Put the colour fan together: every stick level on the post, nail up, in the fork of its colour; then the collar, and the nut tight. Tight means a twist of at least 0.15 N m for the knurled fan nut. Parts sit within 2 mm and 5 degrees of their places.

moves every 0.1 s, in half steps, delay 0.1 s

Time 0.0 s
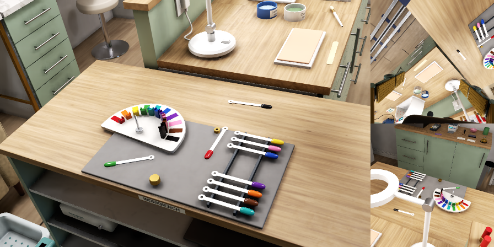C539 R600606504477591533405485474176e668448406

hold
R500496500
R500486500e500484500
R500470500e499468503
R500458500e500458500
R500448500e504458494
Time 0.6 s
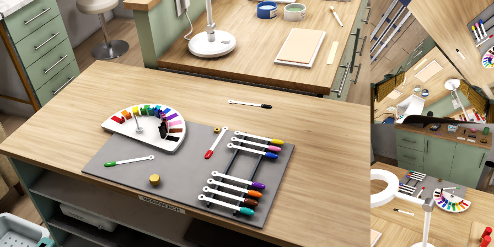C539 R599602504476591534405485474176e669444406

R500448500e504458494
R500456500e502458499
R500462500e499460503
R500460500e500460500
R500460500e500460500
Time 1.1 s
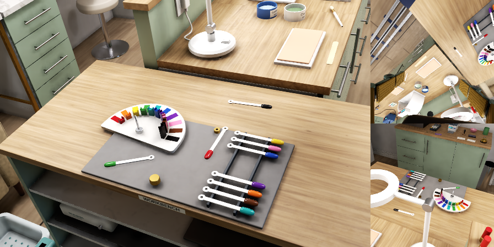C539 R599590504477591533405485474176e669433405

R500462500e498460501
R500462500e498460501
R500460500e500460500
R500466500e497460504
R500478500e494466510
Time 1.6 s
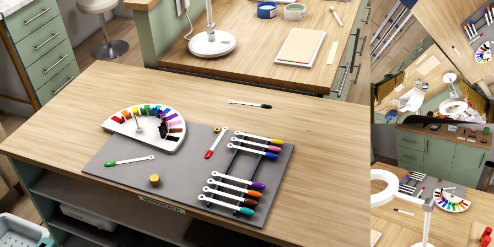C539 R600579504477591533405485474176e669422405

hold
hold
hold
hold
hold
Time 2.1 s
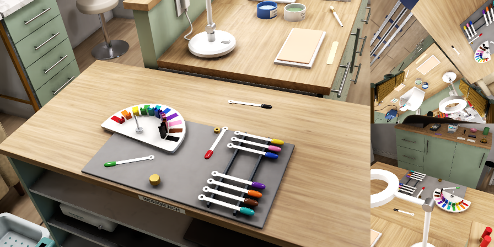C539 R600577504477591533405485474176e668418406

R487506491500498500460
R472514480497496499460
R455526467493494499460
R443536457487494497500
R431550449481498498460
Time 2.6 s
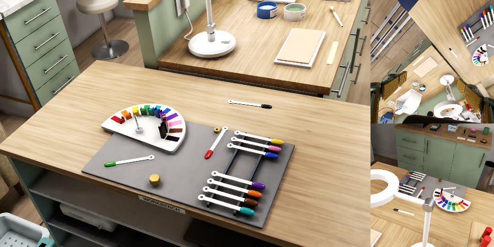C539 R593581499477593530405485472158e665418408

R425562448476504501460
R422568449470512502460
R424568450467516501460
R422570456467518501460
R422572458468520502460
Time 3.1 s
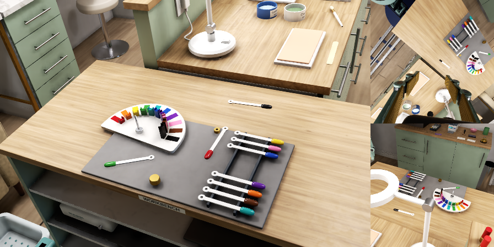C539 R573598486482598510402483486085e646424423

R421572461468522502460
R420572464467522501460
R417572467468522502469
R417570467468524502500
R418568469468526502500
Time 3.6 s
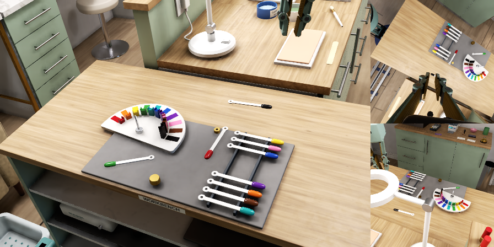C539 R551618476484598487402486512019e620438441

R414568471469526504500
R413568472470526506500
R413566472471526505500
R411566473471524505500
R411564473473524504500
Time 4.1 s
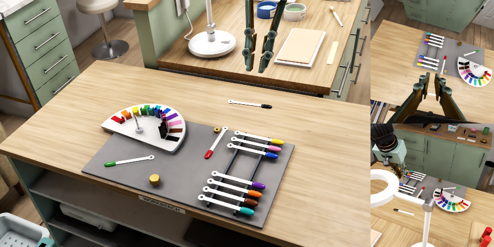C539 R528636468480592465407494537019e597458456

R413560473478518506500
R419558475483512506500
R434556479489506505500
R449552483
R471542487498502505500
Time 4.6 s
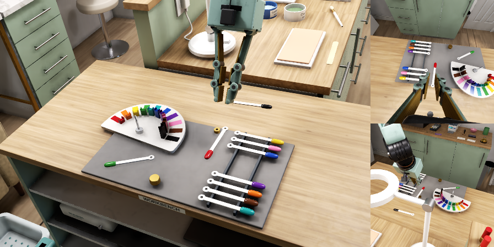C539 R508653461477586454412502547019e579478464

R485534492
R494526496
R496514497
R499506498
R500502500501500502500
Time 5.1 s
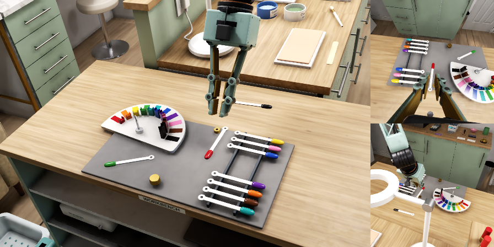C539 R505660460475585453412501547019e573486465

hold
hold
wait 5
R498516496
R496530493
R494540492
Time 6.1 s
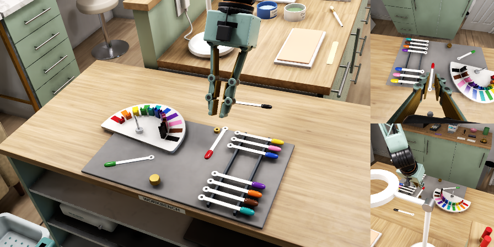C539 R505661459475585454412500547019e572486465

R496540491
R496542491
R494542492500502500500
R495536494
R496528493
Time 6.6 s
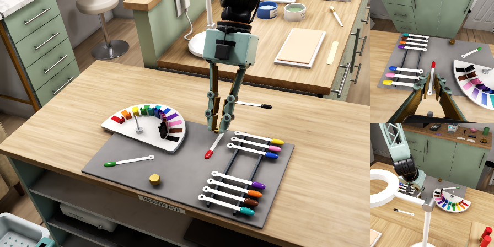C539 R503673457475585453412501547019e567495467

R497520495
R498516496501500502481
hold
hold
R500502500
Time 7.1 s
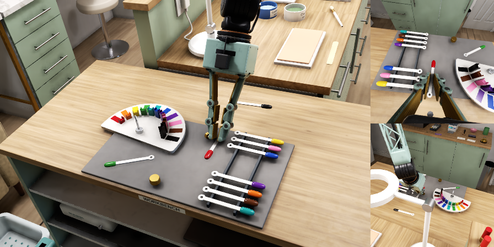C539 R503678456475585453412500547014e565499468

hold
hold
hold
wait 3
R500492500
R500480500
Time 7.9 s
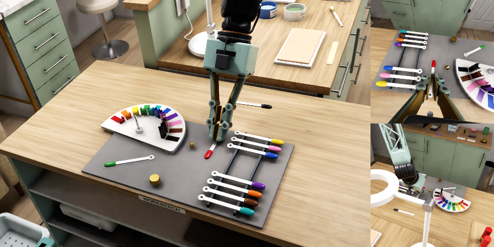C539 R502678456474585453412500548009e565499468

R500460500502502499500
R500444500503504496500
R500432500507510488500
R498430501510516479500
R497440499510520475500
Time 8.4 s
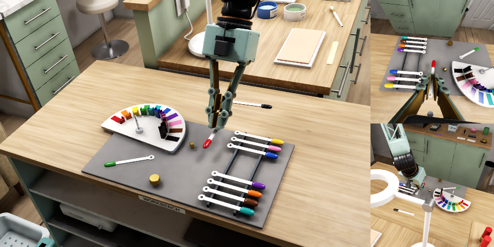C539 R503666456475586457414501552009e569488462

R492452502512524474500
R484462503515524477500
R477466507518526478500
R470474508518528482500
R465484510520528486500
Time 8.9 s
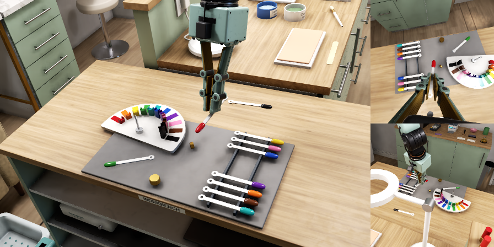C539 R500653457486595471430511570009e571476448

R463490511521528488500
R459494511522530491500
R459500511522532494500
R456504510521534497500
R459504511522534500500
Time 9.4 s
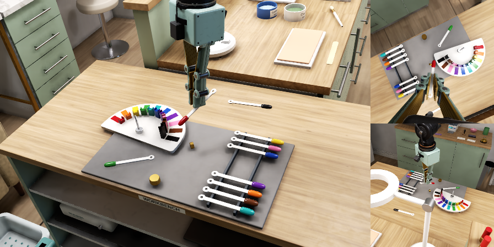C539 R490650460491599490453504588009e566475438

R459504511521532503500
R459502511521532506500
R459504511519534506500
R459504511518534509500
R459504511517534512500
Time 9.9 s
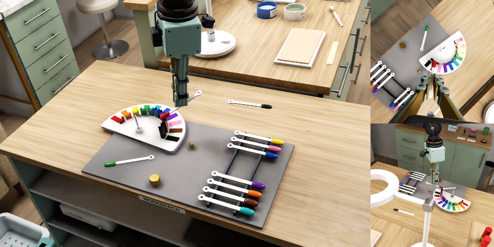C539 R480651463490599507479491597009e561478430

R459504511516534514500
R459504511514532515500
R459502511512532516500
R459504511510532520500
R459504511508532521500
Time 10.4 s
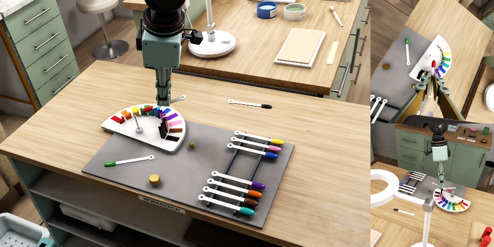C539 R469652466485596523512478597009e556482424

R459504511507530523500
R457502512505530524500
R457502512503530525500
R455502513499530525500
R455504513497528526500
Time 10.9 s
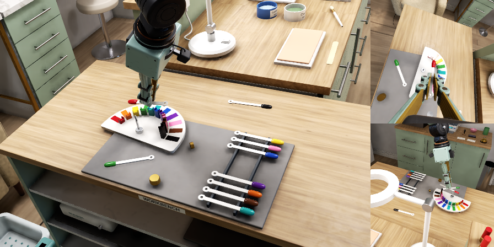C539 R457652469475590534547480586009e552486421

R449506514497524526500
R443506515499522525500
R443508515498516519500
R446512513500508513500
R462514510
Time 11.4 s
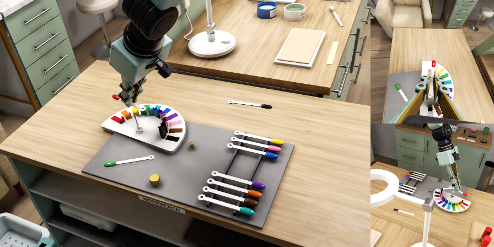C539 R444654473466586538567494574009e548492421

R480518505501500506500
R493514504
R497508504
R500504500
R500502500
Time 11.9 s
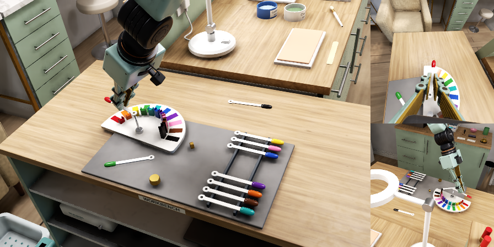C539 R438657474462584539568497573009e545497422

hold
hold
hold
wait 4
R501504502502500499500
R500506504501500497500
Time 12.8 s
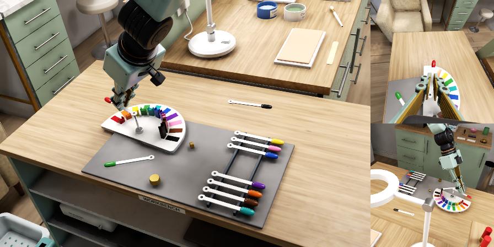C539 R438658474462584539568497573009e545497422

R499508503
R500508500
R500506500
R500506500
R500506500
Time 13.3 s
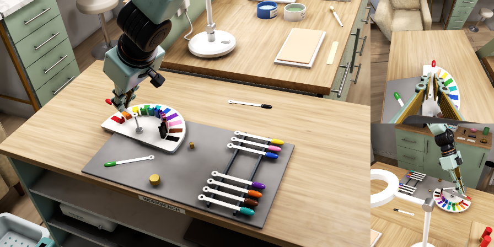C539 R439660475463584539568496573009e544499423

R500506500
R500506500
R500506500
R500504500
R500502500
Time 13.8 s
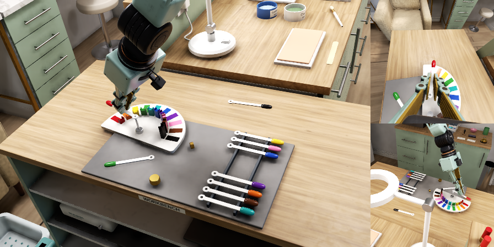C539 R439661475463584539568496573009e544500423

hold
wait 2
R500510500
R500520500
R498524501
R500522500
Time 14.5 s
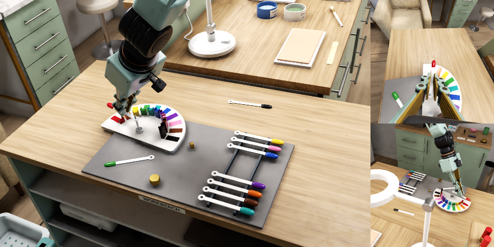C539 R439664475464585539568496573009e543502423

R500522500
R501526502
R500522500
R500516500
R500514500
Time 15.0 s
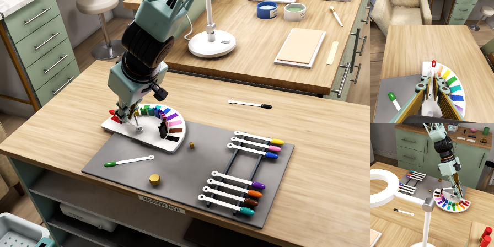C539 R439670475463584539568496573009e541506424

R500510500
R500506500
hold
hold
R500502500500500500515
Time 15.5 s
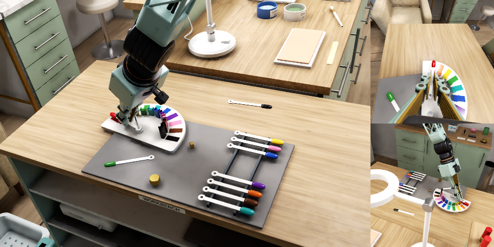C539 R439672475463584539568496573009e540507424

R500502500502500499508
hold
hold
hold
hold
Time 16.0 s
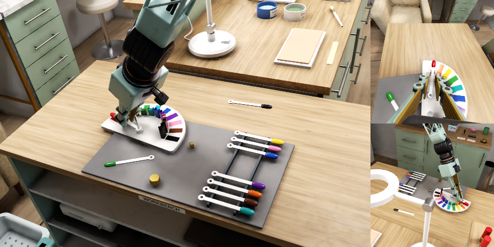C539 R439672475464584540568495573019e540508424

hold
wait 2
R500492500
R500480500
R500464500
R502450499
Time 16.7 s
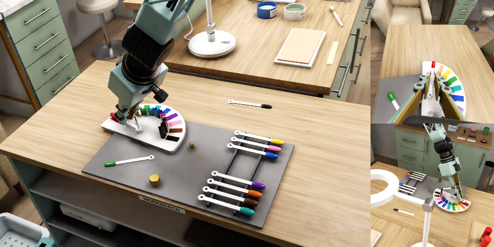C539 R439670475464584540568495573017e540506423

R513434489
R527430473497498499500
R548450452496496493500
R568482438495494485497
R575508430490494480500
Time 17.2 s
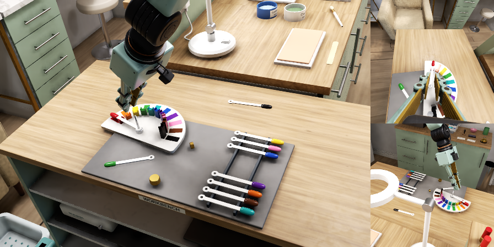C539 R446655467464586538566495575017e548492420

R578516428489492477500
R577518426487492478500
R577520426485492478500
R578520428485492478500
R578520428482492478500
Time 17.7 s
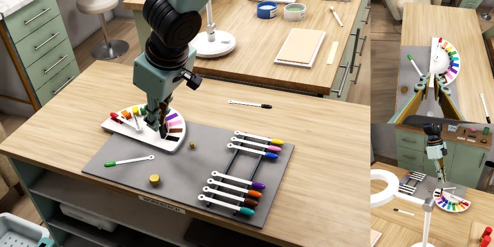C539 R466658448476593527559492580014e552483413

R579518425480492478500
R577518426481492480500
R577518426480492483500
R576518427479492484500
R573518431480492483500
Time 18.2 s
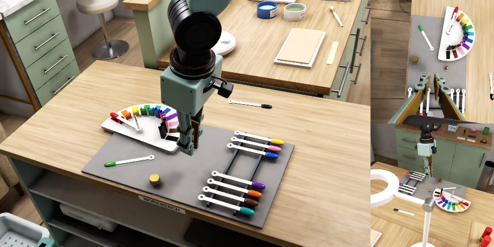C539 R484662429487598514552495585014e556478408

R567516436483492484500
R558516445487492486500
R549518456490494489500
R535520467493496490500
R523520478
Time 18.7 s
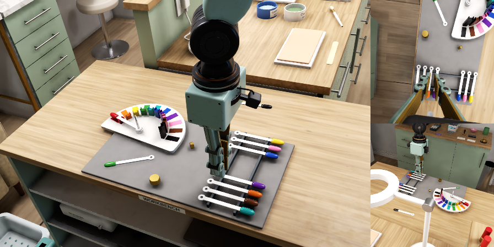C539 R502667412497600502545499589014e556476404

R511518490
R505514496
R500508500
R500504500
hold
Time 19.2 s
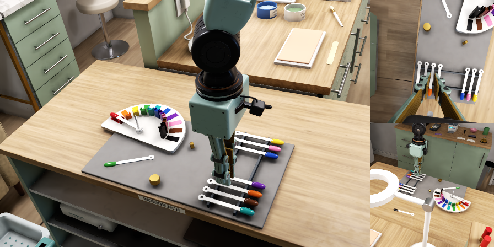C539 R504670410500600501545500589014e554479403

hold
R502512499499500498500
R502522499
R502526499
R502520499
R502516499
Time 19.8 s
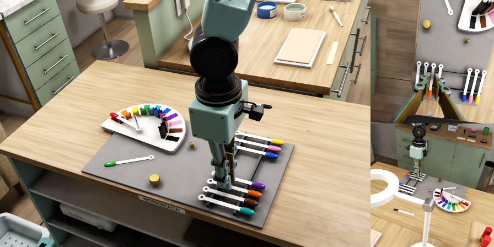C539 R504674410501600500545500589014e552482404

R500512500
hold
hold
R500500500500500500486
hold
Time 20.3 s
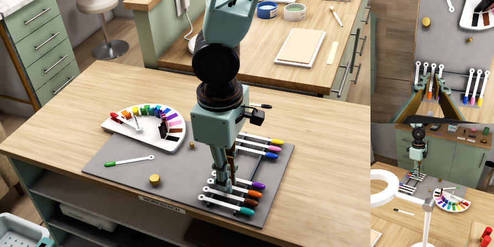C539 R504676410501600500545500589014e551483404

hold
hold
hold
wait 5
R500490500
R498480501
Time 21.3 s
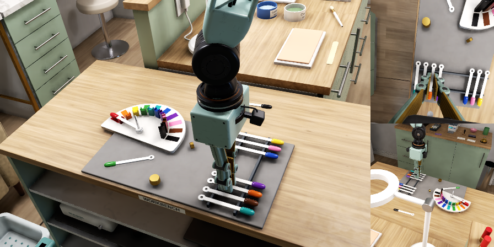C539 R504676410501600500545500589009e551484404

R495464507500498500500
R486456513499492498500
R474456528499482498500
R460468542499472498500
R460484542499466498500
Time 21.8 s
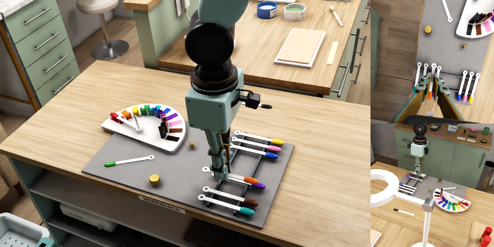C539 R501667413500600500538500592009e555478406

R464492536500464500500
R470496530501464502500
R472496529502464504500
R474498528499464503500
R474496528501462502500
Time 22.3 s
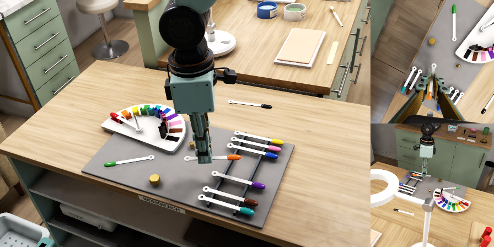C539 R492664423502600499506501600009e554480412

R474498528500462500500
R473496527500464500500
R474496528501464502500
R475496526501464502500
R473496527501464502500
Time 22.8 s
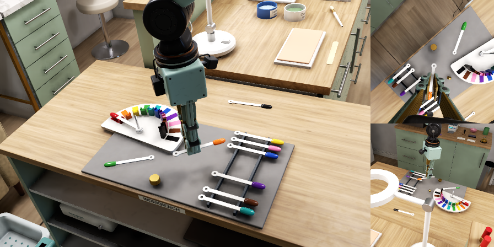C539 R485663431502600499470502595009e552484416

R473496527500464500500
R474496528500464500500
R474498528501464502500
R476498528501464502500
R473496527501464502500
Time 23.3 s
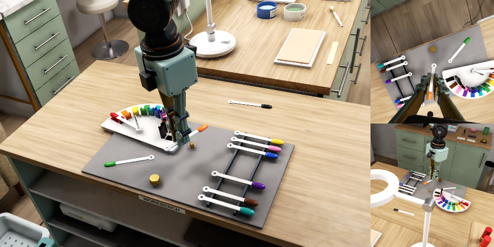C539 R478662438503600499439502579009e551488420

R473496527500464500500
R473496527500464500500
R473498527501464502500
R474496528501464502500
R476496528501464502500
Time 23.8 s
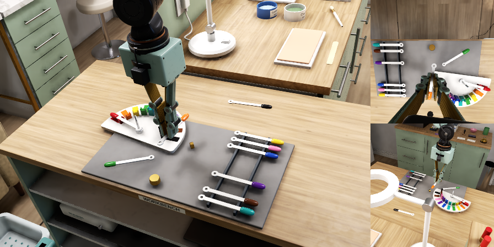C539 R471661445503600500417503556009e548493424

R474496528501464502500
R473498527501464502500
R473498527502464499500
R473496527503464501500
R474496528501464502500
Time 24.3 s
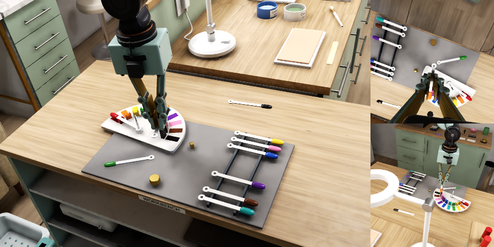C539 R464660453503600501402503521009e546498428

R476496528501464502500
R474498528500464500500
R473496527501464502500
R473496527501464502500
R470498530501464502500
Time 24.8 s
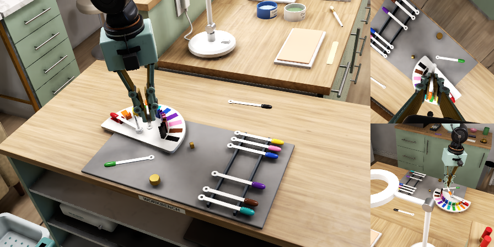C539 R457658461503600501401503486009e544503431

R466496535503464501500
R461496539503468501500
R459496543501472502500
R459502544501480502500
R464506540501490502500
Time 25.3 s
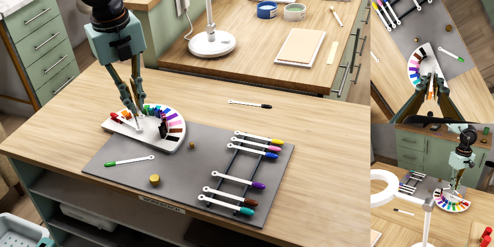C539 R447657471503600503411504455009e541513436

R477512525
R488516512
R495512503
R498508501
hold
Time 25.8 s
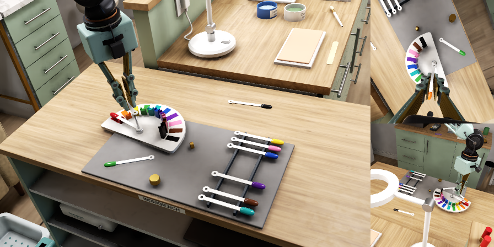C539 R442660477503600503413504451009e538521439

hold
hold
hold
R500502500
hold
hold
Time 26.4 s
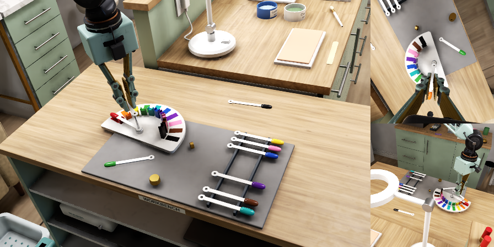C539 R442661477502600503413503451009e538521439

hold
hold
R499502498501500502500
R499504498499500503500
R499506498
R500506500
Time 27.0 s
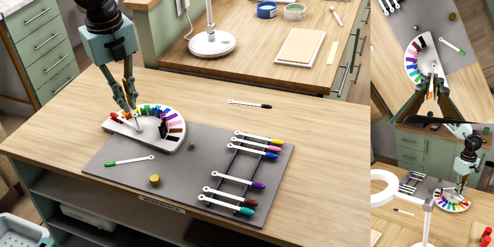C539 R442661477501600503413502451009e538521439

R500506500
R500506500
hold
R500502500
hold
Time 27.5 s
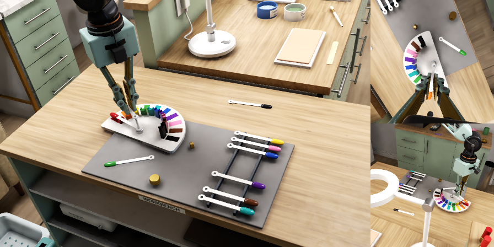C539 R442663477501600503413502451009e538522439

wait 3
R500512500
R500524500
R500530500
R502526499
R500522500
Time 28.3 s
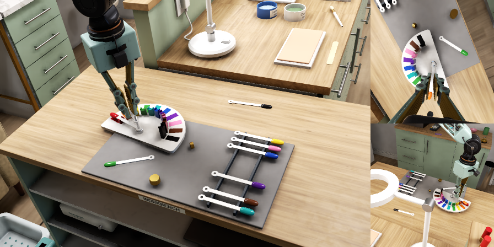C539 R442666477501600503413502451009e537524440

R501524502
R501520502
R500514500
hold
hold
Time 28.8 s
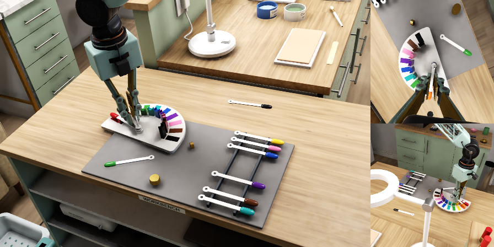C539 R442672477501600502413502451009e536528440

hold
R500502500500500500515
R500502500500500500508
hold
hold
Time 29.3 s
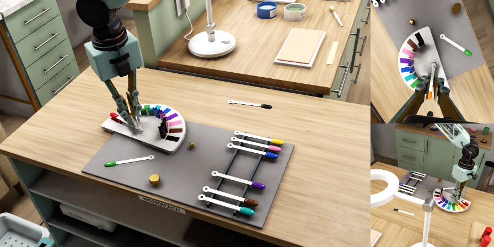C539 R442672477501600503413502451013e536527440

hold
hold
hold
hold
R500492500
R500482500
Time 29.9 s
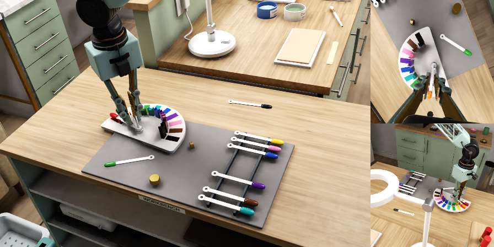C539 R442672477501600503413502451017e536527440

R502462499
R505444497
R522432494501510502500
R541434489500520504500
R550456484498528505500
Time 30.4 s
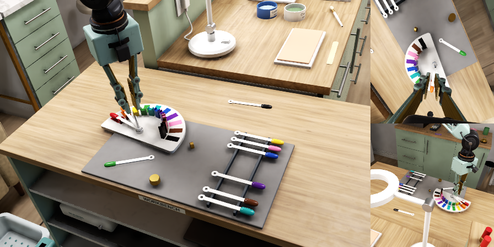C539 R445659476499600503410501456017e540517439

R550480484497534504497
R543500488497536504500
R539504490498536505500
R538504490498536505500
R535504490498536505500
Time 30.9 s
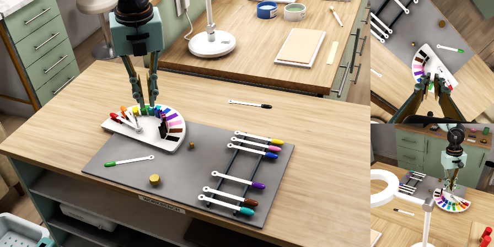C539 R457656472493600504401493487014e549498437

R533504490497536508500
R533504490497536508500
R536504491497536508500
R533504490497536508500
R535502490495534509500
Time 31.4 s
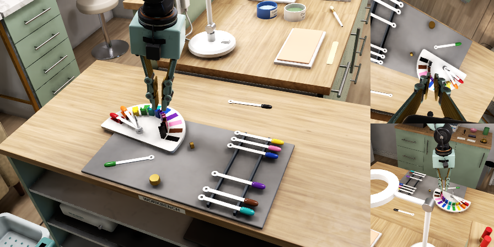C539 R466657470486599506403485518014e555489436

R533504490495534507500
R535504490495536507500
R533504490495536509500
R535504490495534509500
R535504490494534510500
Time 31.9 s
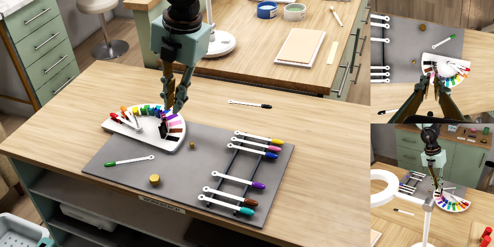C539 R475658467479597508416478550014e559482434

R532506489494534510500
R533504490494534510500
R533504490494534510500
R533504490493534508500
R535504490491534509500
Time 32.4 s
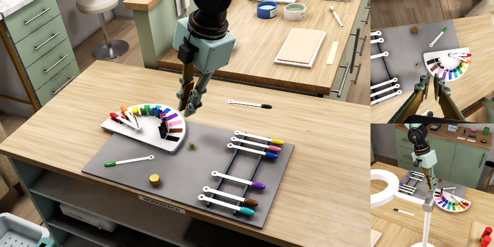C539 R484659464471595511440473576014e563477433

R535504490492534511500
R535504490492534511500
R532504489492534511500
R533506490492534511500
R536508491490534512500
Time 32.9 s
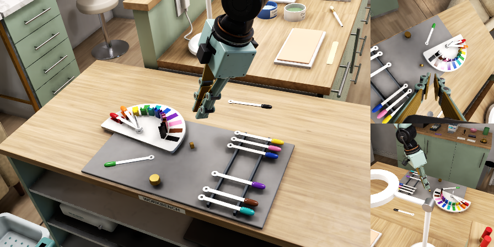C539 R494661460464592515475475594014e566473432

R536506491490532512500
R536504491490532512500
R535504490490534512500
R535506490490534512500
R537506489488532512500
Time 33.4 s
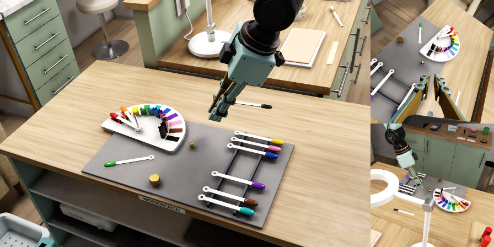C539 R504662458459589519509483598014e567472431

R539506490488532512500
R543506488487530511500
R547508486488530508500
R553510485489526505500
R555514484492520502500
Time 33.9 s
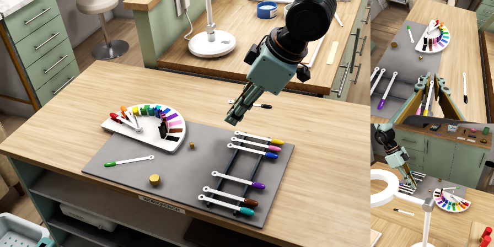C539 R516663454455586522538497592014e566473431

R546518489495510498500
R533522490496504497500
R516520497
R504514500
R498508501
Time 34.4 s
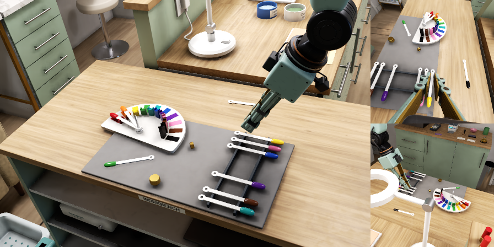C539 R525668452456587522545500589014e563476432

hold
hold
hold
R498510501
R495522504
R495526504
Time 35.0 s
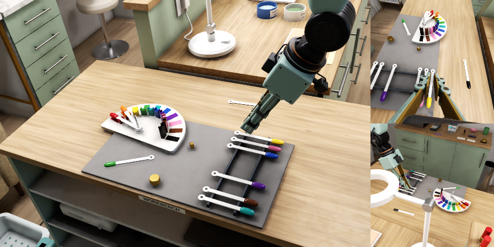C539 R524669452457587522545500589014e562478433

R496522502
R496514502
R496512502
hold
hold
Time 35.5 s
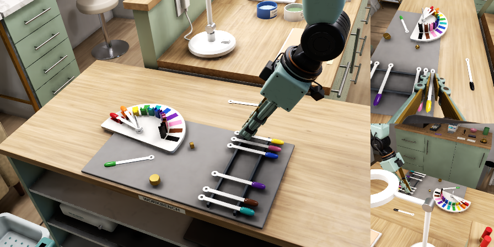C539 R523675453457588522545500589014e559483434

hold
R500500500500500500486
R500500500
hold
hold
hold
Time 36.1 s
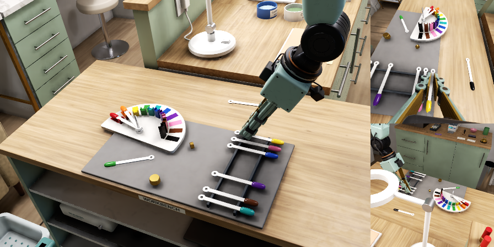C539 R523675452457587522545500589009e559483435

hold
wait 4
R500492500
R498480501
R494464501500498500500
R484454503499492498500
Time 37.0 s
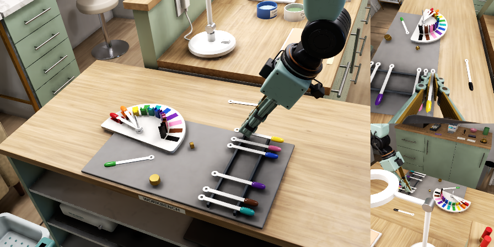C539 R523672453456587522545500589009e560481434

R463456511499482498500
R449466514499472498500
R445480516498464501500
R455490513496462502500
R461494512497462504500
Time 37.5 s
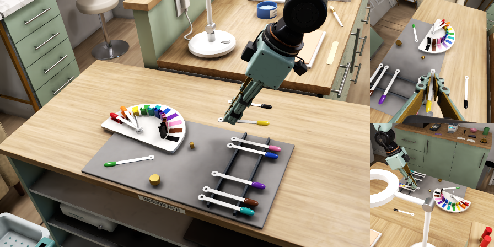C539 R512663456454588512524499597009e568472436

R465496510496464502500
R467496510496466502500
R470498511496468502500
R470498508496470502500
R472498507498470501500
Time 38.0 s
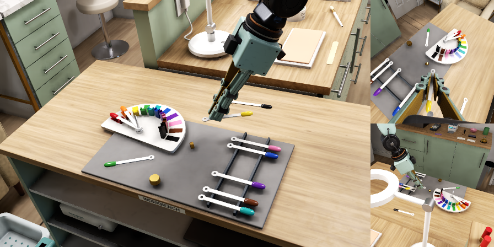C539 R503662458453588496492500600009e571474445

R472498507498470501500
R470498508498470501500
R471496510498470501500
R471496510498470501500
R469496509498468501500
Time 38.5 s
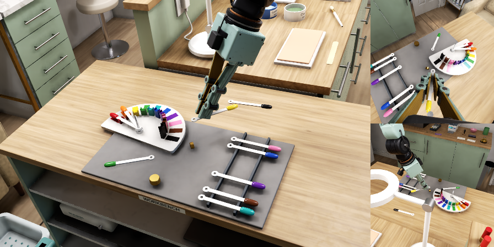C539 R495661461456588482464501593009e572477452

R464496509498466501500
R462496510500464500500
R463496511501462502500
R463496511499464503500
R463494511499464503500
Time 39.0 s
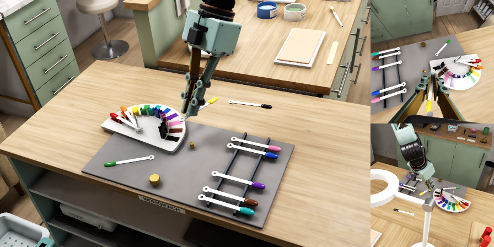C539 R485660464465588469435501576009e568484457

R463496511498464501500
R462496510498464501500
R462498510500464500500
R462496510501464502500
R463498511501466502500
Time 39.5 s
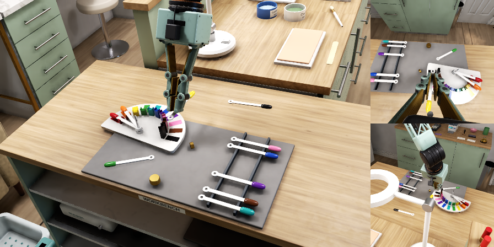C539 R475659467480589458413503549009e562496460

R463498511499466503500
R462498510499464503500
R461496508498464501500
R461496508500464500500
R461498508501464502500
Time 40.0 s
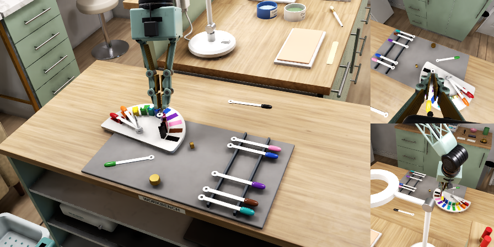C539 R465657470495588454401503516009e553511462

R456498510499464503500
R450498511498464501500
R448500512500470500500
R447502510500478500500
R453500510499486503500
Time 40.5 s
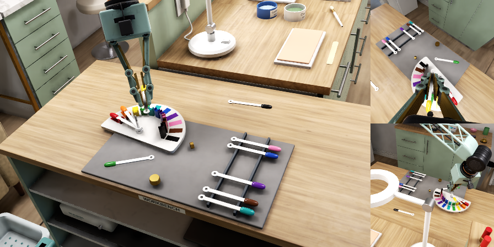C539 R453656474511589455401504484009e543536461

R460506509
R471510505
R483516502496500502500
R490516498
R496512497
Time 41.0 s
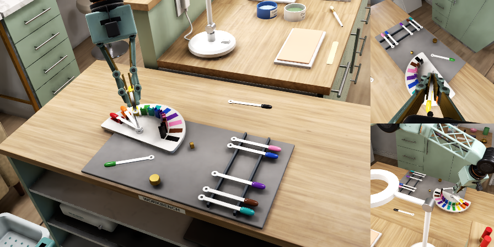C539 R446657476513589456402504479009e538558461

R497506499
hold
hold
hold
hold
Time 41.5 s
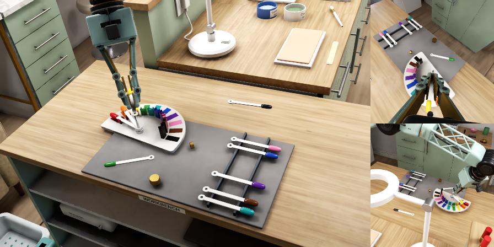C539 R445659476512588455402503480009e538560461

hold
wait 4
R499504498501502502500
R499506498
R500506500
R500506500
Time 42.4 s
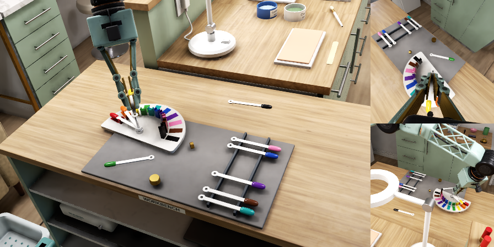C539 R445660476511589455402502480009e538559461

R500506500
R498506501
hold
R500502500
hold
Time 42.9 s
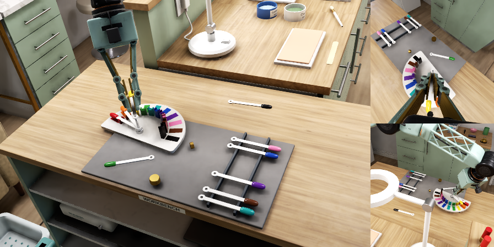C539 R445661476511589455402502480009e538560461

hold
hold
R500510500
R500522500
R500528500
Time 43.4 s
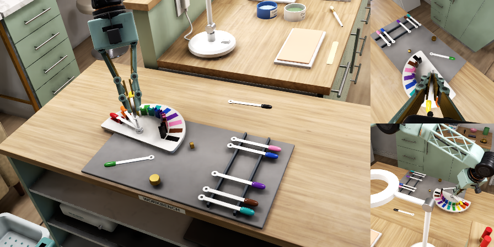C539 R445663476511589455402502480009e538559461

R502526499
R502524499
R501524502
R501518502
R500512500
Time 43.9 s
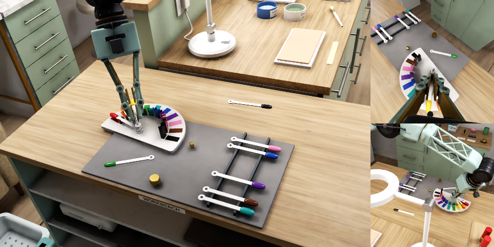C539 R445670476511589455402502480009e537564462

hold
R500502500
hold
hold
R500502500500500500515
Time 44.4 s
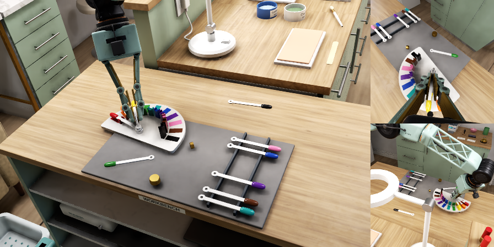C539 R445671476511589455402502480009e537565462

R500502500500500500508
hold
hold
hold
hold
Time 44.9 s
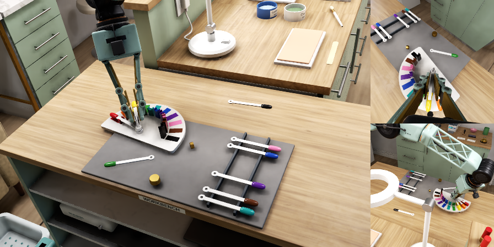C539 R445671476511589455402502480017e538564462

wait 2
R499492498
R499480498
R500460500
R499446498500502500500
R500444491500514500500
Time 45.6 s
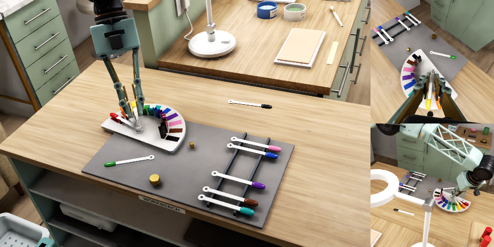C539 R445665476510589455402502481017e538561461

R503450483497526499500
R505468478497534499500
R504488476498538501500
R505496473498538501500
R504496476496538502500
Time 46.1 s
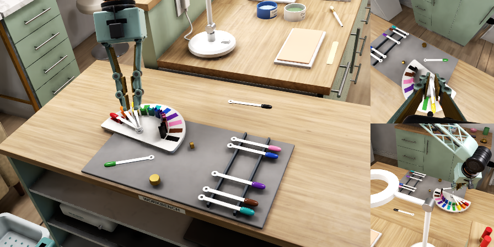C539 R446657471500588452400502505017e542536461

R502498477496538502500
R503498479499538503500
R504498476499536503500
R504502476498536501500
R502506477498536501500
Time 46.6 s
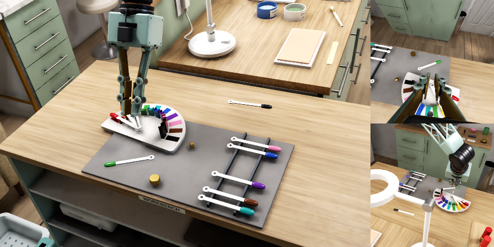C539 R447656463479586454410501543017e549517458

R501504475499536503500
R504504476499538503500
R504504476498538501500
R504506476498536501500
R502508477501536502500
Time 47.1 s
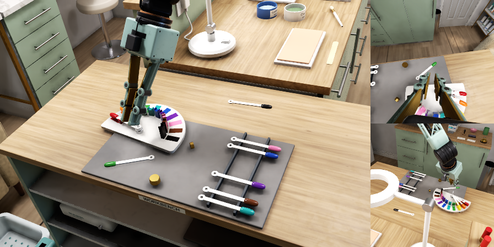C539 R447658457462584462430501572017e553503452

R502510477501536502500
R503510479501536502500
R505512478499538503500
R502512477499536503500
R504510480501532502500
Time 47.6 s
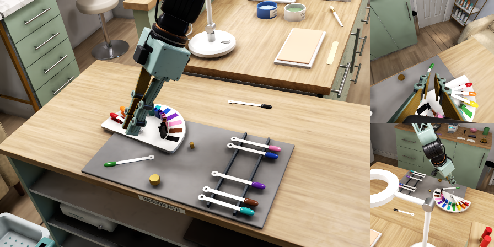C539 R448661451449583477460501592017e554495444

R502512481500530500500
R503512483500528500500
R502512481503524501500
R502512481503518501500
R502512481503514501500
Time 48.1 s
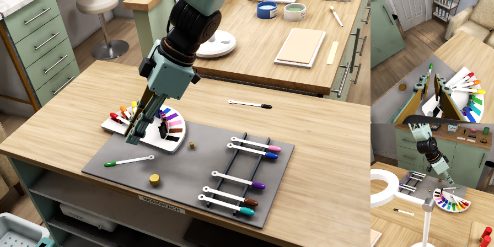C539 R448664446444582489482501598017e552493435

R499518485500510500500
R498524487500506500500
R497524495
R496518497
R497508499
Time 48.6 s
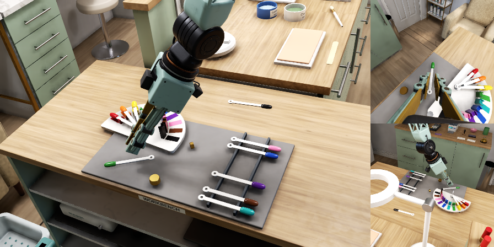C539 R448669443443582494491500600017e549495430

hold
hold
hold
R495514498
R492528497
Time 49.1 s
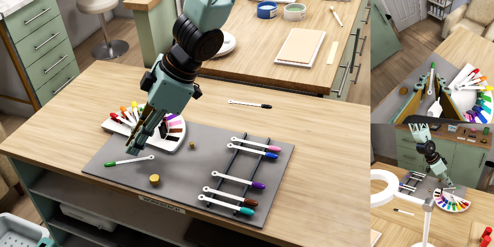C539 R448670443443582494490500600017e548496430

R490534498
R492528497
R495520498
R496514500
hold
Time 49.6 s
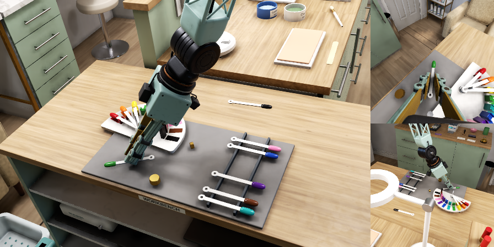C539 R446678442443582494490500600017e544502431

hold
hold
R500504500500500500492
R500504500500500500492
R500504500500500500492
R497504499500500500490
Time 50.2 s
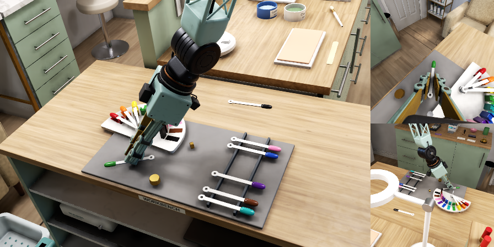C539 R446678442443582495490500600010e544503431

hold
hold
R500502500
hold
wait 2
R500494500
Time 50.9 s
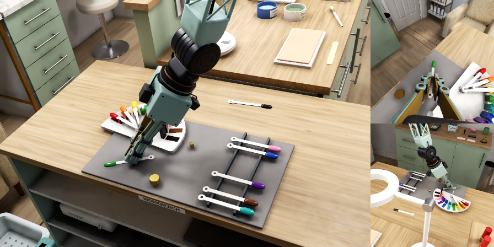C539 R446678442443582495490500600009e544503431

R500484500
R499466503499504503500
R499454503497508504500
R499456507495516507500
R499466512492524511500
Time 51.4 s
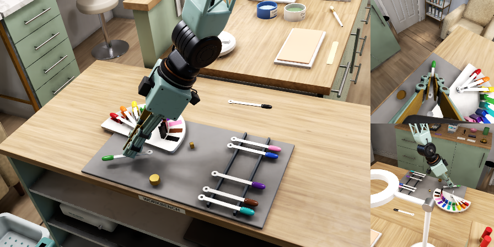C539 R446671442441581496494501600009e547498430

R498476519494530514500
R499480521496532515500
R500486522502532513500
R500488522505532511500
R502486521507532510500
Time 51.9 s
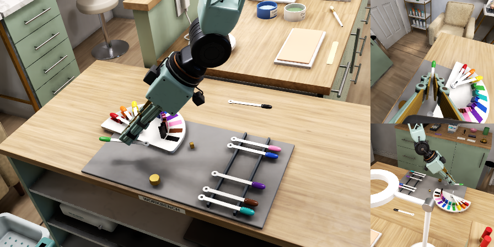C539 R445664447433574508519507598009e548494427

R499486521511534508500
R500488522512536505500
R502488521515536504500
R503488523518536505500
R502490521517538503500
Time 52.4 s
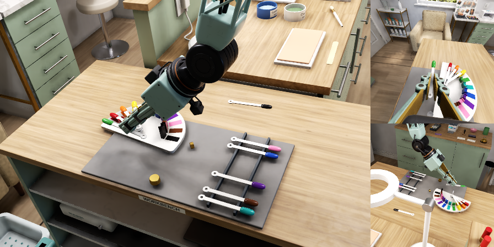C539 R446660453434568532546503589009e546494417

R502492521517540503500
R501490520516540501500
R501490520515538499500
R501492520513538498500
R501494520508540498500
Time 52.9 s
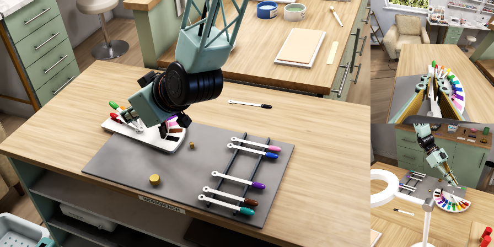C539 R446657459448561559572495569009e541499404

R501494520506540499500
R500492518502538499500
R500494518499538498500
R500496518495536498500
R500498518491536500500
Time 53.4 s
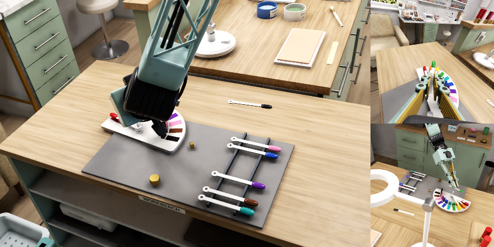C539 R447655465473561575592493539009e536506397

R500498518489534501500
R500498518487532500500
R500496518483530502500
R501498520480530501500
R499500521479526502500
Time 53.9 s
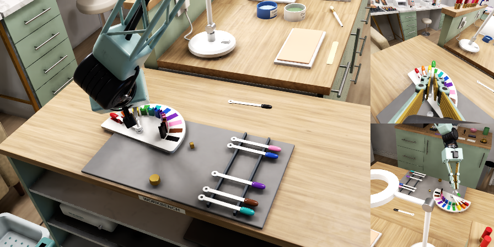C539 R447655470497569572599495509009e533513401

R500502522481522503500
R502500526484518503500
R499506530488514503500
R501512524492508502500
R500518513
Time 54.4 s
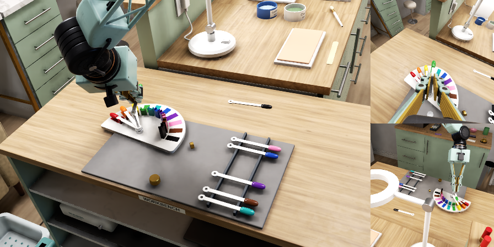C539 R447655476509580559599497489009e533517411

R500516504
R500510500
R500504500
R500502500
hold
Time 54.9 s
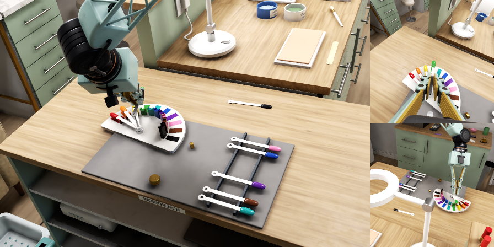C539 R447658478509581558599497488009e532519413

hold
hold
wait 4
R500496500
R500492500498500501500
R500492500494500501500
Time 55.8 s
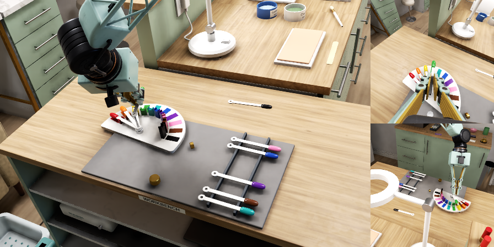C539 R447659478509581558599497488009e532519413

R502494499487500500500
R501496502479502502500
R500496500475502503500
R500496500472500502500
R498496501475500503500
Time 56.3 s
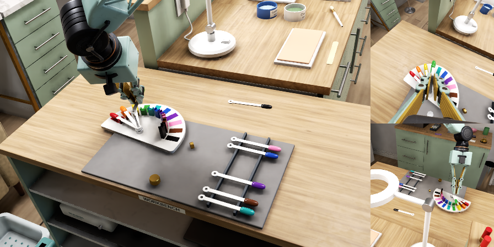C539 R448657478508588548599497488009e535515418

R499496503477502503500
R501498502481502503500
R501498502487500502500
R501498502492500502500
hold
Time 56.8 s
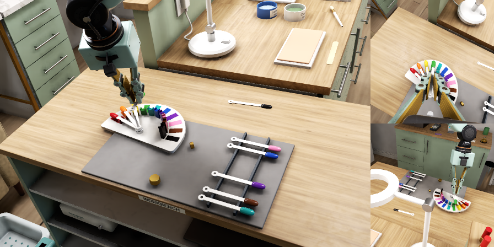C539 R448656478507595532599497488009e538512426

hold
hold
hold
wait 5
R499504498502500499500
R499508498
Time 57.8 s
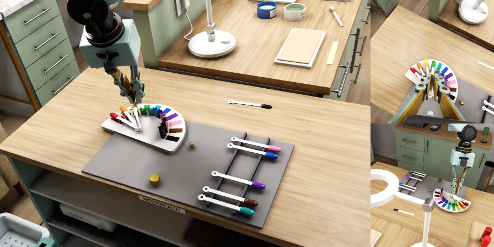C539 R448656478506595530599497488009e538512426

R499508498508500498500
R500506500513500500500
R499504498520498499500
R499502498525498497500
R499502498527500496500
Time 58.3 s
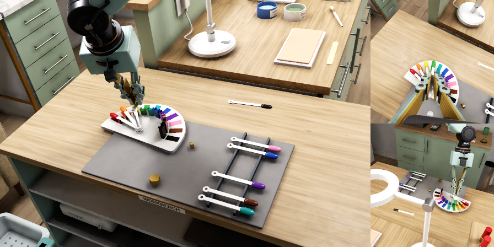C539 R448658478507593536599497488009e537514423

R500502500526500498500
R500502500521498498500
R499502498517498498500
R499502498513500498500
hold
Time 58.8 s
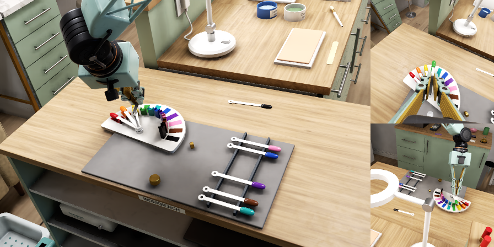C539 R447658478508583555599498488009e533517415

R500500500504500498500
hold
R500502500
hold
hold
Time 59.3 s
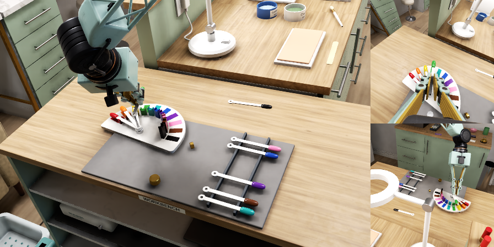C539 R448659478510581558599497488009e532519413

hold
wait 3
R500486500
R499474498501502502500
R500472491
R500482487
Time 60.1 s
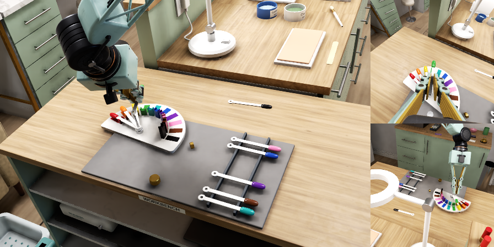C539 R447657478509581558599497488009e533517413

R500490487502500499500
R500494487
hold
hold
hold
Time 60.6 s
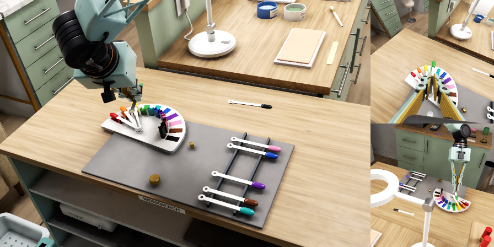C539 R447653475509581558599498488009e534515411

hold
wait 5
R499504498
R499506498
R499508498
R500506500500498500500
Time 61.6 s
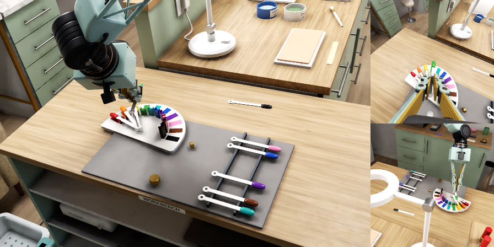C539 R447654474509581558599498487009e533515411

R500506500
R500506500
hold
R500502500
hold
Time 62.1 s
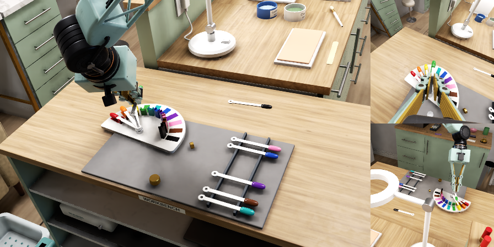C539 R447655474509581558599498488009e533516411

hold
hold
R500510500
R500518500
R500524500
R502522499
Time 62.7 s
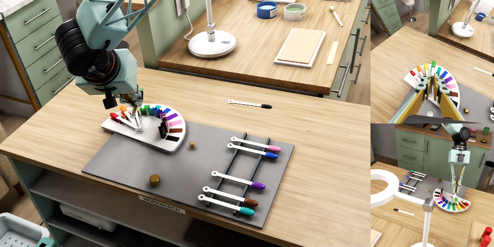C539 R447658474509581558599498488009e533517411

R502520499
R500516500
R500516500
R501514502
R501510502
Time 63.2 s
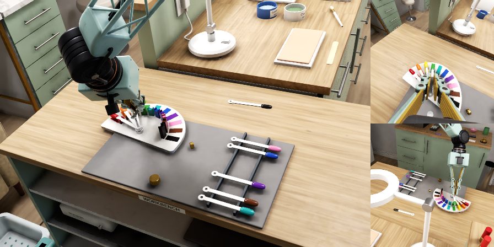C539 R447662474509581558599498488009e532520411

hold
hold
hold
R501500502502500499500
R501496502504500500500
R500492500509500500500
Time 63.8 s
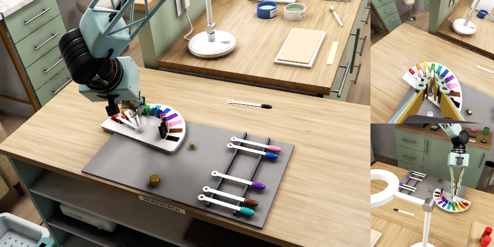C539 R448662474509581558599498488009e531520411

R500490500514500497500
R500492500522500496500
R499494503530500497500
R499494503530500497500
R498494501530500497500
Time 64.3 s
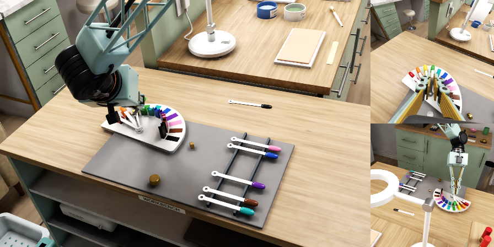C539 R448660475510572569599498488009e529524406

R501494502525500497500
R499498503521500498500
R499498503513500498500
R499500503508500498500
hold
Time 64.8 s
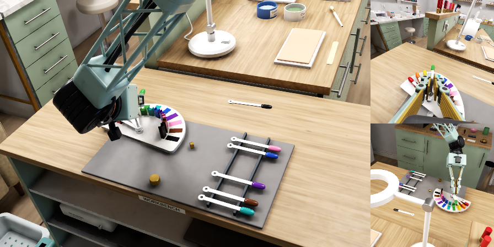C539 R447659475512557581599498487009e526532400

hold
hold
hold
hold
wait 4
R500502500501498502500
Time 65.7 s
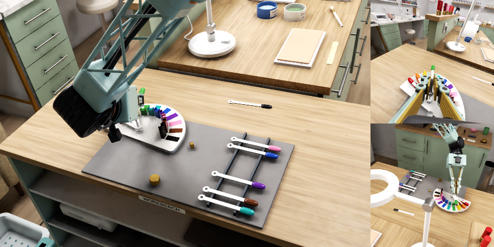C539 R447659476512556582599498487009e526534399

R503506501499498503500
R503506501
hold
R500504500
R500506500
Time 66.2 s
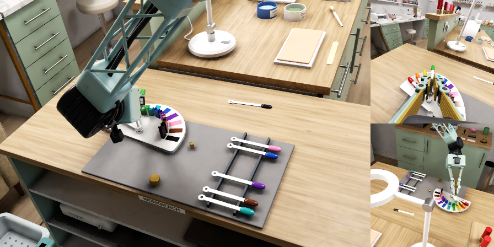C539 R448660476510556582599499488009e526533400

R498508501
R500508500
R500504500
hold
hold
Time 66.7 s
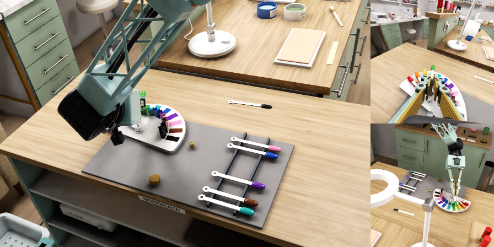C539 R448662476510556582599499488009e526534400

hold
hold
R500512500
R500522500
R500526500
R502524499
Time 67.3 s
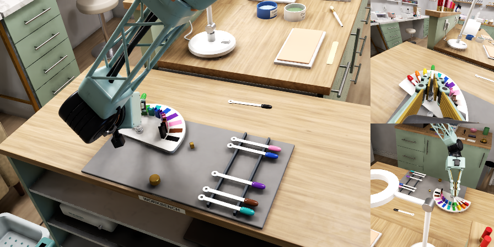C539 R448665476511556582599498488009e525536400

R502524499
R503522501
R500516500
R500512500
hold
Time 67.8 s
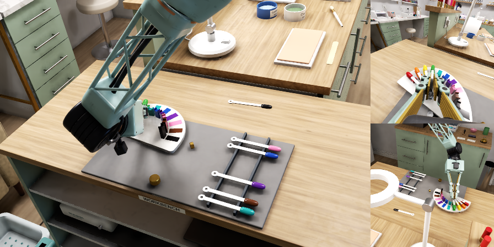C539 R448670476511556582599499488009e524540400

hold
hold
R500504500498500501515
R500504500498500501508
hold
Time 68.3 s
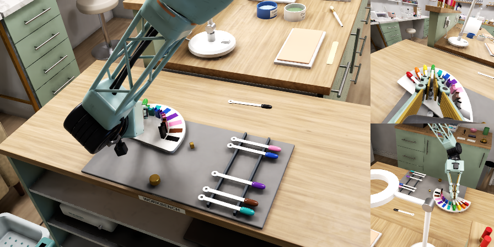C539 R448670476510556582599499488014e524541400

hold
R503504501499500498500
hold
hold
hold
R500496500
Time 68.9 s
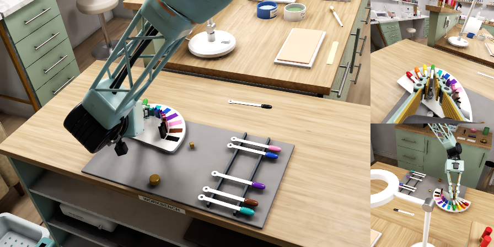C539 R448670476510556582599499488016e524541400

R500484500
R500466500
R503450496
R513438480498496501500
R527436460496490500500
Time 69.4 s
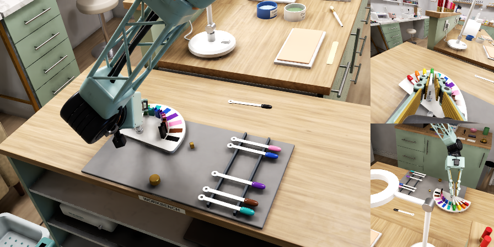C539 R448662475510556582599499489017e525535400

R541456442494480501500
R546486431491474500497
R546506431490470498500
R544508436489468496500
R542510437487468495500
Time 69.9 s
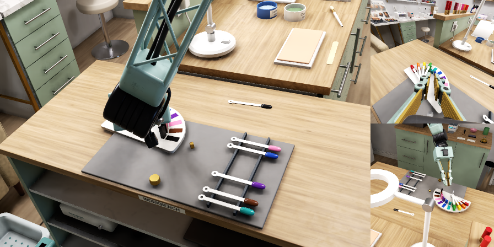C539 R459655458489561579599500514014e535509391

R542510437486470494500
R543510439486470494500
R542512439488468493500
R542512439488468493500
R541512438488468493500
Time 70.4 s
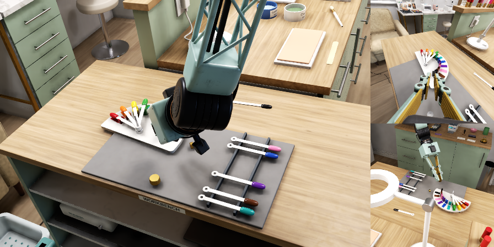C539 R471658441468568566590499544014e543493386

R541510438488468493500
R542512439488466493500
R542512439489466492500
R543514439488466490500
R540512436488466490500
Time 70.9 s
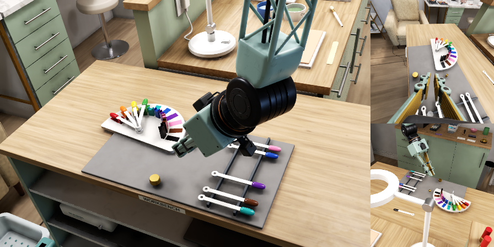C539 R482661424454575548571499570014e549484384

R541510438490466489500
R542512435491468491500
R542514432492470493500
R540514436495478494500
R532514447496488495500
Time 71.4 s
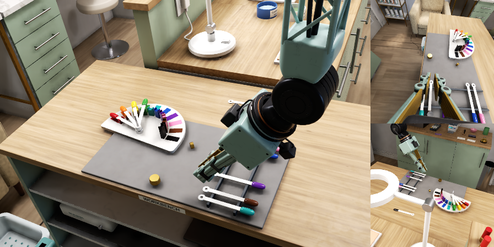C539 R493663408448580531550499586014e553479383

R521518461496494497500
R510522475
R503520487
R499514498
hold
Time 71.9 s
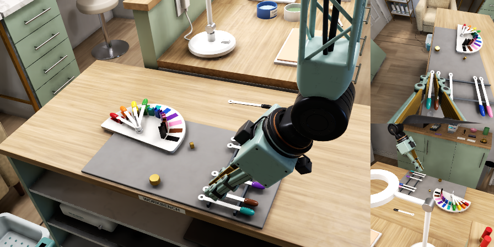C539 R499668398448581527545500589014e551482377

R500502500
hold
hold
R496512502499500498500
R496522500
R494526501499500498500
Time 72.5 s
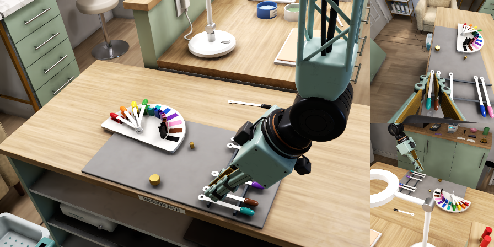C539 R498670398449582526545500589014e550483377

R496520500
R496516502
R498512501
hold
hold
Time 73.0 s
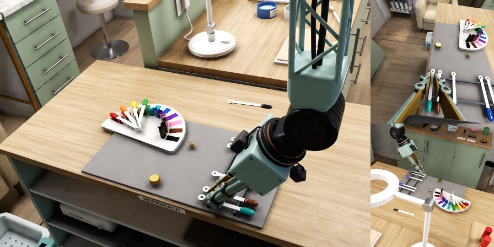C539 R497675399449582526545500589014e547488377

hold
R500500500500500500486
hold
hold
hold
hold
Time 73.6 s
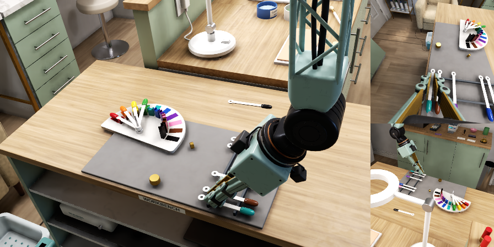C539 R497675399449582526545500589009e547488377

hold
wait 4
R500492500
R498480501
R496464506500498500500
R490454516499494498500
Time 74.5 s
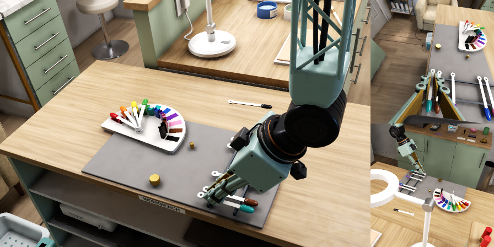C539 R497672399449582526545500589009e548486378

R475454539499484498500
R463462561497474499500
R458478565496468500500
R464488558496464502500
R466492553496462502500
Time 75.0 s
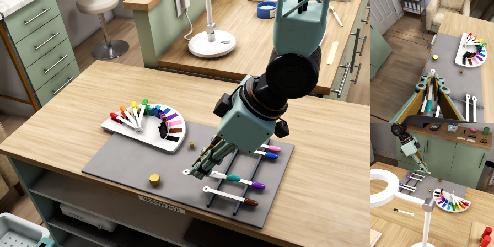C539 R489663411446583515526499597009e555476394

R469494551496462502500
R472494547496464502500
R473496545498466501500
R475496544497470499500
R477496540497472499500
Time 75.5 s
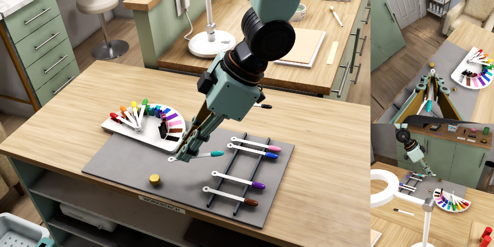C539 R481661424445583497494500600009e558477417

R479496539498472501500
R477496536498474501500
R479496535498474501500
R479496535498474501500
R477496536498474501500
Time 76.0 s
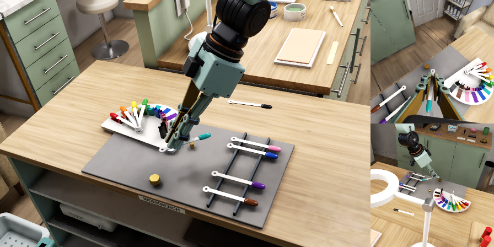C539 R475660434448584482469501595009e561479432

R477496536498474501500
R478496537500474500500
R476494541500472500500
R475494544500468500500
R472494547500466500500
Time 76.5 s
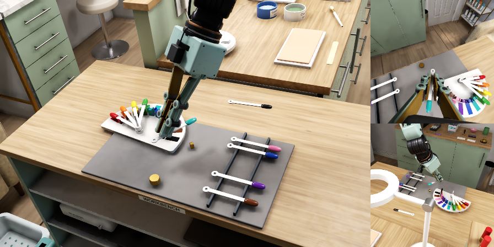C539 R469658445455584469445501584009e561485444

R468496549498464501500
R467494552498464501500
R467496552501464502500
R468494553501464502500
R465494555499466503500
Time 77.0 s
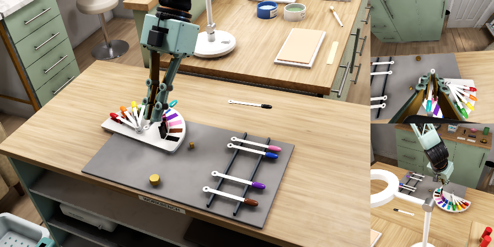C539 R461657458470584456420503560009e558498456

R461496561499472503500
R461498561499480503500
R466500553499488503500
R474508537
R484514521
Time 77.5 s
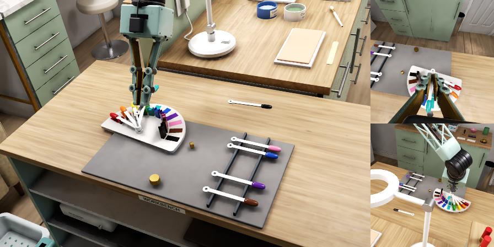C539 R452656474481584450409504541009e553517465

R490514507
R496510502
R500508500
hold
R499502498
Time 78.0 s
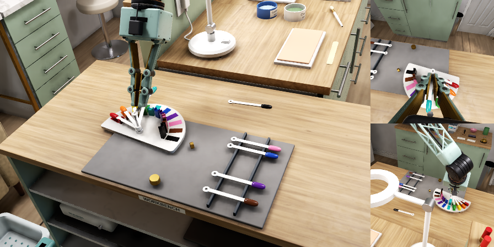C539 R451659476479584450409502542009e552522467

hold
hold
hold
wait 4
R500502500501500502500
R500504500
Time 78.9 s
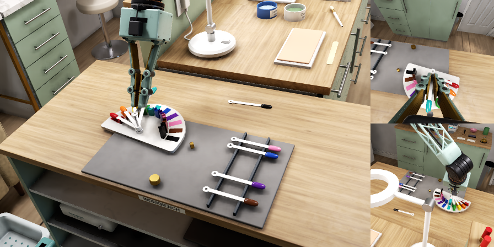C539 R451659476479584450409502542009e552522467

R500504500
R500506500
R500508500
R500506500
R500504500
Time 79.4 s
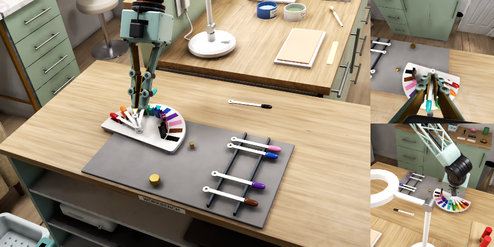C539 R451661476478584450409502542009e552522467

hold
hold
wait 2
R500508500
R500518500
R500524500
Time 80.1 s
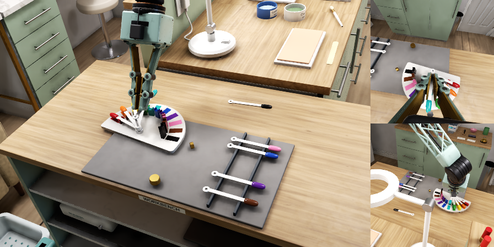C539 R451662476478584450409502542009e551523467

R501522502
R501518502
R501518502503500501500
R500514500
R500510500
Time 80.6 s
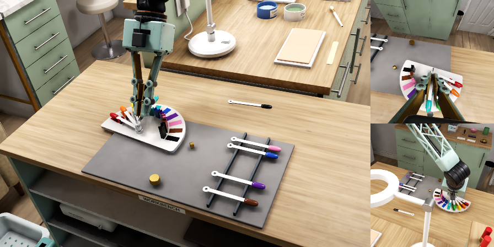C539 R451667476478584451409501542009e550526468

hold
R501502502
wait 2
R500500500500500500515
R500500500500500500508
hold
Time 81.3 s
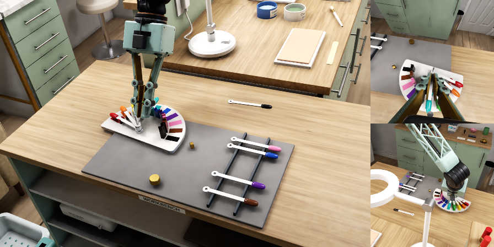C539 R451669476478584451409501542009e550527468

hold
hold
hold
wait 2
R500492500
R502480499
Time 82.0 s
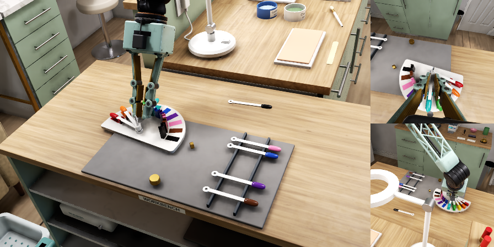C539 R451669476478584451409501542017e550527468

R502460499
R507446496500502500500
R529442486499512498500
R549448474499522498500
R557470470500530500500
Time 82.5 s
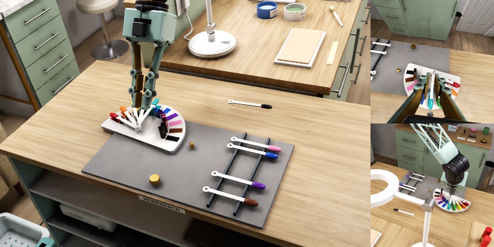C539 R453658475476584452411501546017e554516466

R553492472500534500497
R549506474497534499500
R548506474497534499500
R546508475499536498500
R546510475501536497500
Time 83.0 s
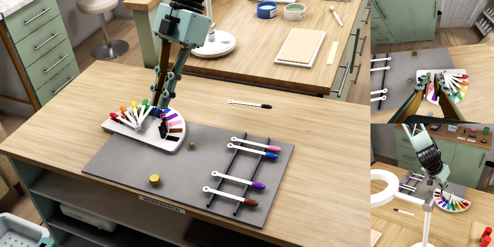C539 R466655468461583460428500569014e564493461

R546508475501534497500
R546506475499534498500
R542508477499532498500
R539508479499530498500
R537508480499526498500
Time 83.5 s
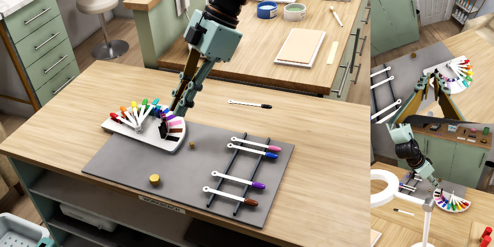C539 R480657461449583477459500591014e569482454

R533508481501526497500
R531506482501526497500
R533506481499526498500
R535508481499526498500
R537508480502528499500
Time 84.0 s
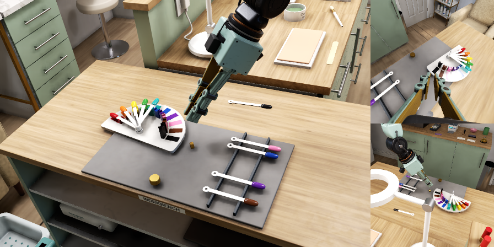C539 R488659456445583489481500598014e569477447

R539508479502530499500
R540508478502534499500
R543508479502536499500
R544508476502536499500
R548508474502536499500
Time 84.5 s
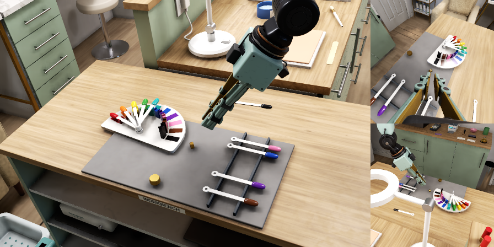C539 R500661450443582507513501599014e566475437

R549510474502536499500
R553512472504532498500
R555514471504526498500
R549518474502516499500
R537522480502508499500
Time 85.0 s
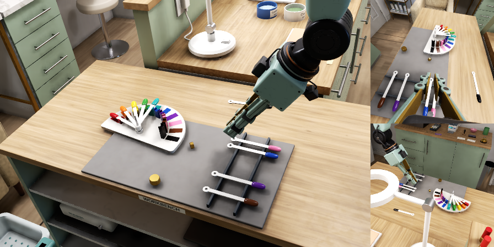C539 R514664442448582523541501591014e560477423

R519522489
R504518494
R499510498
hold
hold
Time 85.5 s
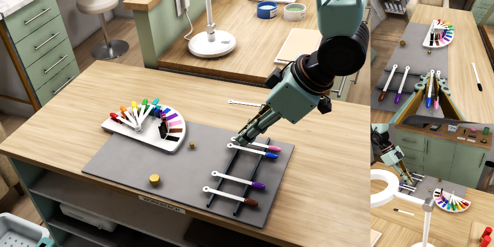C539 R520668439449582526545500590014e555482420

hold
R496512502
R495524503500502500500
R493526504
R495520503
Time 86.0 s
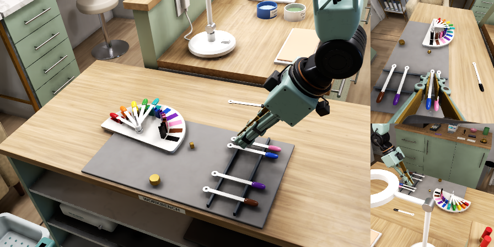C539 R519671440449582526545500589014e553484420

R498516501
R498512501
hold
R500500500
R500500500500500500486
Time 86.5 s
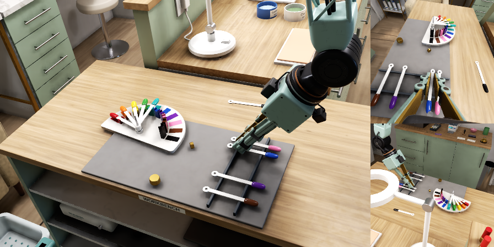C539 R518675440449582526545500589014e550488421

hold
hold
hold
hold
hold
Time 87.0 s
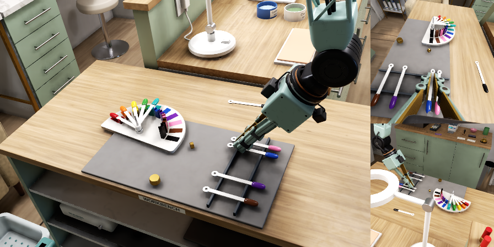C539 R518675440449582526545500589009e550488421

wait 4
R500492500
R498480501
R493462504499498498500
R482450509499494498500
R459454520499482498500
R439464530497470499500
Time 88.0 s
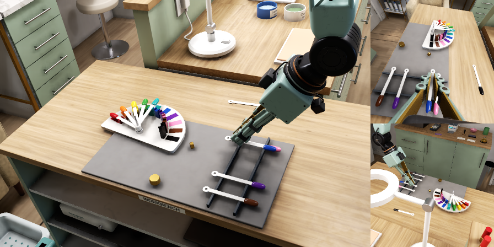C539 R516668441449582525544499590009e556480421

R436478534497464499500
R442486531496460500500
R445490529496460502500
R448494530496462502500
R452492526496464502500
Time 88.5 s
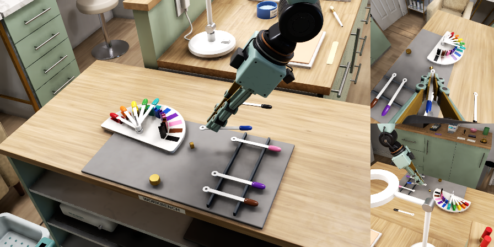C539 R502662448446583510517499599009e565475434

R454494525496468502500
R458494523498470501500
R461494521498472501500
R461494521498472501500
R463496520498474501500
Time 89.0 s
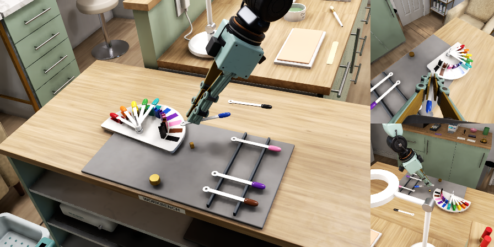C539 R488660455446584491484500599009e568477445

R463496520498474501500
R461494519499474503500
R459492520501472502500
R457492521500470500500
R454494525500468500500
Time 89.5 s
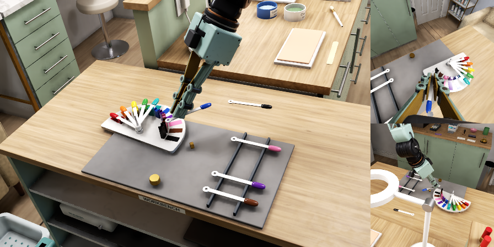C539 R478658461451584477459501591009e567483453

R449494527500466500500
R444492527499464503500
R439492530499468503500
R438494533499474503500
R442498531502484504500
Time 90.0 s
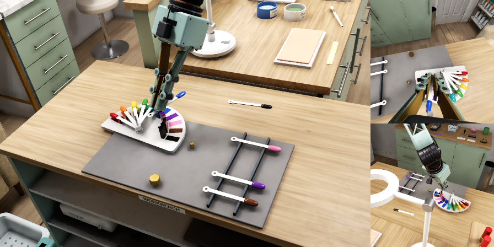C539 R463656469462585463432502574009e562496460

R452502524502494504500
R469510513501500506500
R485516505
R494512501500502504500
R500506500
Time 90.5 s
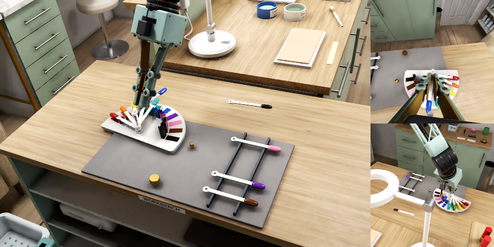C539 R453658474465585460426501567009e557506463

hold
R500502500
hold
hold
hold
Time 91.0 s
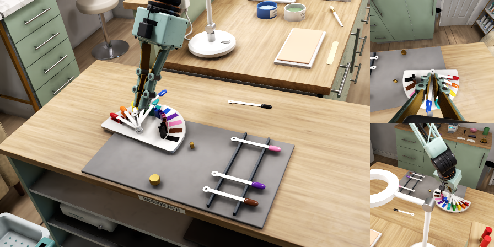C539 R453659474464584460427501568009e557507463

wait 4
R503500501
R503502501499500503500
hold
R500504500
R500506500
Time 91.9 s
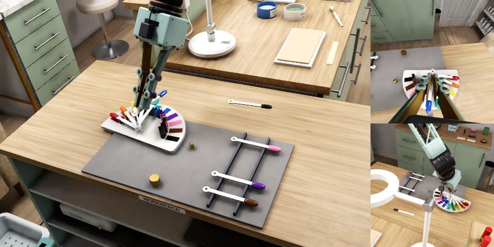C539 R453659474463584460426500568009e557507464

R500506500
R500506500
R502506499
R500506500
hold
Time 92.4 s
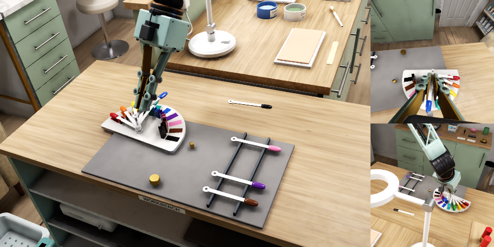C539 R453661474463584460427500568009e557508464

hold
hold
hold
R502508499
R503518501
R501522502
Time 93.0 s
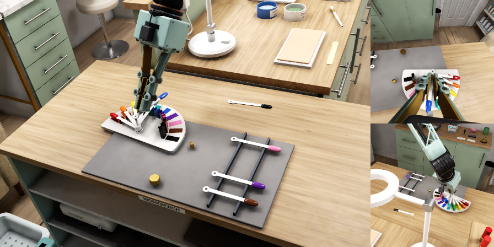C539 R453661474463584460426500568009e556508464

R501520502
R501516502
R502516499
R500512500
R500508500
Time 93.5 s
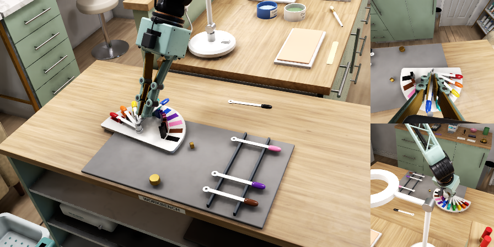C539 R453667474463584459426501568009e555512465

R503506501
hold
hold
hold
R500500500
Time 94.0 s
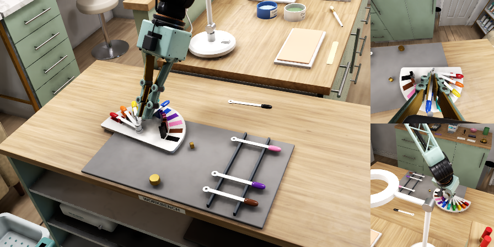C539 R454668474463584460427500568009e555513465

R500500500500500500515
R500500500500500500508
hold
hold
hold
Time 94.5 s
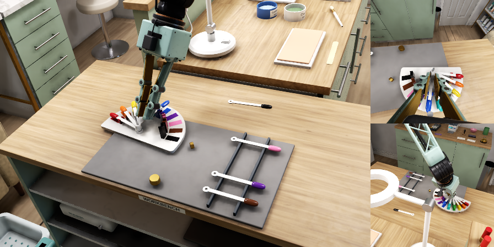C539 R454668474463584460427500568016e555513465

hold
R500492500
R500482500
R502462499
R505450493500502500500
R523444475500510500500
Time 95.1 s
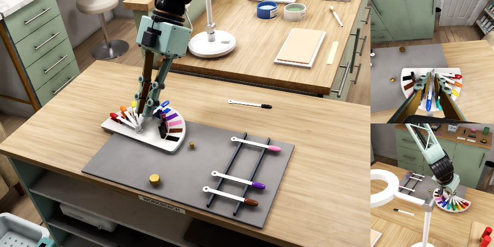C539 R454664474463584460427500568017e556510465

R541450456500518500500
R548472448500526500500
R548496448499532498497
R544512449499534498500
R541510453499532498500
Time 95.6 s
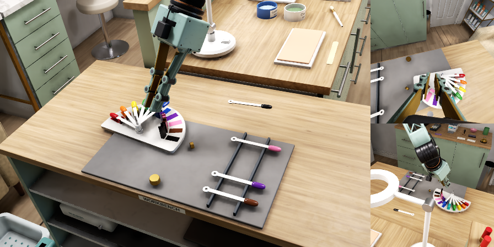C539 R463655464454583468442499582017e563490455

R539508461499528498500
R533508464499526498500
R532508464499524498500
R532508466499524498500
R531510467499524498500
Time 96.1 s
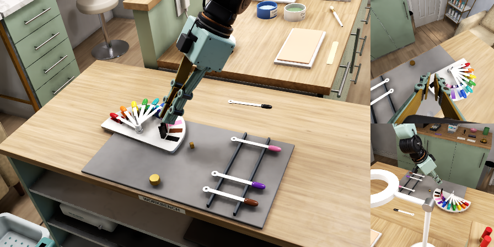C539 R473657453446582482467499594014e565481445

R529506468499522498500
R531506467499522498500
R532508469499524498500
R532510466501526497500
R532510464502526499500
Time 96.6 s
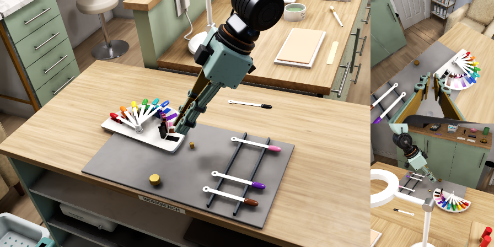C539 R482659444444582493489501599014e564477436

R534508461502528499500
R539508461502530499500
R541510456502534499500
R542512455502536499500
R545512451502536499500
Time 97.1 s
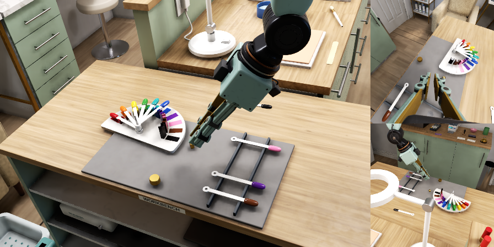C539 R492661433444582509517501599014e560476420

R548510448502534499500
R548512448502528499500
R545516451502520499500
R536518460502512499500
R523522471502506499500
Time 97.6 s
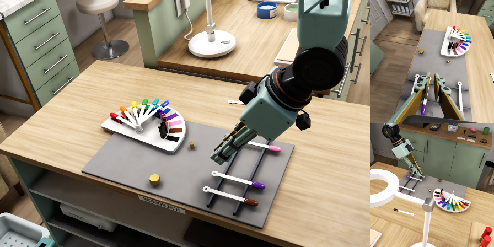C539 R503664421447582523541501591014e555477399

R512520483
R501516493
R497510499
hold
hold
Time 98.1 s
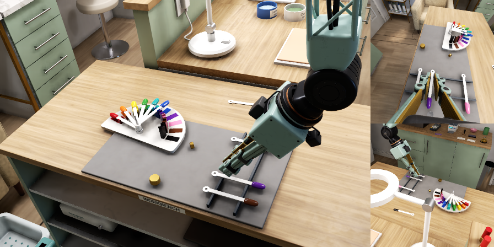C539 R508669416448582526545500589014e551482394

hold
R499512503
R495524504
R493526504
R495520503
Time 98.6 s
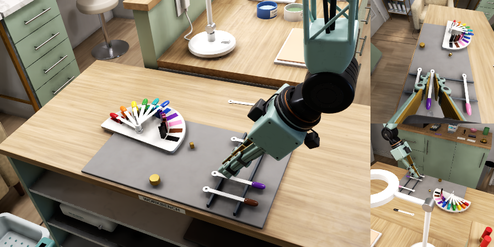C539 R507672416449582526545500589014e549484395

R498514501
R498512501
R498504501
hold
R500500500500500500486
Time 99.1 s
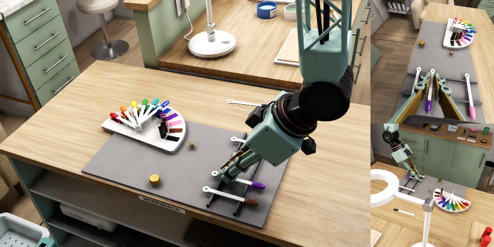C539 R506675417448582526545500589014e547488395

hold
R500500500
hold
hold
hold
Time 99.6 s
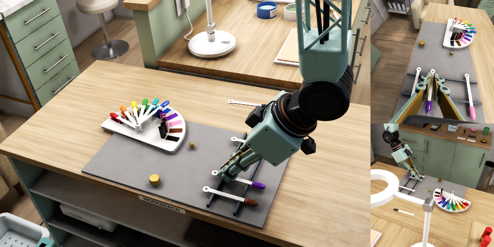C539 R506675417449582526545500589009e547488395

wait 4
R500492500
R500482500
R497466504
R490454512499496498500
R471454532499488498500
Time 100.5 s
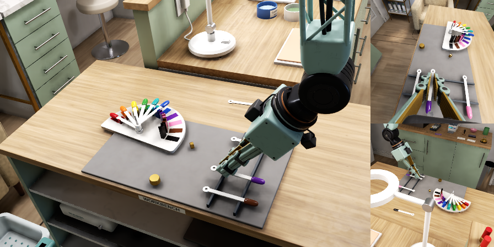C539 R506671417448582526545500589009e549484395

R453460550499478498500
R441472558497470499500
R444482559497466499500
R446488558496464502500
R450492556496464502500
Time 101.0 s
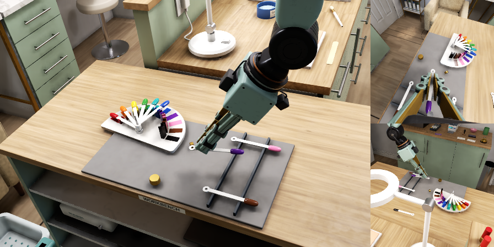C539 R494662429446583515526499597009e558475412

R454492552498468501500
R459492547498470501500
R461492544497474499500
R464492540497476499500
R467494536498476501500
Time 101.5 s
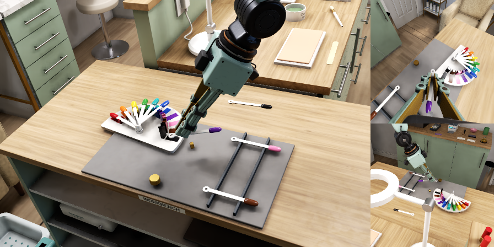C539 R482660442445584499497500600009e562477431

R468496536499478503500
R470494535501480502500
R468494534500480500500
R467494532500478500500
R466494535500478500500
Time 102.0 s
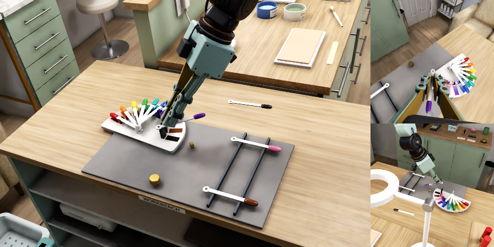C539 R473658452447584487477500597009e564480442

R465492537500478500500
R462492541500476500500
R458492545498478501500
R453494550499482503500
R457498548501488502500
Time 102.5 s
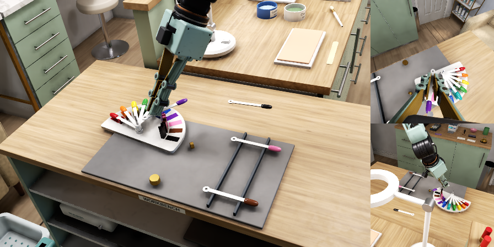C539 R462656464454585475454501589009e563488451

R464502540502494504500
R475508526
R486512512
R495512503
R498508501
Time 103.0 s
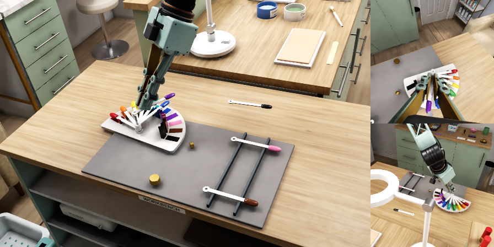C539 R455658472454584473450501587009e560496457

R500504500500500500500
hold
R500502500
hold
R500500500
hold
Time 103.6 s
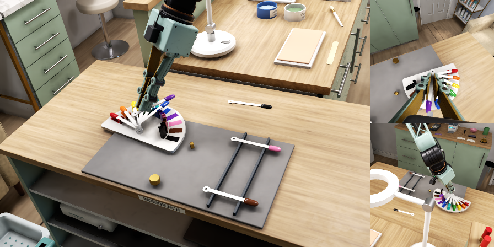C539 R455659472454584473450500587009e559497457

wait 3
R500502500502500499500
R500504500
R500506500
R500506500
R500506500
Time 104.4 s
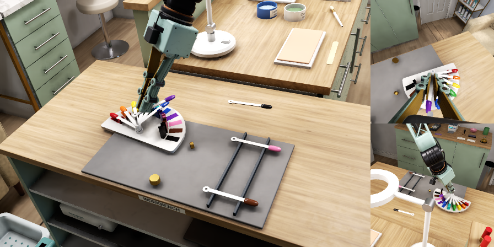C539 R455660472454585474450500587009e559497457

R500506500
R501506502
hold
R500502500
hold
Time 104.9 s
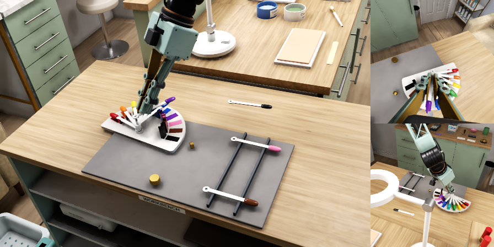C539 R455661472454585474450500587009e559498457

hold
hold
R500510500
R501520502
R501524502
R501520502
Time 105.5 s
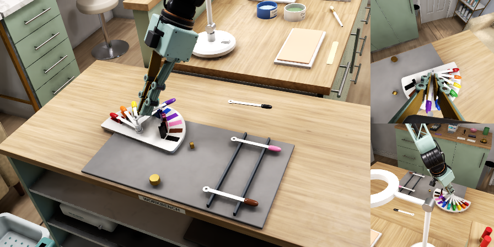C539 R455663472454585474450500587009e558500458

R501516502
R500512500
hold
hold
hold
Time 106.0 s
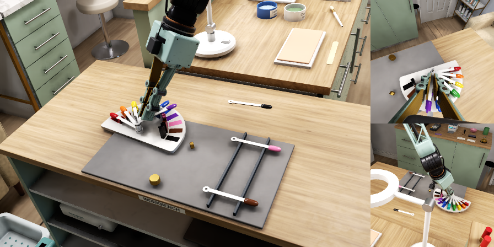C539 R455667472454585474450500587009e557502458

R501500502500500500514
R500500500500500500508
hold
hold
hold
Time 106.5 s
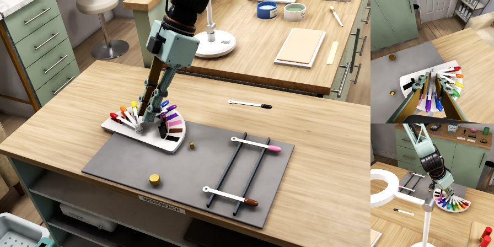C539 R455667472454585474451500587023e557502459

hold
hold
hold
R500492500
R500480500
R503462501
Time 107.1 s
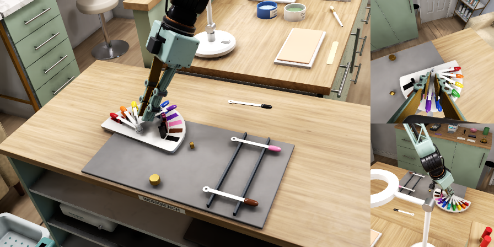C539 R455667472454585474450500587017e557502458

R510450497500502500500
R536450487500510500500
R559460475500518500500
R565478473500524500500
R557500476499526498497
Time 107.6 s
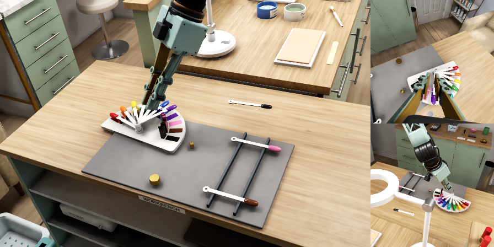C539 R462655470451584478457499590017e564488454

R551512477497524499500
R548510479497522499500
R547510482499520498500
R544512481499520498500
R544510481500522500500
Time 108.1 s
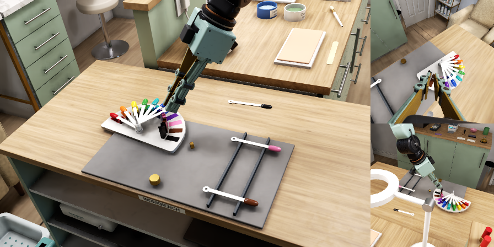C539 R476656464446583489479500598014e568480449

R545508482500522500500
R547510482501522497500
R548512481499522498500
R551510477500524500500
R555510480500528500500
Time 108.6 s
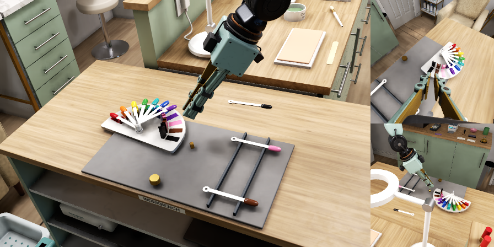C539 R487658459444583499498500600014e568476443

R560512477502530499500
R565514475502532499500
R571514472502536499500
R573514471502536499500
R573516471502530499500
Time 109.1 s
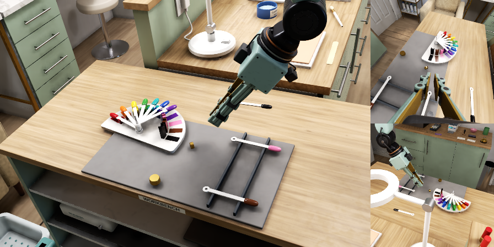C539 R506662452445582516529501596014e565475434

R565518475502522499500
R552520479502512499500
R537522484501506497500
R520522490
R507518496
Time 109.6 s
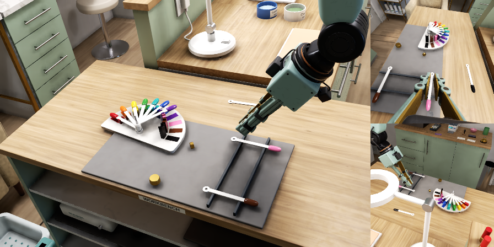C539 R521666446448582525544501590014e559479427

R500512500
hold
hold
hold
hold
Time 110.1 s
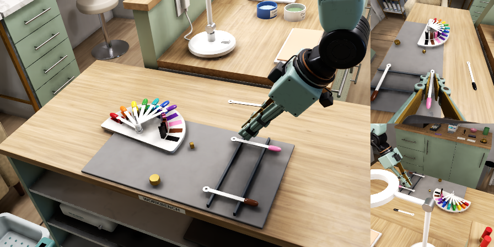C539 R523669445449582526545500589014e557482427

R496512502
R495524503
R493526504
R493520504
R496514502
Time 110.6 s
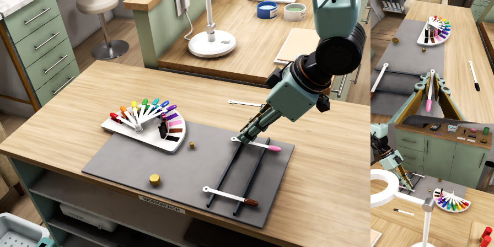C539 R521673446449582526545500589014e554486428

R498512501
R500504500
hold
hold
R500500500500500500486
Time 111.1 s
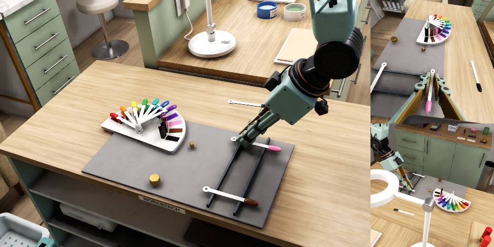C539 R521675446449582526545500589014e553488428

hold
hold
hold
hold
hold
hold
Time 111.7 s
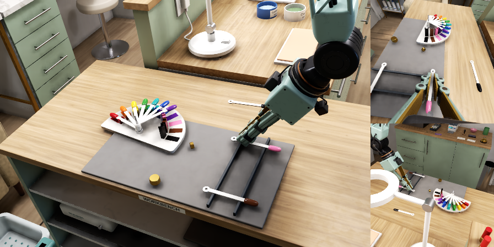C539 R521675446449582526545500589009e553488428

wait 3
R500490500
R498478501
R492462502500498500500
R478452506500496500500
R449452518499488498500
R422460527499478498500
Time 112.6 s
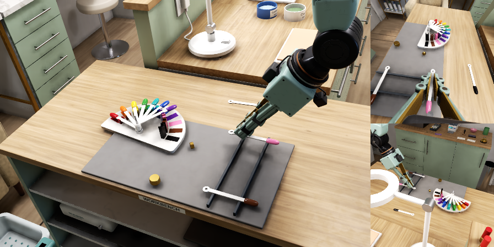C539 R519668447448582525544500590009e558481427

R400474533499468498500
R399480534497464499500
R405484533498464501500
R417486530496468502500
R428488526496472502500
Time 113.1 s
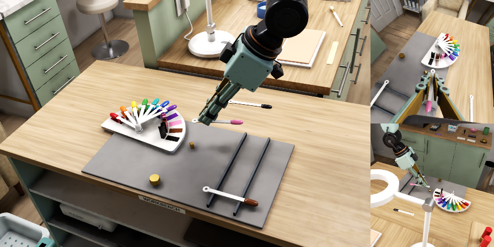C539 R494661455447584511518498598009e565475435

R436490525499476503500
R442492522499478503500
R444494518499480503500
R448494517501482502500
R450492516501484502500
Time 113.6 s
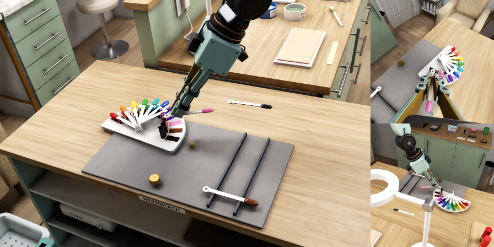C539 R477658462446584498496500600009e566479443

R449492518500484500500
R448492521500486500500
R447494519498488501500
R447496519499492503500
R451500518
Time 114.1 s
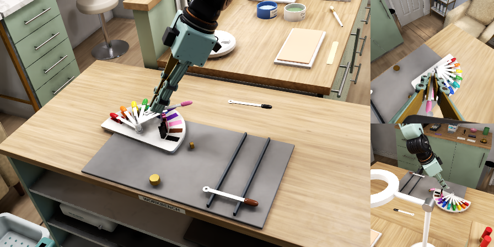C539 R465657466448585491483500598009e563484447

R465508510
R480512505502500504500
R492510502
R498506501
R500504500
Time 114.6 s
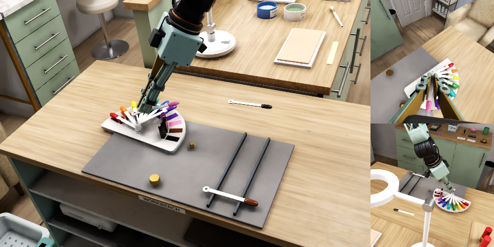C539 R456659469447584490480499598009e560490448

hold
hold
hold
hold
hold
hold
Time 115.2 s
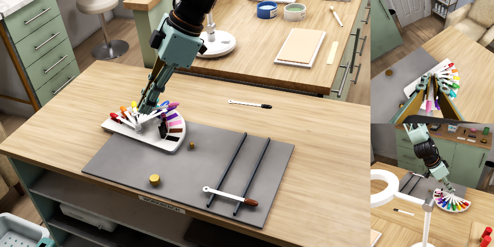C539 R455659469447584490480499598009e559490448

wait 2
R502502499
R502504499502500499500
R502506499
R500506500
R500508500
R500508500
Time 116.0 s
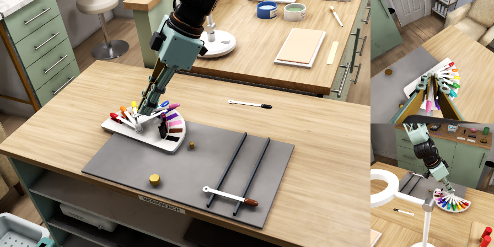C539 R456660469447584490480499598009e559491448

hold
R500502500
hold
hold
hold
R500510500
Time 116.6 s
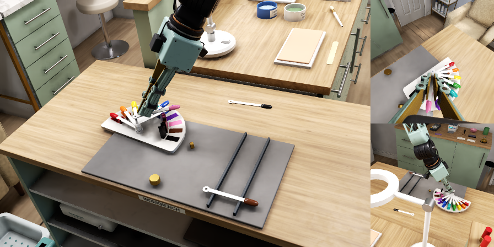C539 R456661469447584490480499598009e558491448

R501518502
R501522502
R501516502
R500512500
R500512500
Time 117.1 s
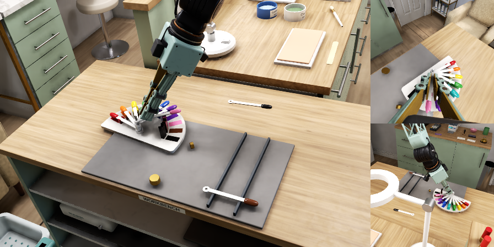C539 R456665469447584490480499598009e557494449

hold
hold
hold
R500500500500500500514
R500500500500500500508
hold
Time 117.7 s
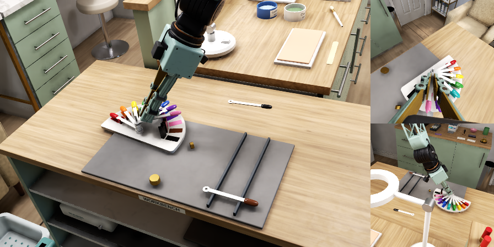C539 R456667469447584490480499598009e557495450

hold
hold
hold
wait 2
R500492500
R500482500
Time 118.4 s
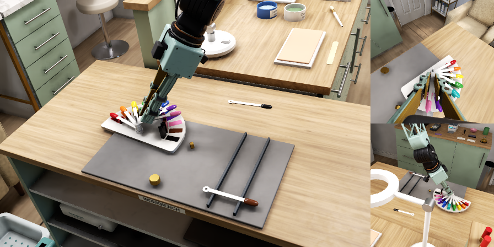C539 R456666469447584490480499598017e557495450

R504466498
R505454493500502500500
R519450475500506500500
R532458455500508500500
R533478450500510500500
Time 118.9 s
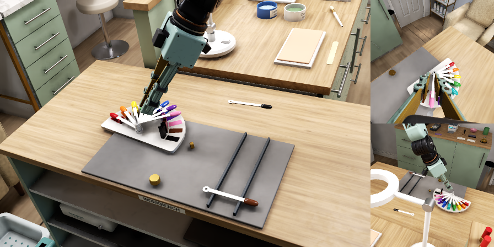C539 R459656466446584492483498598017e561487446

R531498454498512501497
R529508459498512501500
R530510461498512501500
R529508459498512501500
R531510458500514500500
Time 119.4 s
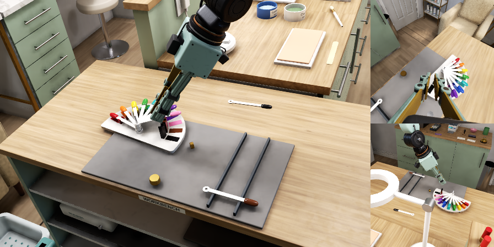C539 R466655455444583497493499600014e562480437

R532510457500514500500
R534510452500516500500
R535512449498518501500
R539512443501520502500
R545512438501522502500
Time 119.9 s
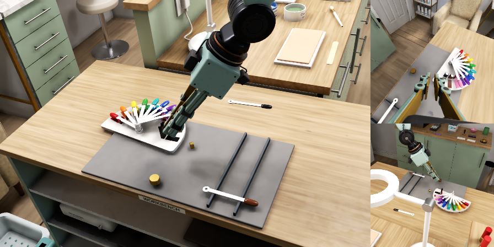C539 R476658441443582506510500599014e561477426

R551514428501524502500
R557516421501526502500
R560518417501530502500
R559516420502528504500
R556516423503524501500
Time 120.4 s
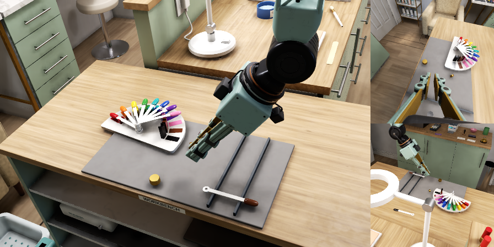C539 R491662421443580520534501594014e556477405

R549518431503518501500
R540518440502512499500
R530520456
R518520469
R507520483
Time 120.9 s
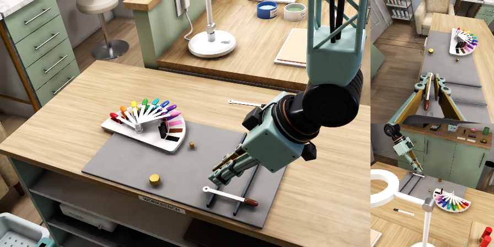C539 R501666406445579527545500590014e551481383

R501516493
R498508501
R498502501
hold
hold
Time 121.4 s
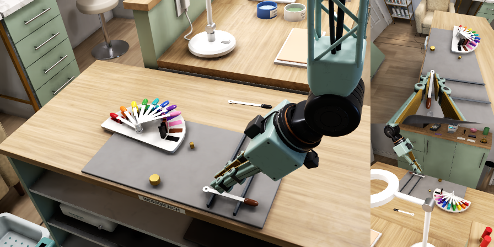C539 R502669404445579527544500590014e549484381

R496512502500502500500
R495524503
R493526504
R495522503
R496514502
R498510501
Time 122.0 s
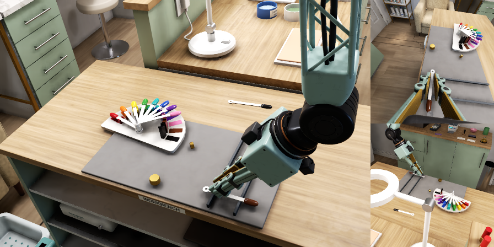C539 R501674404445579528545500589014e546489381

hold
R500502500
hold
R500502500500502500486
hold
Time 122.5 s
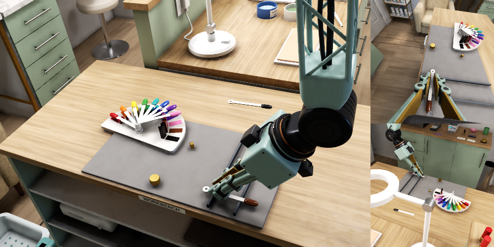C539 R500675405445579528545500589014e545490381

R500500500500500500500
hold
hold
hold
hold
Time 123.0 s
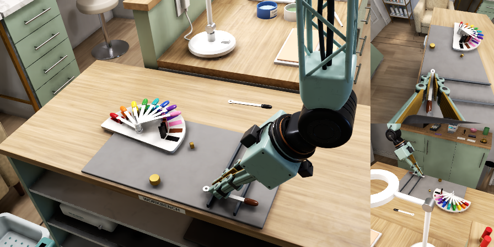C539 R501675405445579528546500589009e545490381

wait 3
R500492500
R500480500
R496462506
R488450517500498500500
R469452542499494498500
R451462564499490498500
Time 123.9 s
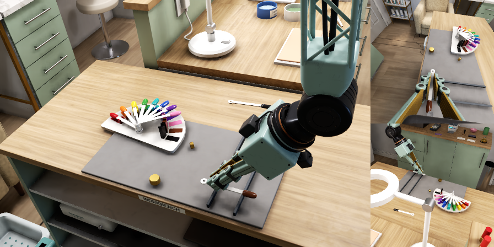C539 R499668406445579528545500589009e550483383

R440474581499486498500
R436480587498484501500
R435484590498482501500
R437488589498482501500
R438486586500482500500
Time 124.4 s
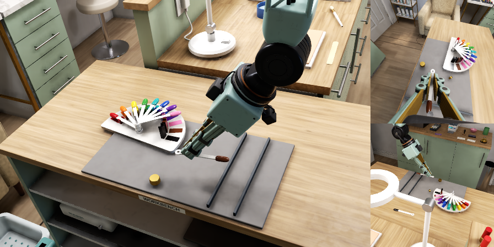C539 R484661427444580521534499594009e555478406

R436486587500482500500
R434488588500484500500
R438486586498484501500
R443486579499486503500
R449490572501490502500
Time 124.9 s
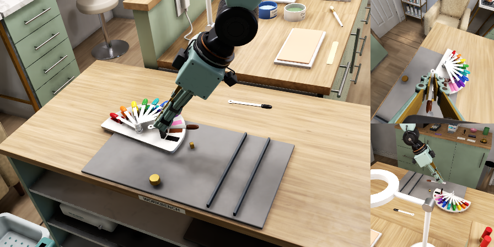C539 R467657451443582512518499598009e559480427

R458496559501494502500
R465502546
R477508527
R487514511
R495512503
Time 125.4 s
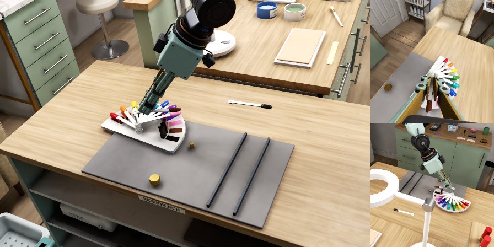C539 R457657466443582508513499599009e558485437

R498508501
R500504500
hold
hold
hold
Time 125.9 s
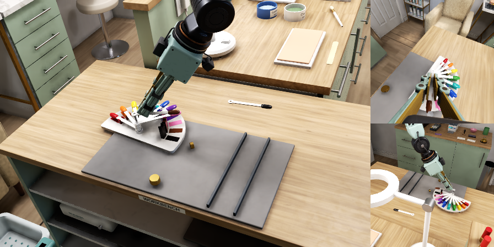C539 R456659466442581509513499599009e557487438

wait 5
R502502499
R502506499502498499500
R502508499
R500506500
R500506500
R500506500
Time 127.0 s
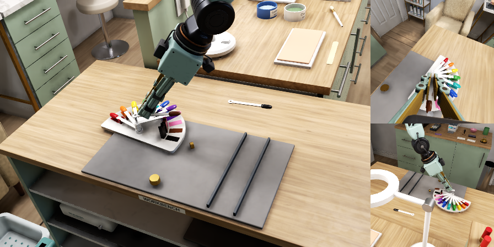C539 R456660466442581509512498599009e557487438

R500506500
hold
hold
hold
hold
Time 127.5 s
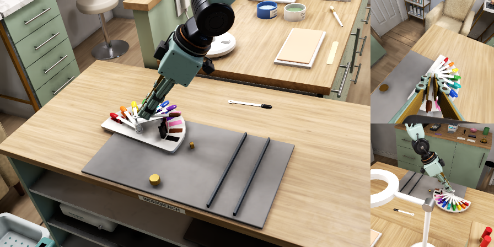C539 R456661466443581509512498599009e556488438

R500508500
R500516500
R500520500
R502516499
R502512499
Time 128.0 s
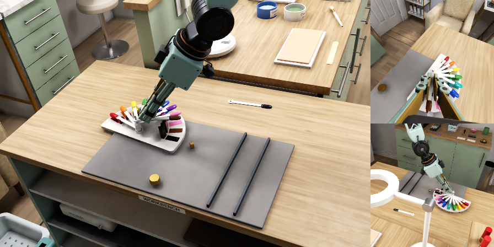C539 R456664466443581509512498599009e555490438

R500508500
R500504500
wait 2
R500500500500500500514
R500500500500500500508
hold
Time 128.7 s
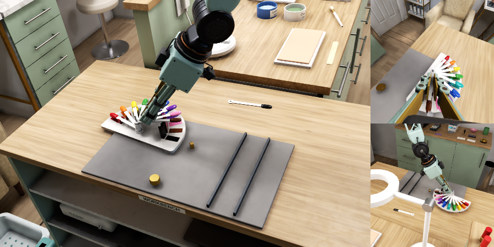C539 R456666466443581509512498599009e554491439

hold
hold
hold
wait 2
R500492500
R500482500
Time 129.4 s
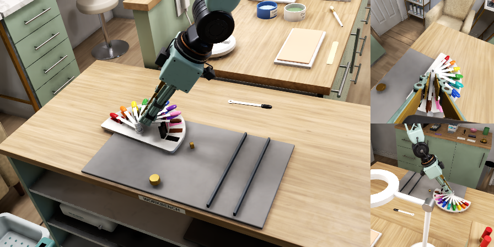C539 R456666466443581509512498599017e554491439

R504464500
R511454504501500502500
R539456516499502503500
R570470528497506504500
R587494535497508504500
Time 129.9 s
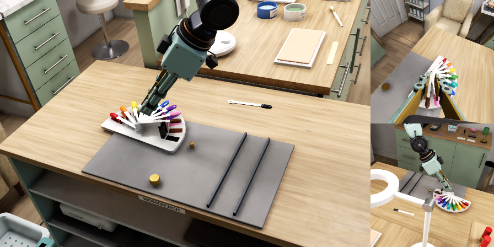C539 R460657467442581510513497599017e560484438

R594514536496508502500
R595524540496508502500
R598524541496508502500
R597524539498508501500
R595524540499510503500
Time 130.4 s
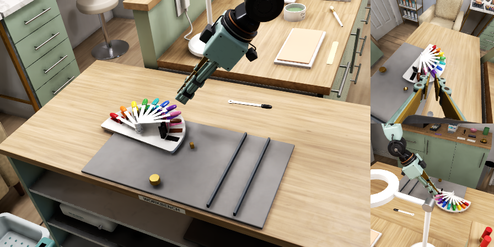C539 R485658477439579513521501598017e568480450

R595524540501512502500
R597524539502512499500
R592524537502512499500
R587522535501512497500
R575522530500510496500
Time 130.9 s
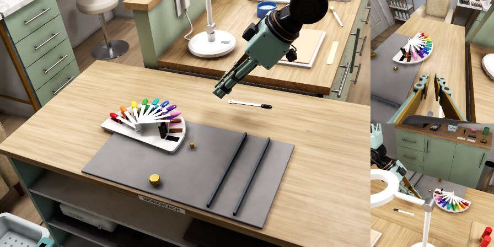C539 R509664487439577518530501596017e575482463

R562522525500508496500
R542522522500506496500
R525524514500506496500
R510520506
R501514502
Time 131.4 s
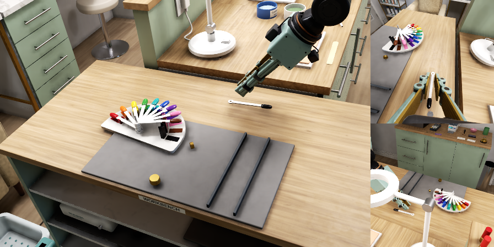C539 R526669494442578522536500593017e578486472

hold
R500502500
hold
R500500500
R500502500
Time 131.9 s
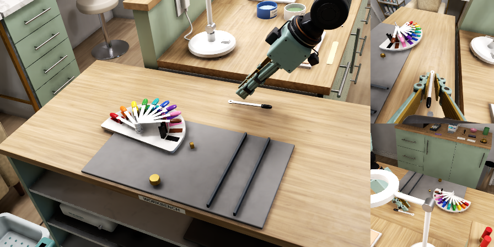C539 R526672494443578523538500593017e577488473

R496514502499500498500
R493526504
R491530504
R495526503
R495520503
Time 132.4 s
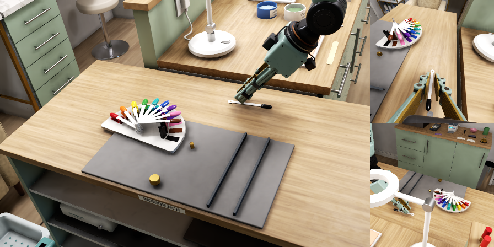C539 R525677495443579523537500593017e575492474

R496514502
hold
hold
R500502500500500500483
hold
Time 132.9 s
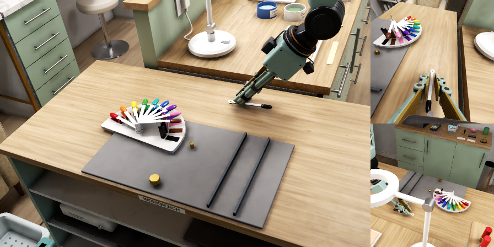C539 R524680495443579523538500593017e573495475

hold
hold
hold
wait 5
R500492500
R500482500
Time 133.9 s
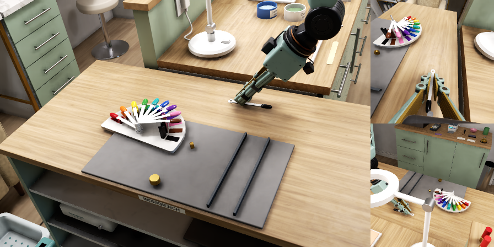C539 R524680495443579523537500593009e573495475

R499466498
R494452496
R477440489503498501500
R455436480507496501500
R431452469507498496500
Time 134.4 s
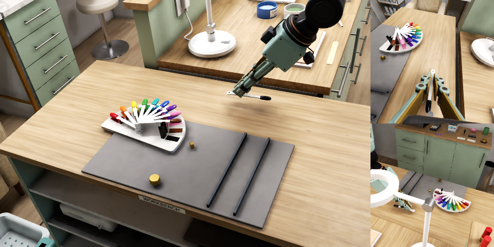C539 R522669494442578523537500593009e577485470

R416468461508500494500
R409482456508500494500
R408484454506502495500
R409486456503504496500
R409486456501504497500
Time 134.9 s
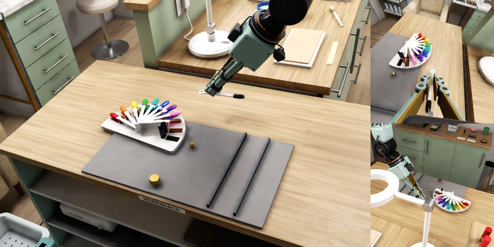C539 R500661484446580527536492593009e569478449

R409486456499504498500
R408486454497504499500
R409488456494506501500
R413488458493506504500
R420486464495502504500
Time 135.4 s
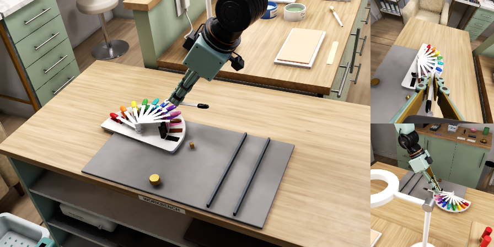C539 R475657472450582528540494591009e561479432

R428490466496498506500
R442496473
R456502479501496506500
R474508488
R487512495
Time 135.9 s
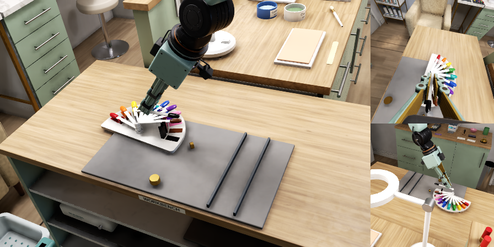C539 R458656464449582526541497591009e555483426

R496512500
R500508500
hold
R500502500
R500502500
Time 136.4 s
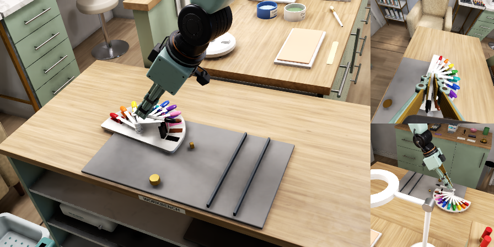C539 R455658463447581526540497592009e554486426

hold
hold
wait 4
R501504502499500498500
R501506502
R501508502
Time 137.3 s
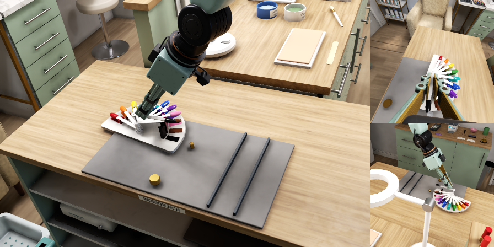C539 R456659463447581526540497592009e553486426

R500506500
R500506500
R500508500
hold
R500502500
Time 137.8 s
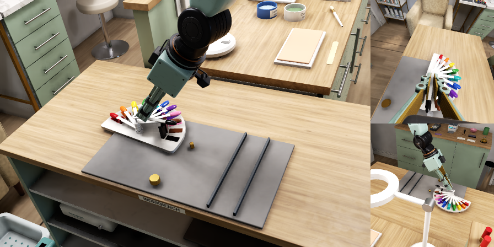C539 R456661463447581525540497592009e552487426

hold
hold
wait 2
R500510500
R500520500
R500520500
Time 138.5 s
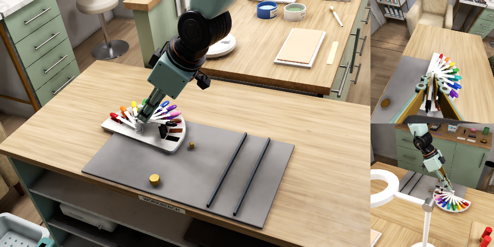C539 R456662463447581525540497592009e552488426

R500514500
hold
hold
hold
hold
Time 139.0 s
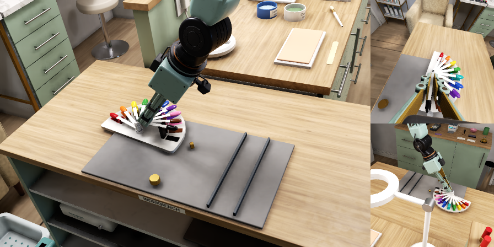C539 R456665463447581526540497592009e550491427

hold
R500500500500500500515
R500500500500500500508
hold
hold
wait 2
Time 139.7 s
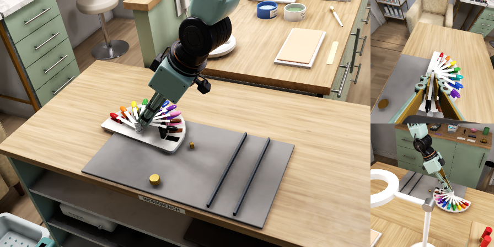C539 R456665463447581525540497592017e551491427

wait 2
R500492500
R500482500
R504466500501498502500
R513456498503494501500
R532464493507484501500
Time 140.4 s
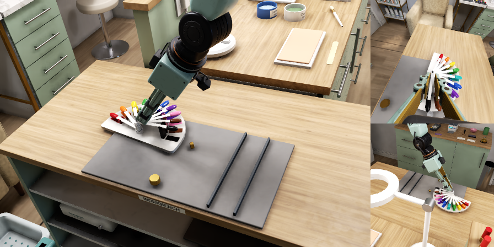C539 R456662463447581525540497592017e552488426

R547482488512476501511
R554498487513470503500
R557504485511466504500
R558510483504464505500
R558514483500464504500
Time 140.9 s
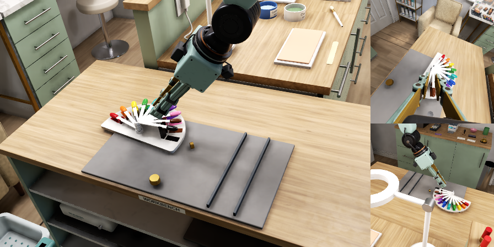C539 R468656460440577521518488598027e559480429

R561518483496464506500
R561522483490464507500
R555526484486466507500
R551528486483468506500
R550530484482474504500
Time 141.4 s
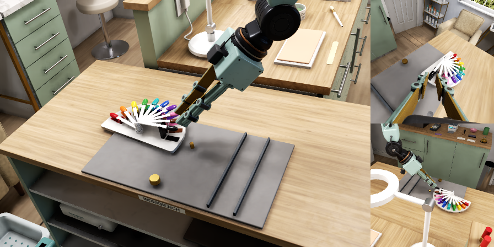C539 R484660456432573500488490599028e563483445

R547530486484480503500
R530532488487488502500
R512530492491494500500
R501524493495496498500
R496514497
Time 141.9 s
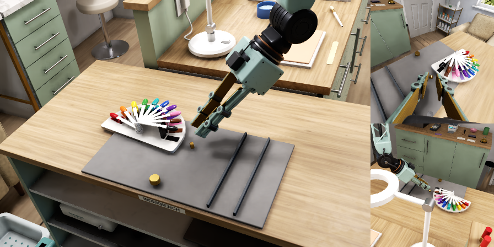C539 R493667452431570483475499597028e564492459

R497506499
hold
hold
hold
R488514499
R480526496502500499500
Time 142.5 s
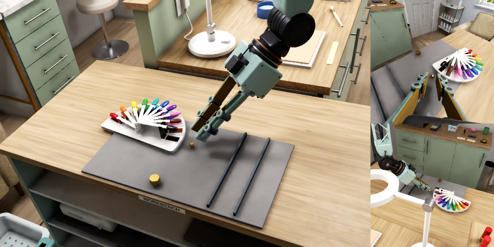C539 R492670452432571481474501597028e563493460

R477532494
R481526494
R485518496
R490514498
hold
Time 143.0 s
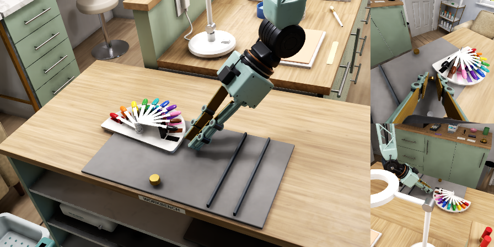C539 R487677451432571481474500596028e558500458

hold
hold
R497502499500500500490
R497502499500500500490
R498502501500500500490
R500502500500500500490
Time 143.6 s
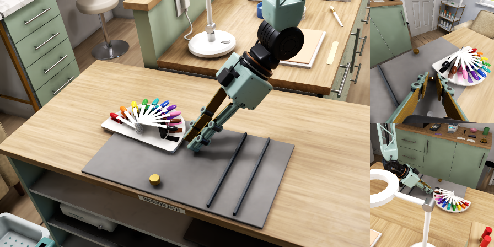C539 R487677450432571482474500597025e558500458

R500500500500500500483
hold
hold
R500500500
hold
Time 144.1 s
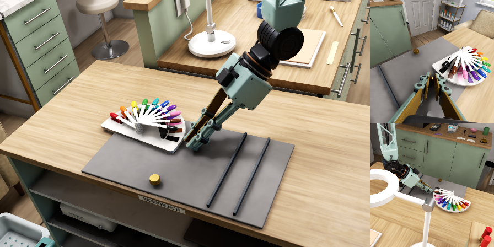C539 R487678450432571482474500597016e558500458

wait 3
R500490500
R500478500
R500460500
R498444501502500499500
R487428502505498497500
R476424505512494497500
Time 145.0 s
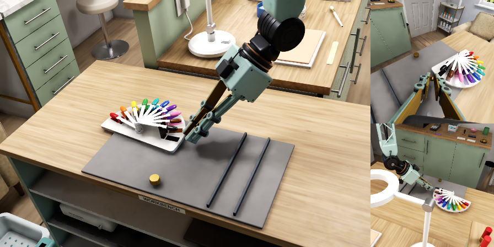C539 R486670451432571482474499597016e561493456

R469446509521490492500
R470472508527488487500
R474488506532486484500
R478494506533486481500
R478496506533488481500
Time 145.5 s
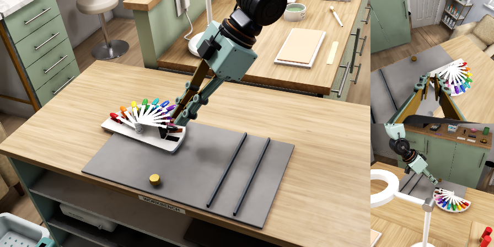C539 R480658452439578488465487593016e566479444

R480498505532488480500
R480500505532488480500
R478500506531488478500
R476500505531488478500
R477498507531488476500
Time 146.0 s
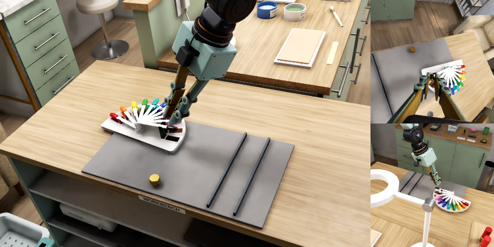C539 R475657454456590506447469579016e563477431

R473494509531488476500
R473498509529490472500
R471498510529490472500
R475500508530490474500
R474500506530490474500
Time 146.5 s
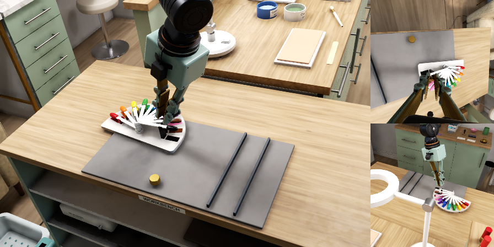C539 R469657456476594524431466563016e555481419

R475502508529492472500
R474504506528494471500
R476504505527494469500
R477504507527496469500
R475504508525498470500
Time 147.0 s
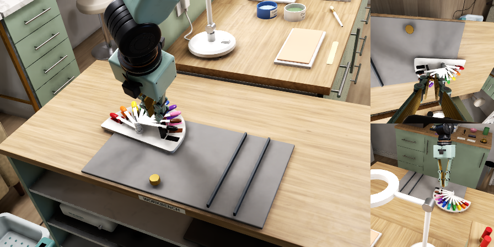C539 R462657458498590544418474550016e544495409

R472506507524498468500
R472508507523500466500
R474508506522504467500
R475506508518506469500
R473508509514508475500
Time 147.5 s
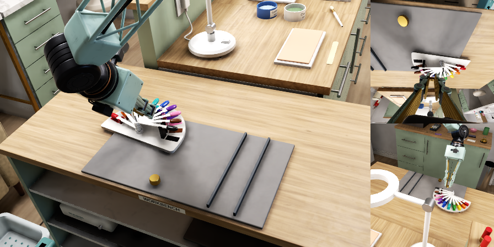C539 R455657460524578558413492548016e530522402

R472510507513508480500
R470510506510508484500
R466514508507506492500
R470520511506504499500
R481522507
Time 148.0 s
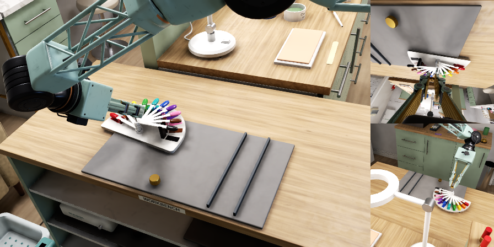C539 R448657462541570559416503555016e521555402

R490522503
R496518500
R497510499
hold
R500502500
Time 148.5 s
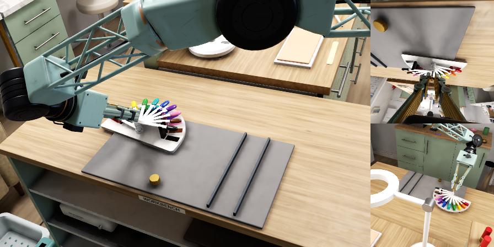C539 R444662464542568561417501555016e520566402

hold
hold
hold
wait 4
R500504500
R500506500497500499500
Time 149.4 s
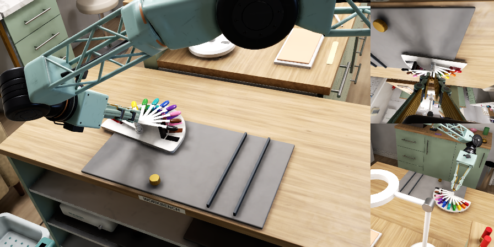C539 R444662464541568560417501555016e520565402

R500508500
R500506500
R500508500
R500508500
hold
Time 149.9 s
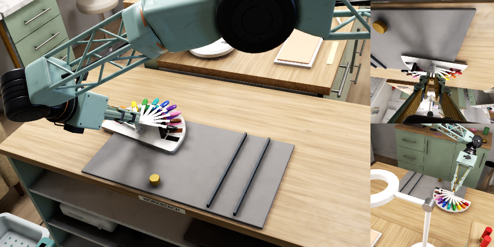C539 R444664464542569560417502555016e520567403

hold
hold
hold
hold
R500506500
R500512500
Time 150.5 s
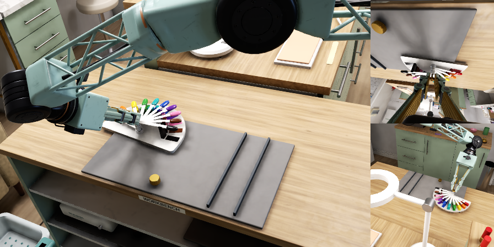C539 R444664464542569560417502555016e520567403

R500514500
R500512500
R500510500
R500508500
hold
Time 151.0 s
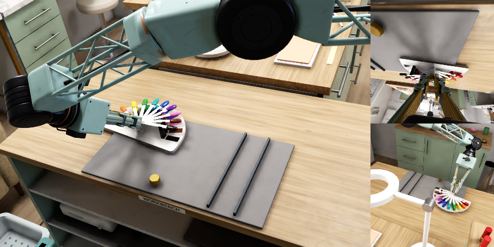C539 R444667464542568560417502555016e520570403

hold
R500506500498500501515
R500506500498500501509
hold
hold
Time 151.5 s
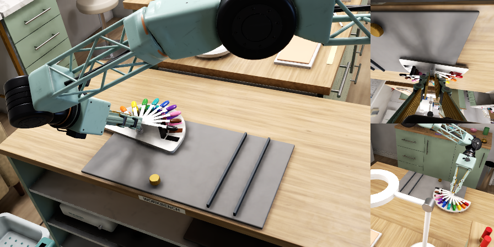C539 R444668464541569560417502555023e520570403

hold
hold
hold
hold
R501492502
R501480502
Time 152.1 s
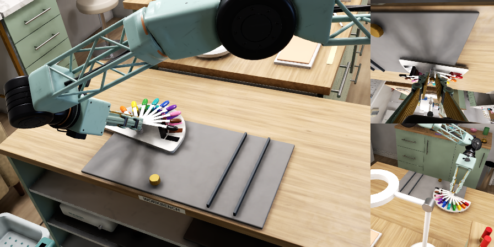C539 R444668463541569559417502555025e520570403

R502460499
R503450492498498501500
R506454479491496504500
R510466471487492509500
R514474464483490511500
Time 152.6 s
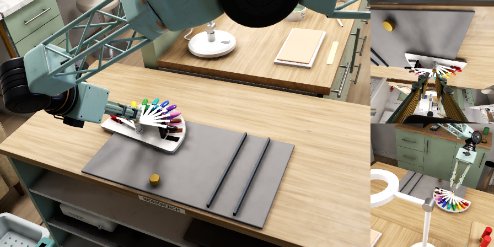C539 R445658461538572559415502553025e521556402

R518488455476488514500
R518502451468486516515
R521508447465486515500
R520510446463486516500
R520512446462486514500
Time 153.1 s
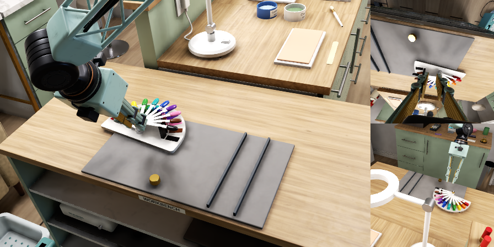C539 R450657448521586546408501540034e529522400

R520510450462484514500
R517512449461484512500
R520512450461484510500
R520512450461486508500
R519514453463486507500
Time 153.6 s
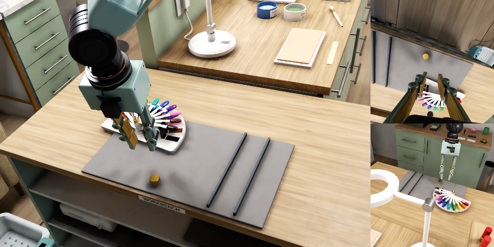C539 R456661434505598521403500525040e539502404

R516516452468488507500
R517518454473490504500
R515522462483494502500
R509522473491498500500
R505520484
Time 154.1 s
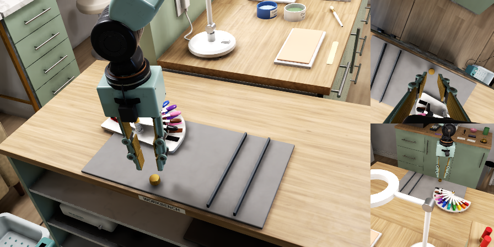C539 R460666422500600502401499516040e542497408

R500516496
hold
R501502502
hold
R500502500
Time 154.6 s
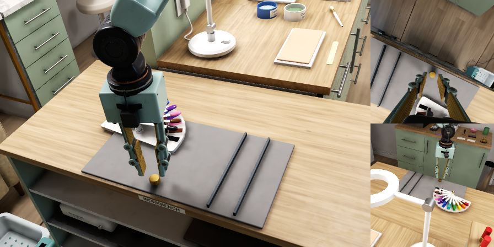C539 R461668420500600500401500516040e541499408

hold
hold
R500514500
R499530498
R499538498
R499530498
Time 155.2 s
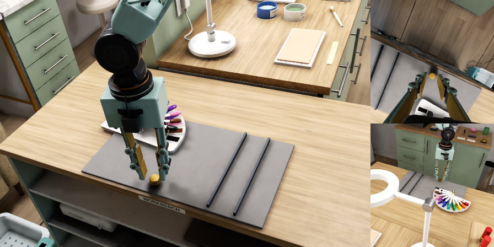C539 R460673420500600500401500516040e540501408

R500520500
R500516500
hold
hold
hold
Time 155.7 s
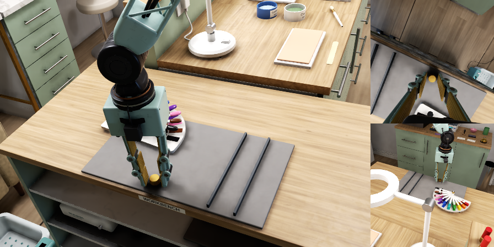C539 R460677420500600500401500516040e538505409

R500500500500500500460
hold
hold
hold
hold
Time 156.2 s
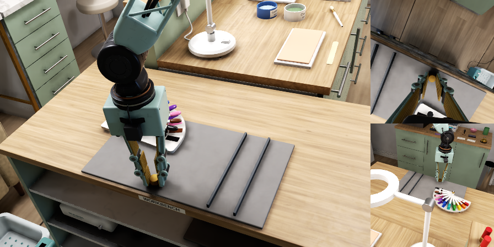C539 R460677420500600500401500516026e538505408

hold
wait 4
R500492500
R500480500
R499460503500498500500
R498444510499494498500
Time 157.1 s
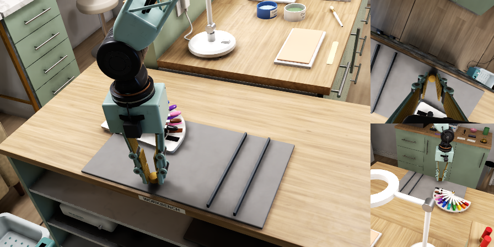C539 R460674420500600500401500516026e539503408

R490434534499486498500
R481436561498476496500
R474454584498468496500
R471472599500464496500
R467484605501464497500
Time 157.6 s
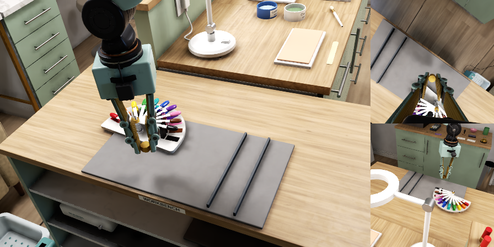C539 R456659435502600499400502495026e543498415

R467488605502464499500
R470486597503468501500
R473488587504474503500
R477494571504484503500
R484502557503492501500
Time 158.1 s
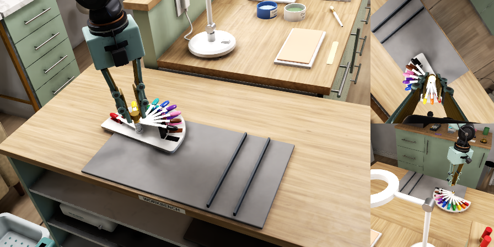C539 R449655461503600500406503466026e542507430

R489510537
R495514516
R498512505
R499510503
R500506500
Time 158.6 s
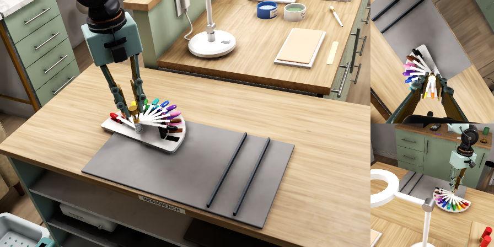C539 R446658467503600501407503464026e540513435

hold
hold
hold
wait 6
R500502500
R500504500499500498500
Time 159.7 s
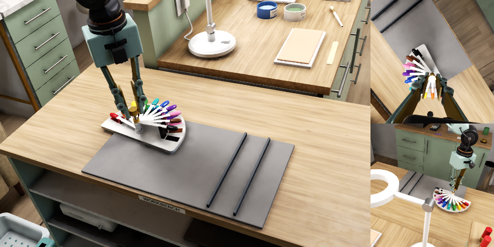C539 R447658467503600501407503464026e540513435

R500506500
R500506500
R500504500
R500506500
R500508500
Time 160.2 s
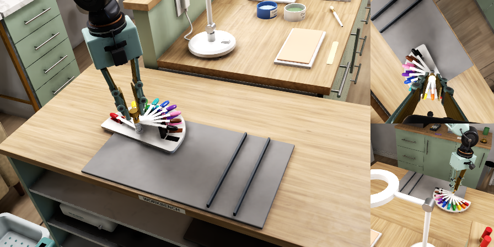C539 R446660467504600500407504464026e540515435

R500506500
R500504500
hold
hold
R500502500503516501500
R500502500503534501500
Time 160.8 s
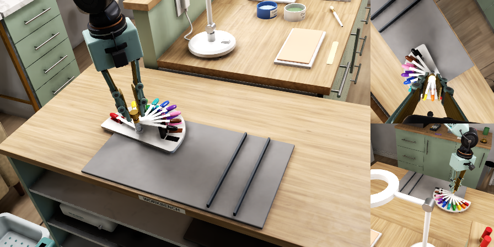C539 R447661467504600500407504464026e539516435

R500502500503554501500
R500502500502572499500
R500502500502580499500
R500502500503580501500
R500502500502580499500
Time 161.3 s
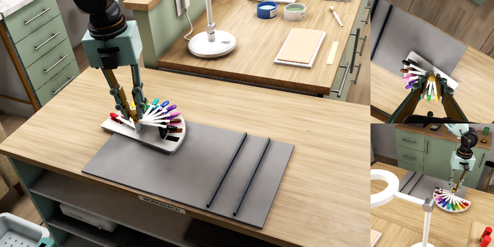C539 R446661467504600501401504511026e539515435

R500502500502580499500
R501502502504580498500
R502502499504580500500
R502502499504580498500
R502502499502580499500
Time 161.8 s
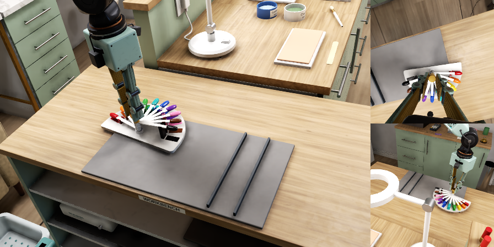C539 R446661467504600501442501582026e539515435

R502502499502580499500
R502502499503580501500
R502502499503580501500
R502502499502580499500
R502502499504580498500
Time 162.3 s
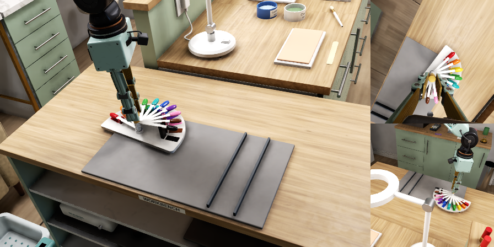C539 R446661467504600500516499599026e539516435

R502502499504578498500
R502502499503578501500
R502502499503580501500
R501502497504580498500
R501502497504580498500
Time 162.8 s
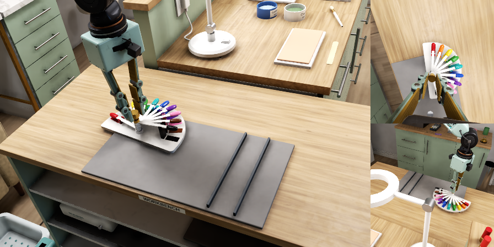C539 R446661468503600500580497560026e539515435

R501502497503580501500
R501500497503580501500
R501500497502580499500
R499500498502580499500
R499500498502580499500
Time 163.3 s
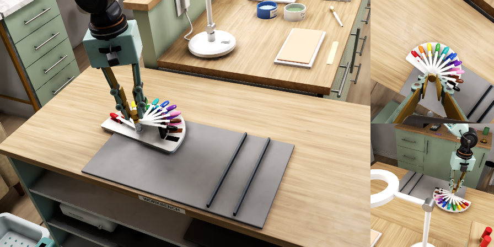C539 R447661468503600500600497495025e540515435

R499500498502580499500
R499500498502580499500
R499500498502580499500
R499500498502580499500
R499500498502578499500
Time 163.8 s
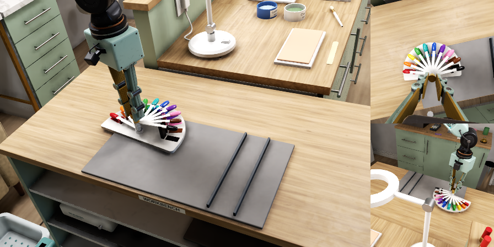C539 R447661468503600501562498422025e540515435

R499500498502580499500
R499500498503580501500
R499500498501558502500
R499500498500526500500
hold
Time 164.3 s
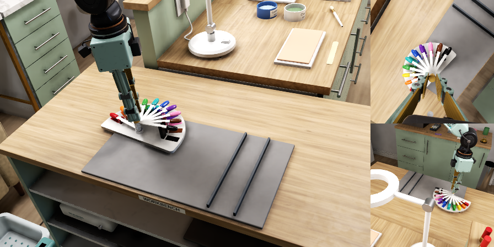C539 R447661467503600501501501400025e540515435

hold
R500500500498498501514
R499500498500498500508
R499500498500500500500
hold
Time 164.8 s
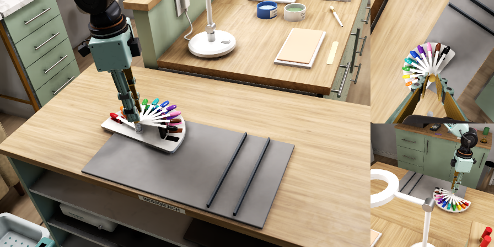C539 R447661467504600500495501400027e539515435

R501500502500496500500
R501500502501482502500
R498500501499466503500
R498498501498444501500
R498500501497426499500
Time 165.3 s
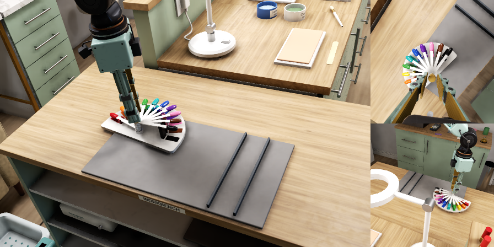C539 R447661467503600501508501400034e540515435

R500500500497420499500
R500500500497420499500
R500500500499420498500
R500500500499420498500
R500500500497420499500
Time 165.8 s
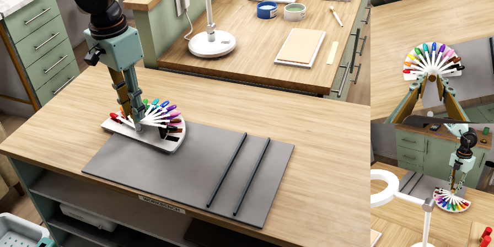C539 R446661467503600501573498432034e540515435

R500500500497420499500
R500500500497420499500
R500500500497420499500
R500500500497420499500
R500500500497420499500
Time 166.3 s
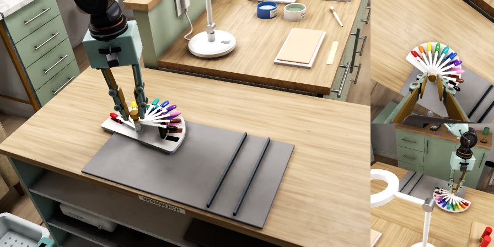C539 R446661467503600501600497503034e539515435

R500500500497420499500
R500500500499420498500
R500500500499420498500
R500500500497420499500
R500500500497420499500
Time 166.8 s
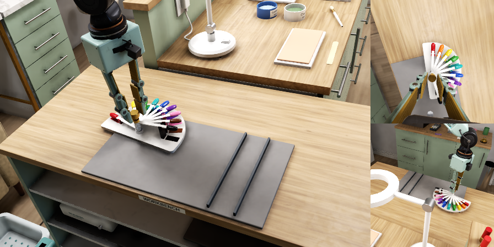C539 R447661467503600502570497572034e539515434

R500500500497420499500
R499500498497420499500
R500500500497420499500
R500500500497420499500
R500500500499420498500
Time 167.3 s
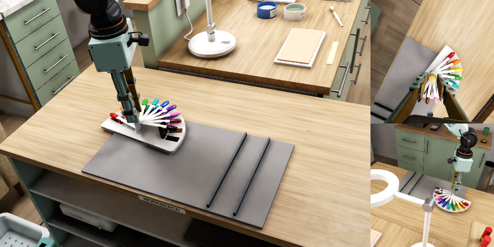C539 R446661467503600501500499600034e539515435

R500500500499420498500
R500500500497420499500
R500500500497420499500
R500500500497420499500
R500500500497420499500
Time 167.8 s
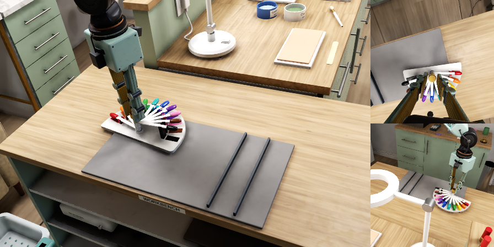C539 R447661467503600502436501577034e539515434

R501500502497420499500
R500500500497420499500
R500500500497420499500
R500500500497420499500
R500500500497420499500
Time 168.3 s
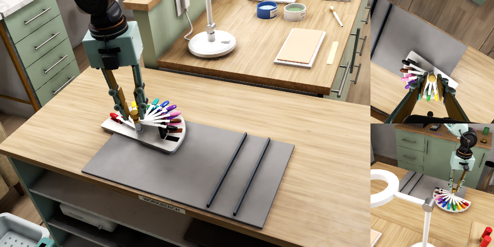C539 R447661467503600501400503502034e540515435

R500500500498420501500
R500500500498420501500
R500498500497420499500
R500500500499420498500
R500502500499444498500
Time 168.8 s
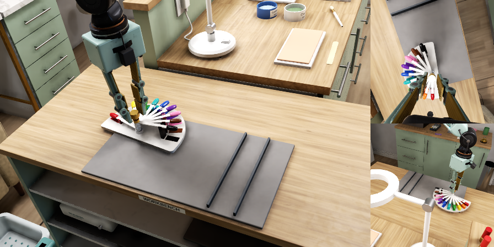C539 R446661467502600501427502432034e540514435

R500500500500478500500
hold
R500498500500500500466
hold
hold
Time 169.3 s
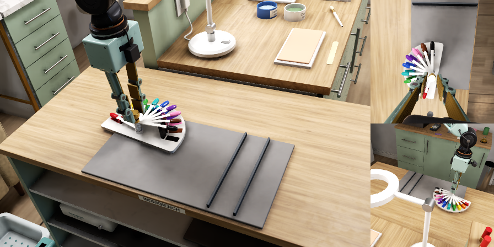C539 R446661467502600502447503415033e540514435

hold
hold
hold
R500502500500516500500
R500502500500536500500
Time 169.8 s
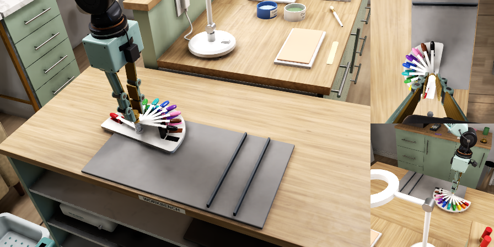C539 R446661468502600501447503415025e540514435

R500504500501556502500
R500504500501572502500
R499504498501580502500
R499502498501580502500
R499502498501580502500
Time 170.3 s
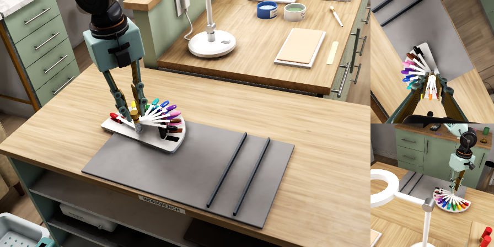C539 R447661468502600501407503463025e540514435

R499502498501580502500
R499502498501582502500
R499502498501582502500
R499502498501580502500
R499502498501580502500
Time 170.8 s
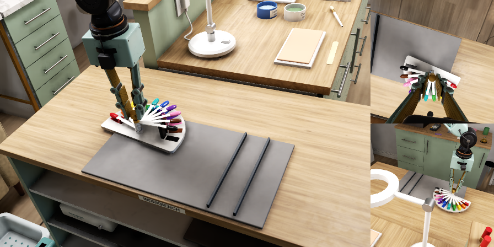C539 R447661468503600502408502539025e540514435

R499502498501580502500
R497502499501582502500
R497502499501582502500
R497502499504582503500
R497502499504580503500
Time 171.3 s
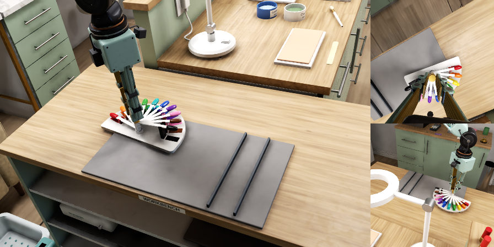C539 R447661467503600501454500589025e540514435

R497502499501580502500
R498502501501580502500
R498502501502582504500
R498502501502582504500
R498502501501580502500
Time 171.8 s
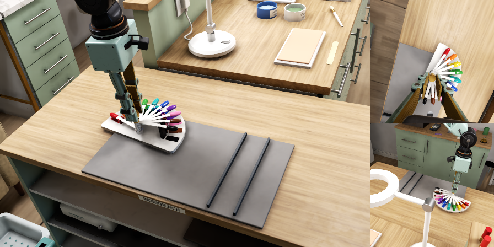C539 R447661467503600502529497596025e540514434

R498502501503580501500
R498502501503580501500
R498502501501582502500
R498502501501580502500
R500502500504580503500
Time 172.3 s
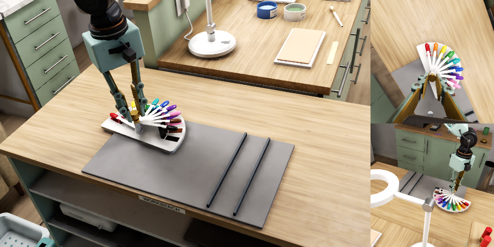C539 R447661467503600501591497541025e539515435

R500502500504580503500
R500502500501580502500
R498502501501580502500
R500502500501580502500
R500502500503580501500
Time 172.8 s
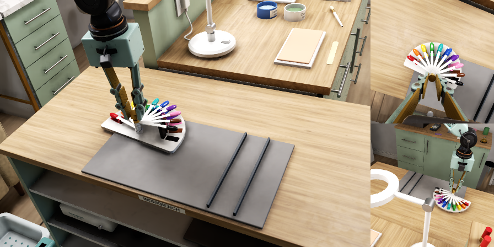C539 R447661467503600502594498466025e540515434

R500502500503580501500
R500502500503580501500
R500502500501580502500
R500502500502580504500
R500500500504582503500
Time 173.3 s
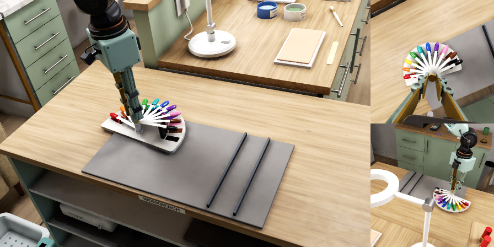C539 R446661467503600501551500414025e539515435

R500500500503580501500
R500500500503558501500
R500500500500526500500
R500500500500506500500
hold
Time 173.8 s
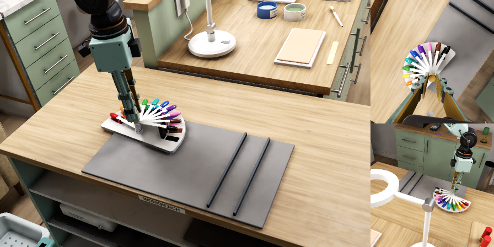C539 R446661467503600501495501400025e540515435

R500500500500500500514
R500500500500500500509
hold
hold
hold
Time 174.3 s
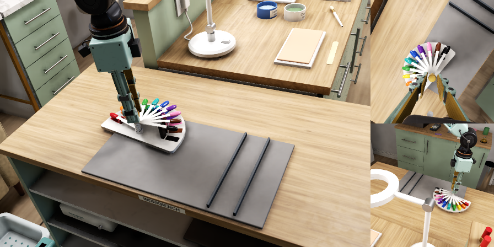C539 R447661467503600501495501400035e540515435

R500500500500490500500
R500500500500474500500
R500500500498454501500
R502500499497434499500
R503500501497422499500
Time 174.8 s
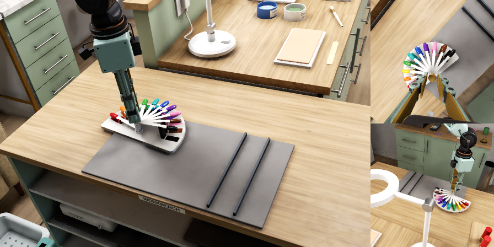C539 R447661467502600501521501402034e540514435

R500500500499420498500
R500500500499420498500
R500500500497420499500
R500500500497420499500
R500500500497420499500
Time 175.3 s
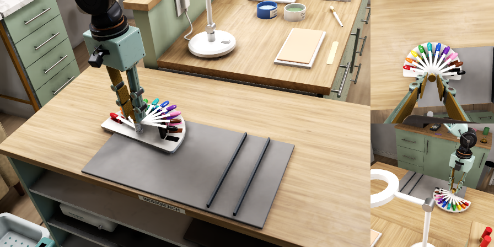C539 R447661467502600501583499444034e540514435

R500500500497420499500
R501500502497420499500
R500500500499420498500
R500500500499420498500
R500500500497420499500
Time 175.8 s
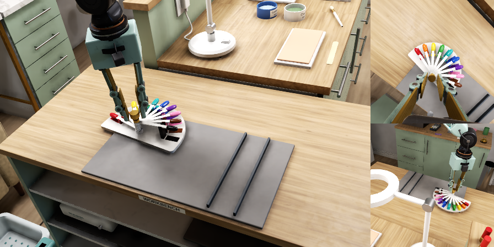C539 R447661468503600501599497511034e540514435

R500500500497420499500
R500500500497420499500
R500500500499420498500
R501500502499420498500
R499500498497420499500
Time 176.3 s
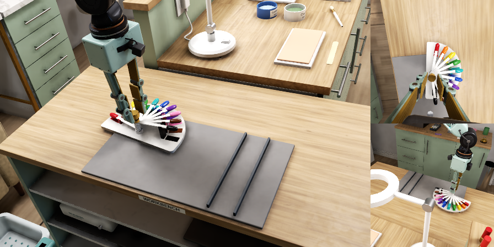C539 R447661468503600502557497582034e540514435

R499502498497420499500
R500500500497420499500
R500500500497420499500
R499500503499420498500
R500498500499420498500
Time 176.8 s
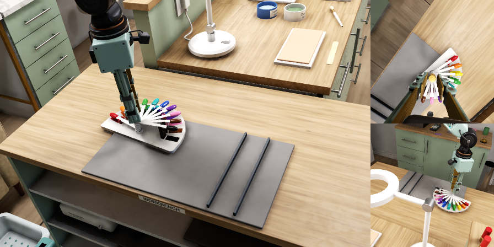C539 R447661467503600501484499599034e540515435

R499500498497420499500
R500500500497420499500
R501500502497420499500
R500500500497420499500
R500500500497420499500
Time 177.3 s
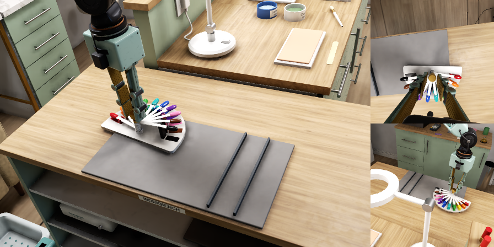C539 R447661468503600501420502560034e540515435

R500500500497420499500
R500500500497420499500
R500500500497420499500
R500500500500420500500
R500500500500420500500
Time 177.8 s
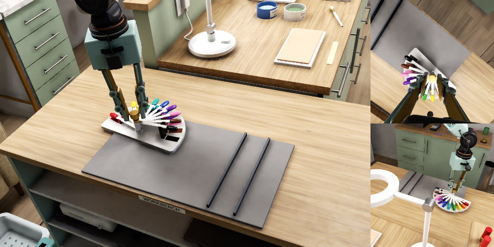C539 R447661467503600501401503486034e540515435

R500498500497420499500
R500500500496420497500
R500502500497420499500
R500500500497430499500
R500500500500460500500
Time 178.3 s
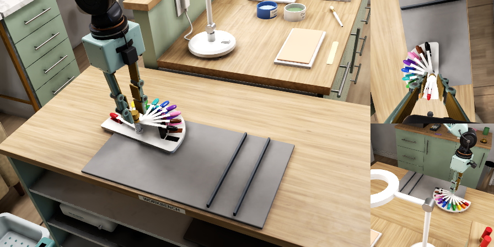C539 R447661467503600501438503422034e540515435

R500500500
hold
R500500500500502500466
hold
hold
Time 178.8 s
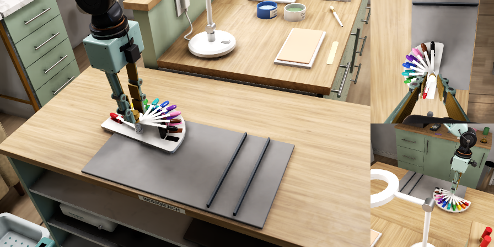C539 R447661467502600502447503415035e540514434

hold
hold
hold
hold
hold
R500500500500516500500
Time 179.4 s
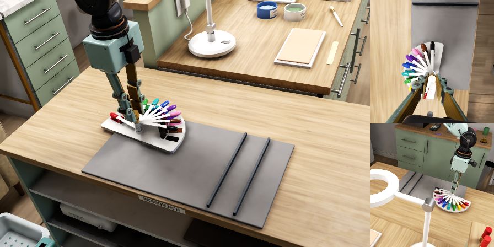C539 R447661467502600502447503415025e540514434

R500502500500534500500
R500502500500554500500
R500502500501572502500
R500502500502580504500
R500502500502580504500
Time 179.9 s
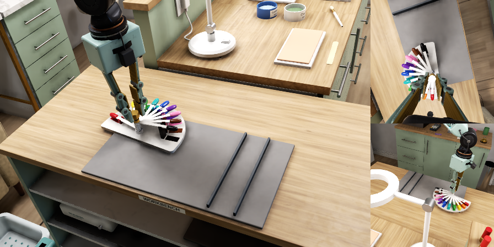C539 R447661467503600502423503436025e540515434

R500502500501580502500
R500502500501580502500
R500502500501580502500
R500502500502580504500
R500502500502580504500
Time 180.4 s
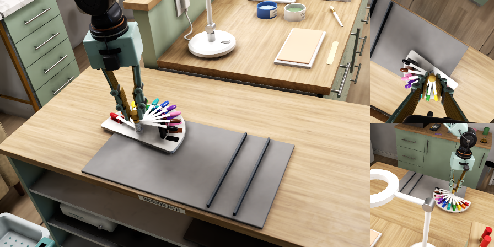C539 R447661467503600502401502516025e540515434

R500500500502580504500
R500502500502580504500
R500502500502580504500
R500502500504580503500
R500500500504580503500
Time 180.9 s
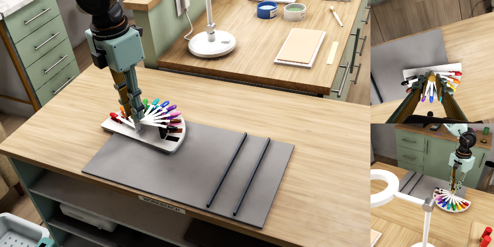C539 R447661467502600502434500575025e540514434

R500500500504580503500
R500500500504580503500
R500500500504580503500
R500500500504580503500
R500500500503580501500
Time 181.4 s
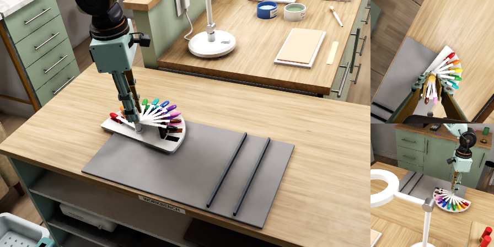C539 R447661467502600502513497599025e540514434

R500500500503580501500
R500500500503580501500
R501500502502580504500
R501500502502580504500
R500500500503580501500
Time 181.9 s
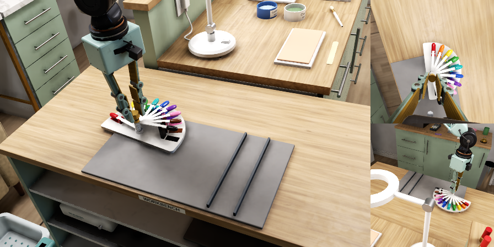C539 R447661467503600503579496562025e540514434

R500500500503580501500
R500500500503580501500
R501500502502580504500
R500500500501580502500
R500500500501580502500
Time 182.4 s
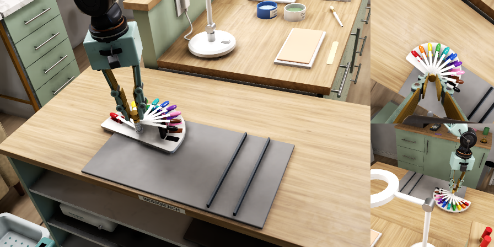C539 R447661467503600502599497489025e539514434

R500500500503580501500
R500500500504580503500
R500500500504580503500
R500500500504580503500
R500500500502580504500
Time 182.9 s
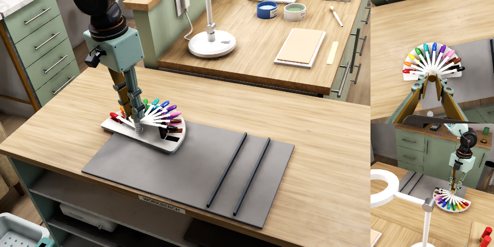C539 R447661467503600502570499428025e539515434

R500500500504580503500
R500500500504580503500
R500500500503558501500
R500500500501526502500
hold
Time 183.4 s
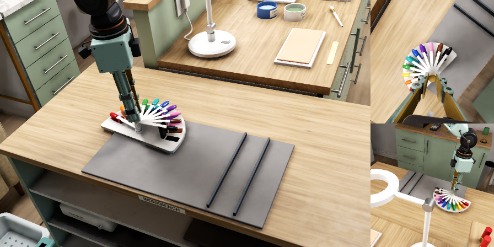C539 R447662467503600501499501400025e539515435

hold
R500500500500500500515
R500500500500500500509
hold
hold
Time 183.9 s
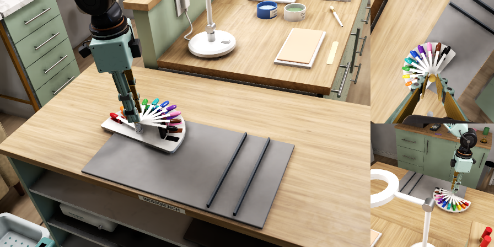C539 R447662467503600501496501400029e540515435

hold
hold
R500500500500496500500
R500500500500482500500
R500498500500464500500
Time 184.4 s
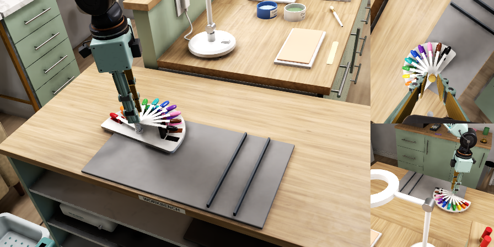C539 R447662467503600501499501400034e540515435

R500498500500444500500
R500500500499428498500
R500500500497420499500
R500502500497420499500
R500500500497420499500
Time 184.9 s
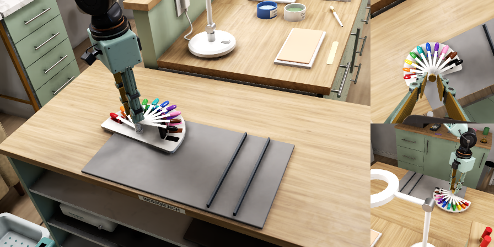C539 R447661467502600502550500414034e540514434

R499500498497420499500
R500500500497420499500
R500498500499420498500
R500500500499420498500
R500502500497420499500
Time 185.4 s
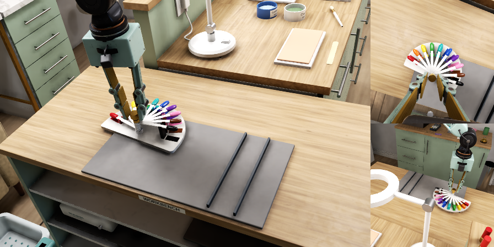C539 R446661467502600502598498481034e540514435

R501500502497420499500
R500500500497420499500
R500500500497420499500
R500500500499420498500
R500500500499420498500
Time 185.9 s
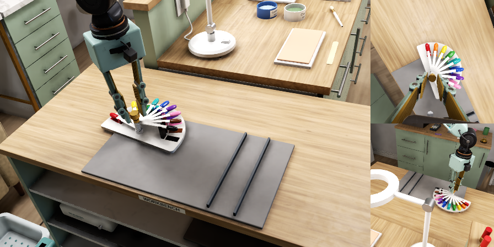C539 R447661468502600501584498555034e540514435

R500500500497420499500
R500500500497420499500
R500500500497420499500
R500500500497420499500
R501500502499422498500
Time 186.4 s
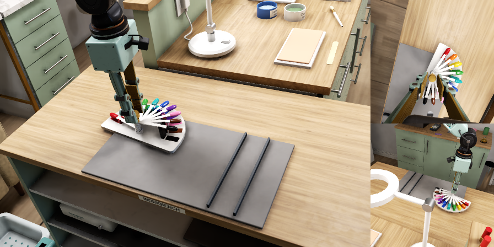C539 R447661467502600501529499596034e540515435

R500500500499422498500
R499500498497420499500
R498500501497420499500
R498500501497420499500
R500500500497420499500
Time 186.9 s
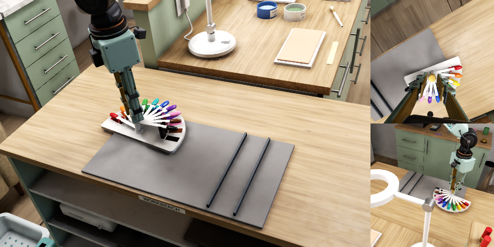C539 R446661468503600501448501585034e539515435

R500500500499420498500
R500500500499420498500
R500500500497420499500
R502500499497420499500
R500500500497420499500
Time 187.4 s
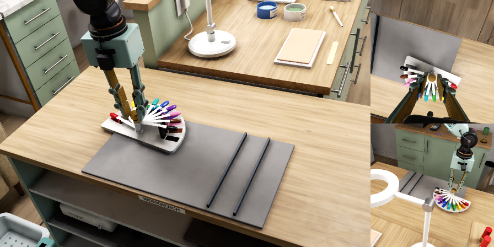C539 R447661468503600501403503525034e539515435

R500500500497420499500
R500500500497420499500
R500500500497420499500
R500498500497420499500
R500500500497420499500
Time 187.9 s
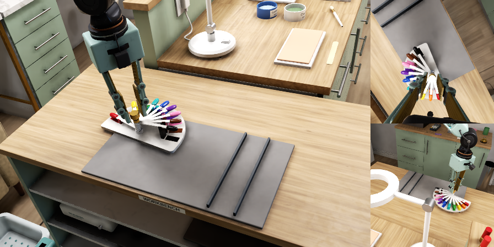C539 R447661467503600501414504450034e539515435

R500500500497422499500
R500500500500446500500
R500500500500478500500
hold
R498500501500500500466
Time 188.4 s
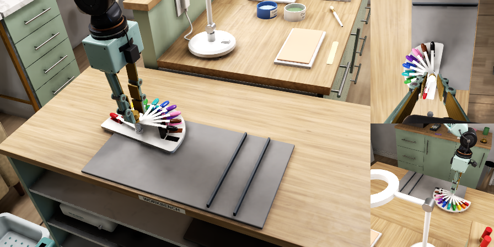C539 R447661467503600502447503415034e539515434

R500500500
hold
hold
hold
hold
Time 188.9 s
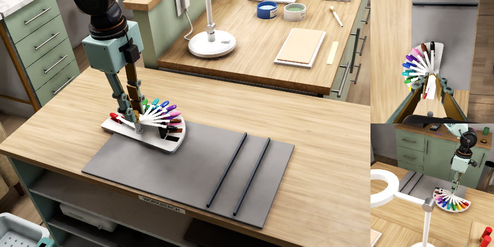C539 R447661467503600502447503415025e539515434

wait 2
R500502500500516500500
R500502500500534500500
R500502500501556502500
R500502500501572502500
R500502500503580501500
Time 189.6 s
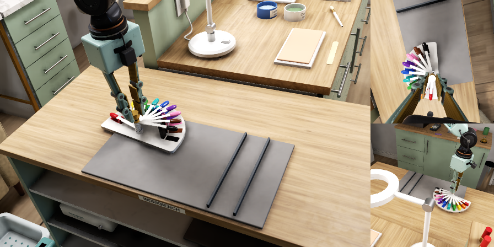C539 R447661467503600502423503437025e539515434

R500502500503580501500
R500502500504580503500
R500502500504580503500
R500502500503580501500
R500502500501580502500
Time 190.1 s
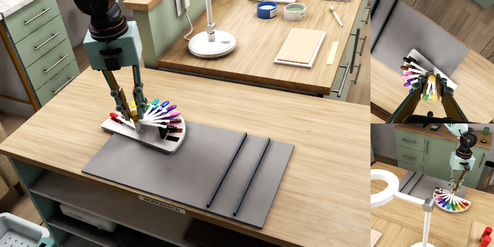C539 R447661467503600502400503509025e539515434

R500502500502580504500
R500502500502580504500
R500502500503580501500
R500502500503580501500
R500502500504580503500
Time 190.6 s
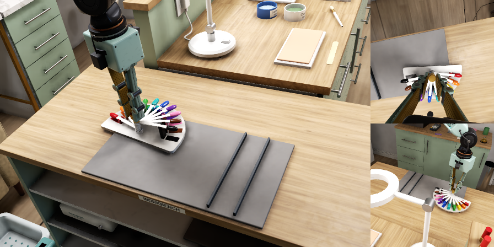C539 R447661467503600502435501576025e539515434

R500502500502580504500
R500502500504580503500
R500502500504580503500
R500502500503580501500
R500502500503580501500
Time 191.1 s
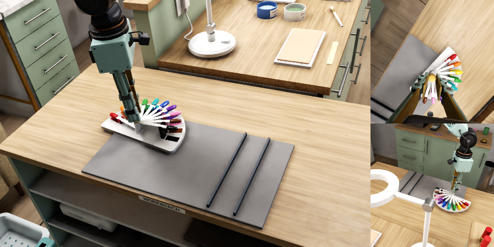C539 R447661467503600502498498600025e539515434

R500502500504580503500
R500502500504580503500
R500502500503580501500
R500502500503580501500
R500502500503580501500
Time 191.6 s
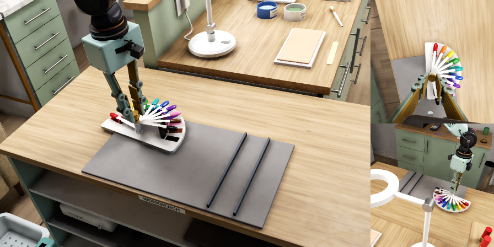C539 R447661467503600502574497567025e539515434

R500502500503580501500
R500500500503580501500
R500500500503580501500
R500500500503580501500
R500500500504580503500
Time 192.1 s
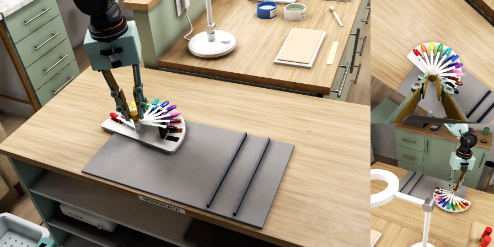C539 R447661467503600502600497504025e539515434

R500500500504580503500
R500500500503580501500
R500500500501580502500
R500500500502580504500
R500500500502580504500
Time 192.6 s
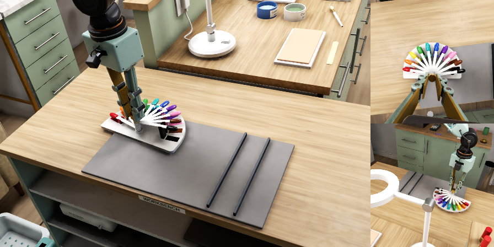C539 R447661467504600502569499428025e539515434

R500502500504580503500
R500502500503580501500
R500500500503580501500
R500500500503558501500
R500500500503526501500
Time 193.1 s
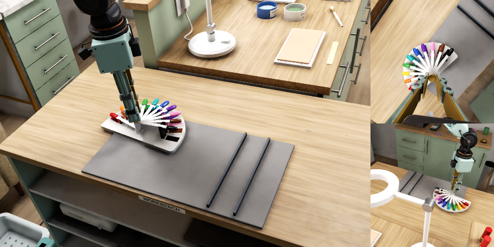C539 R447662467503600501502501400025e539515435

hold
hold
R500500500500498500514
R500500500500498500509
hold
hold
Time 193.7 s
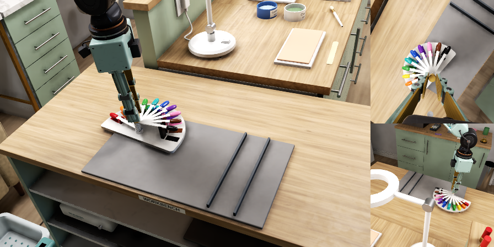C539 R447662467503600501496501400026e539515435

R500500500500498500500
R500500500500484500500
R501500502500466500500
R501500502498444501500
R500500500498426501500
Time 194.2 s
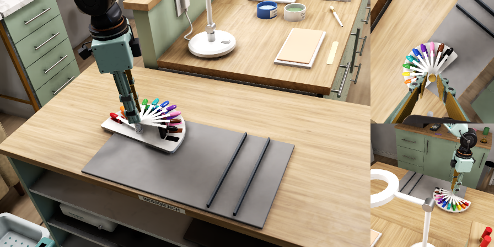C539 R447662467503600502505501400034e539515435

R500500500497420499500
R502500499499420498500
R500502500499420498500
R500500500497420499500
R500500500497420499500
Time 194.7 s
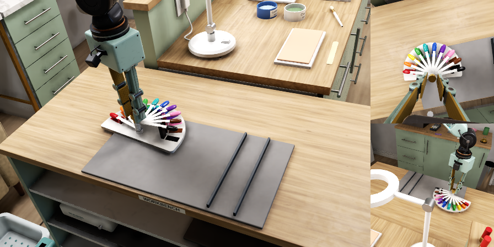C539 R447662468502600502574500433034e540514434

R500500500497420499500
R500498500497420499500
R500500500497418499500
R500500500499420498500
R500500500499420498500
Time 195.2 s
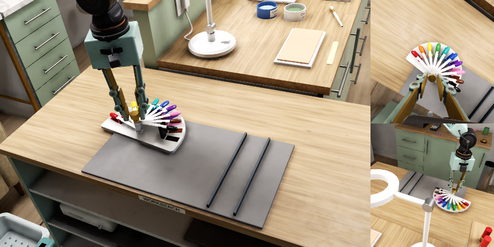C539 R447662468502600501600498496034e540514435

R500502500497420499500
R501500502497420499500
R500500500497420499500
R500500500499420498500
R500500500499420498500
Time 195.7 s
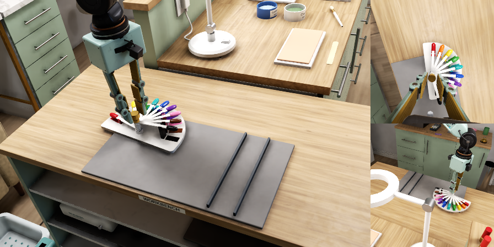C539 R447662467502600501569498573034e540515435

R500498500497420499500
R500500500497420499500
R500500500497420499500
R500500500499420498500
R500500500499420498500
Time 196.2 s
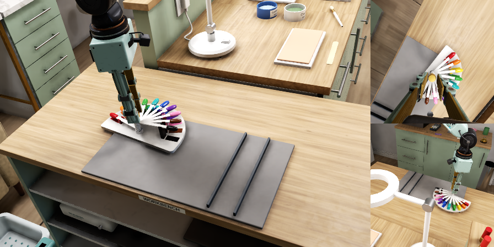C539 R447662467503600501498499600034e540515435

R500500500497420499500
R500500500497420499500
R500500500497420499500
R500500500497420499500
R500500500499420498500
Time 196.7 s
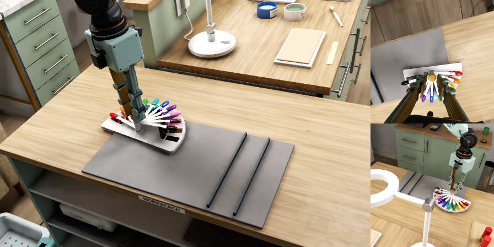C539 R447662467503600501429502570034e539515435

R500500500499422498500
R499500498497420499500
R500500500497420499500
R500500500497420499500
R500500500497420499500
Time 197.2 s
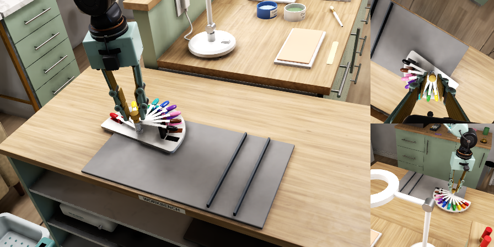C539 R447662468503600502400503501034e539515435

R498500501497420499500
R500500500497420499500
R500500500497420499500
R500500500497422499500
R500500500500444500500
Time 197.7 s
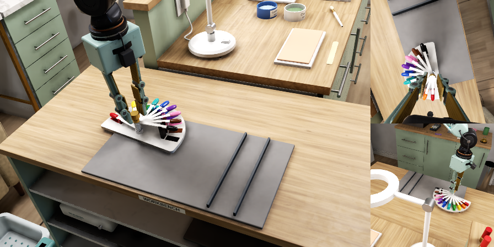C539 R447662467503600502428503431034e539515435

R500500500500478500500
hold
R501500502500500500466
R500500500500500500500
hold
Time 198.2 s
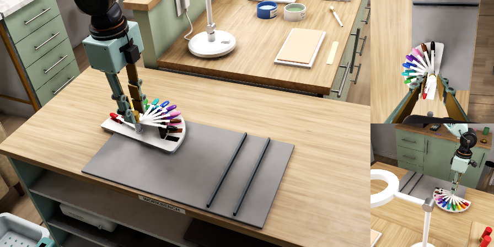C539 R447662468503600502447503415034e539515434

hold
hold
hold
R500502500500516500500
R500502500501534502500
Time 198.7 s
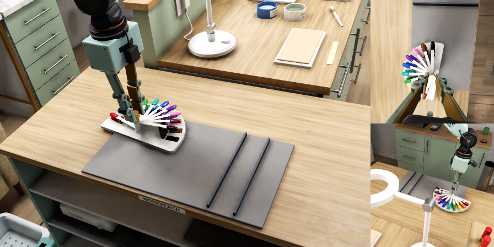C539 R447662467503600502447503415025e539515434

R500502500501556502500
R501502502503572501500
R501502502503580501500
R500502500503580501500
R500502500504580503500
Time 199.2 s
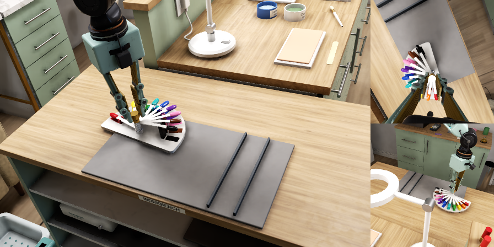C539 R447662467503600502410504456025e539515434

R500502500504580503500
R501502502504582503500
R501502502501582502500
R501502502501580502500
R500502500503580501500
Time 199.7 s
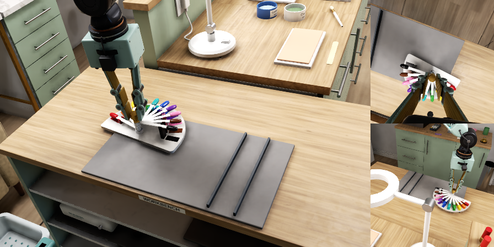C539 R447662467503600502405502532025e539515434

R500502500503580501500
R500502500504580503500
R501502502504580503500
R501502502504580503500
R500502500503582501500
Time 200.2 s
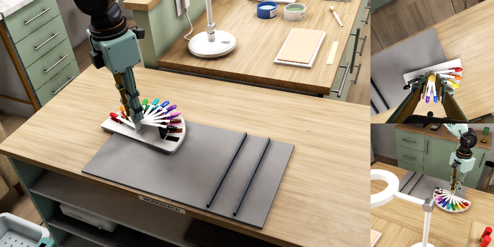C539 R447662467503600502454500589025e539515435

R500502500503582501500
R500502500504580503500
R501500502504580503500
R501500502503580501500
R501500502503580501500
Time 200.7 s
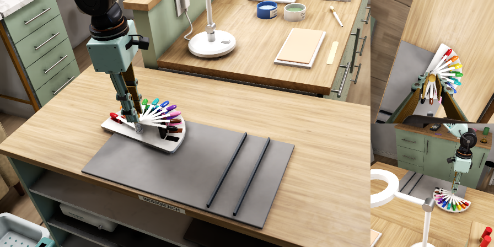C539 R447662467503600501530498596025e539515435

R500500500504582500500
R500500500503582501500
R500500500503582501500
R501500502503574501500
R501500502503562501500
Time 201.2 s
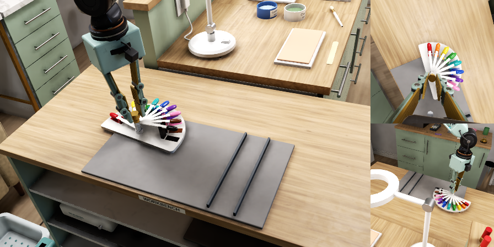C539 R447662467503600502584497555025e539515434

R501500502502550499500
R502500499502540499500
R500500500500526500500
R500500500500512500500
hold
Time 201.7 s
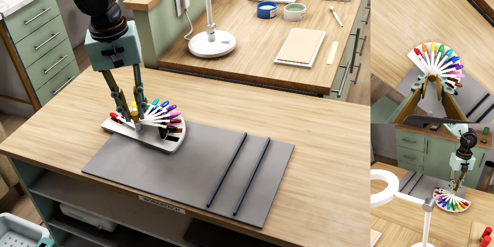C539 R447662467503600502600497508026e539515435

hold
hold
R500500500500500500515
R500500500500500500514
hold
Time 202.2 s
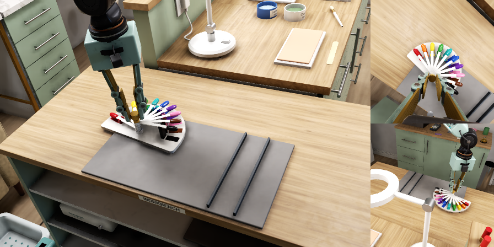C539 R447662468503600501600497506026e539516435

hold
R500498500
R500492500
R500482500
R502464499
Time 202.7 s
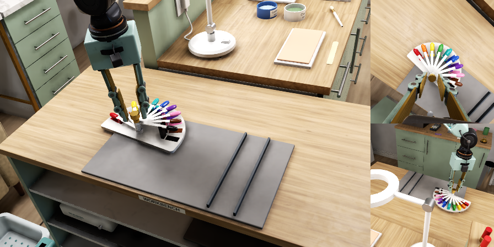C539 R447661468503600501600497506040e539515435

R504448498500500500530
R515430495
R529422490
R548422485
R559430480
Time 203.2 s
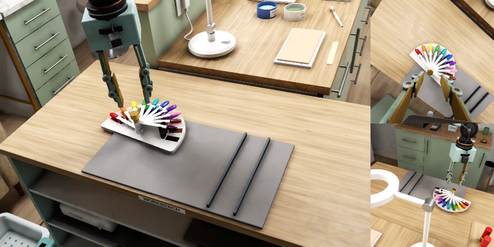C539 R450646466502600502600498506067e545503433

R559444480
R556456482
R547470486
R537478489
R522484491
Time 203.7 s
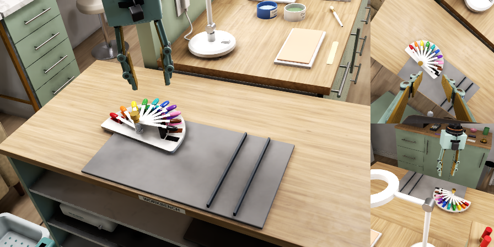C539 R465632461501600502600498506070e557482429

R513492496
hold
R502500499
hold
hold
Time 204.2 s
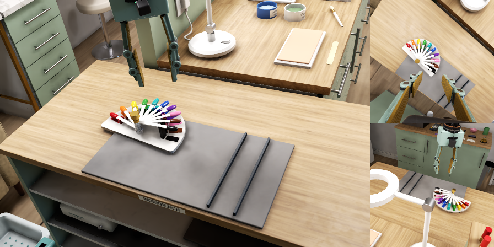C539 R468629460503600501600497506070e559480428

hold
hold
hold
hold
hold
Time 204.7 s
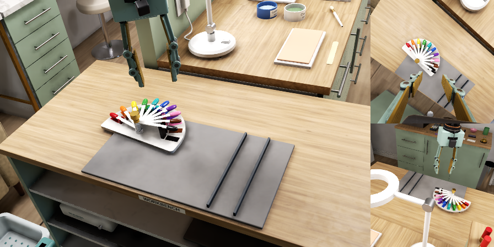C539 R468629460503600501600497506070e559480428

hold
hold
hold
hold
hold
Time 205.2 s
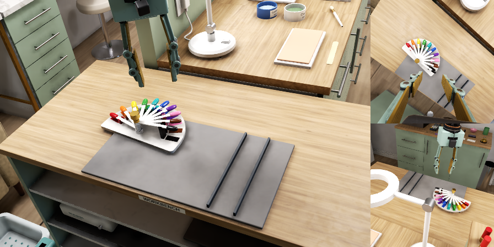C539 R468629460503600501600497506070e559480428

done
